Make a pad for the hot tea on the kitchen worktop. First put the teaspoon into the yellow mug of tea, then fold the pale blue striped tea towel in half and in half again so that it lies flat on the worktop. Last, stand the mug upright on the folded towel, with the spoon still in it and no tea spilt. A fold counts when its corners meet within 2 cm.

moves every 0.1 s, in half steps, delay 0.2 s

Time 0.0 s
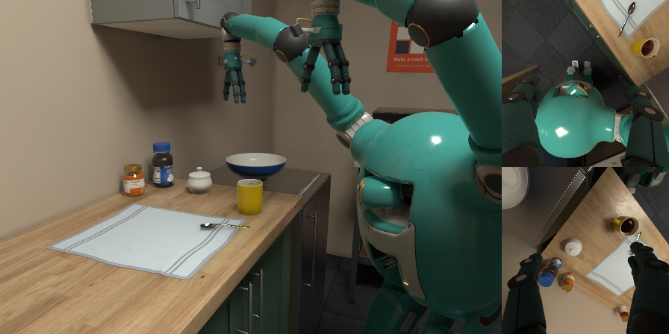C514 R484516556501600500537500407126t500425646i512574647m488574647e526478498 L538504452500600500462500593126t500575645i512426647m488426647e571476393

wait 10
Re494506497
Re484516495
Re480522493
R504500502502506499500t500508500i500492500m500492500
R511496507508516498500t500512500i500488500m500488500
R522494510514528497500t500511500i500489500m500489500
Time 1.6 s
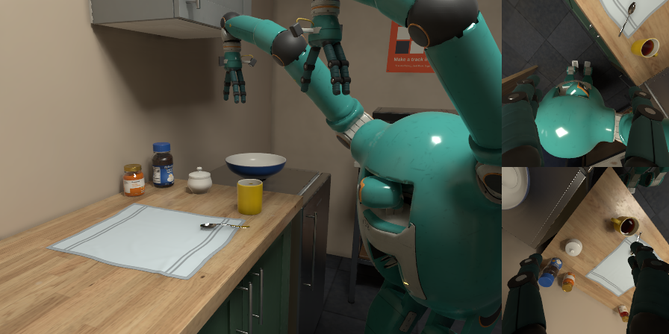C514 R484516556501600500537500407126t500425646i512574647m488574647e524481497 L538504452500600500462500593126t500575645i512426647m488426647e571476393

R530488513520538495500t500509499i500490499m500490499
R537484513525550495500t500507500i500489500m500489500
R543480510530558497500t500506500i500489500m500489500
R546476504536560498500t500506500i500488500m500488500
R547474498538560499500t500507500i500489498m500489498e488544454
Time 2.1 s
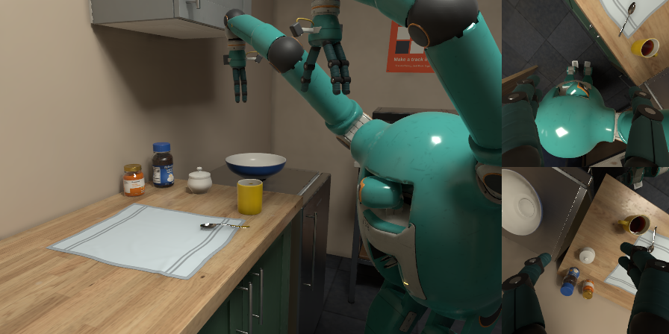C514 R490513559506599514509513401100t500440646i512557647m488557647e521486492 L538504452500600500462500593126t500575645i512426647m488426647e571476393

R549474493539560501500t500507499i500489493m500489493e480554461
R549474488540558502500t500508499i500488487m500488487e466572469
R548476484543558503500t500508498i500488486m500488486
R549476481543556503500t500509495i500489490m500489490
R552478478543554503500t500509491i500489495m500489495
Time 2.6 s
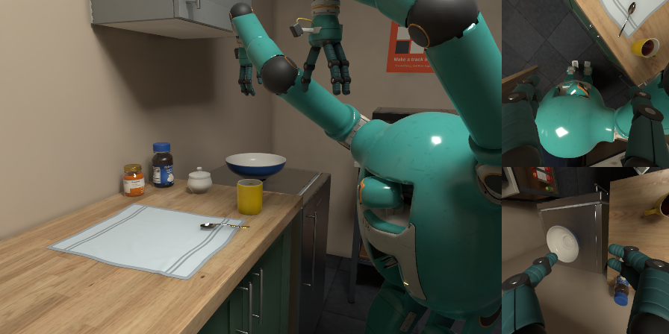C514 R504506559520589541457546422071t500450645i512538641m488538641e516500481 L539504452500600500462500593126t500575645i512426647m488426647e571476393

R552478475545554502500t500511488i500490499m500490499
R553480472545554502500t500511489i500495500m500495500
R551480469545552502500t500510493i500495500m500495500
R549480465547552501500t500507497
R548480463547552501500t500506499
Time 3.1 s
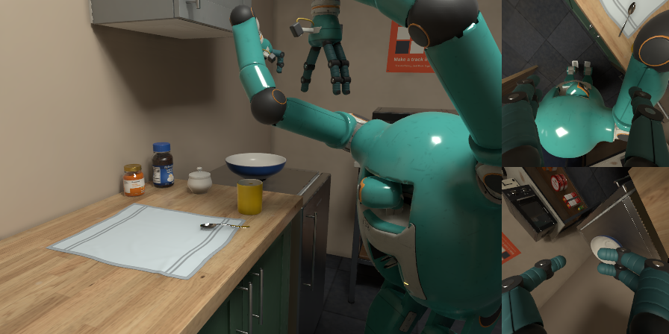C514 R518499553543568559428565477040t500466633i512523631m488523631e510518476 L538504452500600500462500593126t500575645i512426647m488426647e571476393

R547480462547550501500t500505500e481558520
R546480460547550501500e482554524
R543480457548552503500t500507498i500496498m500496498
R540480457548552503500t500501499i500499499m500499499
R536480454547552501500t500505497i500495498m500495498
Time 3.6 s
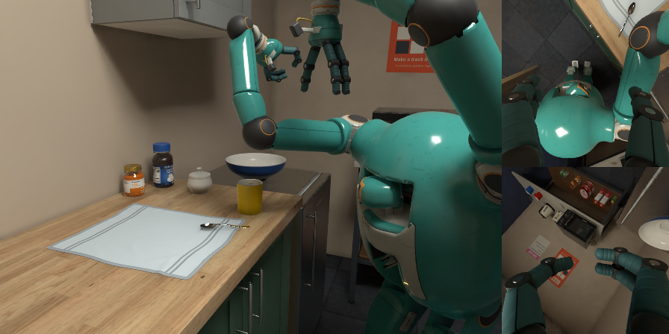C514 R532493543570543557430559540028t500475630i512520631m488520631e505535480 L538504452500600500462500593126t500575645i512426647m488426647e571476393

R530482451544554500500t500500501i500502501m500502501
R524484449545554502500i500502501m500502501
R519488448545554502500e485522563
R513496446545552502500e487520570
R508500445545552502500e488518585
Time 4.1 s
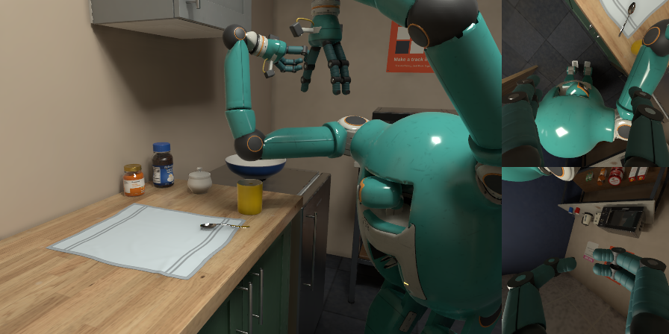C514 R541488529591525532461529588023t500479629i512519630m488519630e498545496 L538504452500600500462500593126t500575645i512426647m488426647e571476393

R501508444546554504500e492514587
R495514447544554505500
R491520448545552507500
R486526448547550506500
R481532451547550506500
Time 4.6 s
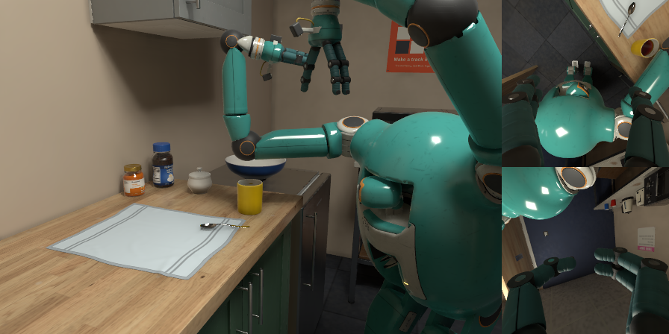C514 R542489513597522495508487599024t500479629i512520630m488520630e496549516 L538504453500600500462500593126t500575645i512426647m488426647e571476393

R479538455548548507500e508494562
R476542458548548507500e509490557
R473546460548548507500
R470550464548548507500
R471552468548546507500e521478566
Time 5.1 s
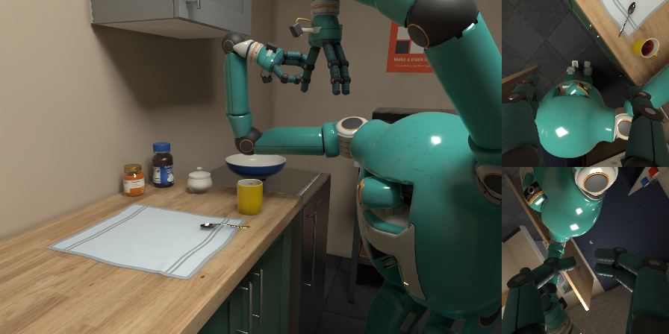C514 R537498499586537466550449570024t500479629i512520630m488520630e498549534 L538504452500600500462500593126t500575645i512426647m488426647e571477393

R470554471548546507500e532460585
R467556475548544507500e538452587
R467560478545544507500e540450574
R466558480543546508500e531460551
R463560484541546507500e522470531
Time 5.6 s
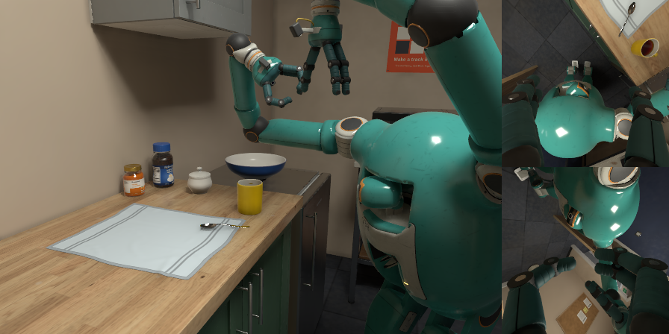C514 R528514491566561456573433515024t500479629i512520630m488520630e504541554 L538504452500600500462500593126t500575645i512426647m488426647e571477393

R462562485539544508500
R462560485537544509500e516470516
R460562486536544507500e515470514
R460562486533544506500
R458564487533544506500
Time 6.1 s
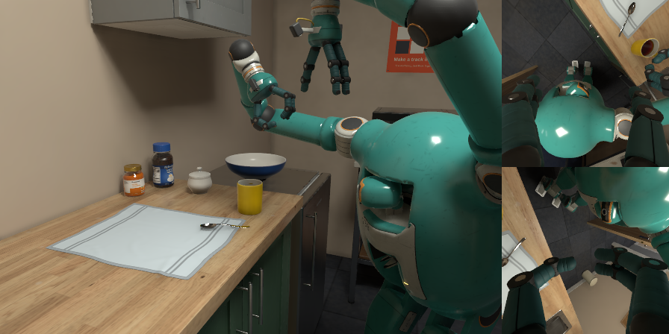C514 R518531486544581461571442460024t500479629i512520630m488520630e510532562 L538504452500600500462500593126t500575645i512426647m488426647e571476393

R455562486532544507500
R457564485530542508500e494490490
R460566486528540509500e494490490
R458566487528540512500e490492483
R456566488527540515500e489492481
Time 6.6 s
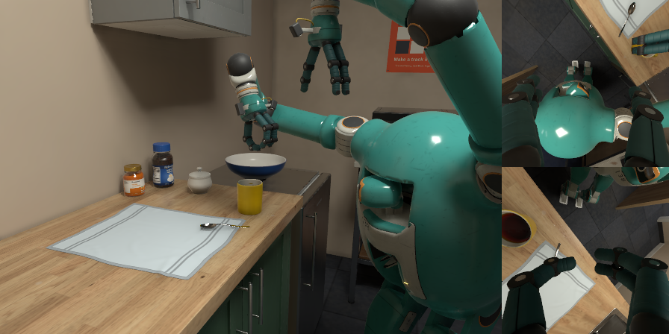C514 R506548483525593474549465420024t500479629i512520630m488520630e510529561 L538504452500600500462500593126t500575645i512426647m488426647e571476393

R456568491527540515500e487496477
R459570493523538517500
R461572497522532518500
R472582500517524513500
R487590501
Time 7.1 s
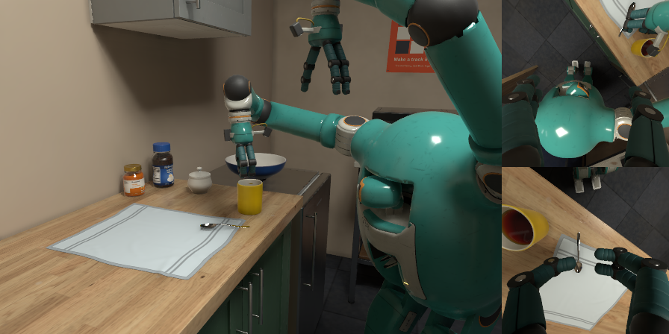C514 R494567481507600493519492402024t500479629i512520630m488520630e507528555 L539504452500600500462500593126t500575645i512426647m488426647e571476393

R497586499
R500566500
R502540499
R502518499
hold
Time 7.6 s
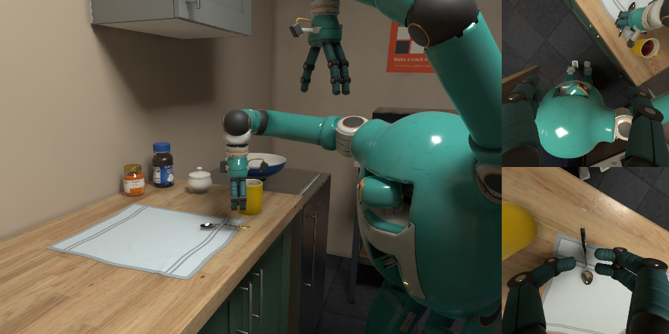C514 R490587481501600500509500400024t500479629i512520630m488520630e505536554 L538504452500600500462500593126t500575645i512426647m488426647e571476393

hold
R505510502500498500500
R509520504500496500500
R512530505500496500500
R511534503498496501500
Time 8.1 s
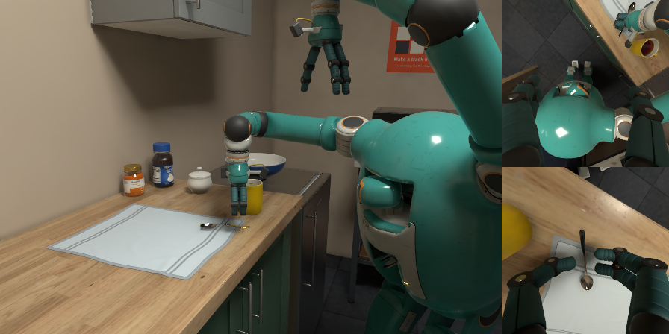C514 R491591481500600500509500400024t500479629i512520630m488520630e505538554 L538504452500600500462500593126t500575645i512426647m488426647e571476393

R507532501
R503524501
R500514500
R500506500
hold
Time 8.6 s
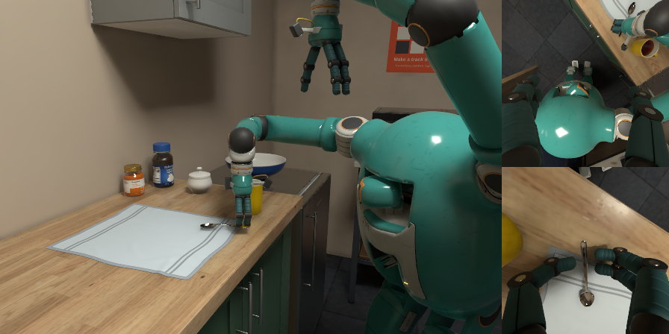C514 R493599482500600499512499401024t500479629i512520630m488520630e506541556 L538504452500600500462500593126t500575645i512426647m488426647e571476393

R500500500
hold
R500502500
R500506500
R500508500
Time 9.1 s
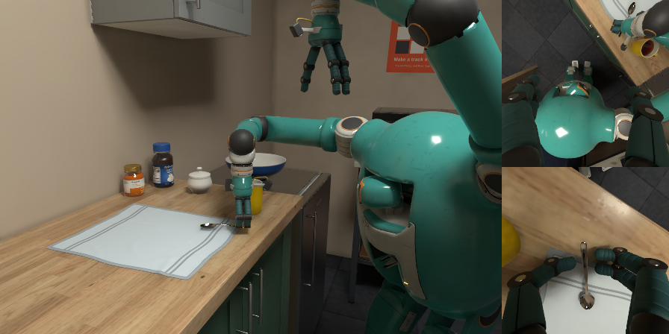C514 R493600482500600499512499401024t500479629i512520630m488520630e506541556 L538504452500600500462500593126t500575645i512426647m488426647e571476393

R500506500
R500506500
R500508500
R500508500
R500506500
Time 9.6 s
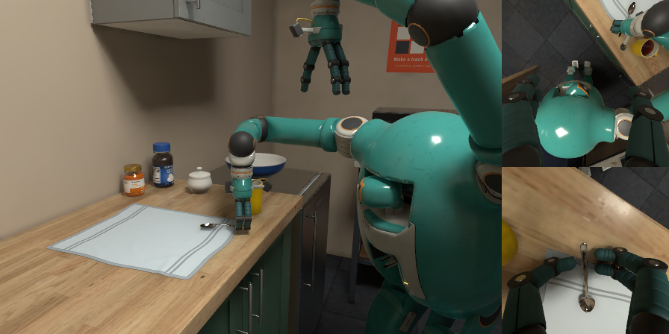C514 R493602482500600499512499401024t500479629i512520630m488520630e506542556 L538504452500600500462500593126t500575645i512426647m488426647e571476393

R500500500
hold
hold
hold
hold
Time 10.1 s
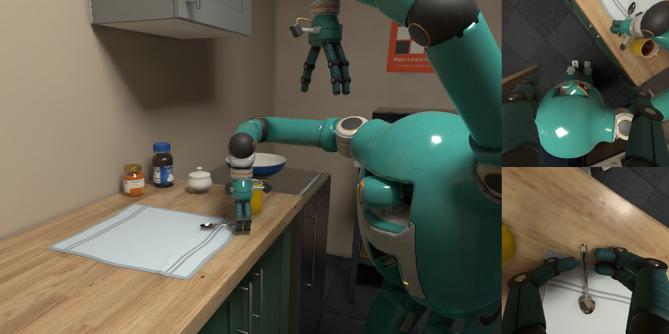C514 R493602482500600499512499401024t500479629i512520630m488520630e506543556 L538504452500600500462500593126t500575645i512426647m488426647e571476393

hold
R500500500
R500498500t500504500i500496500m500496500
Rt500505500i500495500m500495500
Rt500505500
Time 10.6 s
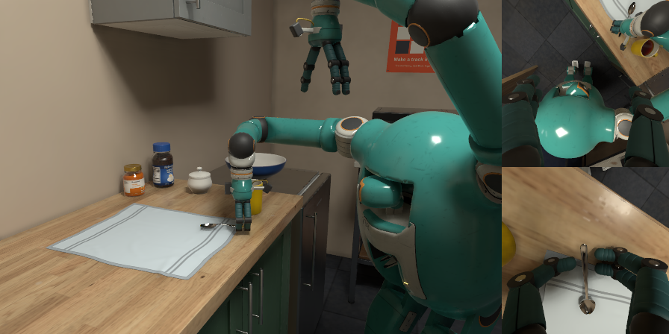C514 R493602482500600499512499401024t500479629i512520630m488520630e506542556 L538504452500600500462500593126t500575645i512426647m488426647e571476393

Rt500503500i500495500m500495500
Rt500502500i500495500m500495500
Rt500503500i500495500m500495500
Rt500503500i500495500m500495500
Rt500504500i500495500m500495500
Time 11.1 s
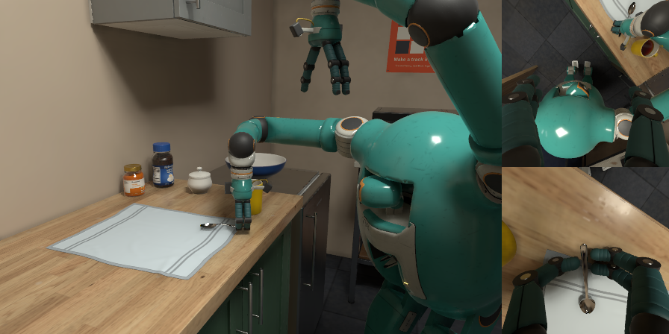C514 R493602482500600499512499401012t500484629i512513630m488513630e506542556 L538504452500600500462500593126t500575645i512426647m488426647e571476393

Rt500504500i500495500m500495500
Rt500504500i500495500m500495500
Rt500499500i500495500m500500499
Ri500495500m500500499
Ri500495500
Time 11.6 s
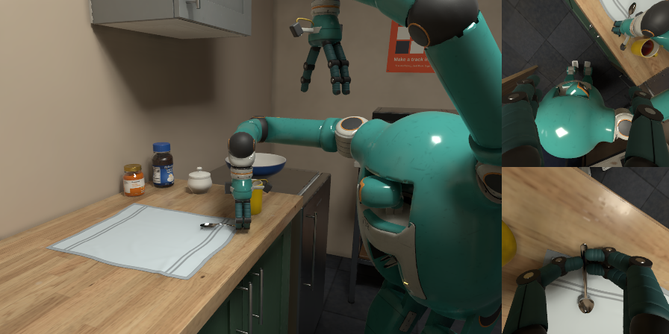C514 R493602482500600499512499401002t500488630i512506631m488508631e506542556 L538504452500600500462500593126t500575645i512426647m488426647e571476393

Rt500503499i500500499m500498500
Rt500505498i500500499m500496499
Rt500507497i500499498m500495498
hold
hold
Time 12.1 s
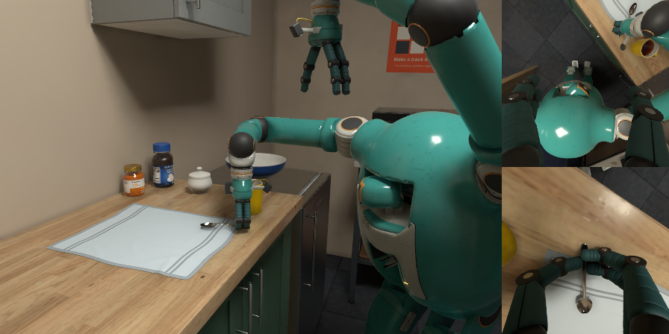C514 R493602482500600499512499401000t500488630i512502630m488508631e506542556 L538504452500600500462500593126t500575645i512426647m488426647e571476393

R500486500m500494497
R500470500t500506496
R500458500
R500456500
R500458500
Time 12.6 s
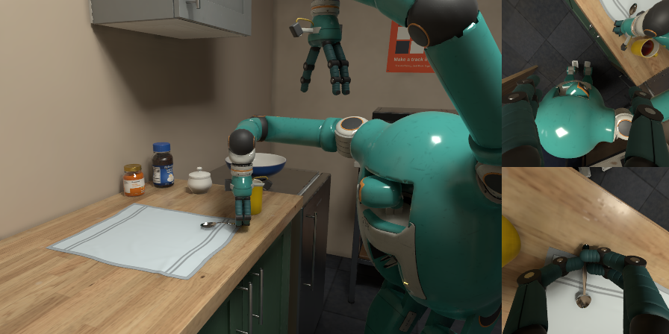C514 R493599482500600499512499401000t500490630i512501628m488509632e506541556 L538504452500600500462500593126t500575645i512426647m488426647e571476393

R500464500
R500478500
hold
R500500500
hold
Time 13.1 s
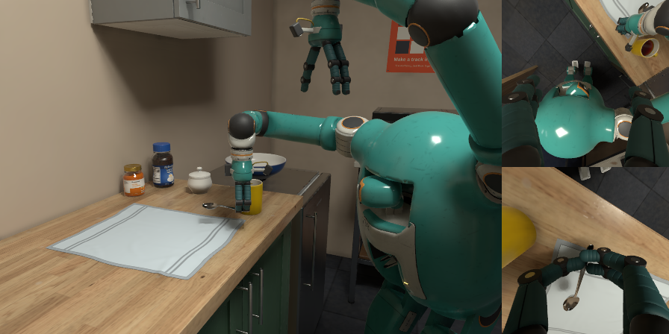C514 R493589482500600499512499401000t500491629i512501628m488508631e506537555 L538504452500600500462500593126t500575645i512426647m488426647e571476393

R500498500
R502482503499500494500
R503462510495502487500
R504440516490504478500
R507428521487506473500
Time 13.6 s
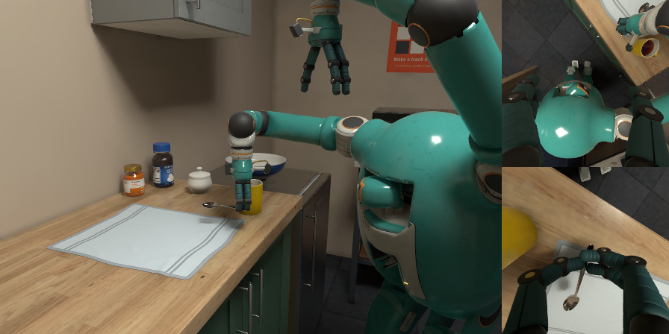C514 R493588482502600499512499401000t500491629i512501628m488508631e506536556 L538504452500600500462500593126t500575645i512426647m488426647e571476393

R508422523485506469500
R509422525486506467500
R511426528485506465500
R513432532484506463500e520478523
R513440534483508462500e524474526
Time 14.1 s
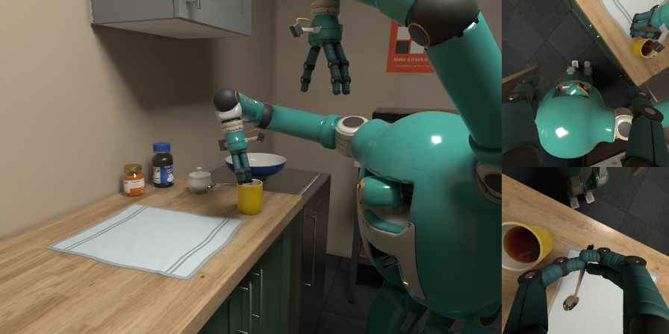C514 R496569487526596486505485401000t500491629i512501628m488508631e510531561 L538504452500600500462500593126t500575645i512426647m488426647e571476393

R514446536482508460500
R515454538482508460500
R517462538483508462500
R517472538483508462500
R518480540482506460500
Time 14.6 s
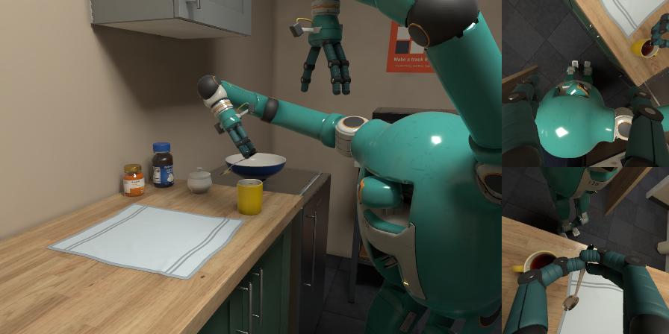C514 R500553496555577469489469405000t500491629i512501628m488508631e516527568 L538504452500600500462500593126t500575645i512426647m488426647e571476393

R519492542482506460500
R518502543483508462500
R516508537486506467500
R514510529488504475500
R509506516494502485500
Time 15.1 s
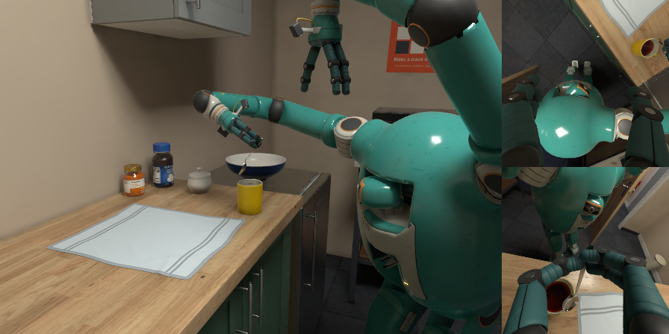C514 R505547507575547453469461413000t500491629i512501628m488508631e523528576 L538504452500600500462500593126t500575645i512426647m488426647e571476393

hold
hold
hold
R498520501
R498542504
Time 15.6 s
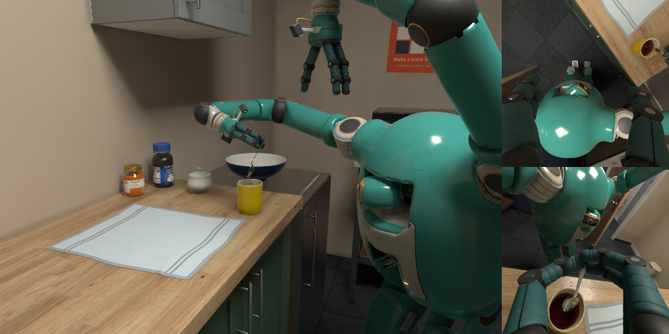C514 R508548510579534449463461416000t500491629i512501628m488508631e525528578 L538504452500600500462500593126t500575645i512426647m488426647e571476393

R497564506
R495574507
R494574506
R496568505
R499554503
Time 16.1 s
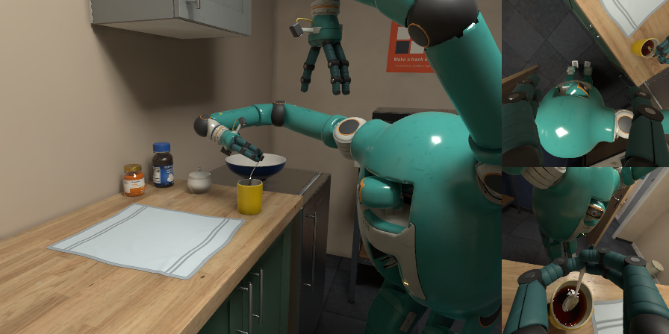C514 R507561512579534449463461416000t500491629i512501628m488508631e525532578 L538504452500600500462500593126t500575645i512426647m488426647e571476393

R500538500
R500520500t500504498i500499500m500493496
R500506500498500501500t500503499m500495497
Rt500501500i500499500m500498499
Rt500499500i500501500m500501500
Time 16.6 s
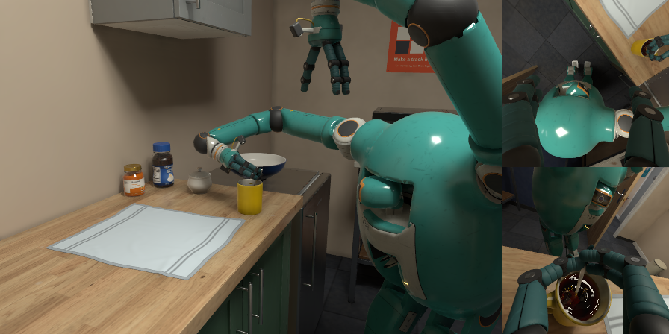C514 R507573512579534449463461416000t500491629i512501628m488508631e523536578 L538504452500600500462500593126t500575645i512426647m488426647e571476393

Rt500498500i500503500m500502500
Rt500496500i500504500m500504500
Rt500492501i500512501m500508500
Rt500490500i500515501m500510499
Rt500493500i500513502
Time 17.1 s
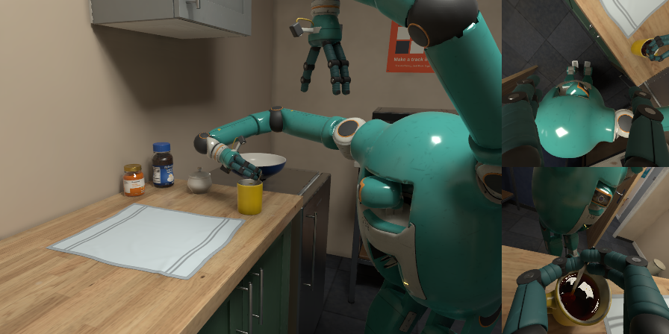C514 R507573512579534449463460416000t500489629i512503628m488510632e523536578 L538504452500600500462500593126t500575645i512426647m488426647e571476393

Ri500508502
Ri500504501
hold
hold
R498498501
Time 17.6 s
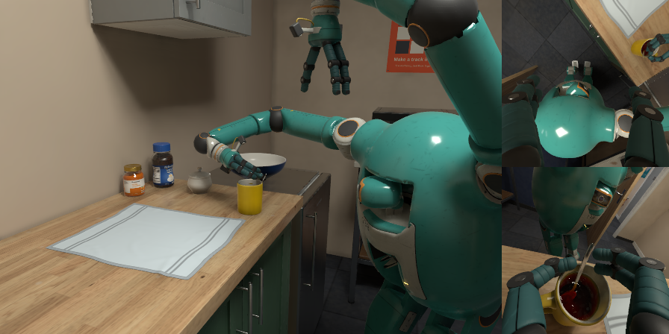C514 R507573512579534449463460416022t500480629i512518630m488519631e523536578 L538504452500600500462500593126t500575645i512426647m488426647e571476393

R488492507
R476482514501500502500
R473468518500494509500
R475458517497486515500
R481454511498480522500e486480483
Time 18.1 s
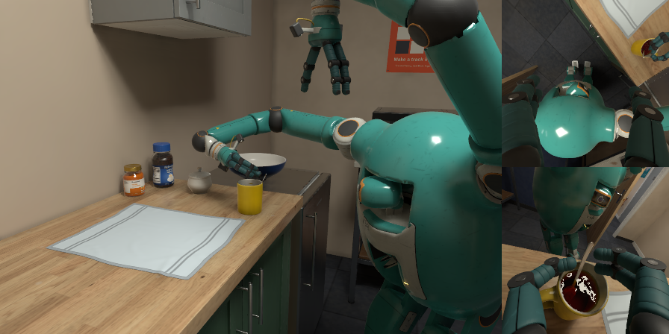C514 R504571514579535449463460416023t500480629i512519630m488519631e523536577 L538504452500600500462500593126t500575645i512426647m488426647e571476393

R487456505499478523500e486460480
R492462502498480522500e489448481
R494470501498484517500e495442480 Le497504499
R495470503499486514500e501438481 Le500500500
R493470504497486515500e503438480 Le500500500
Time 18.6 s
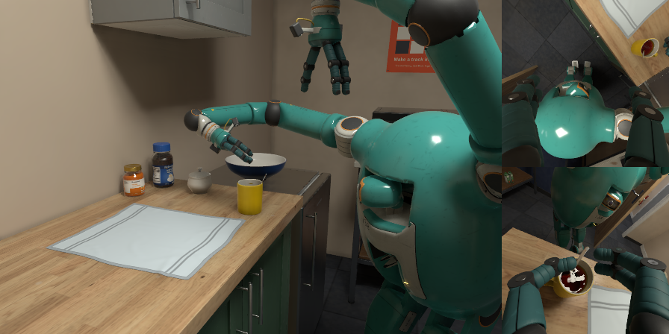C514 R499561517579548461485454412023t500480629i512519630m488519631e519529573 L538504452500600500462500593126t500575645i512426647m488426647e571476393

R493470504498484517500e503440477
R493470504500484516500e506444478
R495472503500488516500e505450481
R495478503501490513500e507460484
R498486504499494507500e506474490
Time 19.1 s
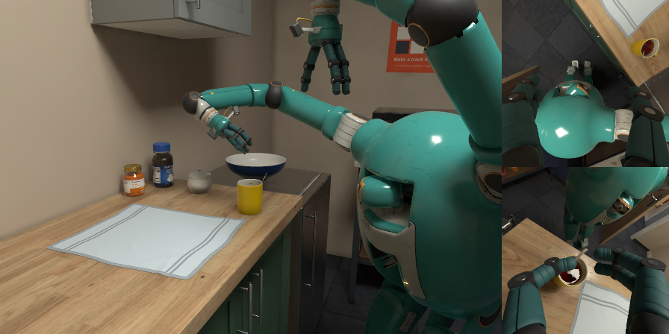C514 R497553518576559471504451413023t500480629i512519630m488519631e520513567 L538504452500600500462500593126t500575645i512426647m488426647e571476393

hold
R500500500
hold
hold
Rt500495505i500506505m500505505
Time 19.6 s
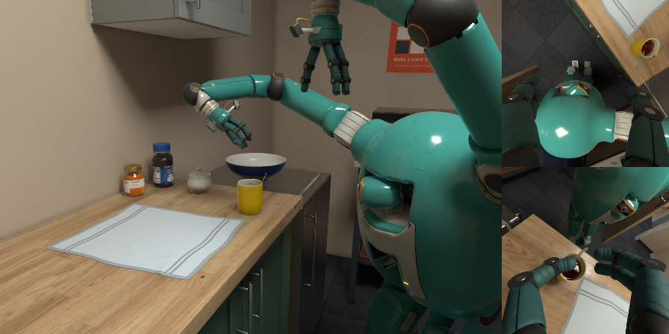C514 R497550519573563474511451413023t500480629i512519630m488519631e521507565 L538504452500600500462500593126t500575645i512426647m488426647e571476393

Rt500480515i500521515m500520515
Rt500460517i500541517m500540517
Rt500455511i500546511m500546511
Rt500465503i500532503m500532503
Rt500480498i500517499m500518498
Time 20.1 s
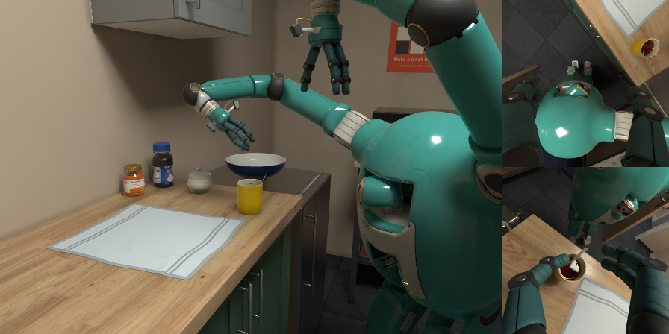C514 R497550519573563474511452413060t500461643i512538644m488538645e521507565 L538504452500600500462500593126t500575645i512426647m488426647e571476393

Ri500508498m500508498
Ri500505499
R499500498501498502500t500503499i500498499m500498499 L499502498t500497500i500504500m500504500
R489506488499494507500t500512500i500489500m500489500 L489512493500496500500t500488500i500512500m500512500
R475514475498488513500t500512500i500488500m500488500 L476526486500492500500t500488500i500512500m500512500
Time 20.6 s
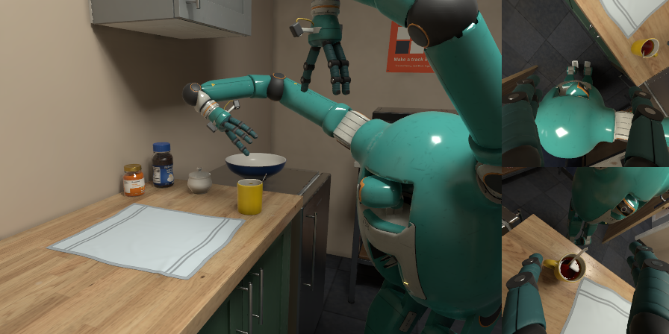C514 R497550519573563474511452413126t500425646i512573647m488573647e521507565 L538504452500600500462500593126t500575645i512426647m488426647e571476393

R459524461498482517500t500511500i500489500m500489500 L459544477500486500500t500490500i500511500m500511500
R448530449498478524500t500508500i500489500m500489500 L448554470500482500500t500493500i500511500m500511500
R443532445497476527500t500506500i500489500m500489500 L444560465500480500500t500494500i500511500m500511500
R443532445496476530500t500505500i500489500m500489500 L445560467500480500500t500494500i500511500m500511500
R442534446496474530500t500505500i500489500m500489500 L443560468500480500500t500494500i500511500m500511500
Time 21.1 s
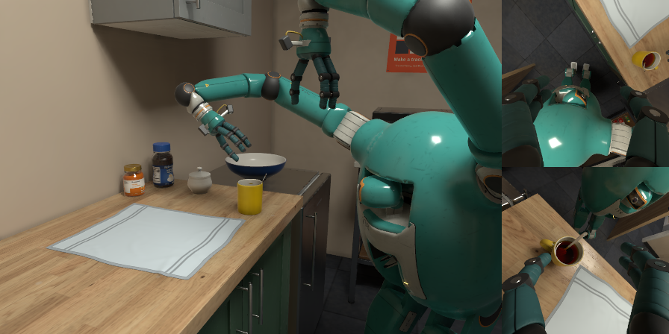C514 R489555511567572482528453416101t500440646i512558647m488558647e515506556 L531512448500600500453500588103t500561646i512441647m488441647e568480389

R442532446496474530500t500507500i500489500m500489500 L443560468501480502500t500493500i500511500m500511500e483526482
R443534445496476530500t500508500i500489500m500489500 L443562468500480500500t500492500i500511500m500511500e483526487
R444532447496476530500t500509500i500488500m500488500 L445560467500480500500t500491500i500512500m500512500
R444534447498474529500t500509500i500489500m500488500 L445562467498480501500t500491500i500512500m500512500
R443534445498474529500t500509500i500495500m500495500e484504440 L445562467499480503500t500491500i500505500m500505500
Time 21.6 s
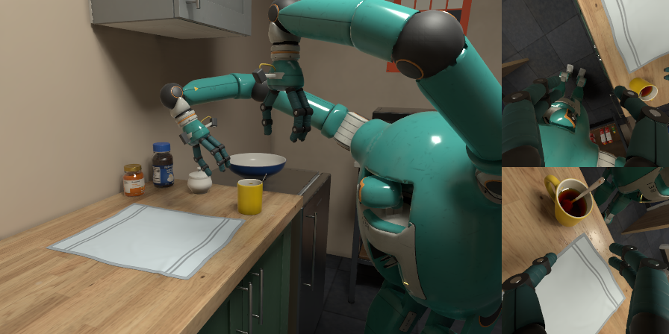C514 R472564497549587494559462428075t500449646i512541647m488542647e507506540 L515529439501600500438500578076t500551646i512458647m488458647e562488384

R443534445495476528500t500509500i500495500m500495500 L443560468501480502500t500491500i500505500m500505500
R444532447495476528500t500511500 L443560468500480500500t500489500
R443534448496474530500t500501499i500496499m500496499 L444562470500480500500t500498499i500503499m500503499
R443534448496474530500t500504499i500494499m500494499 L445562467498480501500t500488498i500511498m500511498
R448538449497476527500t500501500i500499500m500499500 L444560465499480503500t500498500i500501500m500501500
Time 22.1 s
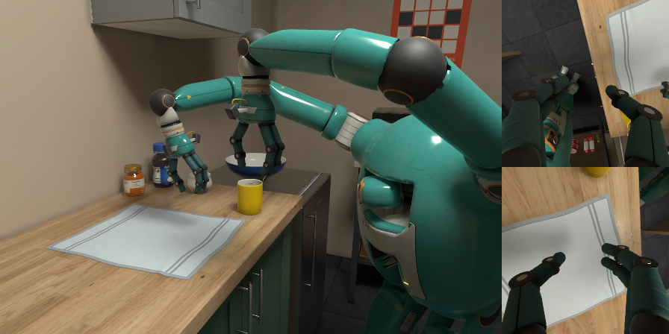C514 R457573482526597500581478446052t500463646i512531647m488531647e503509525 L500545430501600500424500565052t500538646i512468647m488468647e556498383

R454540455496480525500t500506500i500498500m500498500 L443560468501480502500t500487497i500508498m500508498
R466546469497486520500t500502500i500503500m500503500 L443560468500480500500t500500501i500496501m500496501
R477550481498492513500t500503500i500502500m500502500 L443560468498480501500
R491550492498496505500t500501500 L444560470499480503500t500504501
R496546498 L445560469501480502500
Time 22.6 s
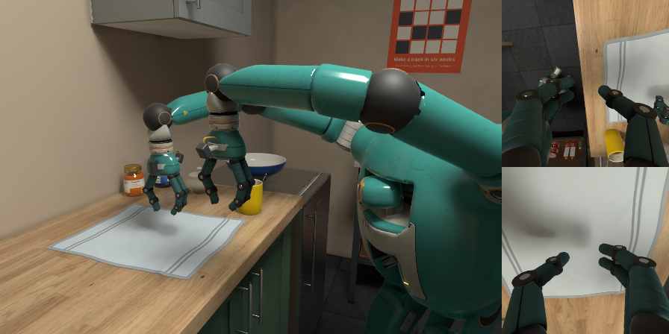C514 R443584470503600500593497464043t500468646i512528647m488528646e500515515 L485562421501600500413501550034t500527644i512475645m488475645e550509385

R500542500 L455550473500484500500
R500538500 L466538480498488501500i500499500m500499500
R500522500 L481520490
R500508500 L494506497
hold
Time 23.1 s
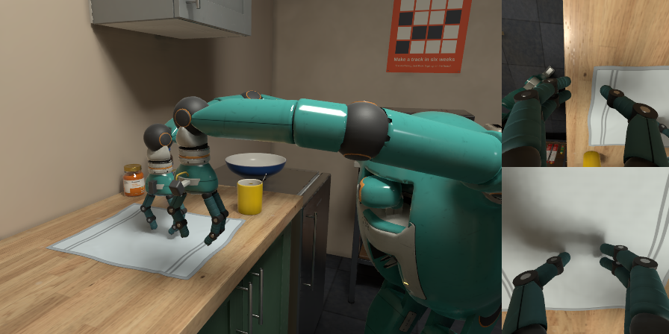C514 R442596469501600500594499466044t500469645i512529646m488529646e498521514 L472576414501600500406501535043t500531645i512471647m488471647e544521393

hold
R498500501 L500500500500498500500
R487502505
R475506509
R480508509
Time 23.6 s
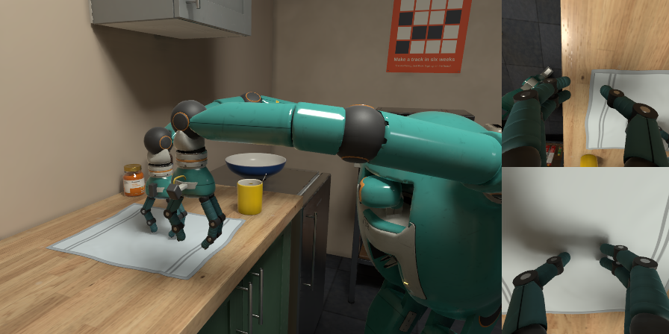C514 R441597469501600500594499466044t500469645i512530646m488529646e498521514 L471577413500600500406500534044t500531645i512470647m488470647e543521393

R493506504
R500506500
hold
hold
R500508500
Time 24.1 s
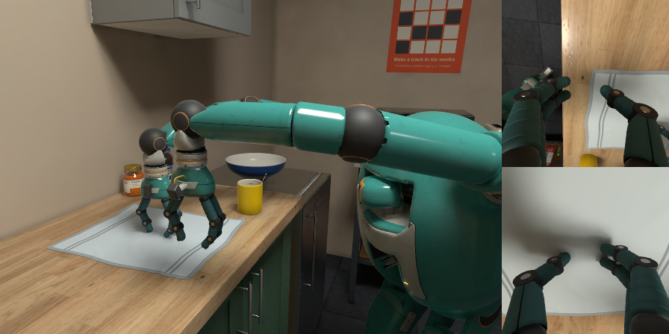C514 R438598471501600500594499466044t500469645i512530646m488529646e498524512 L472577413500600500406500534044t500531645i512470647m488470647e543521393

hold
hold
R508508498m500501500
R523506492
R539506484i500502501
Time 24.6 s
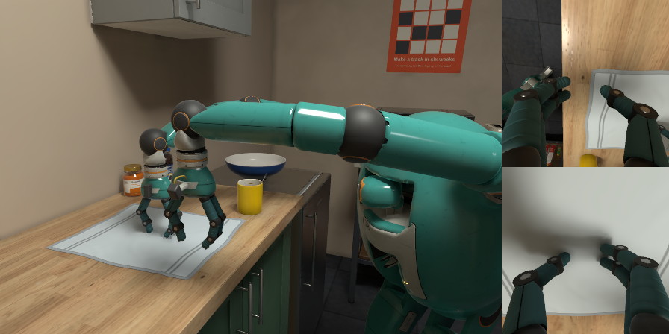C514 R438598471500600500594499466044t500469645i512530646m488529646e498524512 L472577413500600500406500534044t500531645i512470647m488470647e543521393

R551504480
R557504479t500501500
R559504478i500503501
R559504478
R559504478
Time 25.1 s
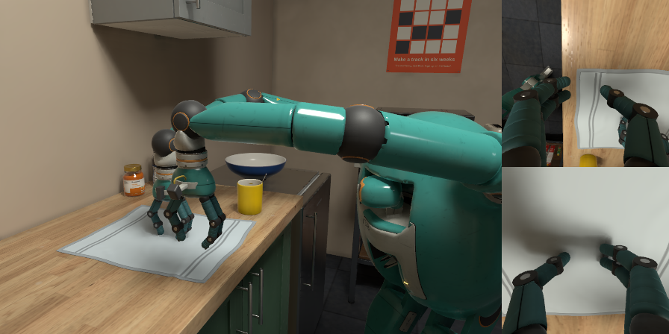C514 R448598467500600500594500466044t500468645i512529646m488530646e499518517 L472577413500600500406500534044t500531645i512470647m488470647e543521393

R557504479i500504501
R557504479
R559504478
R559504478
R556504477
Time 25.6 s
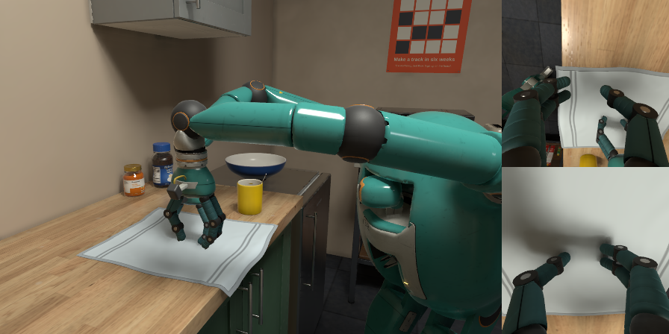C514 R463598461500600499594499466044t500469645i512529646m488530646e501512519 L472577413500600500406500534044t500531645i512470647m488470647e543521393

R557504479
R559504478
R559506478i500504501
R555506480
R549506481502500499500
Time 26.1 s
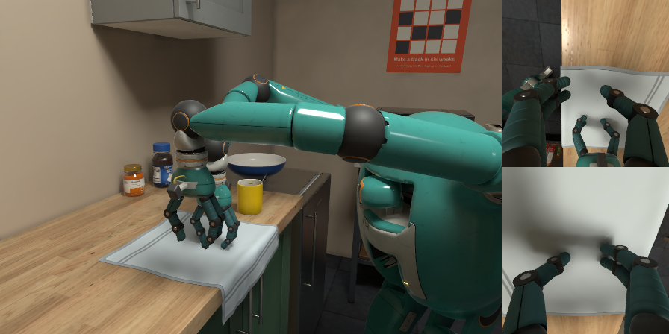C514 R478598455500600499594499466044t500469645i512530646m488530646e503508518 L471577413500600500406500534044t500531645i512470647m488470647e543521393

R536506486
R519506494
hold
hold
hold
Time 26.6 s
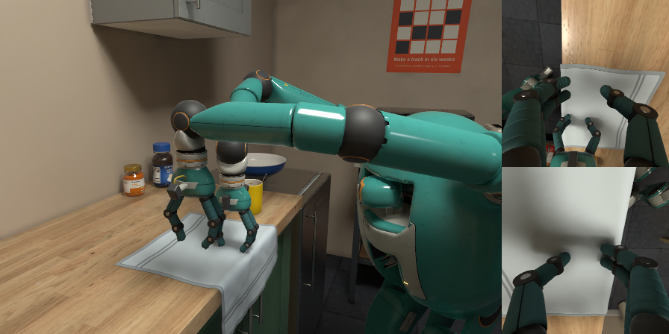C514 R488598450501600500594499466044t500469645i512530646m488530646e504506515 L472577413500600500406500534044t500531645i512470647m488470647e543521393

hold
hold
L500504500
L503522505
L505546509
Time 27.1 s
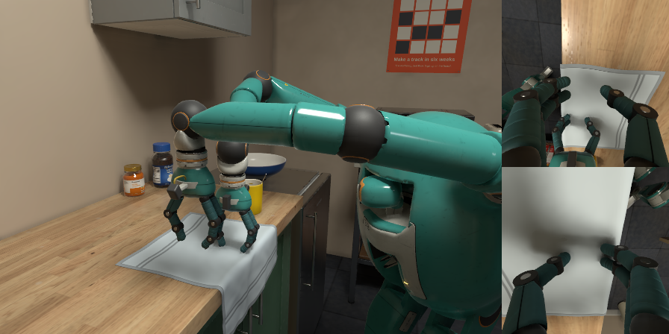C514 R488598450501600500594499466044t500469645i512530646m488530646e504506515 L472577413500600500406500534044t500531645i512470647m488470647e543521393

L506564510499502498500
L506570510
L505566509
Rt500501501i500503502 L502552503
L500532500
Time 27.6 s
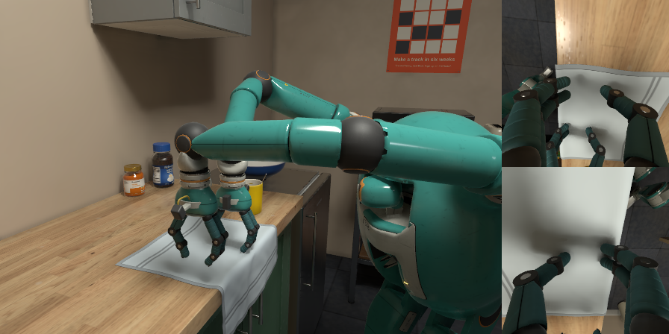C514 R488598450501600500594499466044t500469645i512530646m488530646e504506515 L473589415501600499406501535044t500531645i512470647m488470647e543526391

L500514500
Ri500503501 L500506500
L499504498
L499506498
Rt500500499
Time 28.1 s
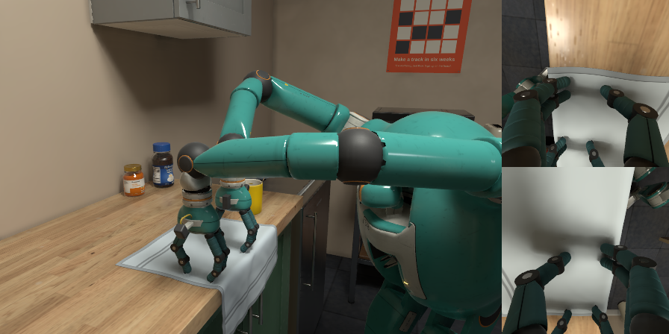C514 R488598450501600500594499466044t500469646i512530647m488530646e504506515 L473597416501600499406501535044t500531645i512470647m488470647e542530391

Ri500503500 L500506500
hold
hold
hold
hold
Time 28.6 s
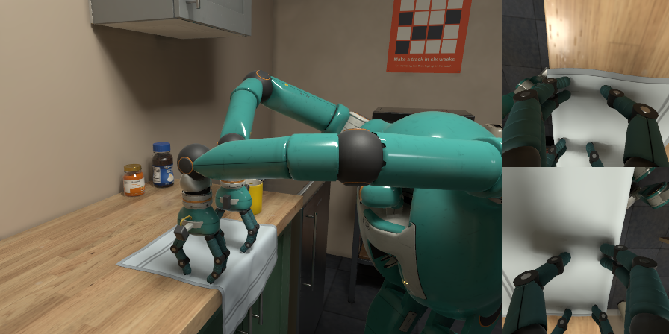C514 R489598450501600500594499466044t500469645i512530647m488530646e504506515 L473598416501600499406501534044t500531645i512470647m488470647e542531390

R500486500t500499500
R502468503 Li500499500m500499500
R504450519i500501500 Lt500500501
R508442539i500498499
R514444561501500502500
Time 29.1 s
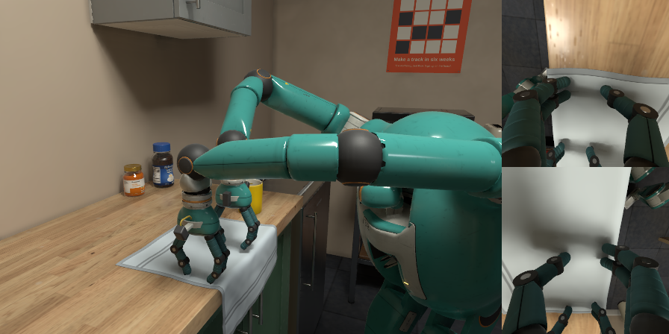C514 R489595451501600500594499466045t500469645i512532647m488530646e504504516 L473598416501600499406501534044t500531645i512470646m488470646e542531390

R518452577 L500506500
R519462586i500499500
R518470589
R519480586e535496586 Lt500501500
R518486580e536500579
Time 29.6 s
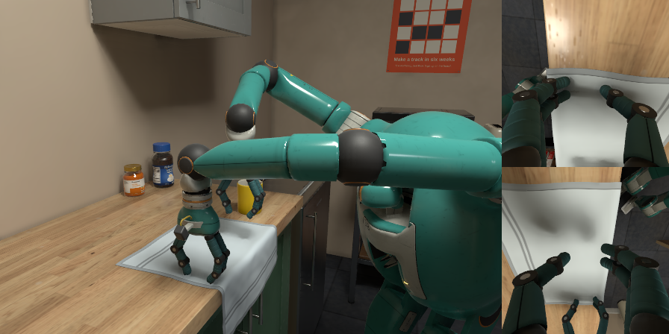C514 R493581467500600500594500466045t500469645i512531646m488530646e510497535 L473598416500600499406501534044t500531646i512470646m488470646e542530390

R513490564
R508494546
R504500523
R501500506 Li500500501m500500501
R500500500501500502500 Lt500502500
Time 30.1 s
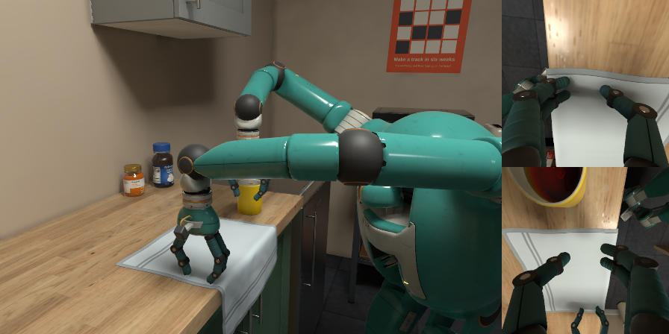C514 R497578486500600500594500466045t500469645i512530646m488530646e518498555 L473598416501600499406501534044t500531645i512470646m488470646e542530390

hold
hold
R499504498
R498522492499500498500
R496544489 L498506501501500497500
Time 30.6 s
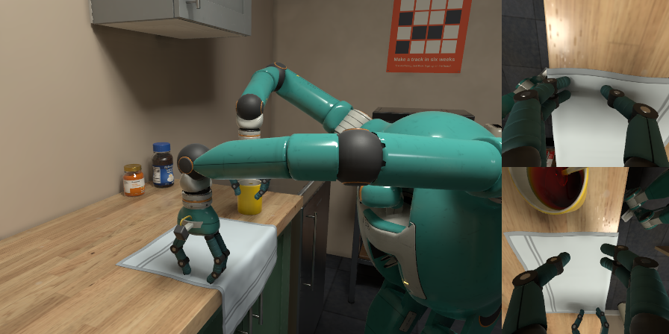C514 R497577487499600500594501466045t500469645i512530646m488530646e519499555 L473598416501600499406501534044t500532645i512470647m488470647e542530391

R496562489501500497500
R499568489501500497500 L500506500500500500500t500500501
R499562494499502498500
R499552498 Lm500500499
R500532500 Li500500499
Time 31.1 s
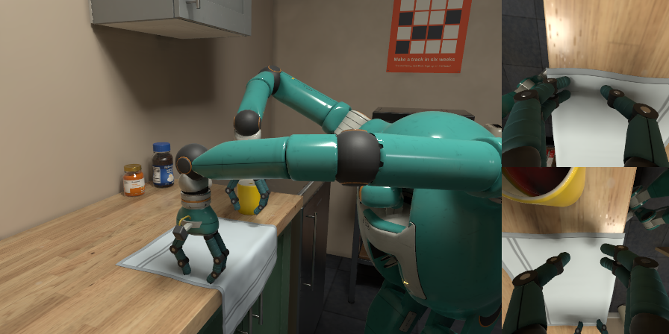C514 R497589485501600500594499466045t500469645i512530646m488530646e514502551 L473598416502600499406502534044t500531645i512470647m488470647e542531391

R500514500 L500506500t500501500
R500506500
hold
R500504500
R499506498
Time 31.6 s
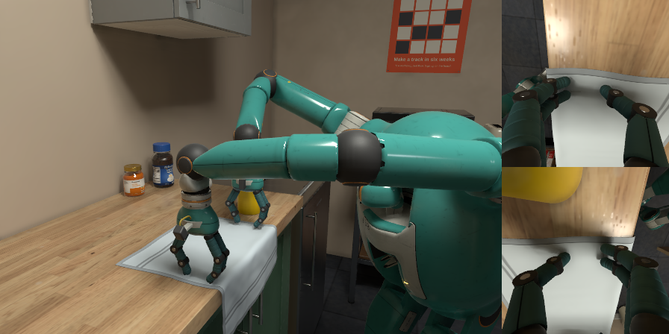C514 R497597485501600500594499465045t500469645i512530646m488530646e512505549 L473598416501600500406501534043t500531646i512470646m488470646e542531391

R499506498
R498504501
R498504501
R500506500
hold
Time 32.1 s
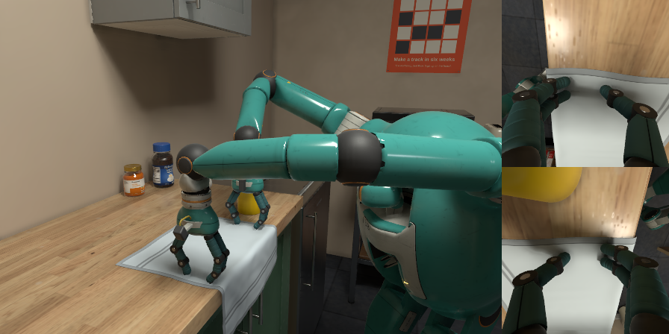C514 R497598485501600500594499465045t500469645i512530646m488530646e511505549 L473598416501600500406501534043t500531645i512470646m488470646e542531391

hold
Rt500501501 Lt500502500
L500506500500500500500
R498504501
L500506500500500500500
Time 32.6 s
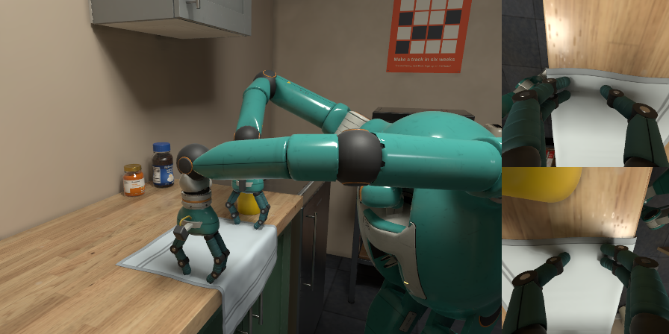C514 R497598485501600500594499465045t500469645i512530646m488530646e511505549 L473598416501600500406501534044t500531645i512470646m488470646e542531391

R500504500 Li500500501m500500501
Lt500501501
Ri500499501
Li500499501m500499501
L500506500
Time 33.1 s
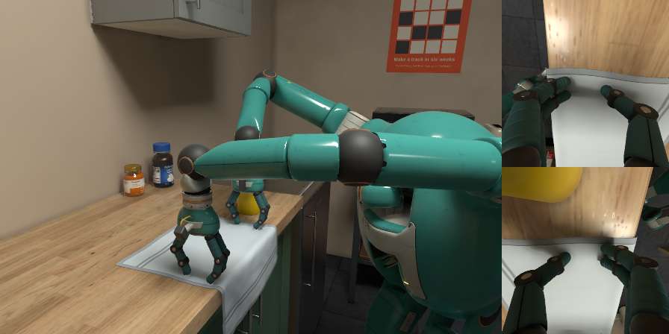C514 R497598485501600500594499465044t500469646i512530646m488530646e511505549 L473598416501600500406501534044t500532645i512471646m488471646e542531390

hold
Rt500500499
hold
Rt500505500i500495500m500496501 Lt500496500i500504500m500504500
Rt500505500i500494500m500495500 L500504500t500495500i500505500m500505500
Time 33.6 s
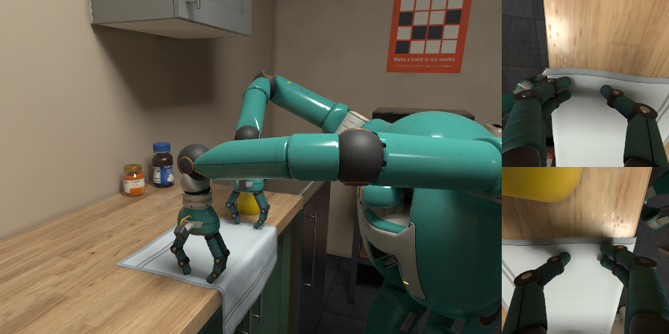C514 R497598485501600500594499465044t500469646i512529647m488530646e511505549 L473598416501600500406501534044t500531646i512471647m488471647e542530390

Lt500494500i500505500m500505500
Rt500505500i500494500m500494500 Lt500494500i500505500m500505500
Rt500505500i500495500m500495500 Lt500494500i500505500m500505500
Rt500505500i500495500m500495500 L500506500t500494500i500505500m500505500
Rt500505500i500495500m500495500 Lt500494500i500505500m500505500
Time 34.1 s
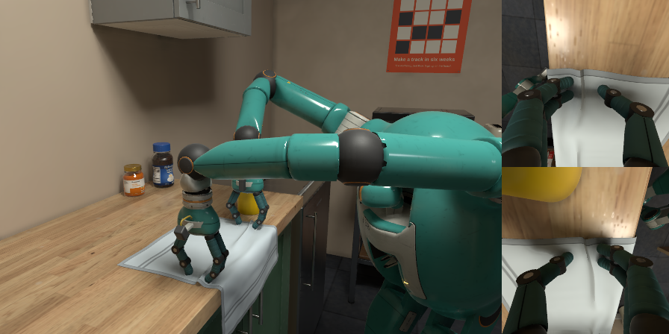C514 R497598484501600500594499465034t500474645i512524647m488525647e511505549 L473598416501600500406501534034t500526646i512475647m488475647e542530390

Rt500505500i500495500m500495500 Lt500494500i500505500m500505500
Rt500505500i500495500m500495500 Lt500495500i500505500m500505500
Rt500505500i500495500m500495500 Lt500495500i500505500m500505500
Rt500504500i500495500m500495500 Lt500495500i500505500m500505500
R500506500t500504500i500495500m500495500 Lt500495500i500505500m500505500
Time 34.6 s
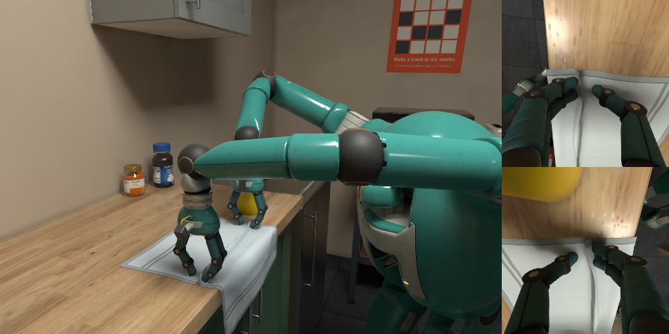C514 R497598484501600500594499465020t500481645i512517647m488518647e511505549 L473598416500600500406500534018t500518646i512482647m488482647e542530390

Rt500504500i500495500m500495500 Lt500495500i500505500m500505500
Rt500504500i500495500m500495500 Lt500495500i500505500m500505500
R499504503t500504500i500496500m500495500 Lt500495500i500505500m500505500
Rt500504500i500496500m500495500 Lt500495500i500505500m500505500
Rt500504500i500496500m500495500 Lt500495500i500505500m500505500
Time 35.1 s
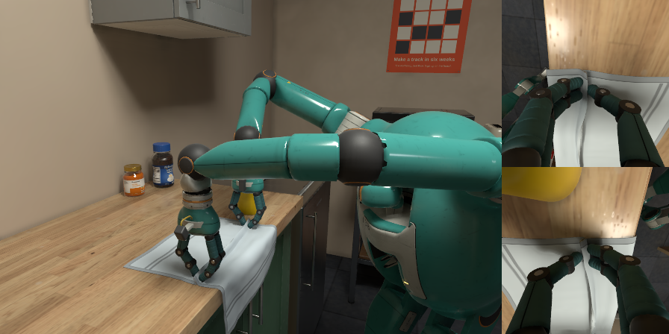C514 R497598484501600500594499465007t500487645i512510646m488511647e511505549 L473598416500600500406501534004t500510645i512489647m488489647e542530390

Rt500504500i500496500m500495500 Lt500495500i500505500m500505500
R500506500t500504500i500495500m500495500 Lt500497500i500506500m500506500
Rt500505500i500495500m500494500 Lt500499499i500507499m500507499
Rt500500499i500494500 L497506499t500496499i500503499m500503499
R498506501500500500500t500504498i500497498m500496498 L497506499t500492497i500505497m500506497
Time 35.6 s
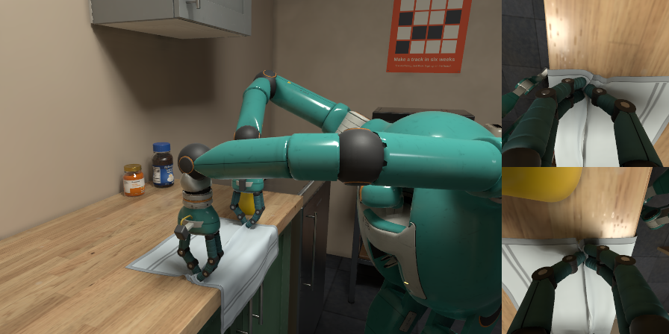C514 R497598484501600500594499466000t500491646i512506647m488506647e511505549 L473597416500600500406500534000t500507647i512494648m488493648e542530390

Rt500508497i500494497m500493497 Lt500488495i500507496m500507496
R498504504t500512496i500493496m500493496 Lm500508496
R499504503 Lt500489495
Rt500510496
hold
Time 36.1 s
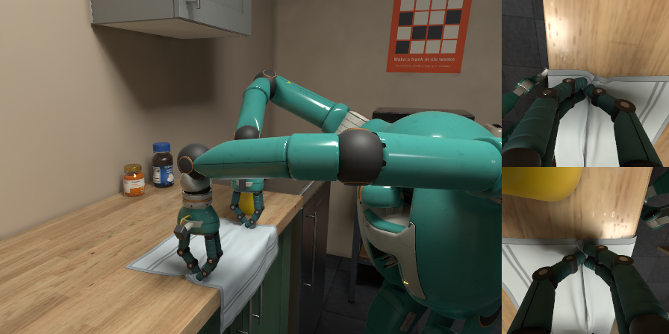C514 R497598484501600499594499466000t500491646i512505647m488504647e512505549 L473597416501600500406501534000t500507646i512495647m488494647e542530390

hold
hold
hold
hold
hold
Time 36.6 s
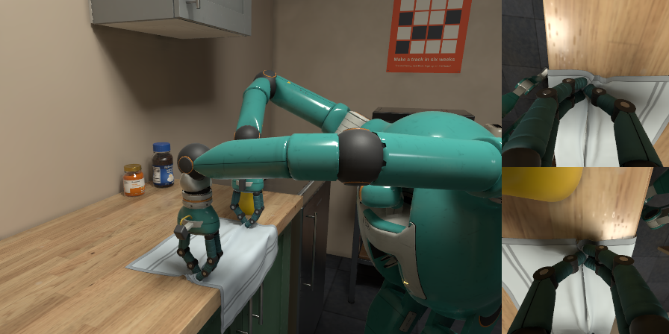C514 R497598484501600499594499466000t500492646i512505647m488505647e512505549 L473597416500600500406501534000t500507646i512495647m488494647e542530390

hold
R497490502501500502500 L496490500501500502500
R491474505503500505500t500514493i500488495m500488495 L490474503503500505500t500484493i500512495m500512495
R485460506503500510500t500521489i500483492m500483492 L484460504503500510500t500478488i500517492m500517492
R477454508505500513500t500522488i500482491m500482491 L479454507505500513500t500477487i500518491m500518491
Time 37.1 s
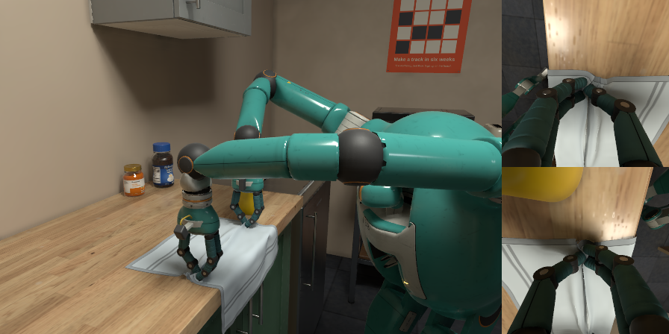C514 R497597485500600500594500466000t500492646i512505647m488504647e512505549 L473597416500600500406500534000t500507646i512495647m488494647e542530390

R466450513509500520500 L466450513507500521500
R454448517510500526500 L453448518510500526500m500518491
R448446518511500531500 L448448518510500529500
R448446518511500531500 L448448518511500531500
R449448520513500532500e513478499 L446448519512500533500
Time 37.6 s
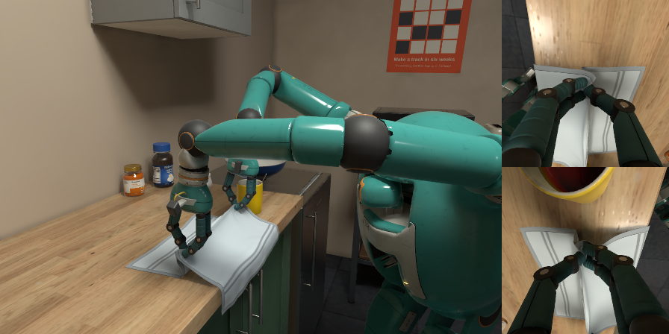C514 R489585488485599505593516466000t500493646i512504647m488503647e516500552 L465584419484599506407483534000t500506646i512495647m488494647e544524389

R446450519514500533500e511478496 L446452519514500533500
R445452520514500536500e508488498 L445452520514500536500
R443456521513500539500e500502500 L445454520515500538500
R445460520513500539500e496508500 L443460521515500538500
R445462520514500540500 L443460521516500539500
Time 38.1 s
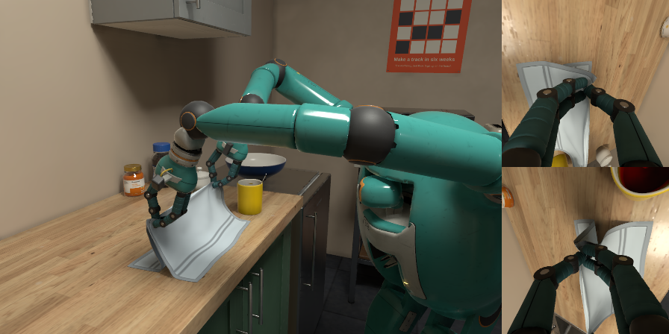C514 R473570493456588516583547470000t500493646i512504647m488503647e519496552 L449570424456588516417453530000t500506646i512495647m488494647e545521388

R446466519516500539500 L445468520515500542500
R446466519515500542500 L446468519515500542500
R445466520515500542500t500521488 L446468519516500539500
R446468519513500539500e487516494 L447468521515500538500
R456474516512502533500e487518501 L454474517513500534500
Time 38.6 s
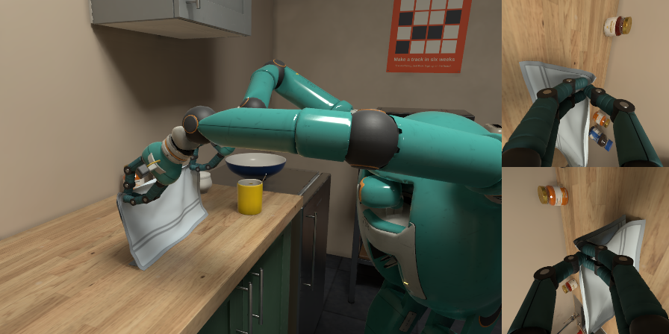C514 R458559499427564526560577479000t500493645i512504647m488503647e518497551 L434559430427564526440423522000t500505646i512495647m488494647e545523386

R468480513509500525500e491512496 L466482513510500526500
R482488505505500513500 L482490505
L494494501
R500502500501500502500 L500502500501500502500
hold
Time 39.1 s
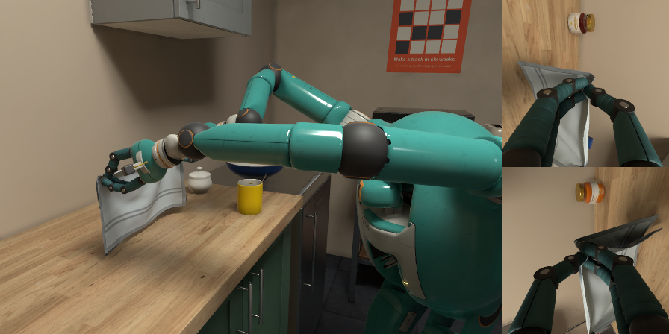C514 R447552502414541531538591486000t500493645i512504647m488503647e515499550 L423552434414541531462409514000t500505646i512495647m488494647e543527389

hold
hold
hold
hold
hold
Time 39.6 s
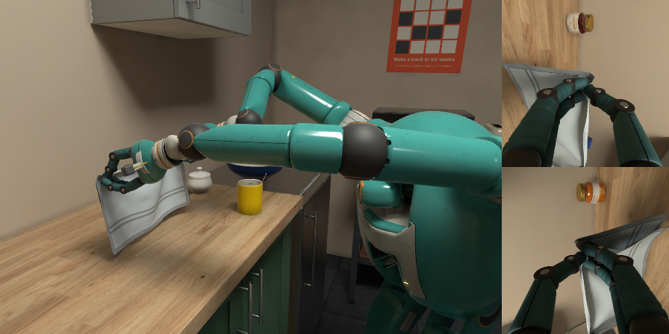C514 R447553502414540531537592487000t500493645i512504647m488503647e515500550 L423552434414540532463408514000t500505646i512495647m488494647e543527389

hold
hold
hold
hold
hold
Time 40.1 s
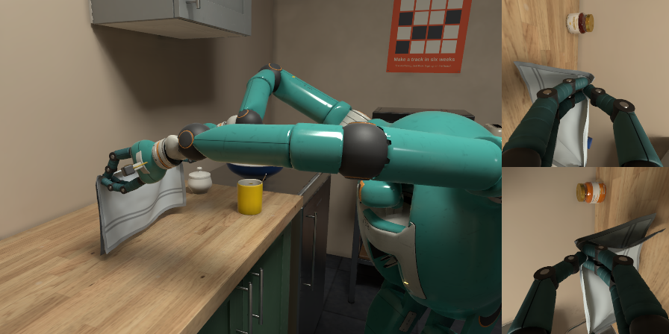C514 R447553502414540531538592487000t500493645i512504647m488503647e515500550 L423552434414540532463408514000t500505646i512495647m488494647e543527389

hold
hold
hold
hold
hold
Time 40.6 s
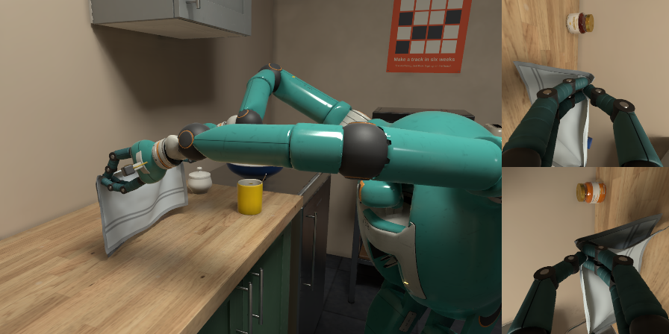C514 R447553502414540531538592487000t500493645i512504647m488503647e515500550 L423552434414540532463408514000t500505646i512495647m488494647e543527389

hold
hold
hold
hold
hold
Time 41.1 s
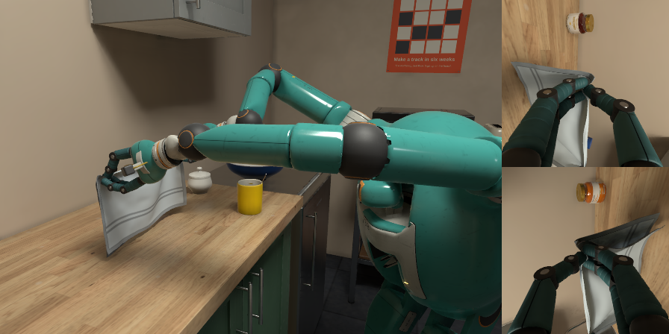C514 R447553502414540531538592487000t500493645i512504647m488503647e515500550 L423552434414540532463408514000t500505646i512495647m488494647e543527389

hold
hold
hold
hold
hold
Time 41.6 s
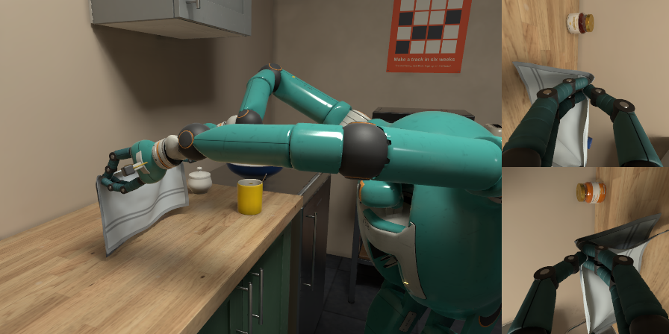C514 R447553502414540531538592487000t500493645i512504647m488503647e515500550 L423552434414540532463408514000t500505646i512495647m488494647e543527389

hold
hold
hold
hold
hold
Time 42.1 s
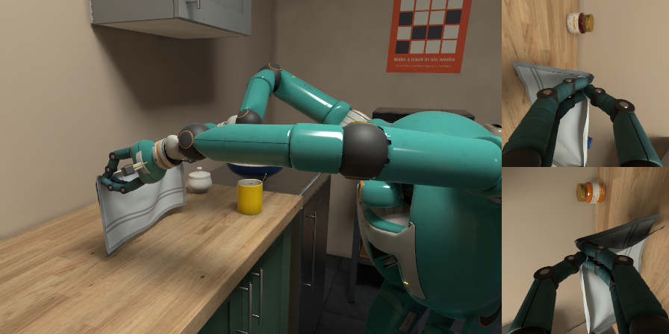C514 R447553502414540531538592487000t500493645i512504647m488503647e515500550 L423552434414540532463408514000t500505646i512495647m488494647e543527389

hold
hold
hold
hold
hold
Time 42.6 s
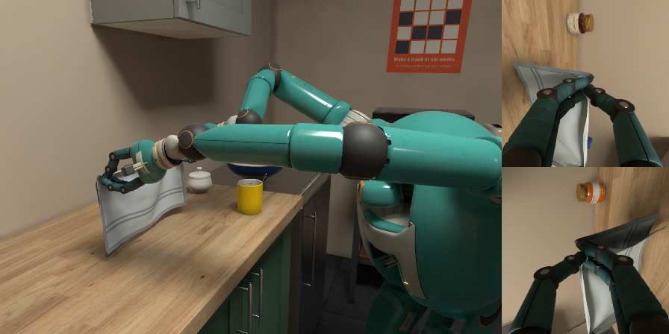C514 R447553502414540531538592487000t500493645i512504647m488503647e515500550 L423552434414540532463408514000t500505646i512495647m488494647e543527389

hold
hold
R503502501499500498500 L502500499499500498500
R514506497495500487500 L513504495495498487500
R527512491490500474500 L528510489491498475500
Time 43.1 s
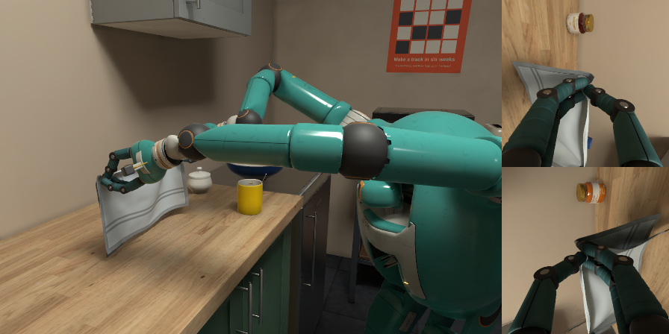C514 R447553502414540531538592487000t500493645i512504647m488503647e515500550 L423552434414540532463408514000t500505646i512495647m488494647e543527389

R544520484486500464500 L543518482486500467500
R555526480483500459500 L554528478483500459500
R563522478484500456500 L562524476483500454500
R568514478484500456500 L569516475483500454500
R571510476484500456500 L572510473483500454500
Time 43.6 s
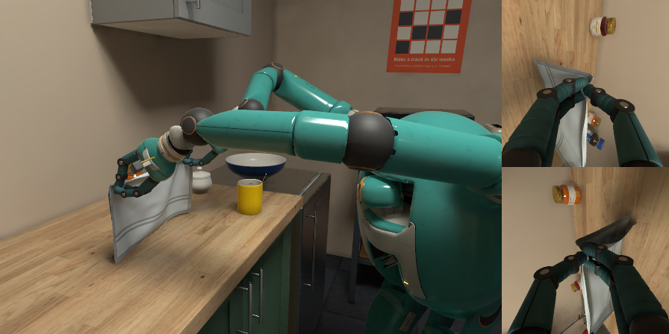C514 R456557499426562526559578478000t500493645i512504647m488503647e517499553 L432557431426562526442421521000t500505646i512495647m488494647e544523387

R570512474485500458500e508490502 L572512473485500458500
R565528477489500469500e502494496 L567524476489500469500
R560544480495500482500e495500491 L561542477493500483500
R555556480e488504484 L555558476496500493500
R551560480e484502477 L552560478
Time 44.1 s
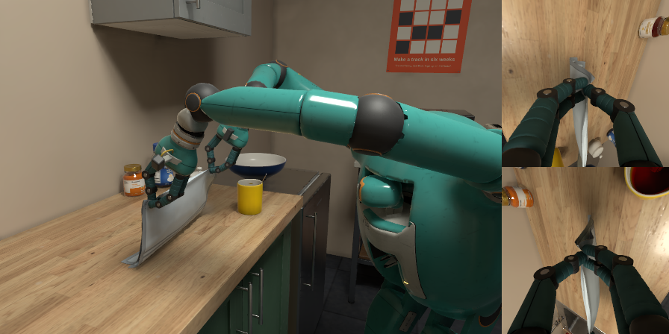C514 R475562492454587516582549470000t500493645i512504647m488503647e519497554 L451562424453587517418450530000t500505646i512495647m488494647e547516385

R550564483 L551564480501500497500
R548562484 L547562482
R547562485 L547566482
R546560483 L545562481e520506463
R541556483 L541554483
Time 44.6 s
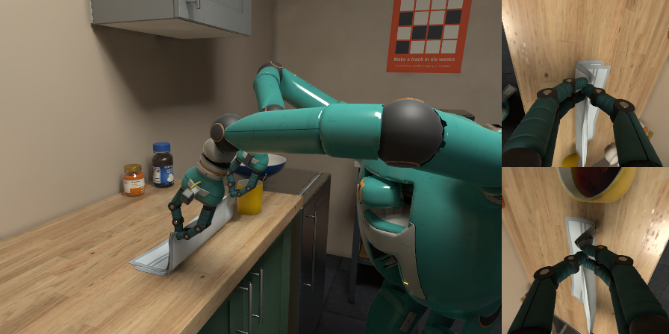C514 R489578487456589515583547470000t500493645i512504647m488503647e514498547 L465578419456589515417454531000t500505646i512495647m488494647e553518369

R537550488 L536548486
R527538491 L526538490
R518524495499500498500e492506477 L517526493
R508512498 L509512495
L503504498
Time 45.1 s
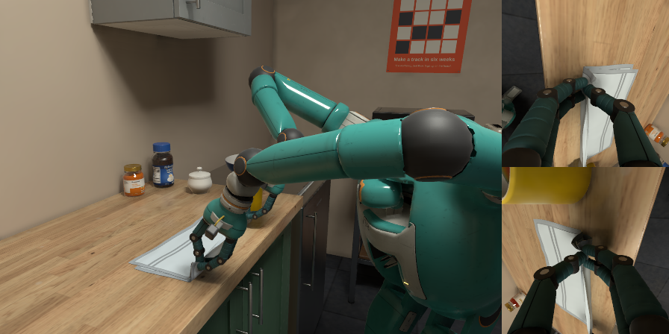C514 R499592484456589515583546470000t500493645i512504647m488503647e508502536 L476592415456589515417454530000t500505646i512495647m488494647e557520361

hold
hold
R500500500
hold
hold
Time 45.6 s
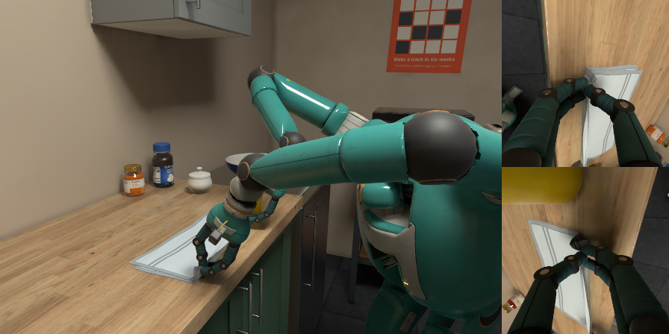C514 R500594483457589515583546469000t500493645i512504647m488503647e508502535 L477593415456589515417454531000t500505646i512495647m488494647e558521361

hold
hold
hold
hold
hold
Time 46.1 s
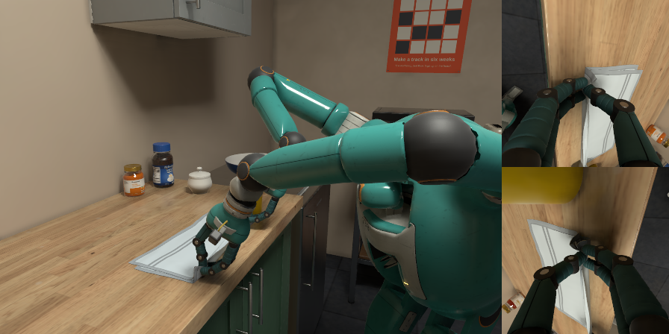C514 R500594483457589515584546469000t500493645i512504647m488503647e508502535 L477593415456589515417454531000t500505646i512495647m488494647e558521361

hold
hold
hold
hold
hold
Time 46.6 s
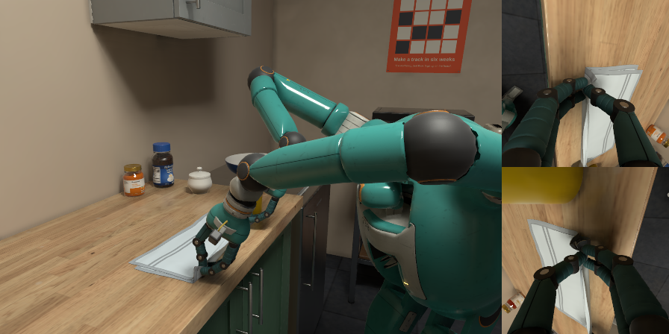C514 R500594483457589515584546469000t500493645i512504647m488503647e508502535 L477593415456589515417454531000t500505646i512495647m488494647e558521361

hold
hold
hold
hold
hold
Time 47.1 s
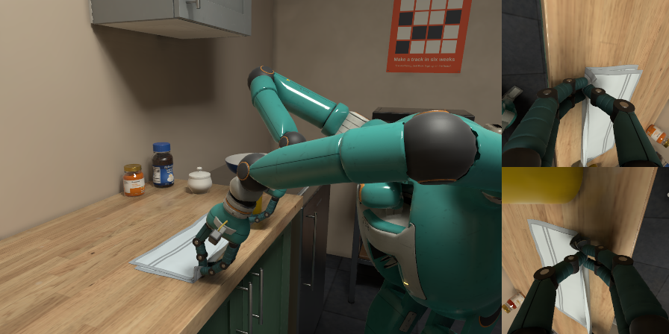C514 R500594483457589515584546469000t500493645i512504647m488503647e508502535 L477593415456589515417454531000t500505646i512495647m488494647e558521361

hold
R508502498 L507502496
R516504496 L515504494
R518506495 L518506492
R516506496 L517506493
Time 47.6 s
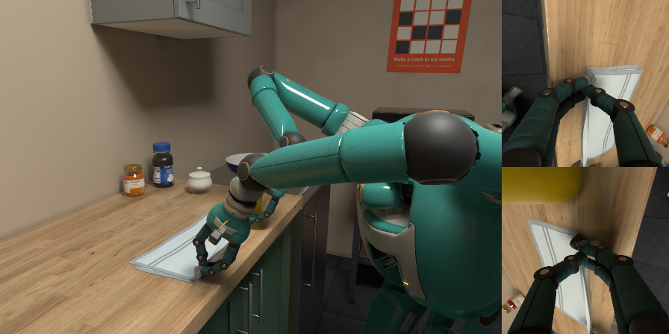C514 R501594483457589515583546469000t500493645i512504647m488503647e507502534 L477593414456589515417454531000t500505646i512495647m488494647e558521360

R510504497
hold
hold
hold
Lt500481489i500515492m500515492
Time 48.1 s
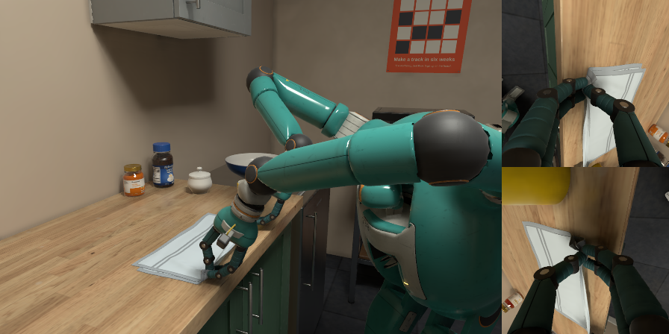C514 R504595482457589515583546470000t500493645i512504647m488503647e507502531 L480594413456589515417454530000t500505646i512495647m488494647e560520358

Lt500493494i500504496m500505496
Lt500508499i500491499m500492499
Lt500513500i500487500m500488500
Lt500515501i500486501m500487501
Lt500510501i500491501m500492501
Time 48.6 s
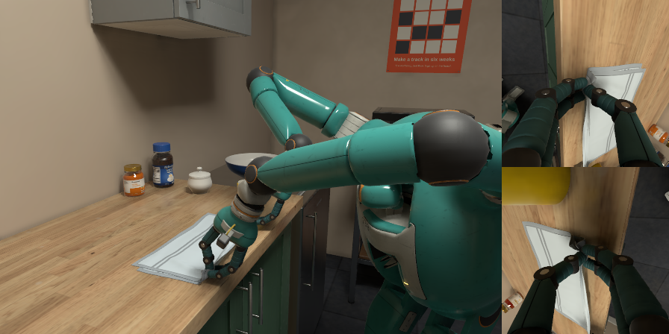C514 R504595482457589515584546469000t500493645i512504647m488503647e507502531 L480594413456589515417454530000t500507645i512494646m488493646e560520358

Lt500503500i500497500m500497500
hold
L503492498
L511476496
L505464502498500497500
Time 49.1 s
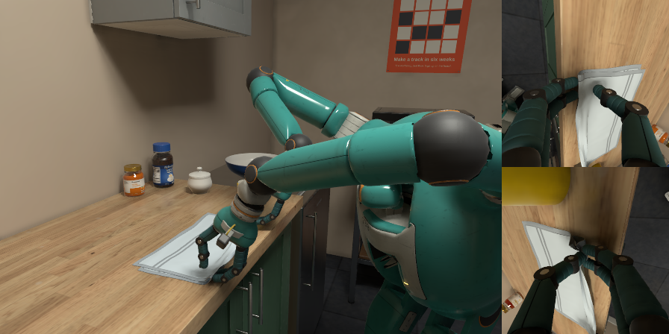C514 R504595482457589515583546469000t500493645i512504647m488503647e507502531 L480594413456589515417454530021t500520646i512482647m488482647e560520358

L486464512496500489500
R500500500 L465474527493500479500
L447488540491500475500
L444504543492500477500
L453520538495500482500
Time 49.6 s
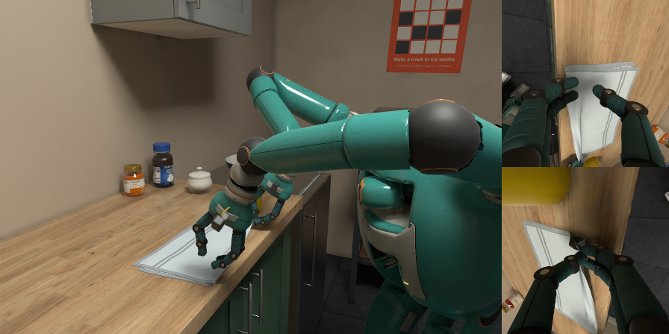C514 R504595482457589515583546469000t500493645i512504647m488503647e507502531 L478587415464592513413462532020t500519645i512482646m488482647e557517363

L465528527
L473530518
L483524510498500501500
L491514505
hold
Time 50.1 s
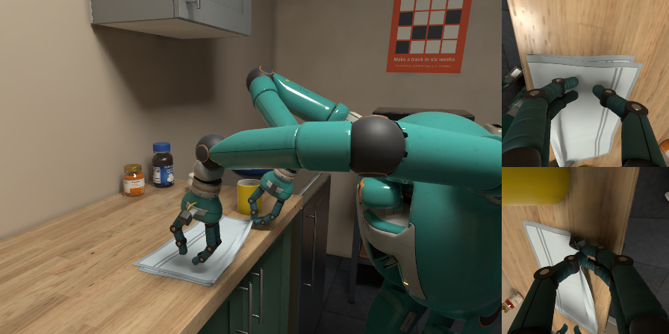C514 R504595482457589515583546469000t500493645i512504647m488503647e507502531 L467592424476597509409475533020t500519645i512482646m488482647e545525382

hold
hold
hold
hold
L500502500
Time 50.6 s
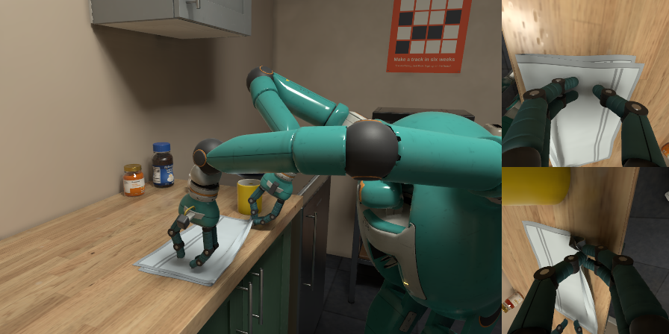C514 R504595482457589515583546469000t500493645i512504647m488503647e507502531 L466594425476597509409475533020t500519645i512482646m488482647e545526384

L500504500
L500506500
hold
hold
hold
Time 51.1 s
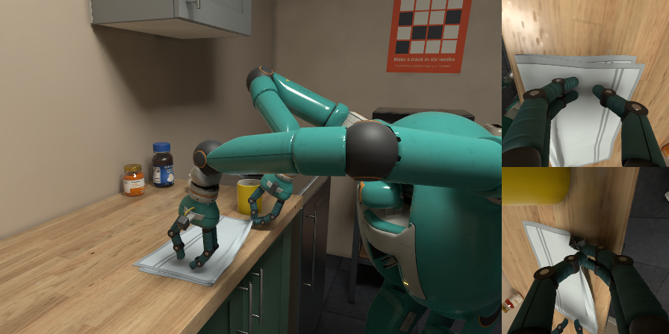C514 R504595482457589515583546469000t500493645i512504647m488503647e507502531 L466594425476597509409475533020t500519645i512482646m488482647e544527384

L500502500
hold
hold
hold
hold
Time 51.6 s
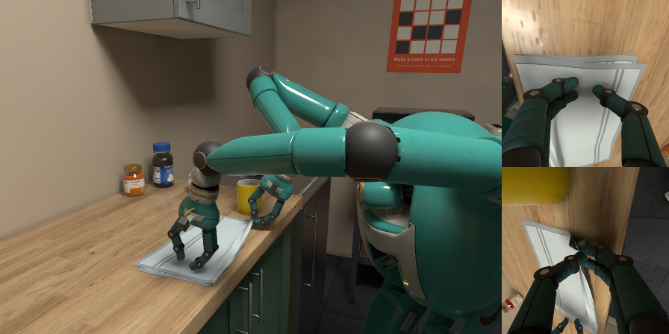C514 R504595482457589515583546469000t500493645i512504647m488503647e507502531 L466595425476597509409475533020t500519645i512482646m488482647e544527384

L498502501
hold
hold
hold
hold
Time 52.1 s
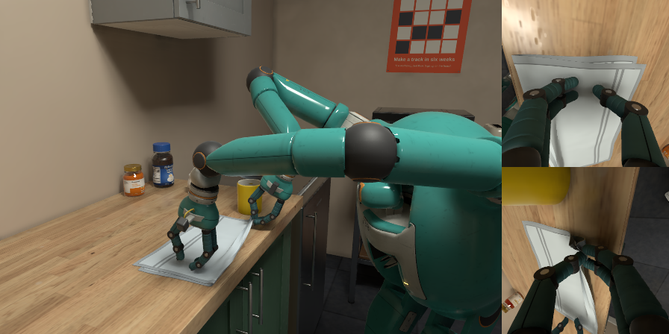C514 R504595482457589515583546469000t500493645i512504647m488503647e507502531 L466595425476597509409475533020t500519645i512482646m488482647e544527384

L503502498500498500500
L507502496
L509502495500496500500
L512500493500494500500
L514500492500492500500
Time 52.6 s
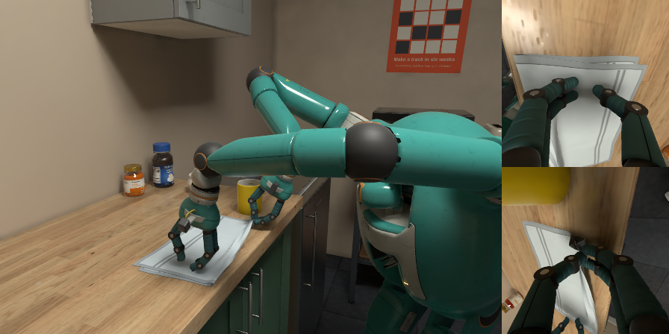C514 R504595482457589515583546469000t500493645i512504647m488503647e507502531 L466595424476597508409475533020t500519645i512482646m488482647e545527383

L514502492500494500500
L514502492500494500500
L512502493500494500500
L507500496
L503500498
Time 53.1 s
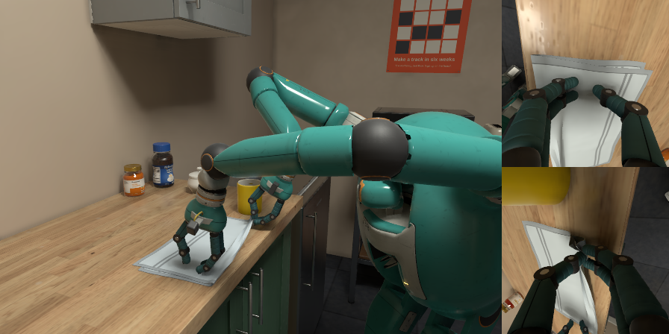C514 R504595482457589515583546469000t500493645i512504647m488503647e507502531 L470596422475597507407475527020t500519645i512482646m488482647e546525380

hold
hold
L498500501
L488498507500508500500
L477496513502516499500
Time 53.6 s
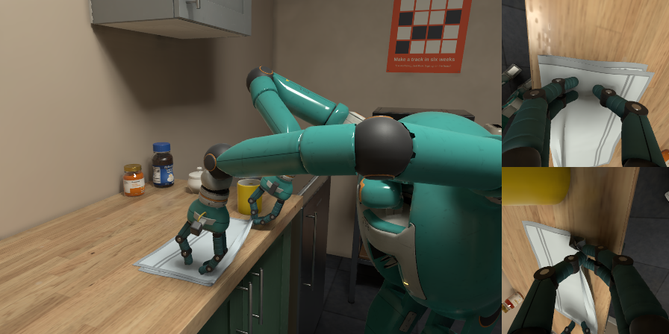C514 R504595482457589515583546469000t500493645i512504647m488503647e507502531 L471596422475597506407475526020t500519645i512482646m488482647e547524378

L474498515502514499500
L474502515500506500500
L484508509
L495508503
L500506500
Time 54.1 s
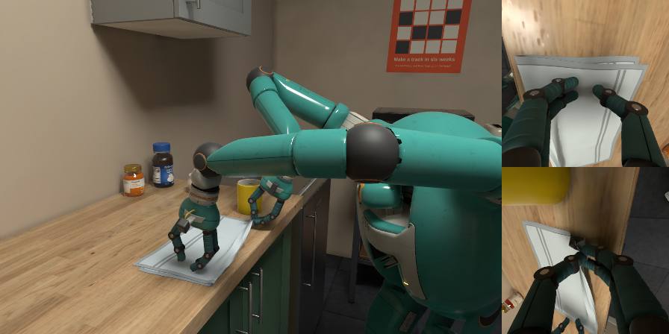C514 R504595482457589515583546469000t500493645i512504647m488503647e507502531 L466595425477597509409475533020t500519645i512482646m488482647e544528384

L500504500
hold
hold
hold
L502502499
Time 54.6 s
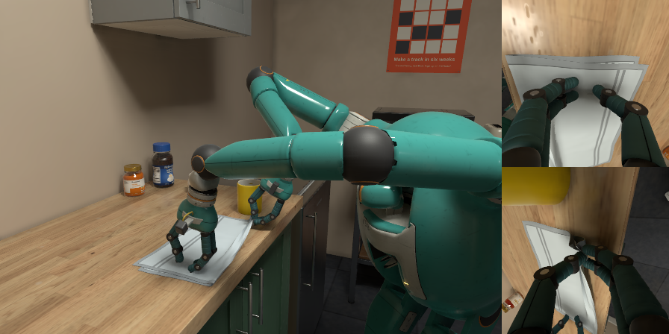C514 R504595482457589515583546469000t500493645i512504647m488503647e507502531 L465597425476597509409475533020t500519645i512482646m488482646e544528385

L505502497500496500500
L508502493500494500500i500499501
L513502490500494500500m500498501
L516502491500494500500
L516504491500494500500
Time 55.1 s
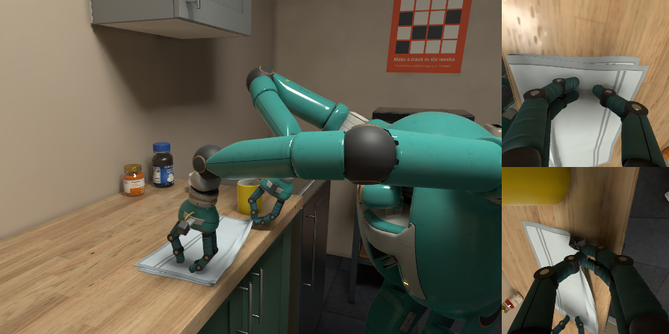C514 R504595482457589515584546469000t500493645i512504647m488503647e507502531 L466597424476597508408475531019t500519646i512483646m488483646e544528384

L512504493500494500500i500497501m500497501
L509504492500494500500
L509504495
L505504497i500496501m500496501
hold
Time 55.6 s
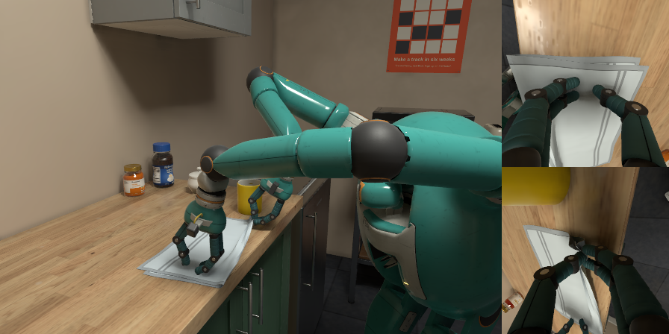C514 R504595482457589515583546469000t500493645i512504647m488503647e507502531 L469597422475597507407474526019t500519646i512484646m488484646e546526380

Li500495502m500495502
hold
Rt500518490i500486493m500487493 Li500495502
Rt500505496i500498497m500500497
Rt500489499i500513499m500514499 Li500495501m500495501
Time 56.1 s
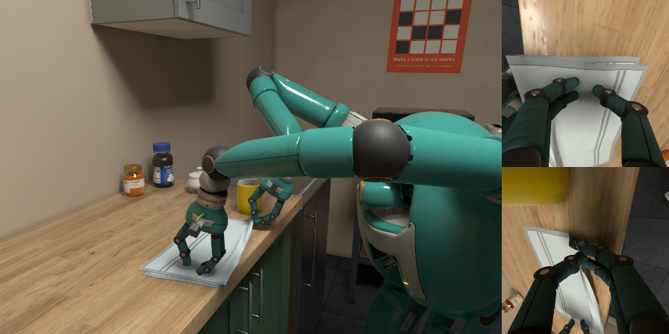C514 R504595482457589515583546469000t500493645i512504647m488503647e507502531 L470597422475597507407474526019t500519646i512483646m488483646e546525379

Rt500484500i500518500m500519500
R500500500t500482501i500519500m500519501
Rt500490501i500511501m500511501
Ri500504500m500504500 Li500495502
hold
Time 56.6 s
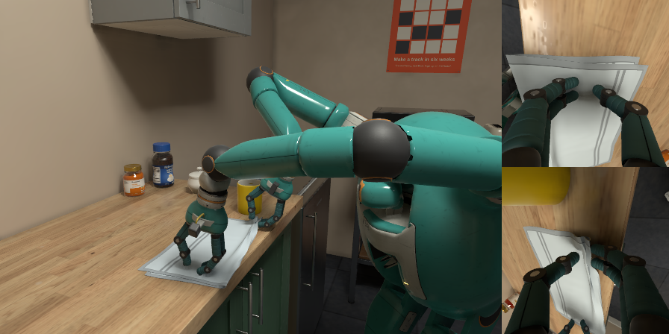C514 R504595482457589515584546469022t500480645i512519646m488518646e507502531 L470597422475597507407474526020t500519646i512482646m488482646e546525379

R503490498t500501500i500499500 L502506499501500502500
R511472496 L502506499502500508500
R499456494500492500500 L503506498502500512500
R473446492502476499500e526476545 L503504498503500514500
R440446492502458499500e531486570 L503504498503500514500m500496502
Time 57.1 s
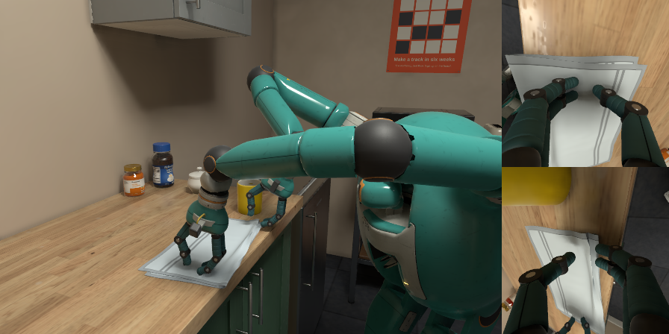C514 R505592481457589515584546469029t500477645i512522646m488522646e508501532 L470596422473596508407472525020t500519646i512482647m488482646e547525378

R416450490502446499500e529502580 L503504498504500516500
R403460484502440499500e522514570 L503506498506500515500i500495501
R401470471502438499500e510518542 L502506499505500513500
R404480456502438499500e498514513 L502506499503500514500
R407490442502438499500 L503506498503500514500i500496501
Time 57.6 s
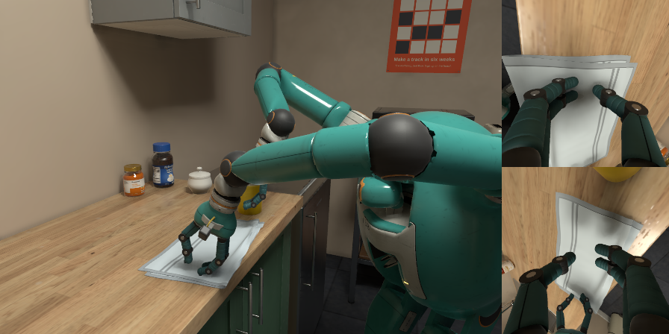C514 R489579478455590499589545504028t500477645i512522646m488522646e514499548 L471596422460591511412458524021t500519646i512482647m488481647e551523371

R410494434502440499500 L502504499504500511500
R413498432502442499500
R417500427500442500500 Li500497501m500497501
R423504424500444500500
R436510419500448500500e464534424 Lm500497500
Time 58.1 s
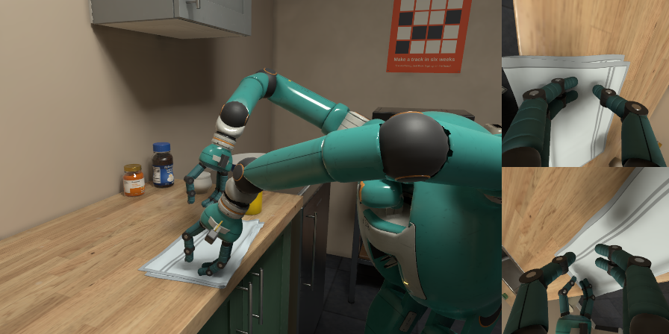C514 R464576463464591477575542551028t500477645i512522646m488522646e510504544 L471596422451586513417449522021t500519646i512481647m488481647e553522367

R451514413500454500500
R465516410500460500500
R476520410500466500500 Li500498501
R484520410500470500500 Lm500498501
R489522412500472500500
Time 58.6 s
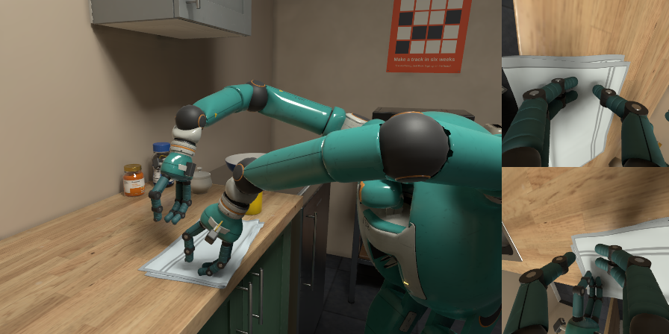C514 R449579441479591465546541579028t500477645i512522646m488522646e501514523 L471596422451586513417449522021t500519646i512481647m488481647e553522367

R493528423500478500500
R501534442501486502500 Lm500498501
R504536459
R507536471 Lm500498501
R506526483
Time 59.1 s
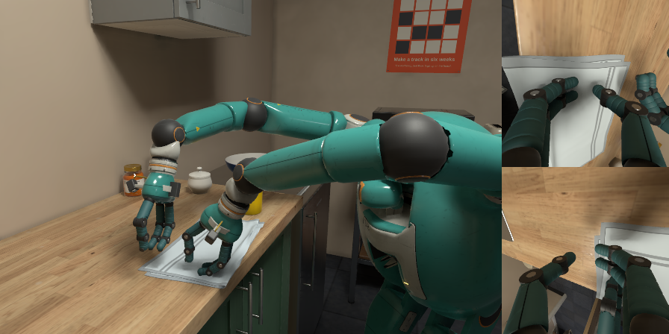C514 R447585420488592462527540587028t500477645i512522646m488522646e499525501 L471596422451586513417449522021t500519646i512482647m488481647e553522367

R502512495
R499504498 Li500498500
Lm500499500
hold
R497504499
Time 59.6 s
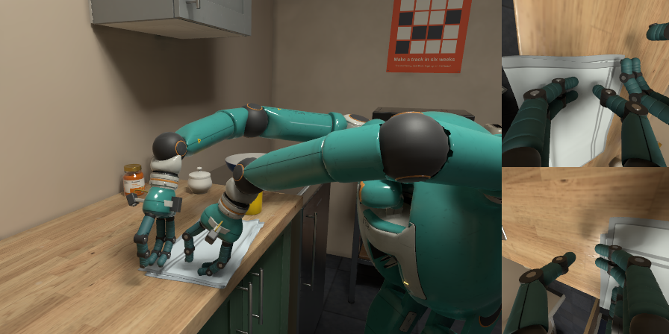C514 R448591416487591462527540587028t500477645i512522646m488522646e499528497 L471596422451586513417449522021t500519646i512482647m488482647e553522367

R489510497 Li500498501
R488516495
R494520497
R498520497 Lm500498501
R498516497
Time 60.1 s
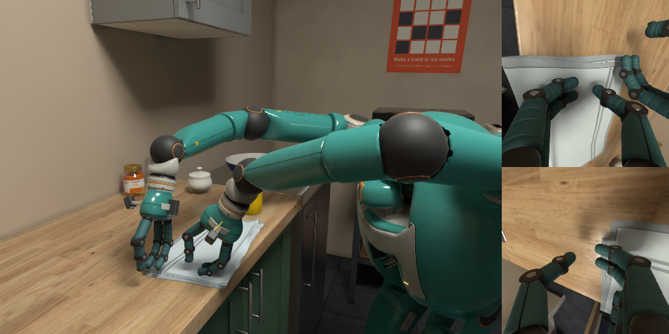C514 R446593415488591462527540587028t500477645i512522646m488522646e499530495 L471596422451586513417449522020t500519646i512482646m488482646e553522367

R498512497
R498510497
R498508497
R498508497 Li500498501
R499508498
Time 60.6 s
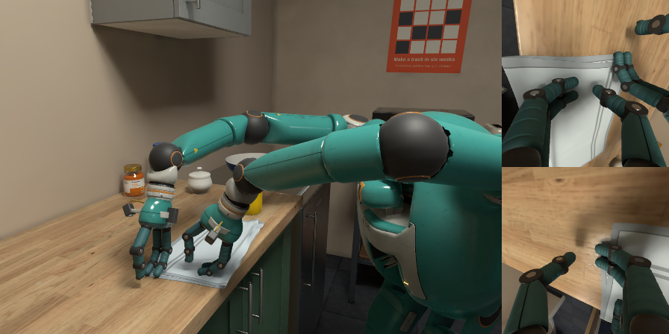C514 R446597414488591462527540587028t500477645i512522646m488522646e500533494 L471596422451586513417449522020t500519646i512482646m488482647e553522367

R499508498m500500501
hold
Ri500502501
Rm500502501
Ri500503501m500503501
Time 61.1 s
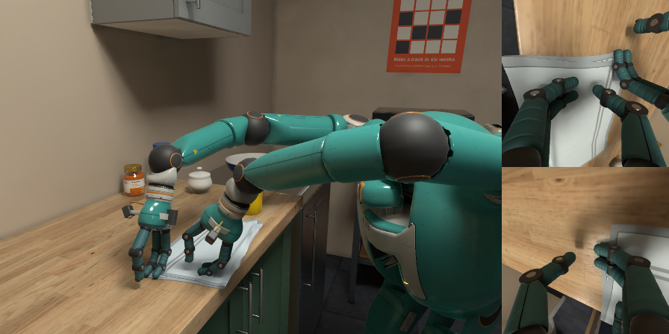C514 R445597414487591462527540587026t500477645i512520646m488520646e500533493 L471596422451586513417449522020t500519646i512482647m488482647e553522367

Ri500504502m500504502
R499500498
R500496500m500504502
R501498502i500504501
R501500506m500503501
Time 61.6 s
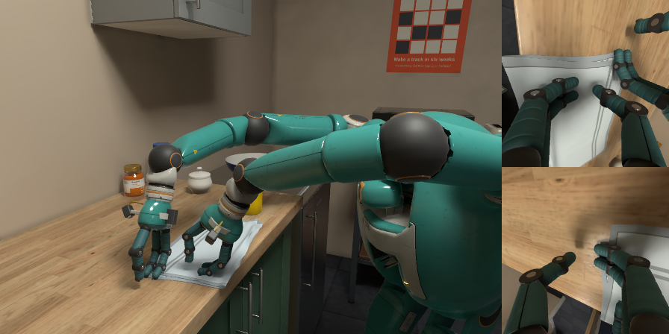C514 R445597414487591462527540587027t500477645i512521647m488521647e500533493 L471596422451586513417449522020t500519646i512482647m488482647e553522367

R501504506
R500508504m500502500
R501510502i500501500
R500512500
hold
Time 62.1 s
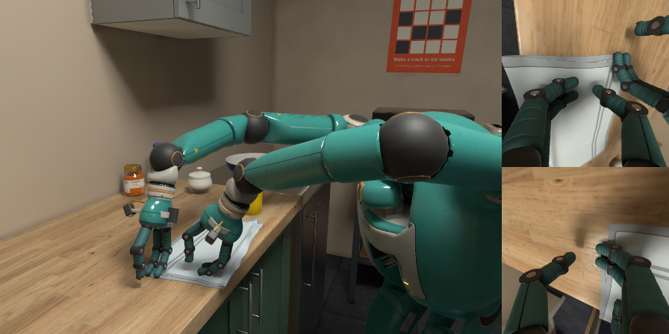C514 R446596415487591461527541587029t500477645i512523647m488522647e499533495 L471596422451586513417449522020t500519646i512482647m488482647e553522367

R500510500
Li500497501
Lm500497501
Rm500504501
R500510500499498498500m500505501 L500504500
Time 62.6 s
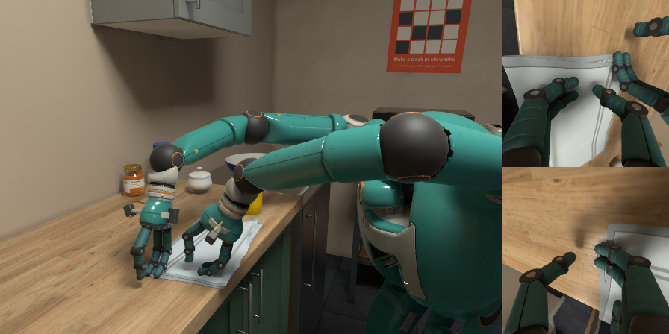C514 R446597415487591461527541587027t500477645i512521646m488521646e499533495 L471596422451586513417449522020t500519646i512482647m488482647e553522367

L503504498
L507504496
Rm500506501 L510506494500498500500
L512506493500496500500
Ri500504501 L512508493
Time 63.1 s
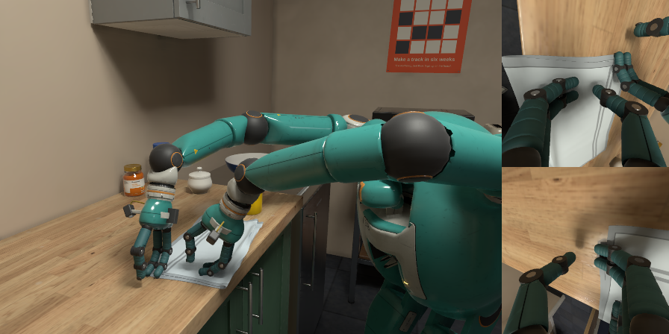C514 R446597415488591461526541587027t500477645i512521646m488521646e499533495 L472596421451586514417449522020t500519646i512482647m488482647e554522367

Ri500504502m500506502 L510508494499498498500m500496501
Ri500505502 L510508494499498498500i500495501
L507508496
Rm500506502 L503508498m500494501
Li500493502
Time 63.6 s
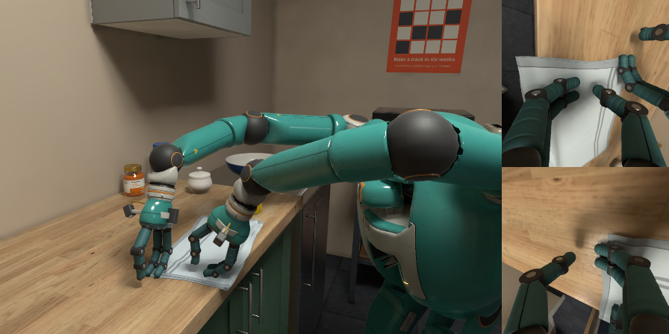C514 R446597415488591461526541587027t500477645i512521646m488521646e499533495 L475596420450586512417449520018t500519646i512484646m488484646e555521365

Li500492502m500493502
Ri500505502 Lm500492502
Rm500506502 Li500491502
L505506497500498500500
L507506496i500491503m500492503
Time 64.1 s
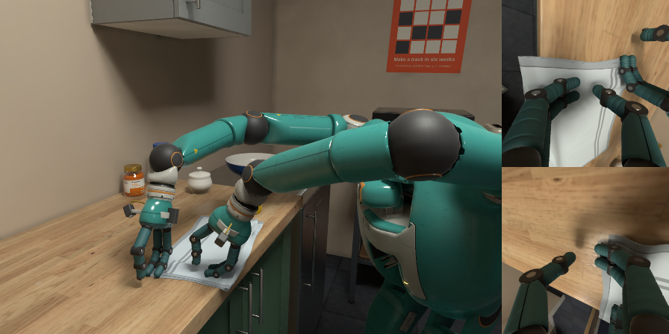C514 R446597415488591461526541587028t500477645i512521647m488522646e499533495 L475596420450586512416449520018t500519646i512484646m488484646e555521365

Ri500506501 L509506495499498498500i500491503m500492503
Rm500506502 L509508495499498498500i500491503m500492503
L507508496m500492502
L505510497
Li500491502
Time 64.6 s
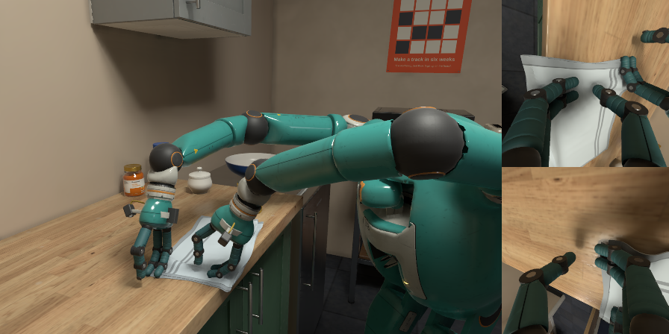C514 R446597415488591461526541587028t500477645i512522647m488522646e499533495 L477596419450586511416449519020t500519646i512482647m488482647e556520364

hold
R498510501
R499494498
R498476497t500497500i500508501m500509502
R501464513504502500500t500489500i500515500m500517500 Lm500491502
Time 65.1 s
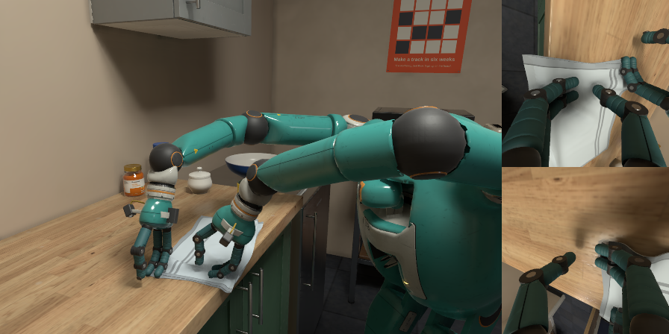C514 R446597415488591461526541587028t500477645i512522647m488522647e499533495 L477596419450586511416448519020t500519646i512482647m488482647e556520364

R508462542511502496500t500484500i500513499 L502508499
R513470568515504494500i500509499m500508498 L500508500i500491502
R518478584519504494500i500503499 L495510503502502499500
R519482590521504493500 L488508507502506499500m500493502
R520484592521504493500 L482508508499508498500m500494502
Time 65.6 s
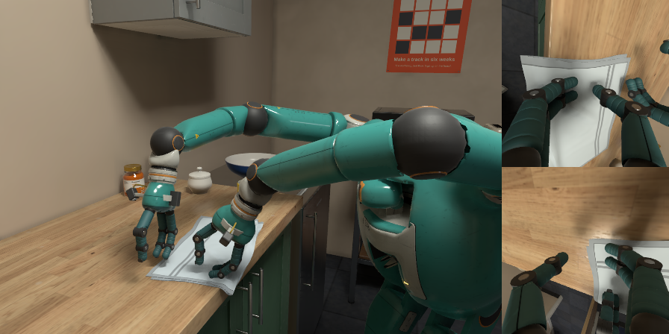C514 R448589423490594468529534590058t500464645i512538647m488539647e499526500 L477596419450586511416449519021t500519646i512481647m488481647e556520364

R518488593521504493500 L476506511500510500500i500495502m500496502
R517492591522504490500 L477502513500510500500
R519492590522502490500 L479500512500510500500i500497501m500498501
R520488588521502493500 L477500513500510500500i500499501
R517488575518504495500 L481498511501508502500m500501500
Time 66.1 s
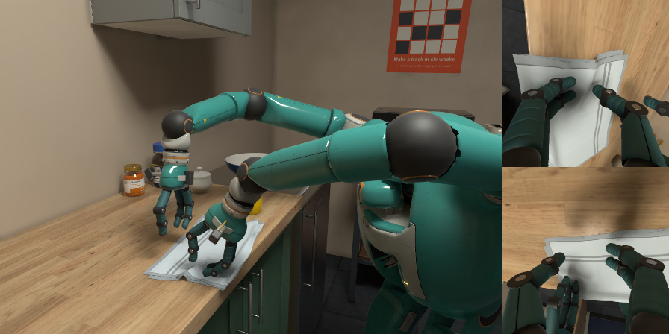C514 R453585446494599484533517593060t500461645i512538646m488538646e499518516 L473595421451586514417449524024t500519646i512478647m488478648e554521366

R513490555513504495500 L486498508501506502500i500501500
R506496531 L493498504500504500500i500503499m500503499
R501500511503500498500 L497500502500502500500i500505498m500504498
hold
Li500503499
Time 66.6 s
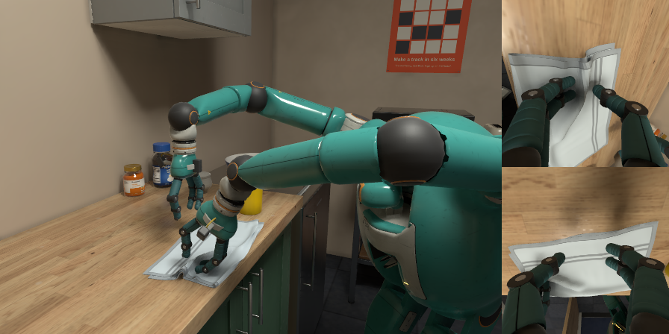C514 R457582465499600499537501593060t500461645i512538646m488538646e501514526 L469594424453586518419449530024t500519646i512477648m488478648e552523368

Lm500501500
hold
R499502489497498499500 L505494497500500496500t500509500i500492500m500492500
R495502471492498502500 L517480493497498490500t500517500i500483500m500483500
R489500449484496504500 L525472483495498482500t500523500i500476500m500477500
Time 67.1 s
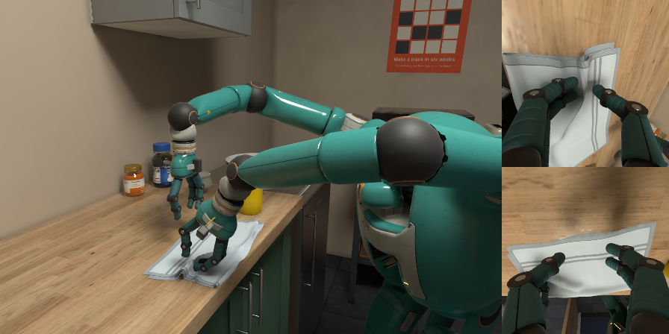C514 R457582466500600500537500593060t500461645i512538646m488538646e501514525 L469594424452586518419449530021t500519646i512481647m488481647e552523368

R485500428476494507500 L535476476491496473500
R481502419474494508500 L540488468486496464500m500489500
R479502415473494509500 L540498466486496460500
R480502412473494509500 L539502467487494461500
R480500412473494509500 L535504469487494466500t500501500
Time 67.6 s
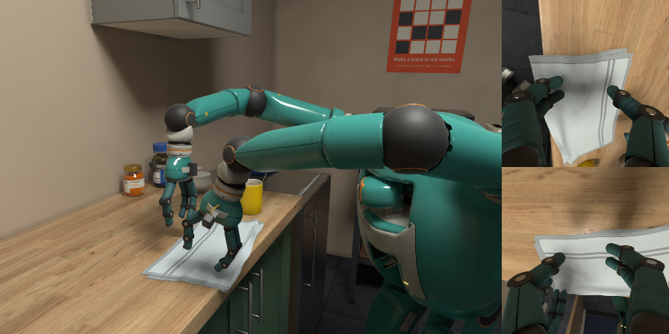C514 R454582451496599485532516593060t500461645i512538646m488538646e499517520 L477589419470595511410468531066t500542646i512458647m488459647e553519369

R481500414473494509500 L524504477491498475500
R481502414471494510500 L510504490
R485508421475494509500 L502502496500500496500
R493516431482496505500e501522461
R500524440489498504500
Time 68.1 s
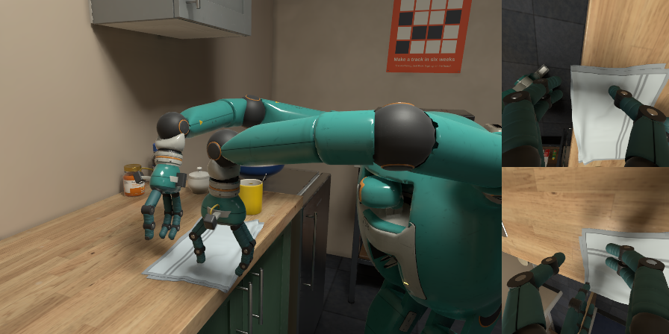C514 R448582427490591460525541588060t500461645i512538646m488538646e498524510 L485590412494600502405494530069t500544646i512457647m488457647e551519372

R506528453
R508530466
R508528470
R508522477
hold
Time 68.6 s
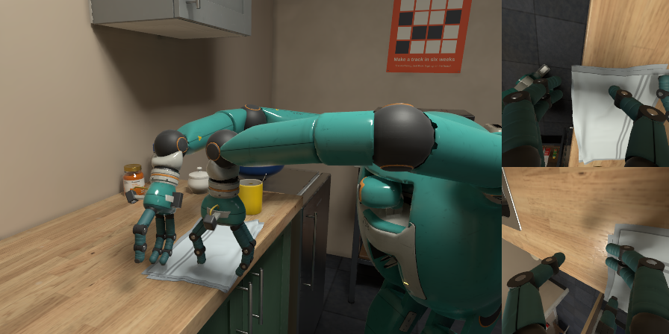C514 R448588412488587452521549584060t500461645i512538646m488538646e498530500 L485590412495600503405495529070t500544646i512457647m488457647e551519373

hold
hold
hold
R496508500498500501500 L500512500
R494516501 L500524500
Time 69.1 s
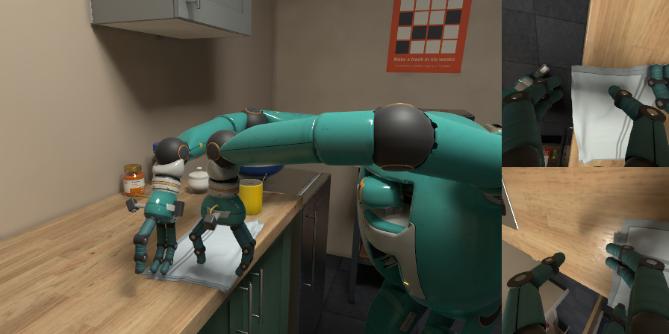C514 R449591409488587452521550584060t500461645i512538646m488538646e499531497 L485590412495600503405495529070t500544646i512457647m488457647e551519373

R495518503 L500532500
R497514499 L500528500
R500512500 L500524500
R502512499 L500516500
L500508500
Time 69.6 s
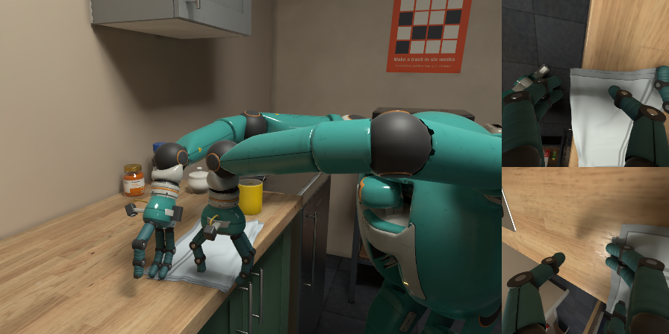C514 R448594409488586451521550584060t500461645i512538646m488538646e498533497 L485595412495600503405495529070t500544646i512457647m488457647e550522372

hold
Ri500502501
R500506500m500502501
hold
Ri500503501m500503501 L498502501
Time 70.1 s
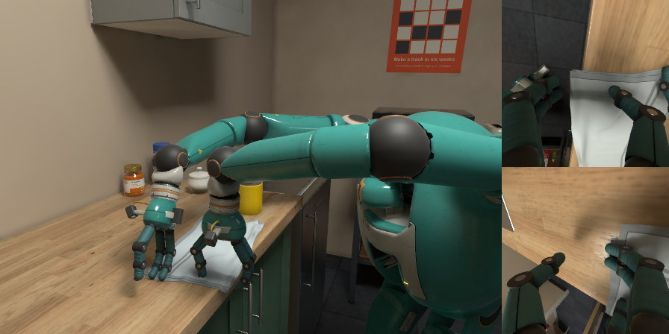C514 R448595409487587451521550584059t500461645i512536646m488537646e498534497 L485598412495600503405495529070t500544646i512457647m488457647e550523372

hold
Ri500504501 L499504498
Rm500504501 L499502498
Ri500504501
Ri500505501 L498502501
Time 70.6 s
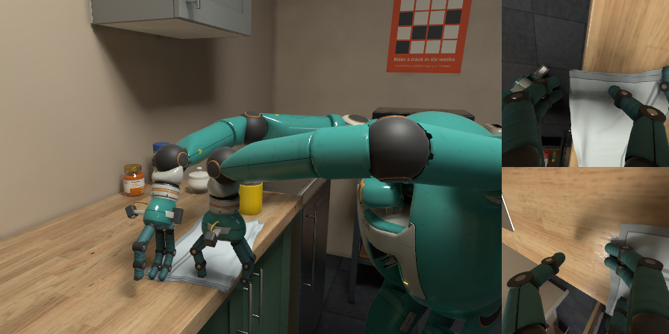C514 R448594409487587451521550584059t500461645i512536647m488537646e498534497 L485598412495600503405495529070t500544646i512457647m488457647e550524372

hold
hold
Ri500505500m500504500 L500502500
hold
hold
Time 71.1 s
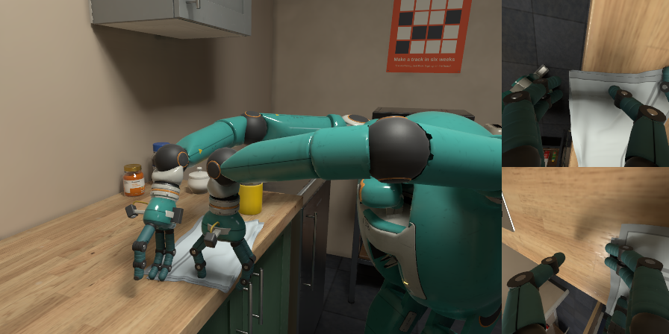C514 R448594409487586451521550584059t500461645i512537647m488537647e498534497 L485598412495600503405495529069t500544646i512457647m488457647e550524372

R494508501i500505500
R489508504m500505500
R485508506i500505500
R485508506m500505501
R484510504i500505501
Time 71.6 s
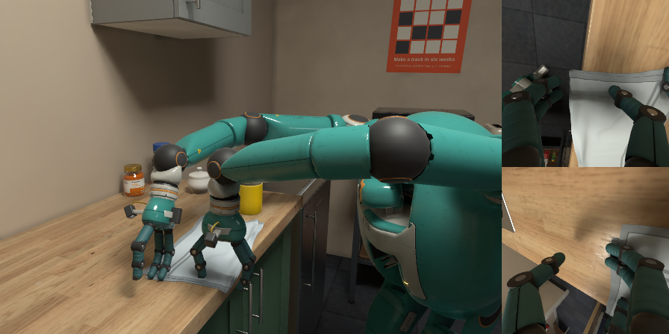C514 R447594409488587451521550584060t500461645i512538646m488538646e499534497 L485598412495600503405494529070t500544646i512457647m488457647e550524372

R484510504m500504501
R484510504
R482510505
R483510507
R485512506 L499502498
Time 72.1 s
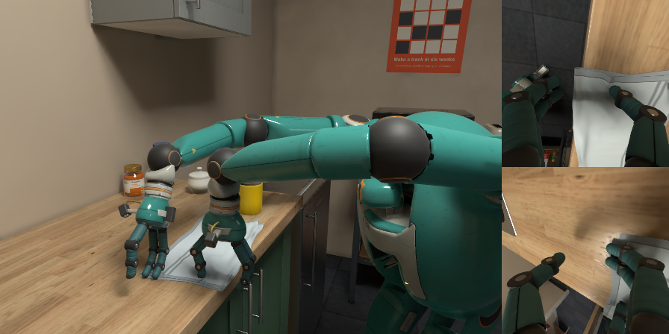C514 R444594410488587451521550584061t500461645i512538646m488538647e499536495 L485598412495600503405495529071t500545646i512457647m488457647e550524372

hold
R494512501 Lt500498500
hold
hold
L497492499
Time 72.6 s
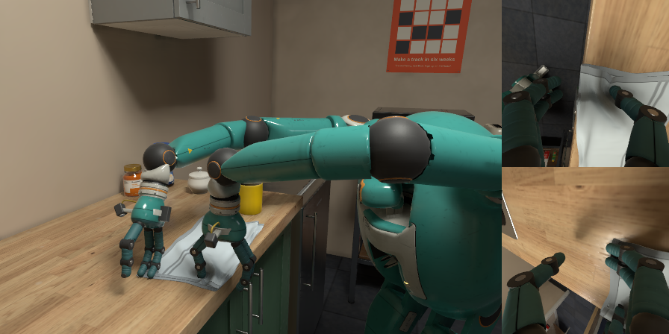C514 R442594411488587452521550584060t500461645i512538647m488538647e499537493 L485598412495600503405494529071t500545646i512457647m488457647e550524372

L500482500
L506480499
L514484497
L520492495t500501500
L520498495
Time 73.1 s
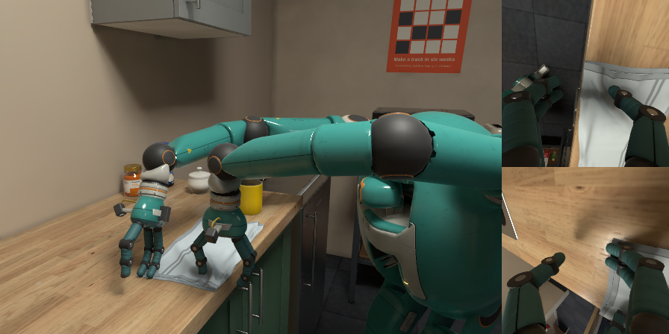C514 R442594411488587452521550584060t500461645i512538647m488538647e499537493 L486596412495600503405495529069t500544646i512457647m488457647e550522372

L512502498
hold
hold
hold
hold
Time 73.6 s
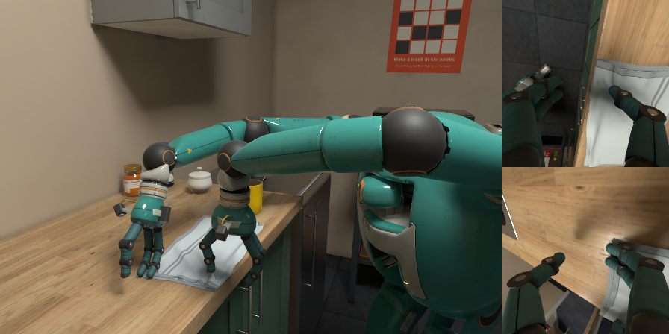C514 R442594411488587452521550584060t500461645i512538647m488538647e499537493 L490595411495600502405495529070t500544646i512457647m488457647e553520369

Ri500505501
L497502499
hold
L497502499
L497502499
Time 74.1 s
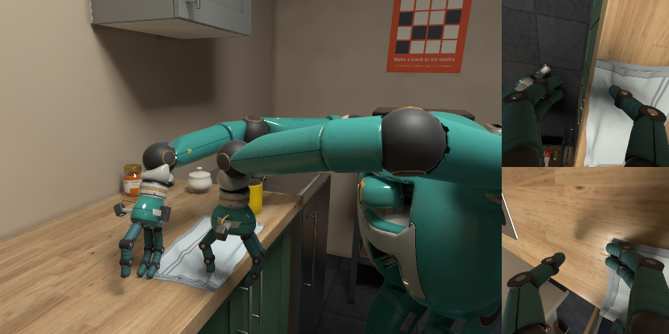C514 R442594411488587452521550584060t500461645i512538647m488538647e499537493 L490595411495600503405495529070t500544646i512457647m488457647e553520369

hold
hold
L497508499
L497516499
L499520498
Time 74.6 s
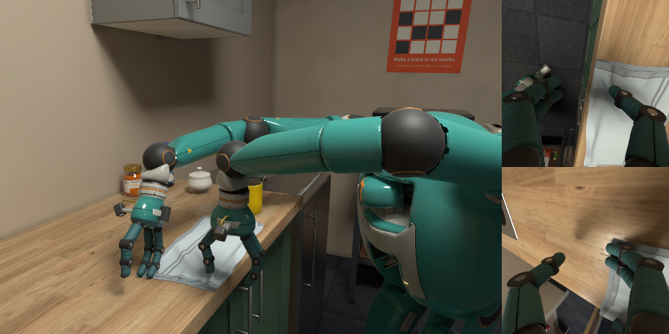C514 R442594411488587452521550584060t500461645i512538647m488538647e499537493 L490595411495600503405495529070t500544646i512457647m488457647e553521369

L500516500
L498510501
hold
hold
L499504498
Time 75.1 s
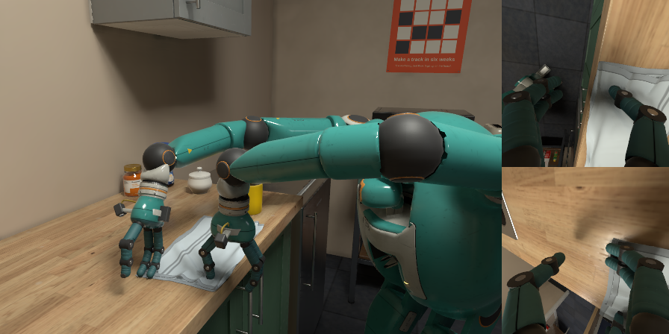C514 R442594411488587452521550584060t500461645i512538647m488538647e499537493 L489598411495600503405495529070t500544646i512457647m488457647e552522369

hold
hold
hold
Ri500506500 L502502496t500499500
L506502494
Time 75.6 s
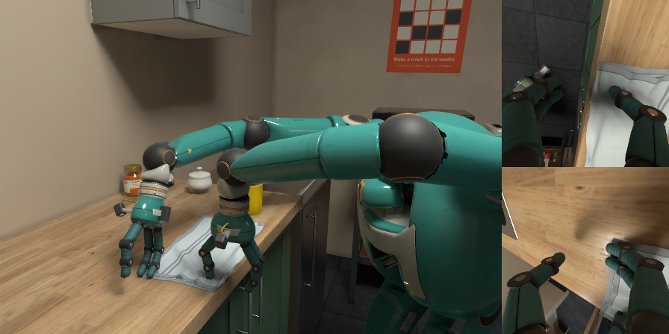C514 R442594411488587452521550584060t500461645i512538647m488538647e499537493 L489598411495600503405494529070t500544645i512457647m488457647e552522369

L508502493t500499500
L508502493
L510502494
L510502494
L508502493
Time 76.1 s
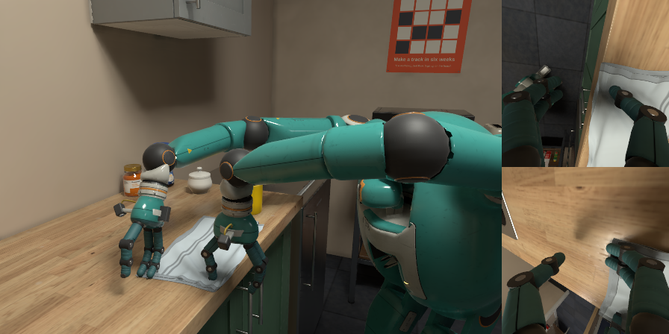C514 R442594411488587452521550584060t500461645i512538646m488538647e499537493 L491598410495600503405494529070t500545645i512457647m488457647e553522367

Ri500505501 L508502493t500498500
L508502493
L508502493
hold
L501502497
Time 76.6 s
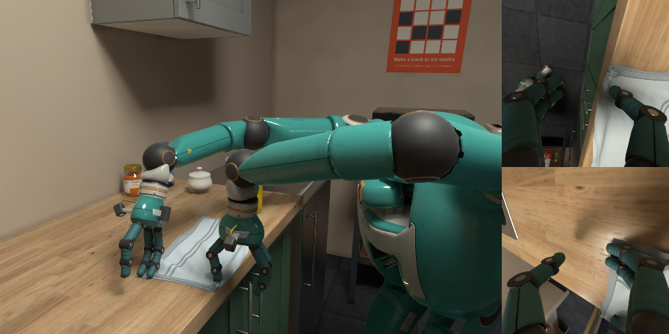C514 R442594411488587452521550584060t500461645i512538646m488538647e499537493 L494598408495600503405494529070t500545645i512457647m488457647e555521364

Lt500498500
L500504500
Rm500505500 L497500499t500497500
L499496498
L500492500
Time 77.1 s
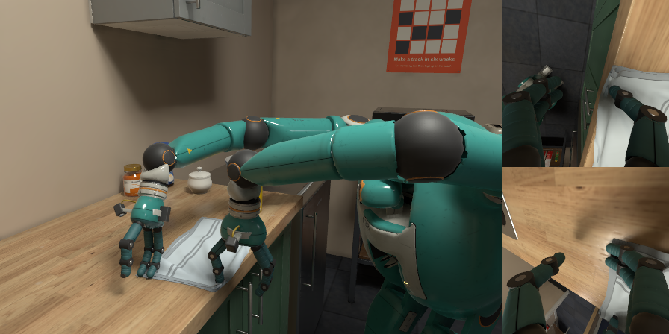C514 R442594411488587452521550584060t500461645i512538646m488538647e499537493 L495598408495600503405494529070t500545645i512457647m488457647e556521364

L498484501t500500501
L498476501t500501500
L498472501t500502500
Rm500504501 L500474500
L497484499
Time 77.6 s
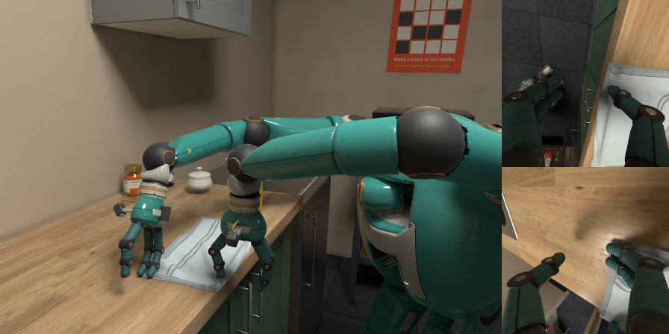C514 R442594411488587452521550584060t500461645i512538646m488538646e499537493 L495595408495600503405495529068t500543646i512457647m488457647e556519364

hold
hold
hold
R498504501i500506501 L500480500500498500500t500499500i500501500m500501500
R498494501 L498462505500492500500t500493500i500505500m500505500
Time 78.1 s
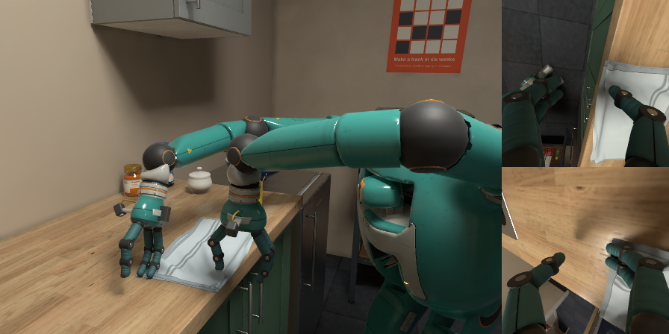C514 R442594411488587452521550584060t500461645i512538647m488538647e499537493 L495591408495600503405495529070t500544646i512457647m488457647e557518364

R499480503 L497464523500472500500t500497500i500503500m500503500
R501466506i500503500m500501500 L493478541499452498500t500494500i500505500m500505500
R508458523506500499500i500497499m500497499 L493486552501438497500t500486498i500512499m500512499
R516462544514500497500i500495499 L492490555501432497500t500496500i500503500m500503500
R523472565521500493500 L491492553501432497500t500503500i500499500m500499500
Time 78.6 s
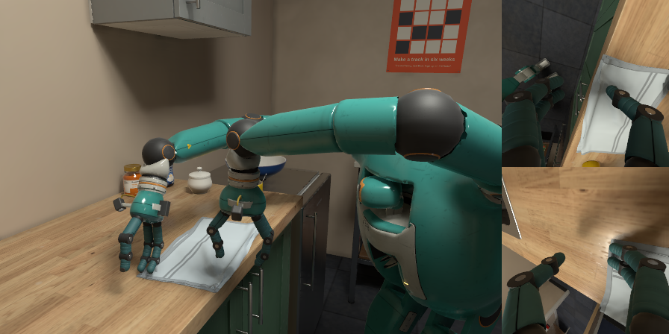C514 R441590412487587452521550584065t500461645i512543647m488542647e499534495 L494584412495600501401495510062t500540646i512460647m488461647e556514368

R529484580527502491500 L492492555501432497500m500495500e481484555
R532490585530502492500m500499500 L492492555501432497500e483484556
R532492585530500492500 L492492555502432499500e485486555
R531490586527500491500 L492492555502432499500
R530492584527502491500 L492492555501432497500
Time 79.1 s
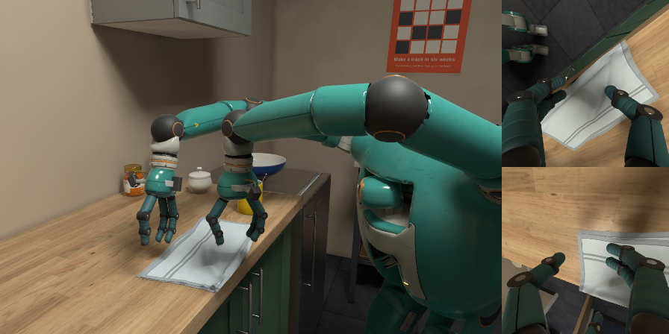C514 R448583429492595470524531592061t500461645i512539647m488539646e498523506 L492582427498600499414498449059t500539645i512463647m488463647e550510381

R528494578527502491500 L491492553501434497500
R525494569526500492500 L493492548502438499500
R521494553519500494500 L496496537502452499500
R514496536513500495500 L496496525502468499500
R505498518 L498498513500482500500
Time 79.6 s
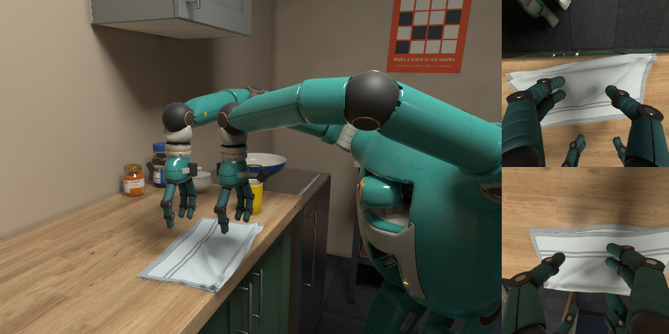C514 R456581452498600494527507596061t500461645i512539647m488538646e500516516 L490579441500600499459499409060t500539645i512462647m488462646e547508396

hold
R502502499 L500502500
hold
hold
hold
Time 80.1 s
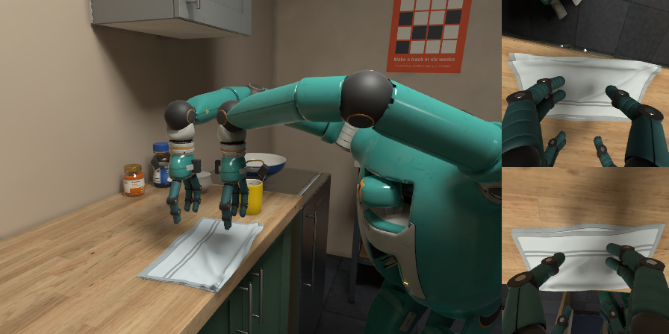C514 R458580457501600499527501596061t500461645i512539647m488538646e500515518 L489579445500600500474500403060t500539645i512462647m488462646e547508399

hold
R500500500
L503500501
hold
hold
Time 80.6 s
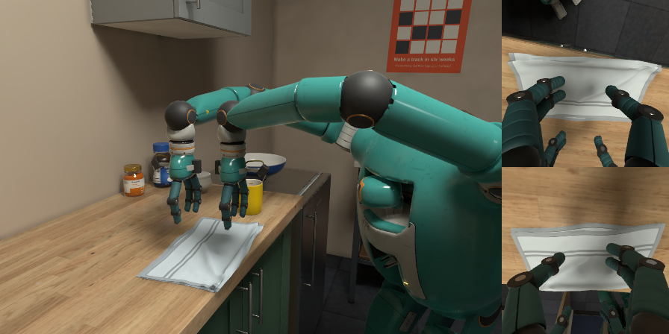C514 R458580457501600499527501596061t500461645i512539647m488538646e500515518 L489579445500600500474500404060t500539645i512462647m488462646e547508399

hold
R502508499501500502500 L500510500
R504524500503502501500 L500526500502502499500
R506540499 L501544502
R506552499503502501500 L499556503502502499500
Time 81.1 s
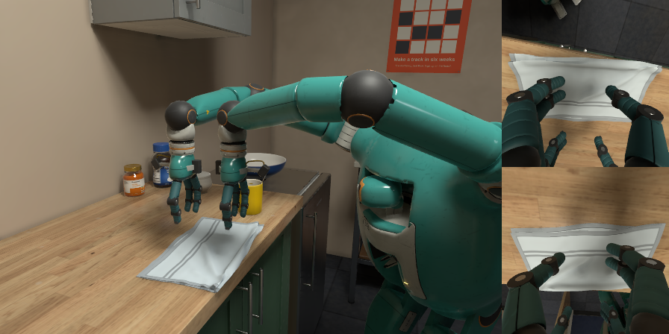C514 R458581456500600499527501596061t500461645i512539647m488538646e500515518 L489579445500600500474500404060t500539645i512462647m488462646e547508399

R504552500 L501556502
R503546501 L500548500500502500500
R500532500 L500534500
R500520500 L500520500
R500512500 L500512500
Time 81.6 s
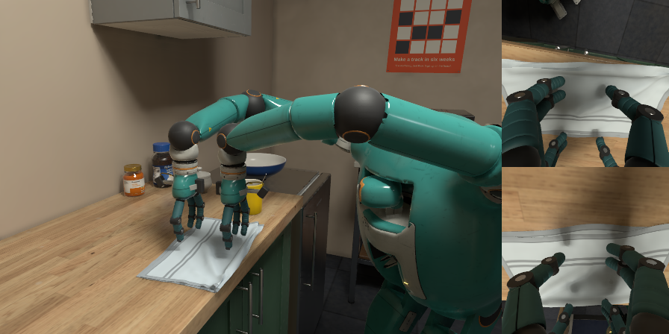C514 R459593457500600502528499596061t500461645i512539647m488538646e498520517 L489592445501600501472501404060t500539645i512462647m488462646e544514399

R500510500 L500510500
R500510500 L501510502
R500510500 L500510500
R500510500 L500510500
R500510500 L500510500
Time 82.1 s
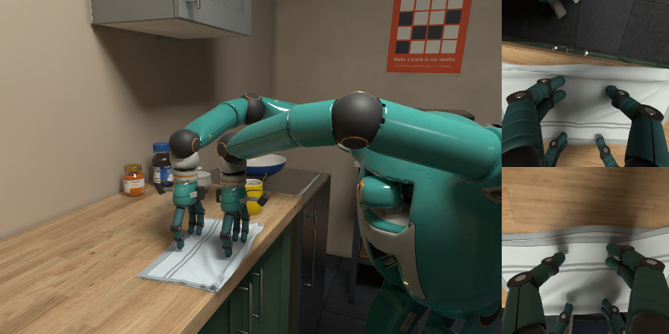C514 R459597456500600501528499596061t500461645i512539647m488538646e498522517 L490596445501600501472501404060t500539645i512462647m488462646e544516399

R500510500 L500510500
R500510500 L500512500
R500512500
Ri500499500
Lm500499501
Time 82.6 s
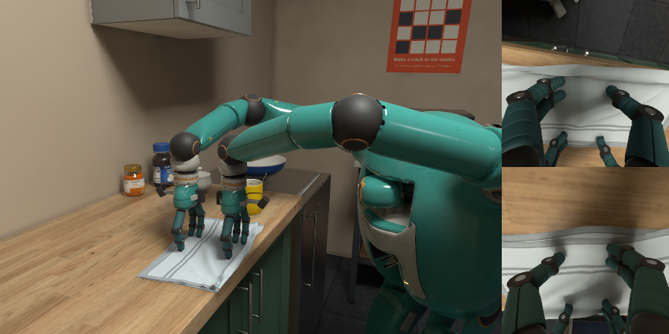C514 R460598457499600501528499596061t500461645i512539646m488538646e498523517 L490597445500600501472501404060t500540645i512463646m488463646e544517399

Rm500500501 Li500499501
Ri500499501 Lm500498501
Lt500499501
R500510500t500500501 L500510500i500498501
Rt500501500i500499500m500499500 L500508500t500499500i500501500m500501500
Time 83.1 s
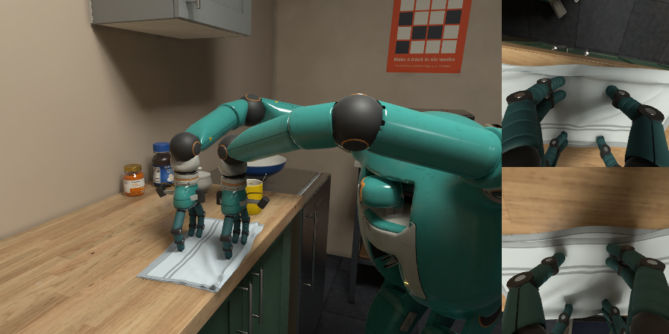C514 R460598457499600502528499596061t500461645i512538646m488538646e498523517 L490597445500600501472501404060t500540645i512463646m488463646e543517399

Rt500509499i500493499m500493500 Lt500491498i500507499m500507499
R500508500t500518496i500486498m500486498 Lt500482496i500514498m500514498
Rt500524495i500482497m500482497 Lt500476495i500518497m500518497
R497508499t500521495i500482497m500482497 L499506498500500500500t500480495i500517497m500517497
Rt500515496i500485497m500485497 L499506498t500486497i500514498m500514498
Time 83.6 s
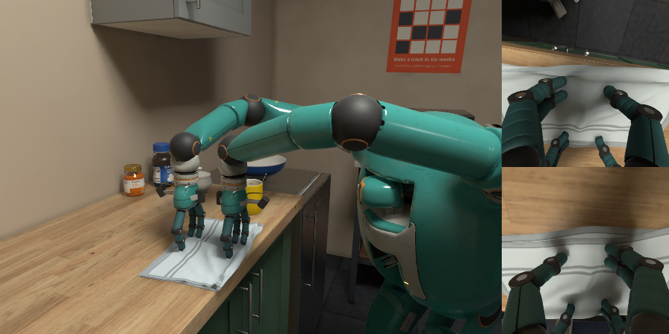C514 R460598457500600502528498596049t500468644i512534646m488534646e498523517 L490598446500600501472501404048t500532644i512467646m488467646e543517399

R500506500t500505500i500492500m500492500 L499506498t500495500i500508500m500508500
R500506500t500499502i500497501m500497501 Lt500501502i500503501m500503501
R500506500t500496504i500501503m500501503 L501506497t500504503i500500502m500500502
R500510500t500496503 L499510498t500504503i500498502m500498502
R500512500t500496502i500502502m500502502 Lt500504503
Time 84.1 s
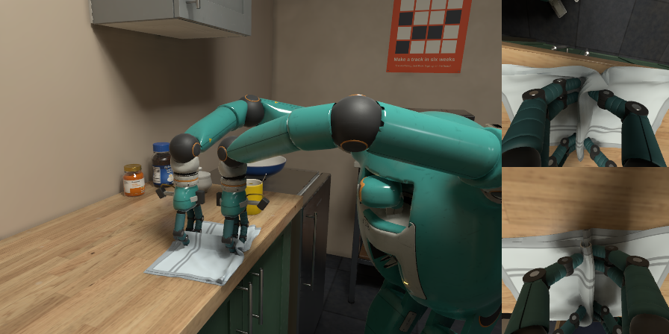C514 R460599457500600501528499596010t500488641i512515643m488515643e498523517 L490598446500600501472501404010t500513641i512486643m488486643e543517399

Rt500497502m500502502 Li500497502m500497502
Rt500496502i500503502m500503502 Lt500505502
Rt500493502i500506502m500506502 Lt500508502i500494502m500494502
R500512500t500489502i500509502m500509502 Lt500511503i500491502m500490502
Rt500489502i500510502m500510502 L499510498t500511503i500490502m500489502
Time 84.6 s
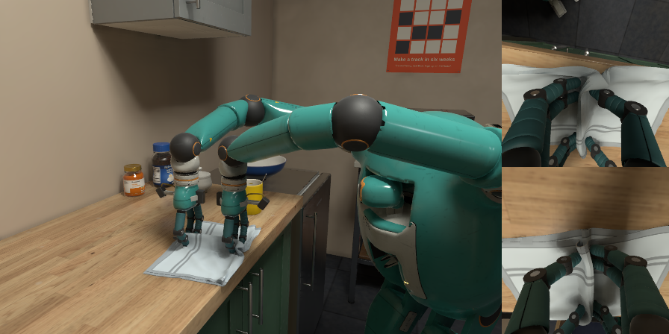C514 R460599457499600501528499596012t500486643i512515644m488515644e498523517 L490598446500600501472501404012t500514643i512485644m488486644e543517399

Rt500489502i500510502m500510502 Lt500511503i500489502m500489502
R499510503t500491502i500510502m500510502 L500510500t500510503i500490502m500491502
Rt500492502i500509502m500509502 Lt500510502i500491502m500492502
Rt500493502i500508502m500508502 Lt500510502i500493502m500493502
Rt500502501i500498501m500499501 L501510497t500502501i500498501m500498501
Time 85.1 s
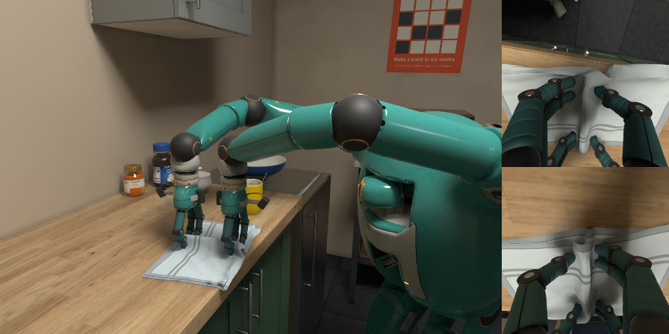C514 R460598456499600501528499596030t500476644i512522646m488522645e498523517 L489598446500600501472501404029t500522644i512477646m488477646e543517399

Rm500497501 Lt500491498i500506499m500506499
R499512503t500504500i500496500 L500510500t500481495i500513497m500513497
R499510503t500504499m500498500 Lt500477492i500517495m500517495
Rt500512497i500491498m500492498 Li500514496m500515496
Rt500519493i500485496m500486496 L499506498t500491497i500509498
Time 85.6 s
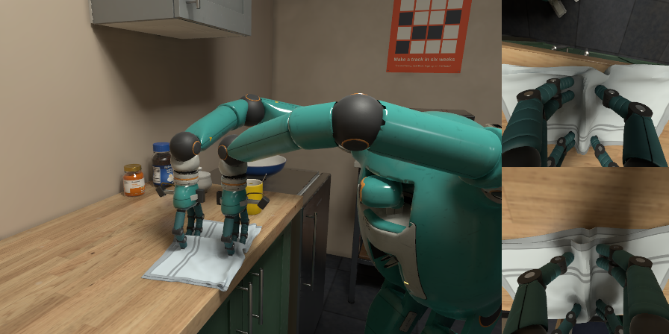C514 R460598456499600501528499596031t500475645i512523646m488523646e498523517 L490598446500600501472501404024t500519644i512478645m488478645e543517398

Rt500520492i500484495m500485495 L500504500t500500502i500502501m500502501
Rt500512496i500490497m500490498 L500506500t500503503i500499502m500499502
R499506498t500501501i500497500m500497500 L499508498t500504503i500498502m500498502
R499508498t500497503i500501502m500501502 L499510498t500505503i500497502m500497502
R500510500t500496503m500502502 Li500497502
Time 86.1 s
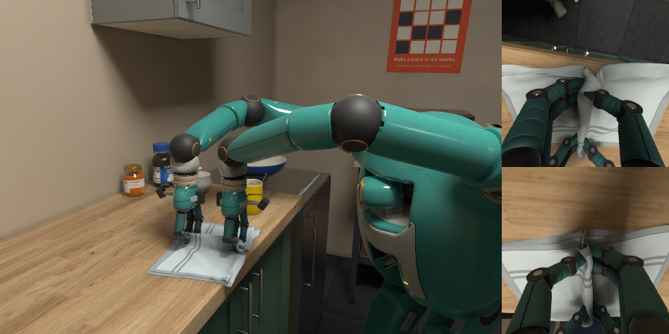C514 R460599457500600501528499596000t500493639i512509643m488510642e498523517 L490598446500600501472501404000t500507641i512489643m488490643e543517399

Rt500496503i500502502m500503502 L500512500t500505503i500496503m500496503
R500512500t500496502i500503502m500503502
Rt500495502
Rt500495502i500503502m500504502 Lt500505502
Rt500494502i500505502m500505502 L499512498t500506502i500495502m500495502
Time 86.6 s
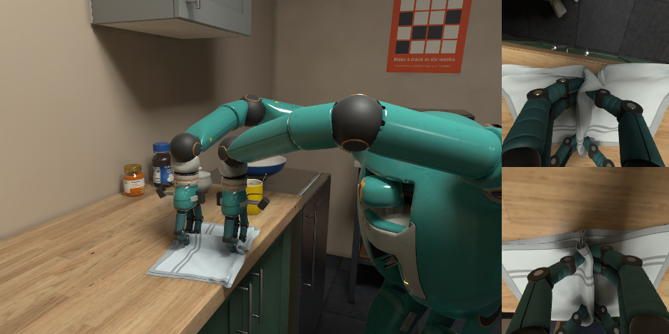C514 R460599456499600501528499596002t500491642i512510644m488510644e498523517 L490598446500600501472501404003t500509643i512489644m488489644e543517399

Rt500497502i500503502m500503502 Lt500502502i500497502m500498502
Rt500505499i500497500m500497500 L500510500t500494498i500503499m500504499
R499512503t500513495i500491497m500491497 L500510500t500487495i500509497m500510497
Rt500515493i500489495m500489496 Lt500484492i500512495m500512495
R498510501t500513494i500490496m500490497 Li500511496
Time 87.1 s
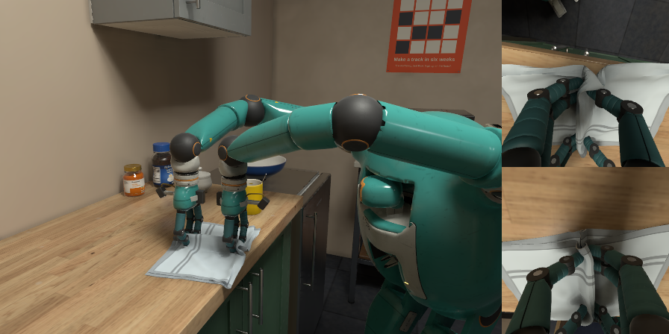C514 R460599456499600501528499596004t500490643i512510644m488510644e498523517 L490598445500600501472501404003t500509643i512489644m488490645e543517399

Ri500490496 Lm500511496
hold
Rm500490496
Rt500513493i500489496
hold
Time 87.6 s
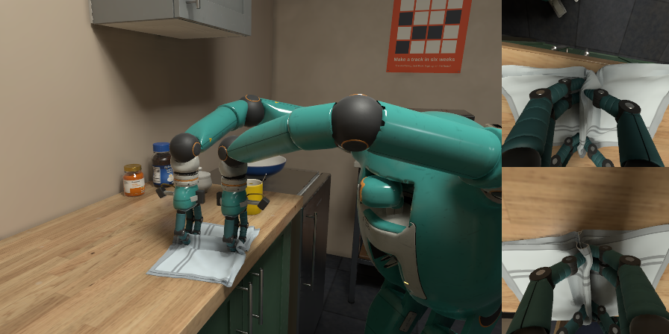C514 R460599456499600501528499596000t500493642i512508644m488508644e498523517 L490598446500600501472501404000t500507642i512492644m488492644e543517399

hold
hold
hold
hold
hold
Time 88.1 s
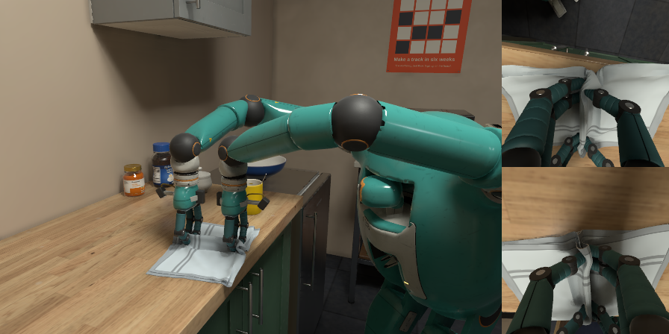C514 R460599456499600501528499596000t500493642i512507644m488508644e498523517 L490598446500600501472501404000t500507642i512492644m488492644e543517399

hold
hold
hold
R496496498 L497494495
R494480494 L493478492
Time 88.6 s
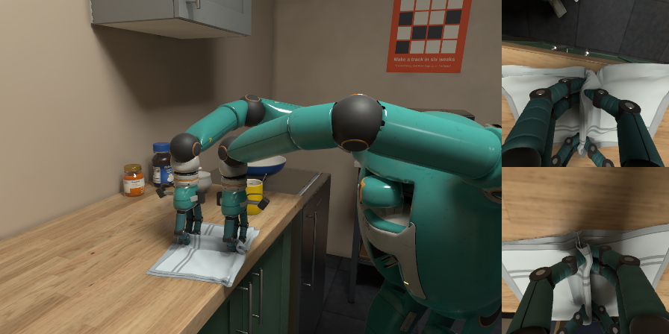C514 R460599456499600501528499596000t500493642i512507644m488508644e498523517 L490598446500600501472501404000t500507642i512492644m488492644e543517399

R489462485m500490496 L488462486t500486493i500510496
R486450480498500501500 L486452480498500501500
R479446468494500501500t500514493m500490496 L481448467494500501500
R471446457492500502500 L473444456492500502500m500511495
R468446452489500504500 L468444452490500503500i500511496
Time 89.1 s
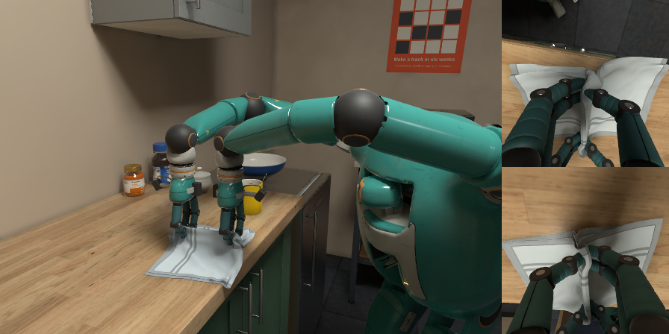C514 R458592454499600501528499596000t500493642i512507644m488507644e498521514 L487591443500600500472500404000t500506642i512492644m488493644e544514398

R470446451488500507500i500489495 L469444449490500503500t500486493
R471444450485500511500 L471446450490500506500
R472446447483500514500m500489495 L470446448491500508500
R472448447480500518500 L469448446492500509500t500485492m500512495
R473450449480500521500 L472450447492500509500i500511495
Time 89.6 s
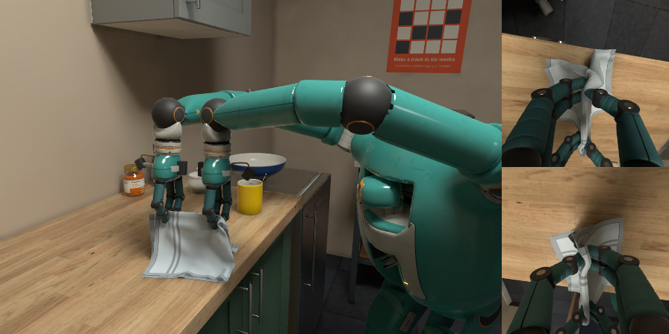C514 R450576441494599490528511595000t500493642i512507644m488508644e500518504 L480575430496600492472492404000t500506643i512493645m488493644e546509398

R479460459483500519500 L478460457492500507500
R485472469487500514500m500489496 L483470470494498506500
R491484484492500507500t500514493 L491484484
hold
R500502500
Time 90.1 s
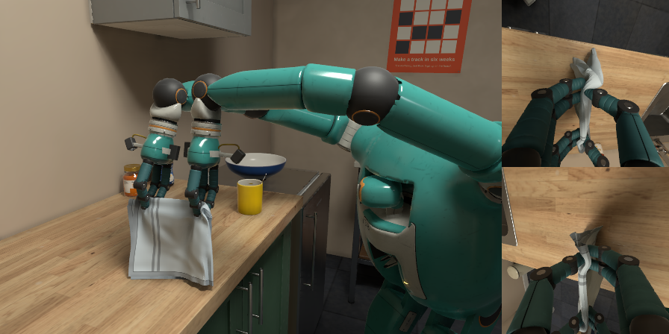C514 R443564428479595475524530592000t500493643i512507644m488507644e502515501 L473563417490598486473483405000t500506643i512493645m488493645e548506397

Rt500515492m500489495
Ri500488495
R498502501
hold
hold
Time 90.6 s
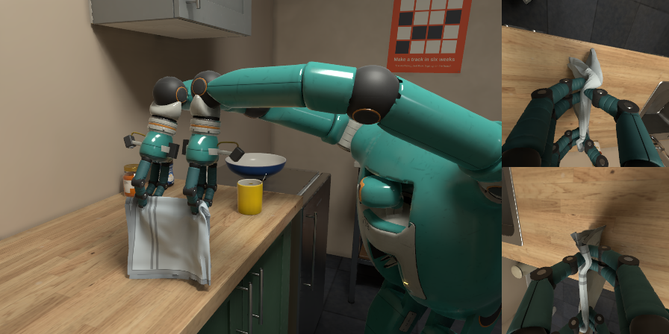C514 R443564428478594474524531592000t500493643i512507644m488507645e502515501 L473562417489598485474483405000t500506643i512493645m488493645e548506397

hold
hold
hold
hold
hold
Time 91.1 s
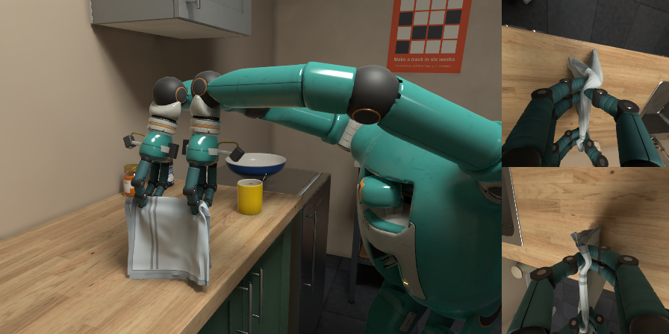C514 R443564428478594474524531592000t500493643i512506645m488507645e502515501 L473563417489598485474483405000t500506643i512493645m488493645e548506397

hold
hold
hold
hold
hold
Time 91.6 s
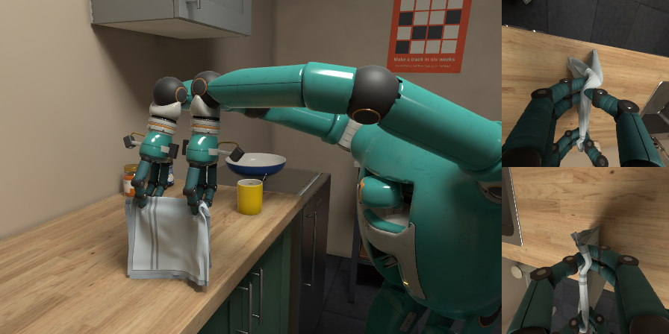C514 R443564428478594474524531592000t500493643i512506645m488507645e502515501 L473563417489598485474483405000t500506643i512493645m488493645e548506397

hold
hold
hold
hold
hold
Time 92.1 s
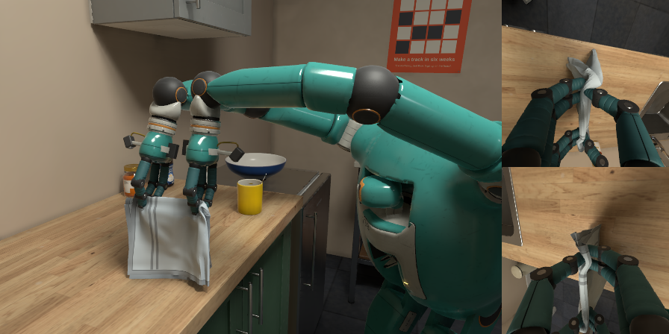C514 R443564428478594474524531592000t500493643i512506645m488507645e502515501 L473563417489598485473483405000t500506643i512493645m488493645e548506397

hold
hold
hold
hold
hold
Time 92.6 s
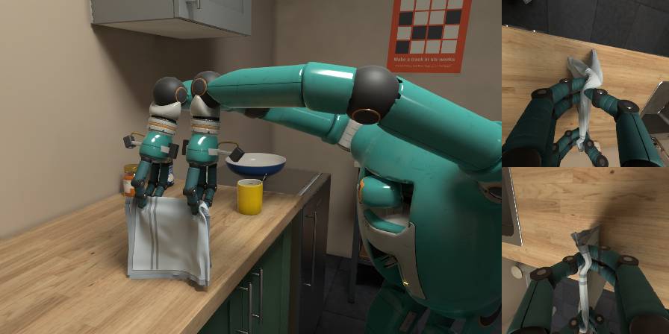C514 R443564428478594474524531592000t500493643i512506645m488507645e502515501 L473563417489598485473483405000t500506643i512493645m488493645e548506397

hold
hold
hold
hold
hold
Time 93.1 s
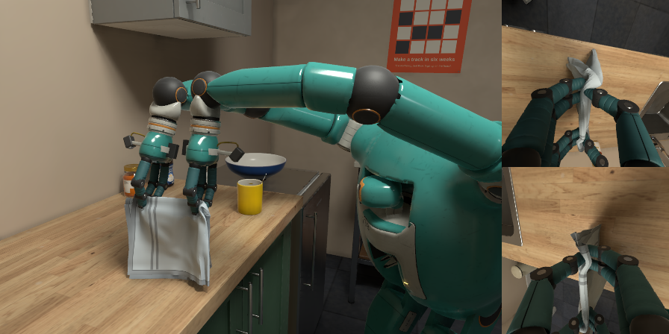C514 R443564428478594474524531592000t500493643i512506645m488507645e502515501 L473563417489598485474483405000t500506643i512493645m488493645e548506397

R504500516502498495500 L506500515495502498500
R510500534502498487500 L513502534492502498500
R512504553500498488500 L516506553490500499500
R515512563501500493500 L519514563490498499500
R518516568497500495500 L521518569493500499500
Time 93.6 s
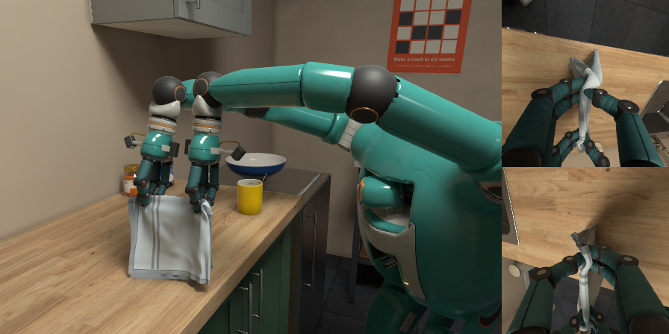C514 R444564431483595475525529592000t500493643i512506645m488507645e501515503 L474563420490598482472480406000t500506643i512493645m488493645e548505400

R518518568 L522518568493500499500
R518518568495500496500e505496582 L521518566493500499500
R518518568495500496500 L520518567493500499500
R516522569495500496500 L520522567493500499500
R515526567495500498500 L521526566492500502500
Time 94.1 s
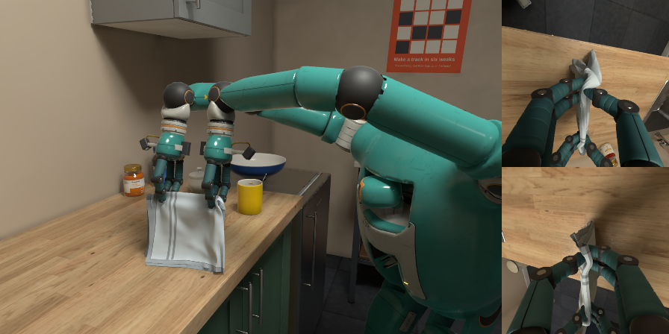C514 R449568448487595472526530592000t500493643i512506645m488507645e500514524 L479567437490596475473473408000t500506643i512493645m488493645e547506411

R515538563491500500500 L521538562490500503500
R513546559489500501500 L519548558490500506500
R511554556488500502500 L517554555488500507500
R511556551486500503500 L517556550489498509500
R510554550486500503500 L517556546490498510500
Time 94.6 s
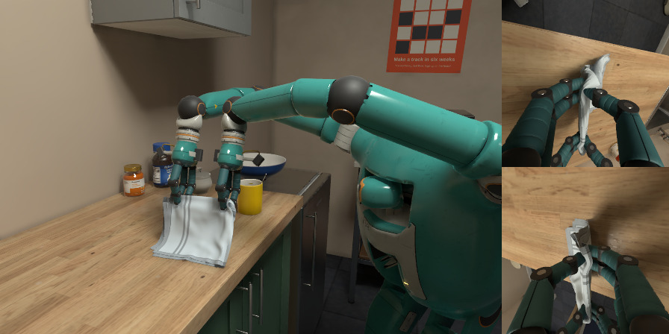C514 R454576465488593466526536590000t500493643i512506645m488507645e504518545 L484576454488593467474464410000t500506643i512493645m488493645e547510426

R509550548488500502500 L516552544492500509500
R510548545489500504500 L515548542493500511500
R509544543490500503500 L516546539494500510500
R506532538494500501500 L514534536497500506500
R502520529 L511522528
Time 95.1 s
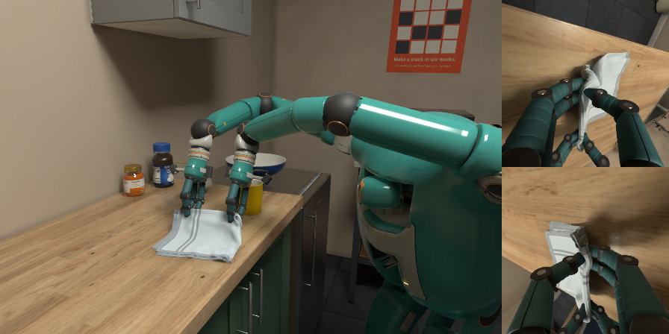C514 R457590478486588455524547585000t500493643i512506645m488507645e511524561 L487589467480588458478454414000t500506643i512493645m488493645e549518439

R500510516 L506512515
hold
hold
hold
hold
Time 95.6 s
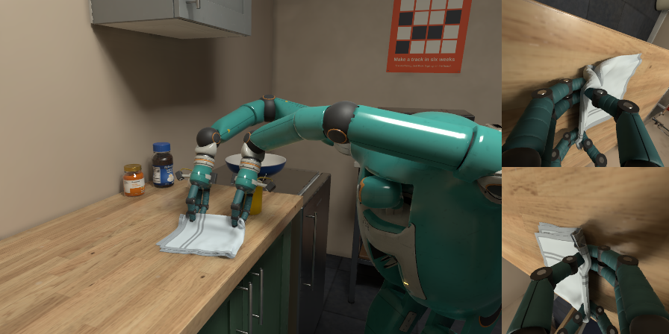C514 R459595484486587453524549584000t500493643i512506644m488507645e514525566 L489594473477587456480452415000t500506643i512493645m488492645e550523445

hold
hold
hold
L500500500500500500500
hold
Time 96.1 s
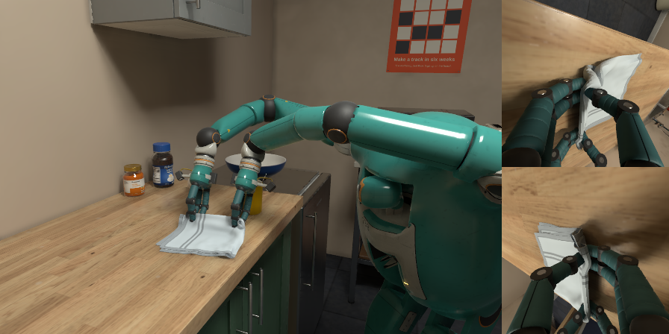C514 R459596484486587453524549584000t500493643i512506644m488507645e514525566 L489594473477587456480452415000t500506643i512493645m488492645e550523444

hold
hold
hold
Lt500493496i500505498m500506497
Lt500507501i500493501m500494501
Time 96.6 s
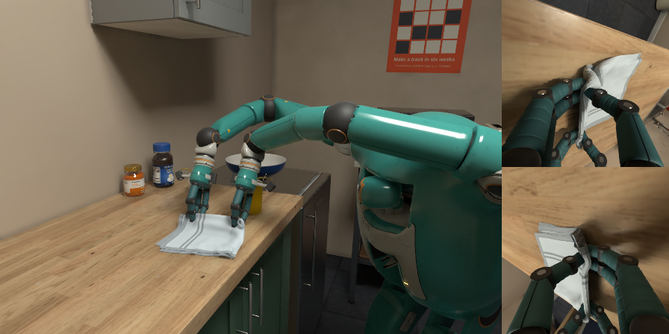C514 R459595484486587453524549584000t500493643i512506644m488507645e514526566 L489594473477587456480452415000t500506643i512493645m488493645e550523445

Lt500517503i500485502m500486502
Lt500519503i500484502m500484502
Lt500514502m500488501
Lt500506500i500495500m500495500
Lt500501500
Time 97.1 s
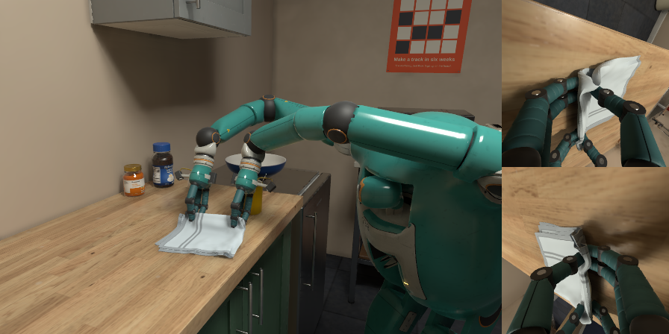C514 R459595484485587453524549584000t500493643i512506645m488507644e514526566 L489594473477587456480452415020t500519645i512482646m488482647e550523445

L500498500502500499500t500503500i500496500m500496500
L501484502510500494500t500507500i500493500m500492500
L501468502520502491500i500493500m500493500
L495458491530504492500
L487460477537508497500
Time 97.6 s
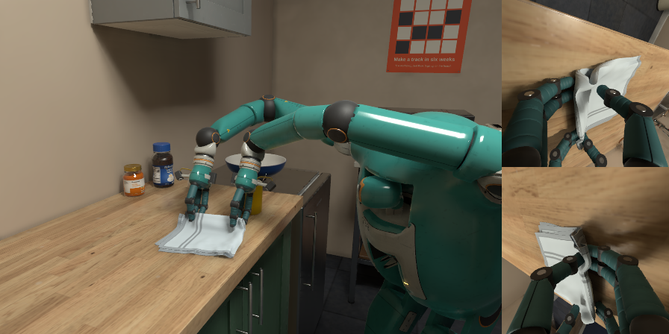C514 R459595484485587453524549584000t500493643i512506645m488507644e514526566 L489593473478589459479455413036t500527646i512474647m488474647e550522443

L476468461542512509500
L468480447544514516500
L466486444545516518500
L460488447545516518500
L448494458544516516500
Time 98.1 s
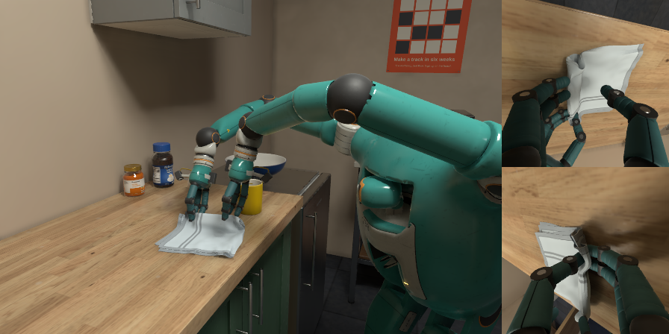C514 R459595484485587453524549584000t500493643i512506645m488507644e514526566 L484585466473596493471485405045t500532646i512469646m488470647e547508416

L435500470543516515500
L422506484541514511500
L417510496537512509500
L417514504534512508500
L420516504533510509500
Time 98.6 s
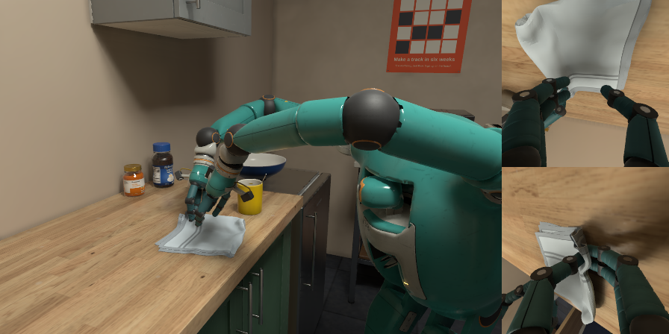C514 R459595484485587453524549584000t500493643i512506645m488507644e514526566 L469583457461586535458517411045t500532646i512469646m488470647e545517388

L434522505525508507500
L451528507514504504500
L466530508
L476528507501500502500
L487516505
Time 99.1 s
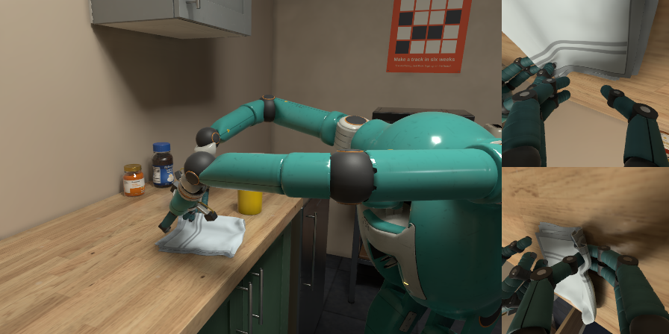C514 R459595484485587453524549584000t500493643i512506645m488507644e514526566 L450588459461572557450536421045t500532646i512469646m488470647e541540395

hold
L500500500
hold
hold
hold
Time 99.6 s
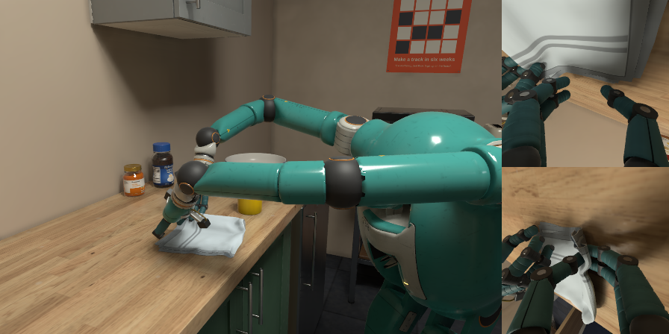C514 R459595484485587453524549584000t500493643i512506645m488507644e514526566 L447592460461572558450536421045t500532646i512469646m488470647e540544401

hold
L497506499
L496512500
L496516500
L496514500
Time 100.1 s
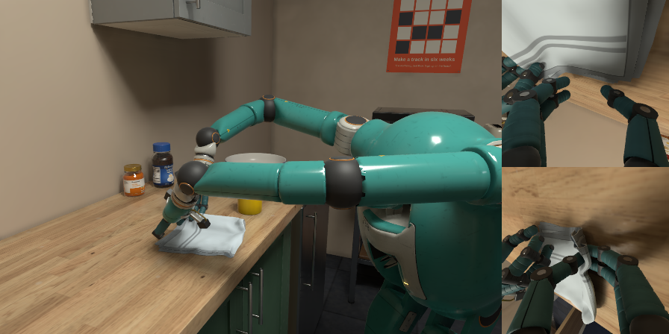C514 R459595484485587453524549584000t500493643i512506645m488507644e514526566 L447592460461572558450535421045t500532646i512469646m488470647e540544401

L498512501
L500508500
L500508500
hold
hold
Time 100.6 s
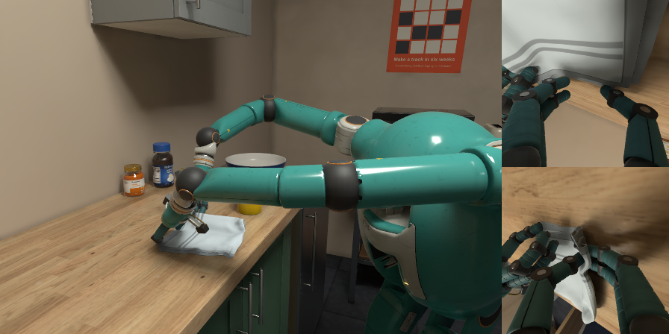C514 R459595484485587453524549584000t500493643i512506645m488507644e514525566 L446595460460571558450535421044t500531645i512469646m488470647e540546404

Lt500502501
R499500503
R501500506 Lt500503501
R504502511 L501508502
R502502512 Lt500504501
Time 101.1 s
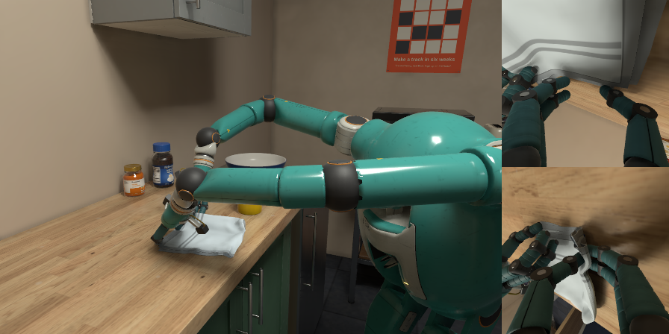C514 R459595484485587453524549584000t500493643i512506645m488507644e514526566 L446595460460572557450535421043t500530645i512469646m488470647e540546404

R501502513
R501502513
R503502514 Lt500505501
R503502514
R503502510 Lt500506501
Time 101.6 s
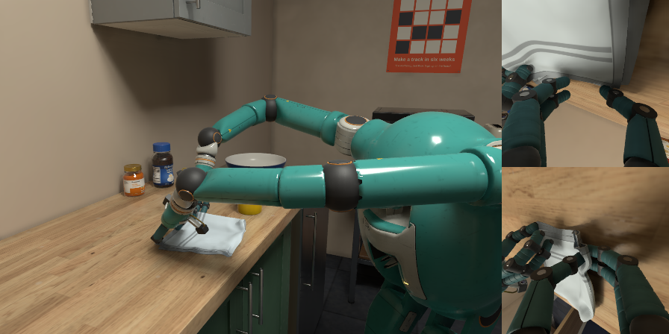C514 R460596487485587453524549584000t500493643i512506644m488507644e516525568 L446595460460571557450535421043t500530645i512469646m488470647e540546404

R501502506
Lt500507501
hold
Lt500508501
L501508497
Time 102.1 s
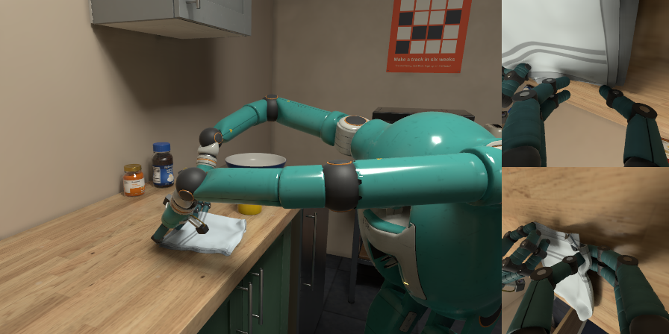C514 R460596489485587453524549584000t500493643i512506644m488506644e517525569 L446595460460571558449535421043t500529645i512469646m488470647e540547404

L501510497t500509502
R500500504 L500512496
R502500508 Lt500509502
R502500512m500489495 Lt500510502
R502500512t500516492 L501512497t500511502
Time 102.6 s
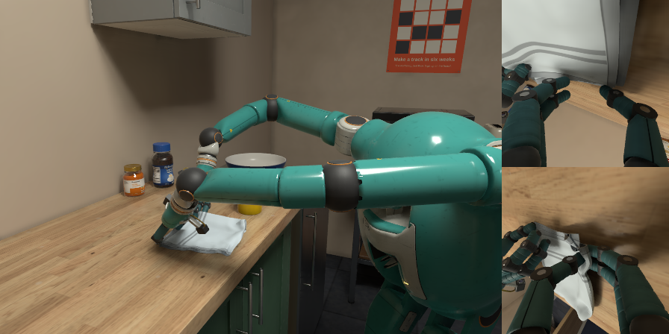C514 R460596489485587453524549584000t500493643i512506645m488506644e517525569 L446595460460571558449535421043t500530645i512469646m488470647e540547404

R503500514 Lt500512502
R503500514 Lt500513502
R504502516i500489495m500489495 Lt500514502
R504502516t500517491i500489495 Lt500515502
R502500515 Lt500516502
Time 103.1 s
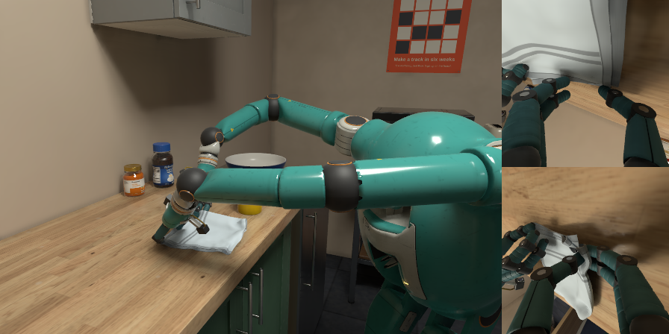C514 R461596491485587453524550584000t500492644i512505645m488506644e518525571 L446596461460571558449535422041t500528645i512469646m488470647e540547404

R502500512t500518491i500489495m500489495 Lt500517502
Lt500518502
Rt500519490i500489494 Lt500519502
Ri500489494
R500502504 Lt500520502
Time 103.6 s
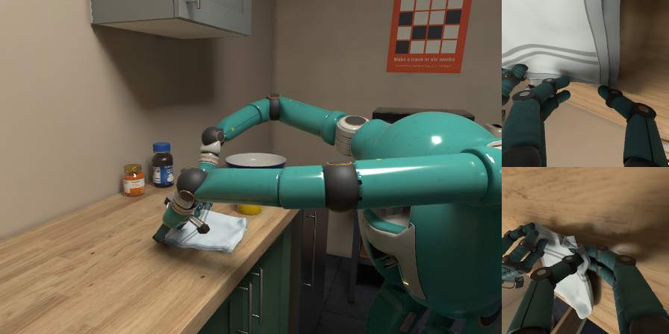C514 R461596493485587452523550584000t500491644i512504645m488505645e520525572 L446596461461571558449536422041t500527645i512469646m488470647e540547404

R498502497 Lt500521502
R497502490
R495502487 Lt500521501
R493502483i500488494 Lt500520501
R492500482
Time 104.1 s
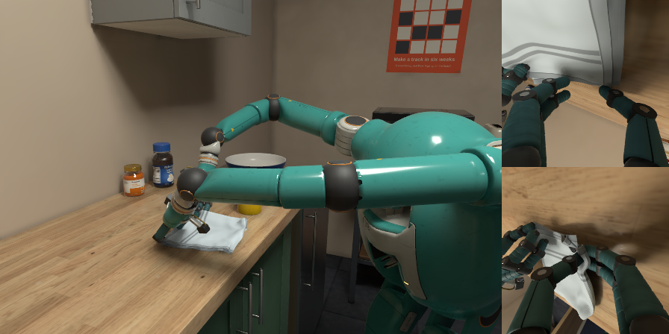C514 R461596491485587453524549584000t500491644i512504645m488505645e519525571 L447595461461571558449536422043t500530645i512469646m488470647e540547404

R494500485
Lt500515501
Lt500513501
Rm500489494
Lt500511502
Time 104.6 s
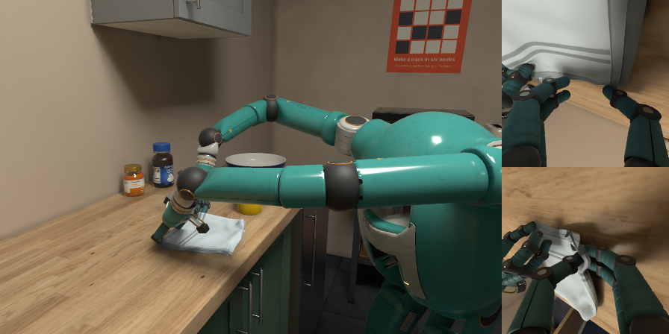C514 R460596488485587453524549584000t500492644i512504645m488505645e516526568 L446595461460571558449535422048t500535645i512469646m488470647e540546404

hold
Lt500510502
R497502499 Lt500510502
Lt500509502
R497502499
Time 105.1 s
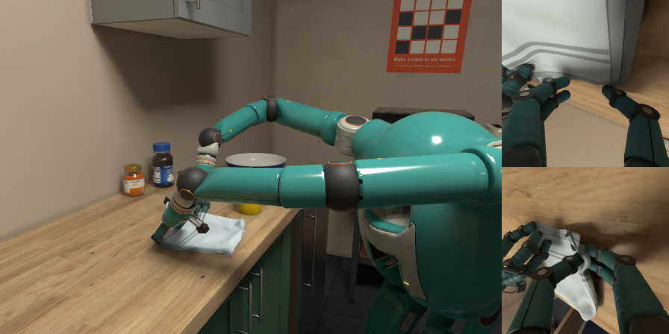C514 R460596488485587453524549584000t500492644i512504645m488505645e516526568 L446595460460571558449535421047t500534645i512469646m488470647e540546404

Lt500509501
Lt500508501
Ri500488494m500489495
Rt500512494i500494497m500494497 Lt500508501
Rt500498499i500506500m500506500
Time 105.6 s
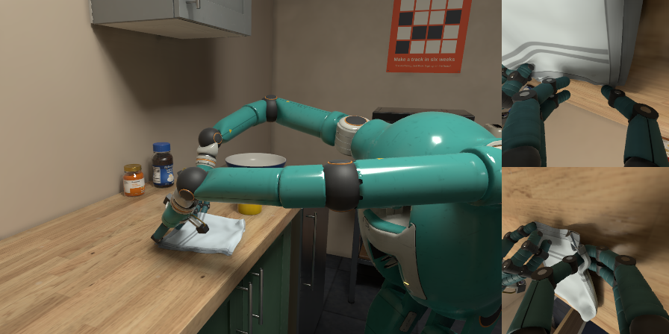C514 R460596488485587453524549584000t500492644i512504645m488505645e516526568 L446595460460571557449535421045t500532646i512469646m488470647e540546404

Rt500487501i500516501m500516502 Lt500508501
Rt500484501i500517501m500517502
Rt500486502i500514502 Lt500507501
Rt500494501i500507501
Ri500502500m500502500
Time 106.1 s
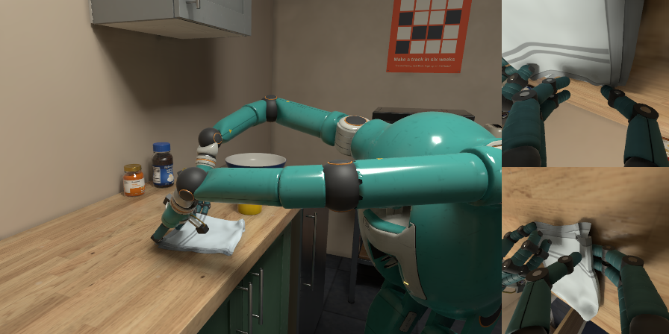C514 R460596488485587453524549584017t500483645i512516646m488516646e516526568 L446595460460571557449535421045t500532645i512469646m488470647e540546404

R497500499
R499488503506500499500
R501476506512500498500
R499468507516500496500
R498466508515500494500
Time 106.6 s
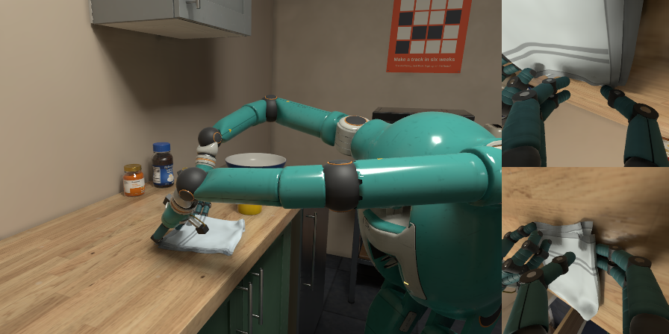C514 R460595488486588455524548585029t500477646i512522646m488522647e516525568 L446595460460571557449535421045t500531645i512469646m488470647e540547404

R493466508510500497500 Lt500507502
R488472507
R489482504502500499500
hold
Lt500507501
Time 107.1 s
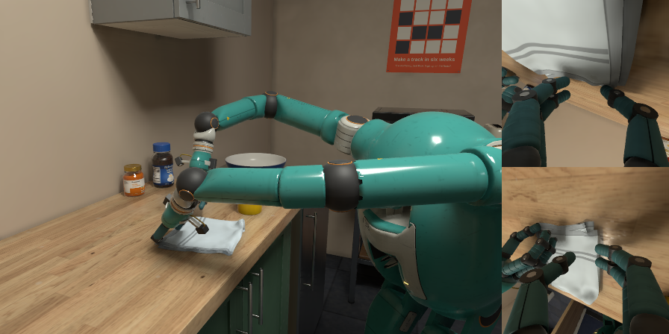C514 R459586490488592463525538589029t500477646i512522646m488522647e515522566 L446595460460571557449535421045t500531645i512469646m488470647e540546404

Lt500507501
hold
hold
R489506501508500491500t500493500i500508500m500507500
R480510505518498483500t500484500i500516500m500516500 Lt500507501
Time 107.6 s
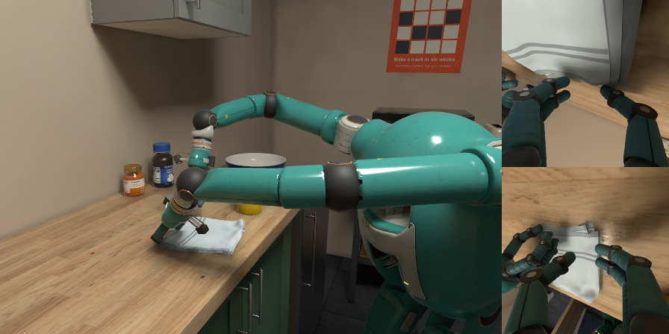C514 R458586490489593464525538589029t500477646i512522646m488522647e515522565 L446595460460571557449535421044t500531645i512469646m488470647e540546404

R472512504522496478500t500480500i500520500m500520500
R471512505525496475500e457504428
R471512505526498474500e459504420
R473516506526498476500e459510415
R481522504523496480500m500501500
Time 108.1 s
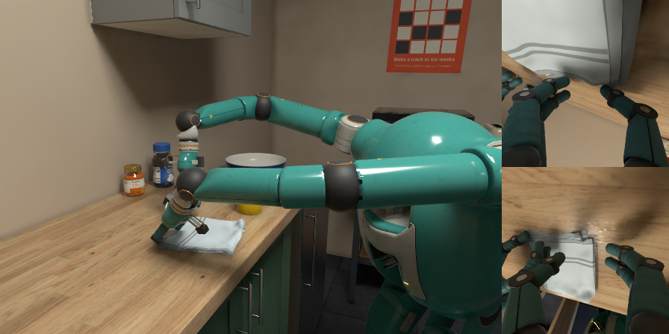C514 R454588492504597478528520594064t500459646i512540646m488540647e507523554 L446595460460571557449535421044t500531645i512469646m488470647e540546404

R488524500518496483500
R495526498515498487500
R497524499512500489500
R497518499
R497514499
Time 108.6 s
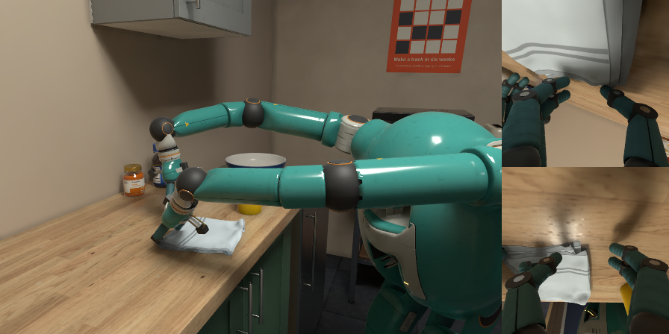C514 R450593493523597497527497596070t500456646i512543646m488543647e499527535 L446595460460571557449535421044t500531645i512469646m488470647e540546404

R498514501
R500514500
hold
R497504499
hold
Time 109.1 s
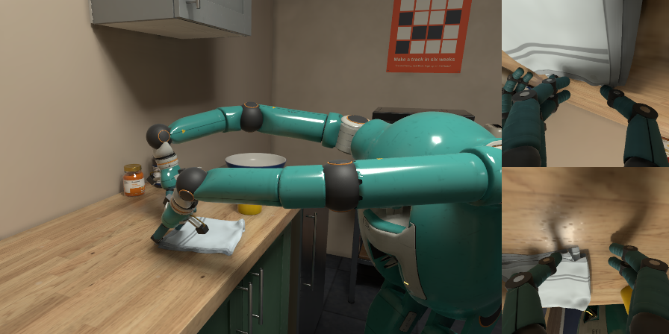C514 R450597493525597499527494596070t500456646i512543646m488543647e498530532 L446595460460571557449535421044t500531645i512469646m488470647e540547404

hold
hold
hold
R498504501
hold
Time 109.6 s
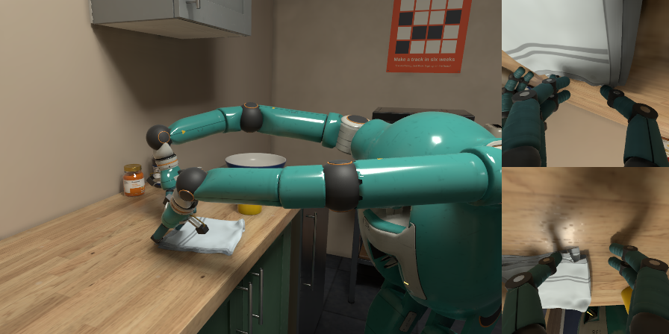C514 R450597493525597499527494596070t500456646i512543646m488543647e498530532 L446595460460571557449535421044t500531645i512469646m488470647e540547404

R500504500
Rt500500499
hold
hold
R497502499
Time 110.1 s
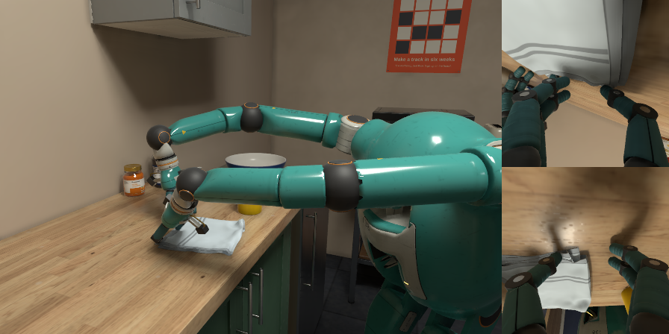C514 R450597493525597499527494596070t500456646i512543646m488543647e498530533 L446595460460571557449535421044t500531645i512469646m488470647e540547404

hold
Rt500500501
hold
hold
R499502503
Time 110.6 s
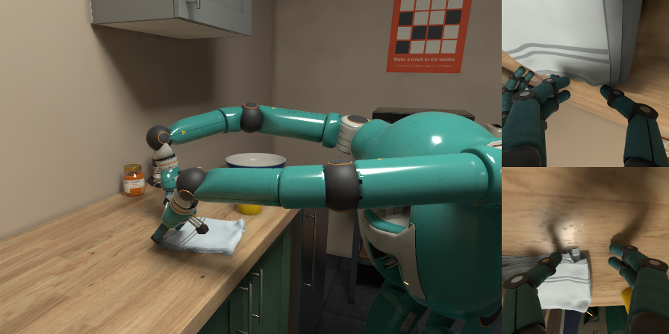C514 R450598493525597499527494596070t500456645i512543646m488543647e498530532 L446595460460571557449535421044t500531645i512469646m488470647e540547404

R499502507
R500504509
R499502510
R499502510
R499502510 Lt500508501
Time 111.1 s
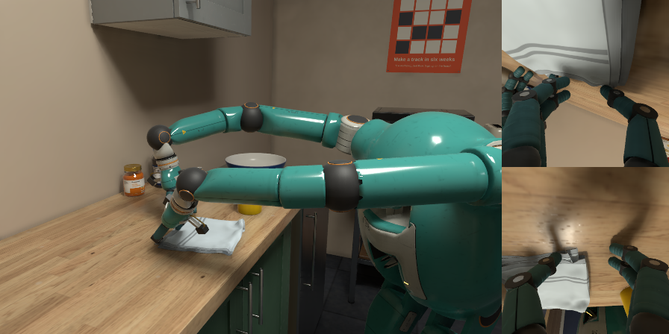C514 R450598494525597499527494596071t500455646i512543646m488543647e498530533 L446595460460571557449535421044t500531645i512469646m488470647e540547404

R500502509t500502500
R501502511
R500502512
R499502510 Lt500507501
R499502507
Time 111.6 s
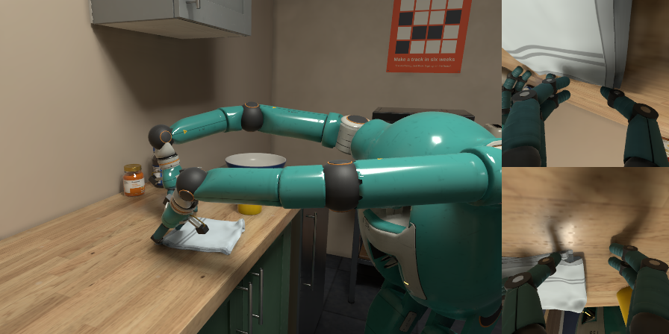C514 R451598497525597499527494596071t500455646i512543646m488543647e499530536 L446595460460571557449535421045t500531645i512469646m488470647e540547404

hold
Rt500502499
hold
Rt500502499
Rt500502500
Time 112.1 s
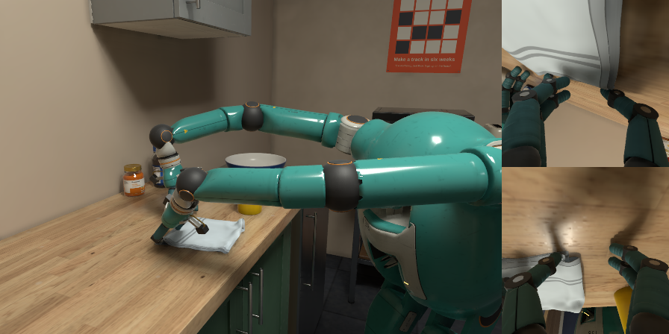C514 R451597499525597499527494596070t500455646i512543646m488543647e499530537 L446595460460571557449535421044t500531645i512469646m488470647e540547404

R497496499
R496490500
R494480501
R492470502t500499500
R491462500
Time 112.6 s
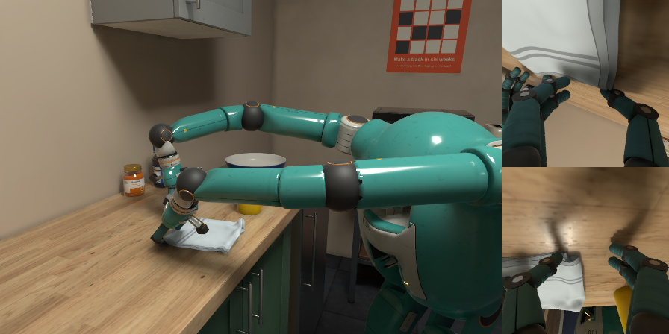C514 R451597499525597499527494596068t500458645i512543646m488543647e499529536 L446595460460571557449535421044t500531645i512469646m488470647e540547404

R494462501t500498500
R494474501
Lt500507502
hold
R499502498
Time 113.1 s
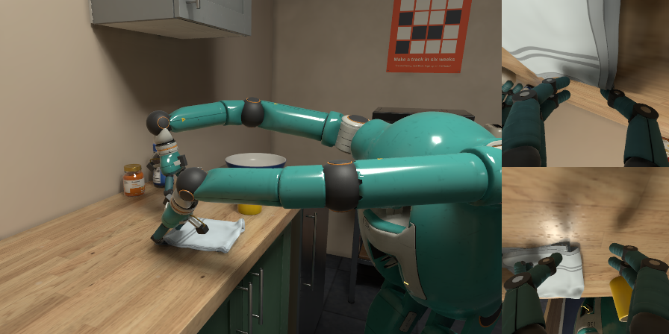C514 R449588499525597499527494596070t500456645i512543646m488543647e499526535 L446595460460571557449535421044t500531645i512469646m488470647e540547404

hold
hold
L500508500
L499502498t500507501
L494498501501500502500
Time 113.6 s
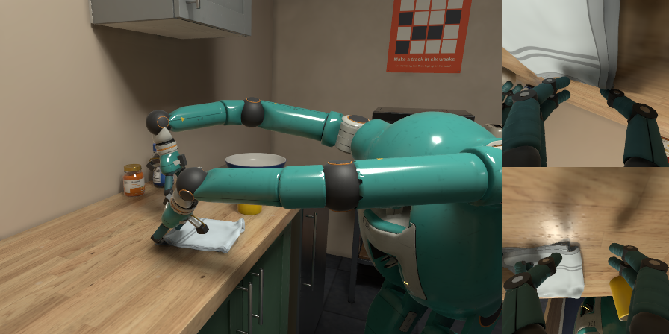C514 R449588499525597499527494596070t500456645i512543646m488543647e499526535 L446595460460571557449535421044t500531646i512469646m488470647e540546404

L488496502504500507500
L484494504505500509500t500503500
L483488503503500510500
L487474498t500496499
L491462489t500495499
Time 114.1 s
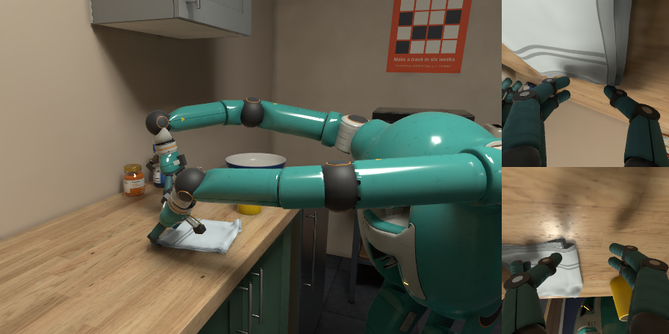C514 R449588499525597499527494596070t500456645i512543646m488543647e499526535 L443594460457569559448534422050t500537646i512469646m488470647e540547405

L497460486
L499466487t500497500
L501480493
L500494500
hold
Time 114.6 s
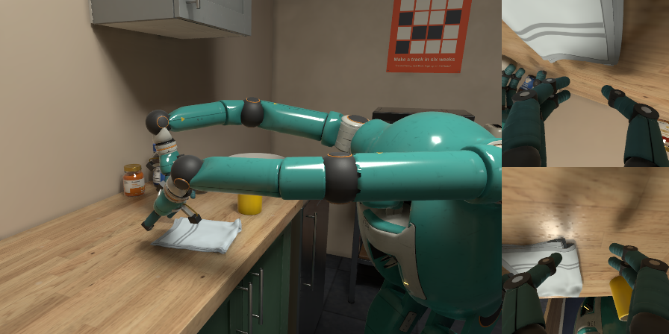C514 R449588499525597499527494596070t500456645i512543646m488543647e499526535 L441585458455567559447533422046t500533645i512469646m488470647e540543405

hold
R501482506t500496500i500504500m500504500 L515496503493498492500t500496500i500504500m500504500
R504458511t500488500i500512500m500512500 L532492505488496486500t500495500i500505500m500505500
R507432517t500483501i500520501m500520500 L553486509480496481500t500495500m500505500
R515422522501502502500t500484500i500517500 L568488510473494476500t500495500i500505500m500505500
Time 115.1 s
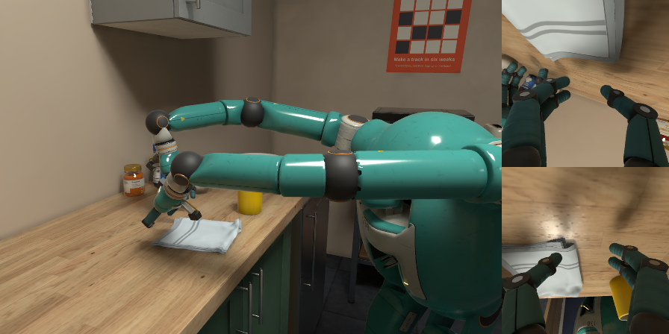C514 R449587500525597499527493596071t500455645i512543646m488543647e499526535 L442584458457569558448533421044t500531646i512470646m488470647e540541404

R538424527503516505500t500489500i500510500 L574486513469492474500t500496500i500505500m500504500
R570438529505530509500 L576490517471492473500t500494498i500504499m500504499
R595454529507542512500t500498500 L575494519471492473500t500498500i500502500m500502500
R607466527505550513500e574470605 L575496522471494473500t500494498i500504499m500505499
R612472526505552513500e578478596 L573502527472494475500t500501501i500499501m500500501
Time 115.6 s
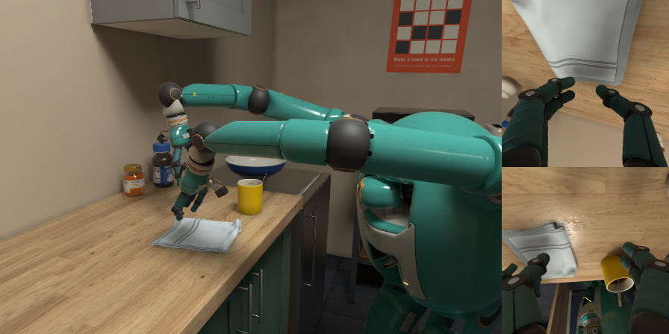C514 R457568505521598499538493592110t500436646i512563647m488563647e506516548 L460581461470588537459523412029t500523645i512477646m488477647e541526401

R612474526505552513500 L570506529473494476500i500500501
R609474526507550512500 L568508530475494475500m500498500
R599476524507546512500 L565508530475494477500m500499500
R577482518505536509500 L555506524480494481500
R553488512503524505500 L539504517485496486500
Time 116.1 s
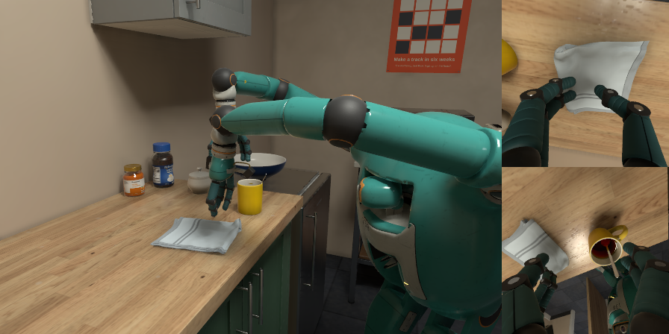C514 R486560512506600498576497565110t500436646i512563647m488563647e526511573 L480581467490599512469508405027t500522645i512478647m488478647e543518413

R528494505501512502500 L521504509
hold
hold
L498500501500500500500
hold
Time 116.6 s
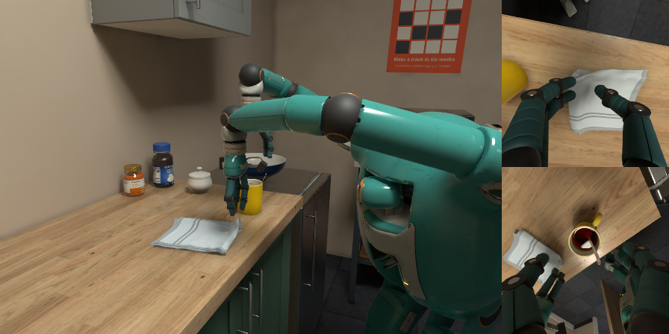C514 R498557515499600500587500549110t500436646i512563647m488563647e533513579 L489583471500600500472500404027t500523646i512478647m488478647e544518421

L500500500
hold
hold
hold
R502500499
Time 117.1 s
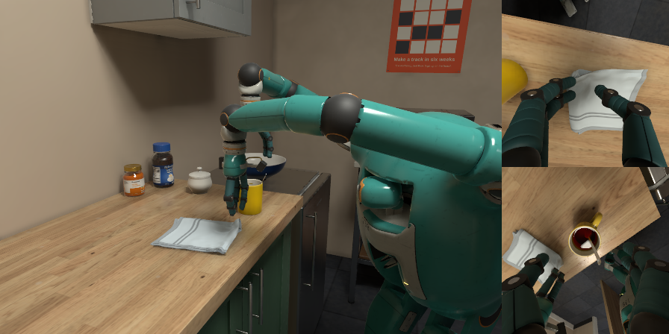C514 R498557515500600500587500549110t500436646i512563647m488563647e533513579 L489582471500600500472500404027t500523646i512478647m488478647e544518421

hold
hold
hold
L499518498
L497536499
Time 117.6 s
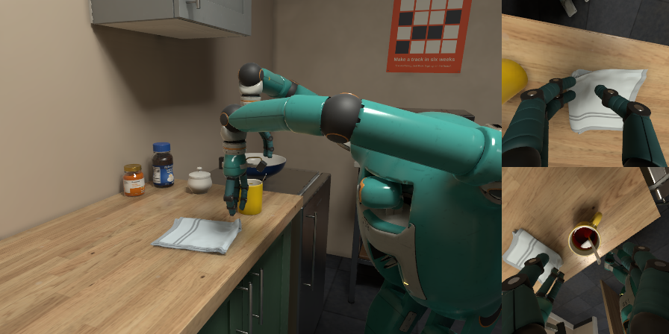C514 R498557515500600500587500549110t500436646i512563647m488563647e533513579 L489582471500600500472500404027t500523646i512478647m488478647e544518421

R500500500 L497544499
L497540499
L500534500
L500528500
L500520500
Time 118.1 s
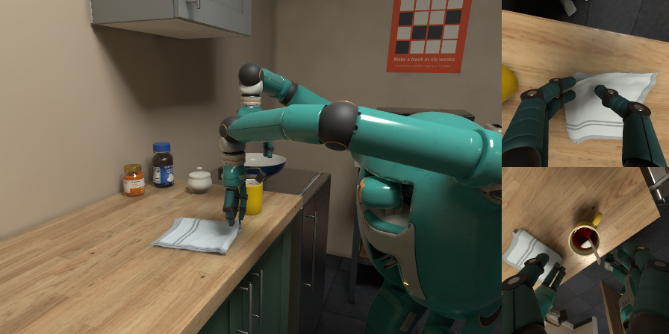C514 R498557515500600500587500549110t500436646i512563647m488563647e533513579 L488591471501600500472500404027t500523646i512478647m488478647e543522421

L500516500
hold
L500504500
L500500500
L500496500
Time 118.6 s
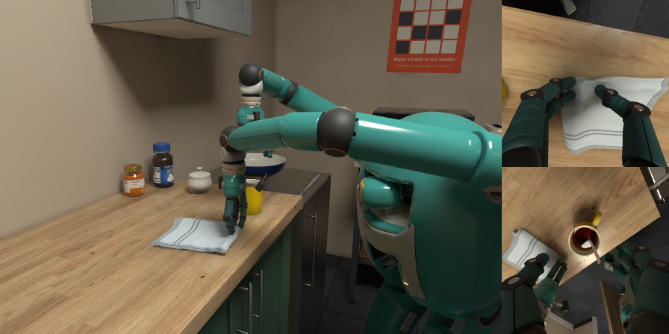C514 R498557515500600500587500549110t500436646i512563647m488563647e533513579 L488596471500600500472500404027t500523646i512478647m488478647e542525421

L500488500
L500480500
L500468500
L500458500
L500454500
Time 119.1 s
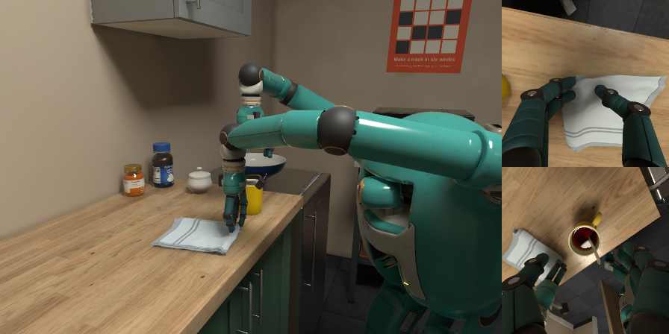C514 R498557515500600500587500549110t500436646i512563647m488563647e533513579 L488593471500600500472500404027t500523646i512478647m488478647e542523421

L500458500
L500474500
hold
hold
R499510498 L496486489
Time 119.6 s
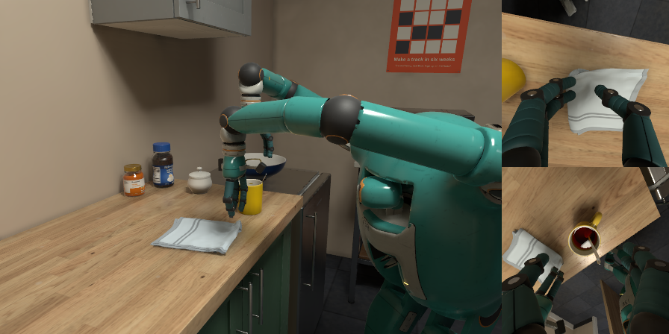C514 R499557515500600500587500549110t500436646i512563647m488563647e533513579 L488583471500600500472500404027t500523646i512478647m488478647e544518421

R501522497 L495470475
R500534496 L499458454500502500500
R499540494 L509454435500508500500
R500540496 L522454416500512500500
R499536498 L534460410499516498500
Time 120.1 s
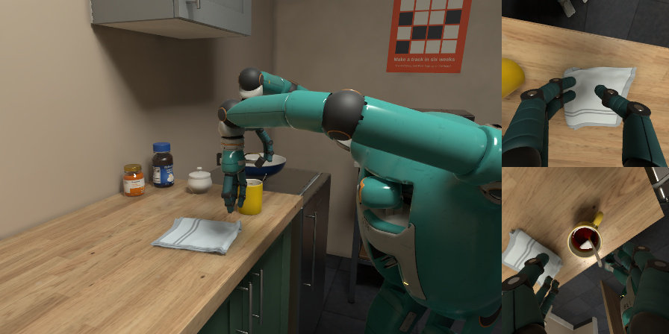C514 R498561514500600500587500549110t500436646i512563647m488563647e533513579 L488578466500600500471500404027t500523646i512478647m488478647e544515417

R499534498 L539462407499518498500
R499532498 L541462406499518498500
R500532500 L541464406500518500500
R500532500 L541464406500518500500
R500530500 L541464406499518498500e549476419
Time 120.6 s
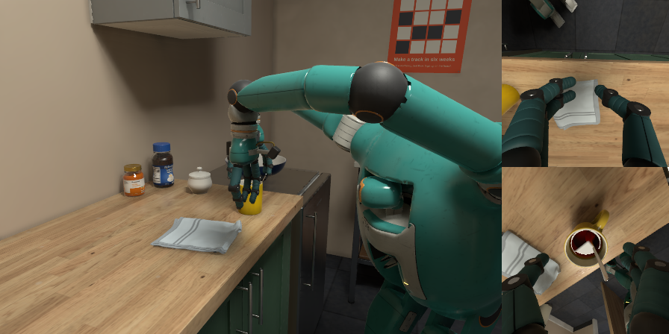C514 R498571514500600500587500549110t500436646i512563647m488563647e533515579 L497567442500600500458500409027t500523646i512478647m488478647e550504390

R500530500500502500500 L539464407499516498500e551478427
R500532500 L537466412499516498500
R500532500 L534470418499516498500
R500528500 L526476437499512498500
R500522500 L517482458499508498500
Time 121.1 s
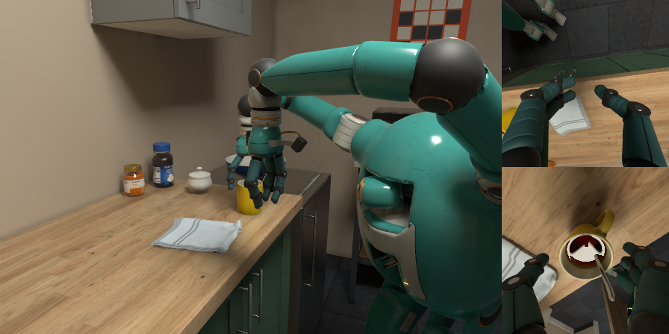C514 R498579514500600500588500548110t500436646i512563647m488563647e532516579 L507557417500600500444500417027t500523646i512478647m488478647e564498368

R500514500 L509492479
L503498494
hold
Rt500505500i500497500m500496500
Rt500513500i500489500m500489500
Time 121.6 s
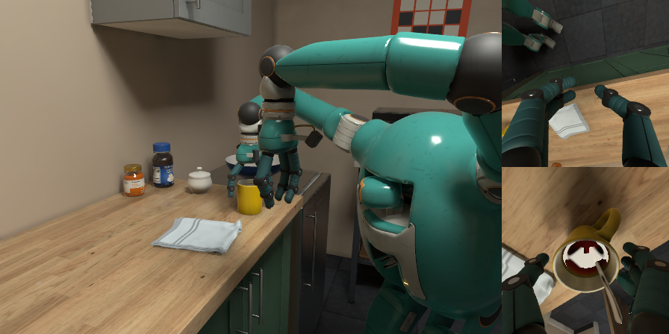C514 R498584514500600500588500548110t500436646i512563647m488563647e532517579 L512553407500600500438500421027t500523646i512478647m488478647e570498361

Ri500489500m500489500
Ri500489500m500489500
Rt500504500i500489500m500489500
Rt500503500i500489500m500488500
Rt500505500i500490500m500490500
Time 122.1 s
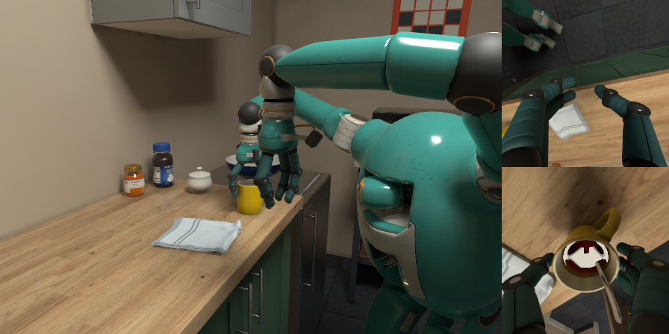C514 R498584514500600500587500548088t500448646i512552647m488552647e532517579 L512553407501600499439500421027t500523646i512478647m488478647e570498361

Rt500507500i500496500m500500499
Rt500509500i500501500m500502500
Rt500501500i500497500m500496500
Rt500511499i500487498m500486499
Rt500522497i500477496m500478497
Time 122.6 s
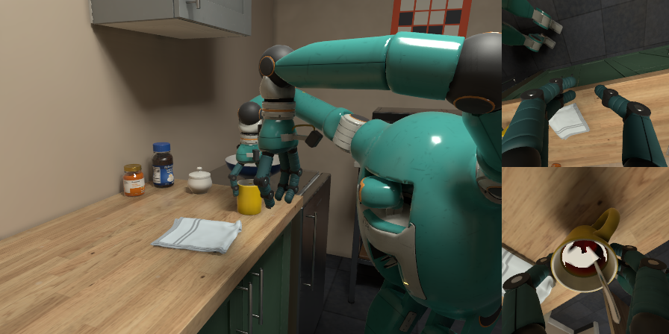C514 R498584514500600500588500548074t500453646i512543647m488544646e532517579 L512553407500600499439500421027t500523646i512478647m488478647e570498361

Rt500526496i500476496m500478497
Rt500529495i500475496m500475496
hold
Rt500529495
Rm500475496
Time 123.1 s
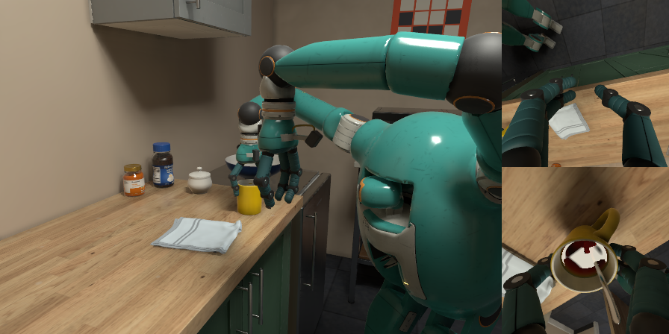C514 R498584514500600500588500548070t500454645i512540646m488541646e532517579 L512553407500600499439500421027t500523646i512478647m488478647e570498361

R500496500
R500482500
R499464498
R499450498
R496444493
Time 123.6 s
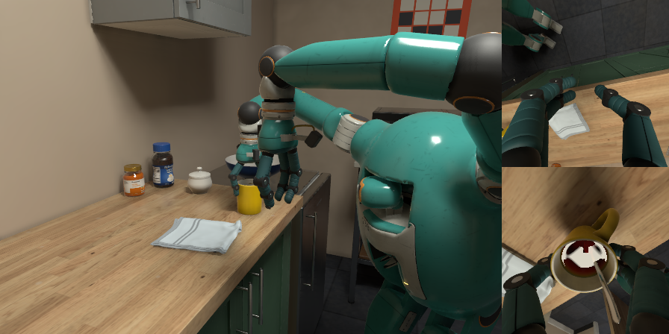C514 R498583514500600500587500548070t500454645i512540647m488541647e532517579 L512553407501600499439500421027t500523646i512478647m488478647e570498361

R485450478
R473462460e466478464
R465478446
R458490439
R457498437
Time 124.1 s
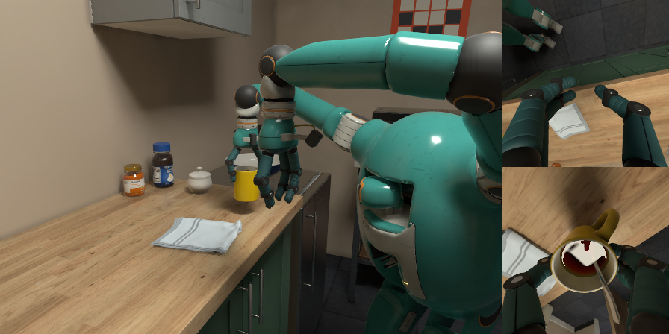C514 R495571509500600500588500548070t500454645i512540647m488541647e528513575 L512553407500600499439500421027t500523646i512478647m488478647e570498361

R456498435 L500500500
R456496435
R458496434
R459496436
R457496437e468494435
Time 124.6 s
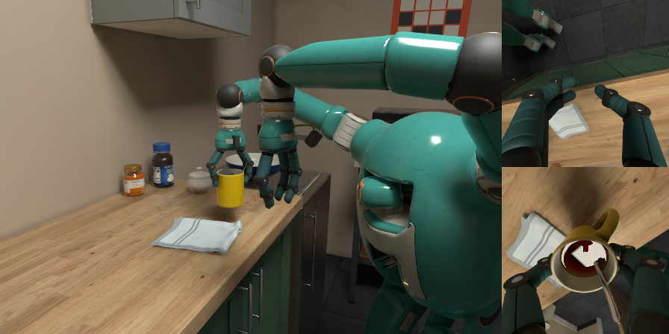C514 R483571492501600501588499548070t500454645i512540647m488541647e515510559 L512553407501600499439500421027t500523646i512478647m488478647e570498361

R457496437e471494433
R457498437e472498431
R461504439e475506431
R465510446e479508438
R476520465
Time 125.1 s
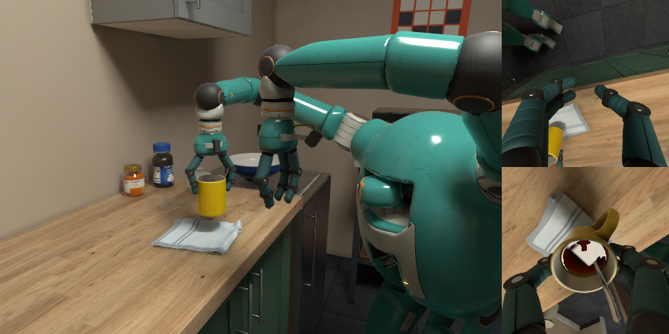C514 R472571475500600501588499548070t500454645i512540647m488541647e506510541 L512553407501600499439500421027t500523646i512478647m488478647e570497361

R488532484
R498536497
R500530500
R501516502
hold
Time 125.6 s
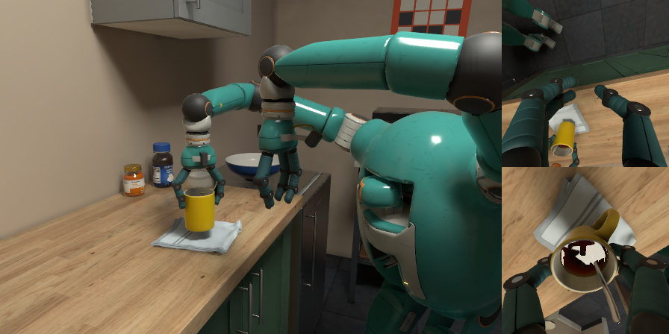C514 R466578467500600501587500548070t500454645i512540647m488541647e502514531 L512553407501600499439500421027t500523646i512478647m488478647e570497361

hold
hold
R500498500
hold
R500500500
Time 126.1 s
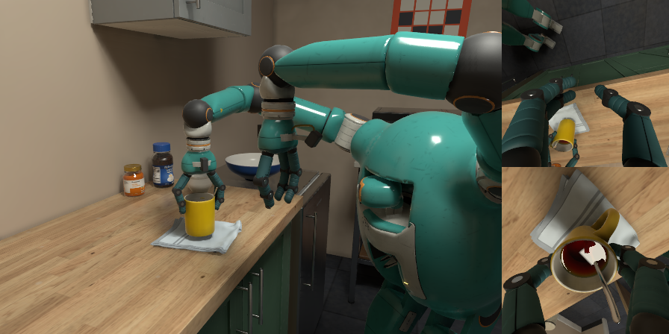C514 R466580467500600500588500548070t500454645i512540647m488541647e502515532 L512553407500600499439500421027t500523646i512478647m488478647e570497361

R500502500
R500504500
R502504499
R502504499
R500504500
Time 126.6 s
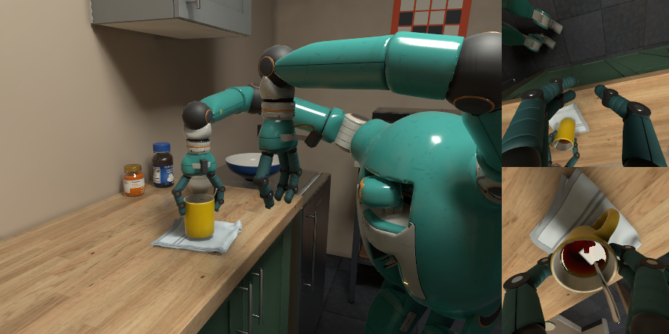C514 R466582467500600500588500548070t500454645i512540647m488541647e501515532 L512553407501600500439500421027t500523646i512478647m488478647e570497361

R500504500
R500502500
R502502499
R500504500
R500506500
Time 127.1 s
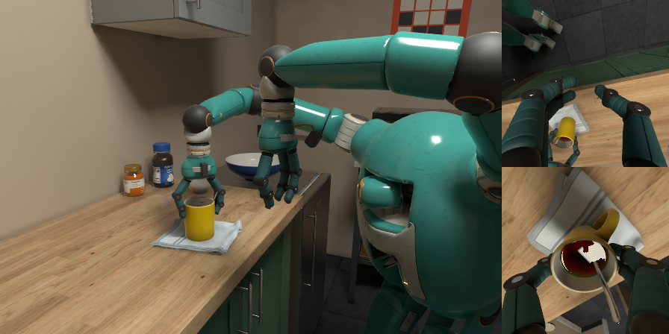C514 R466583467500600500587500548070t500454645i512540647m488541647e501516532 L512553407501600499439500421027t500523646i512478647m488478647e570497361

R500496500
hold
hold
hold
hold
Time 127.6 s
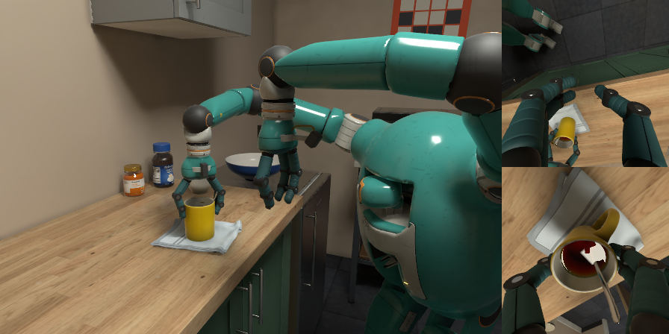C514 R466584467500600501587500548070t500454645i512540647m488541647e501516532 L512553407501600500439500421027t500523646i512478647m488478647e570498361

hold
R500500500t500527495i500478496m500477496
Rt500514500i500491500m500490500
Rt500494501i500510501m500509501
Rt500485500i500519500m500518500
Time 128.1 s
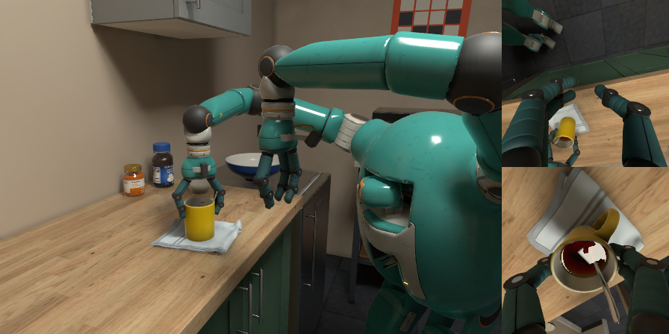C514 R466584467500600500587500548070t500454645i512540647m488541647e501516532 L512553407501600499439500421027t500523646i512478647m488478647e570497361

Rt500483499i500521499m500520499
Rt500488499i500514499m500514499
Rt500496499i500505499m500505499
hold
Rt500501500
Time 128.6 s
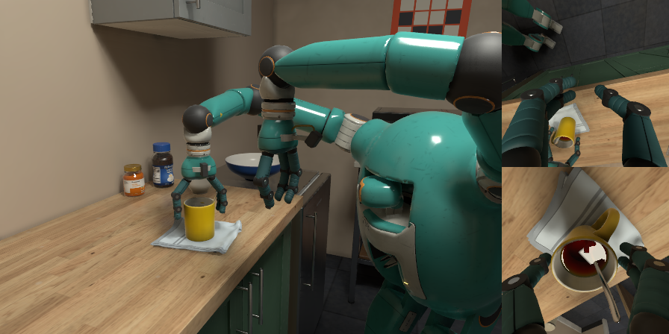C514 R466584467500600500588500548104t500439645i512560647m488560647e501516532 L512553407501600500439500421027t500523646i512478647m488478647e570497361

hold
hold
hold
hold
R501482502
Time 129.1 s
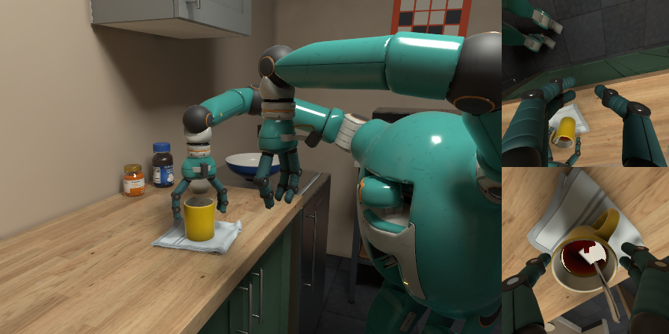C514 R466584467500600500587500548104t500439645i512560647m488560647e501516532 L512553407501600500439500421027t500523646i512478647m488478647e570497361

R501458502
R500434500
R500422500
R503414501
R509416504
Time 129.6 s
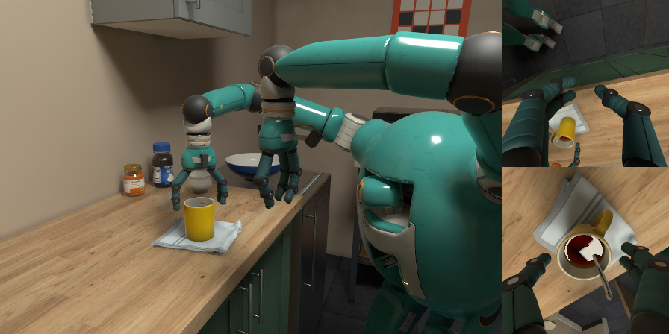C514 R466576467500600500588500548104t500439645i512560647m488560647e502513532 L512553407501600499439500421027t500523646i512478647m488478647e570497361

R532428516
R558442529
R577460539e531472558
R586472543
R589478544
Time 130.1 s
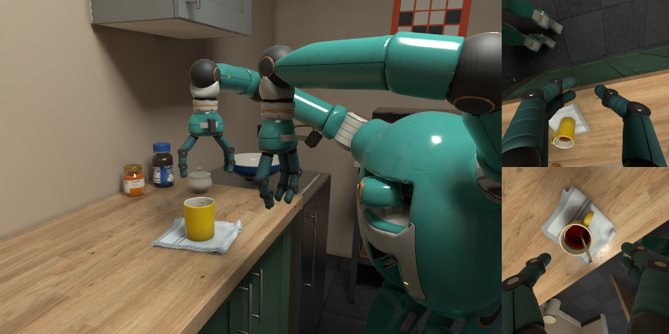C514 R473555470500600500588500548104t500439645i512560647m488560647e506505536 L512553407501600500439500421027t500523646i512478647m488478647e570497361

R585482541
R567486533
R547490522
R525494511
hold
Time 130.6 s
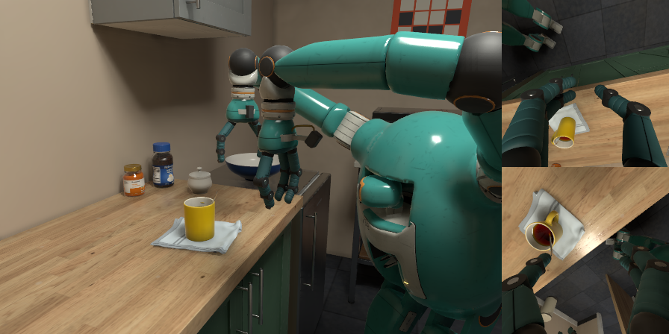C514 R494549481499600500588501548104t500439645i512560647m488560647e515502552 L512553407501600500439500421027t500523646i512478647m488478647e570497361

hold
hold
hold
hold
hold
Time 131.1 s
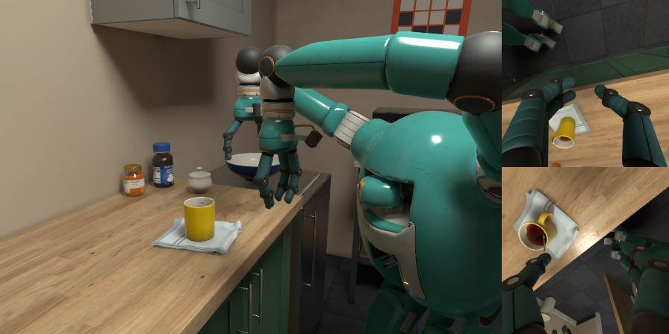C514 R497548482500600500588500548104t500439645i512560647m488560647e516502553 L512553407501600500439500421027t500523646i512478647m488478647e570497361

hold
hold
hold
hold
hold
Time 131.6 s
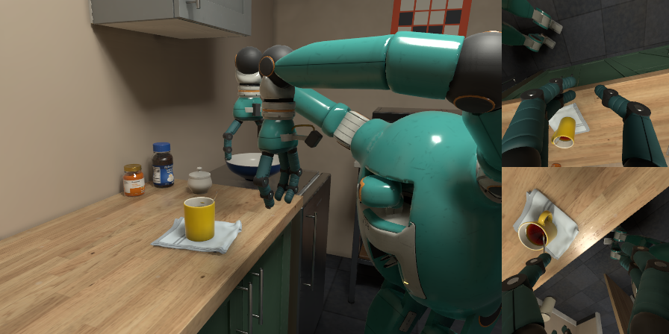C514 R497548482500600500588500548104t500439645i512560647m488560647e516502553 L512553407501600500438500421027t500523646i512478647m488478647e570497361

hold
hold
hold
hold
hold
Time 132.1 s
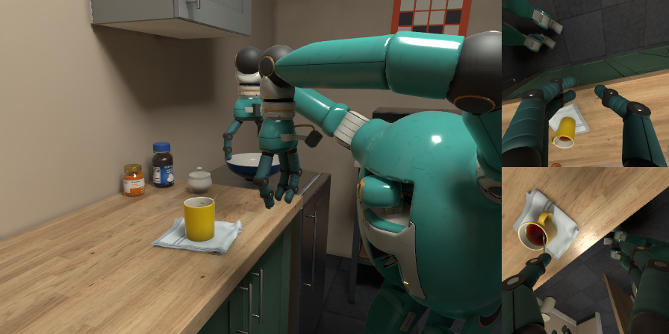C514 R497548482500600500588500548104t500439645i512560647m488560647e516502553 L512553407501600500439500421027t500523646i512478647m488478647e570497361

done
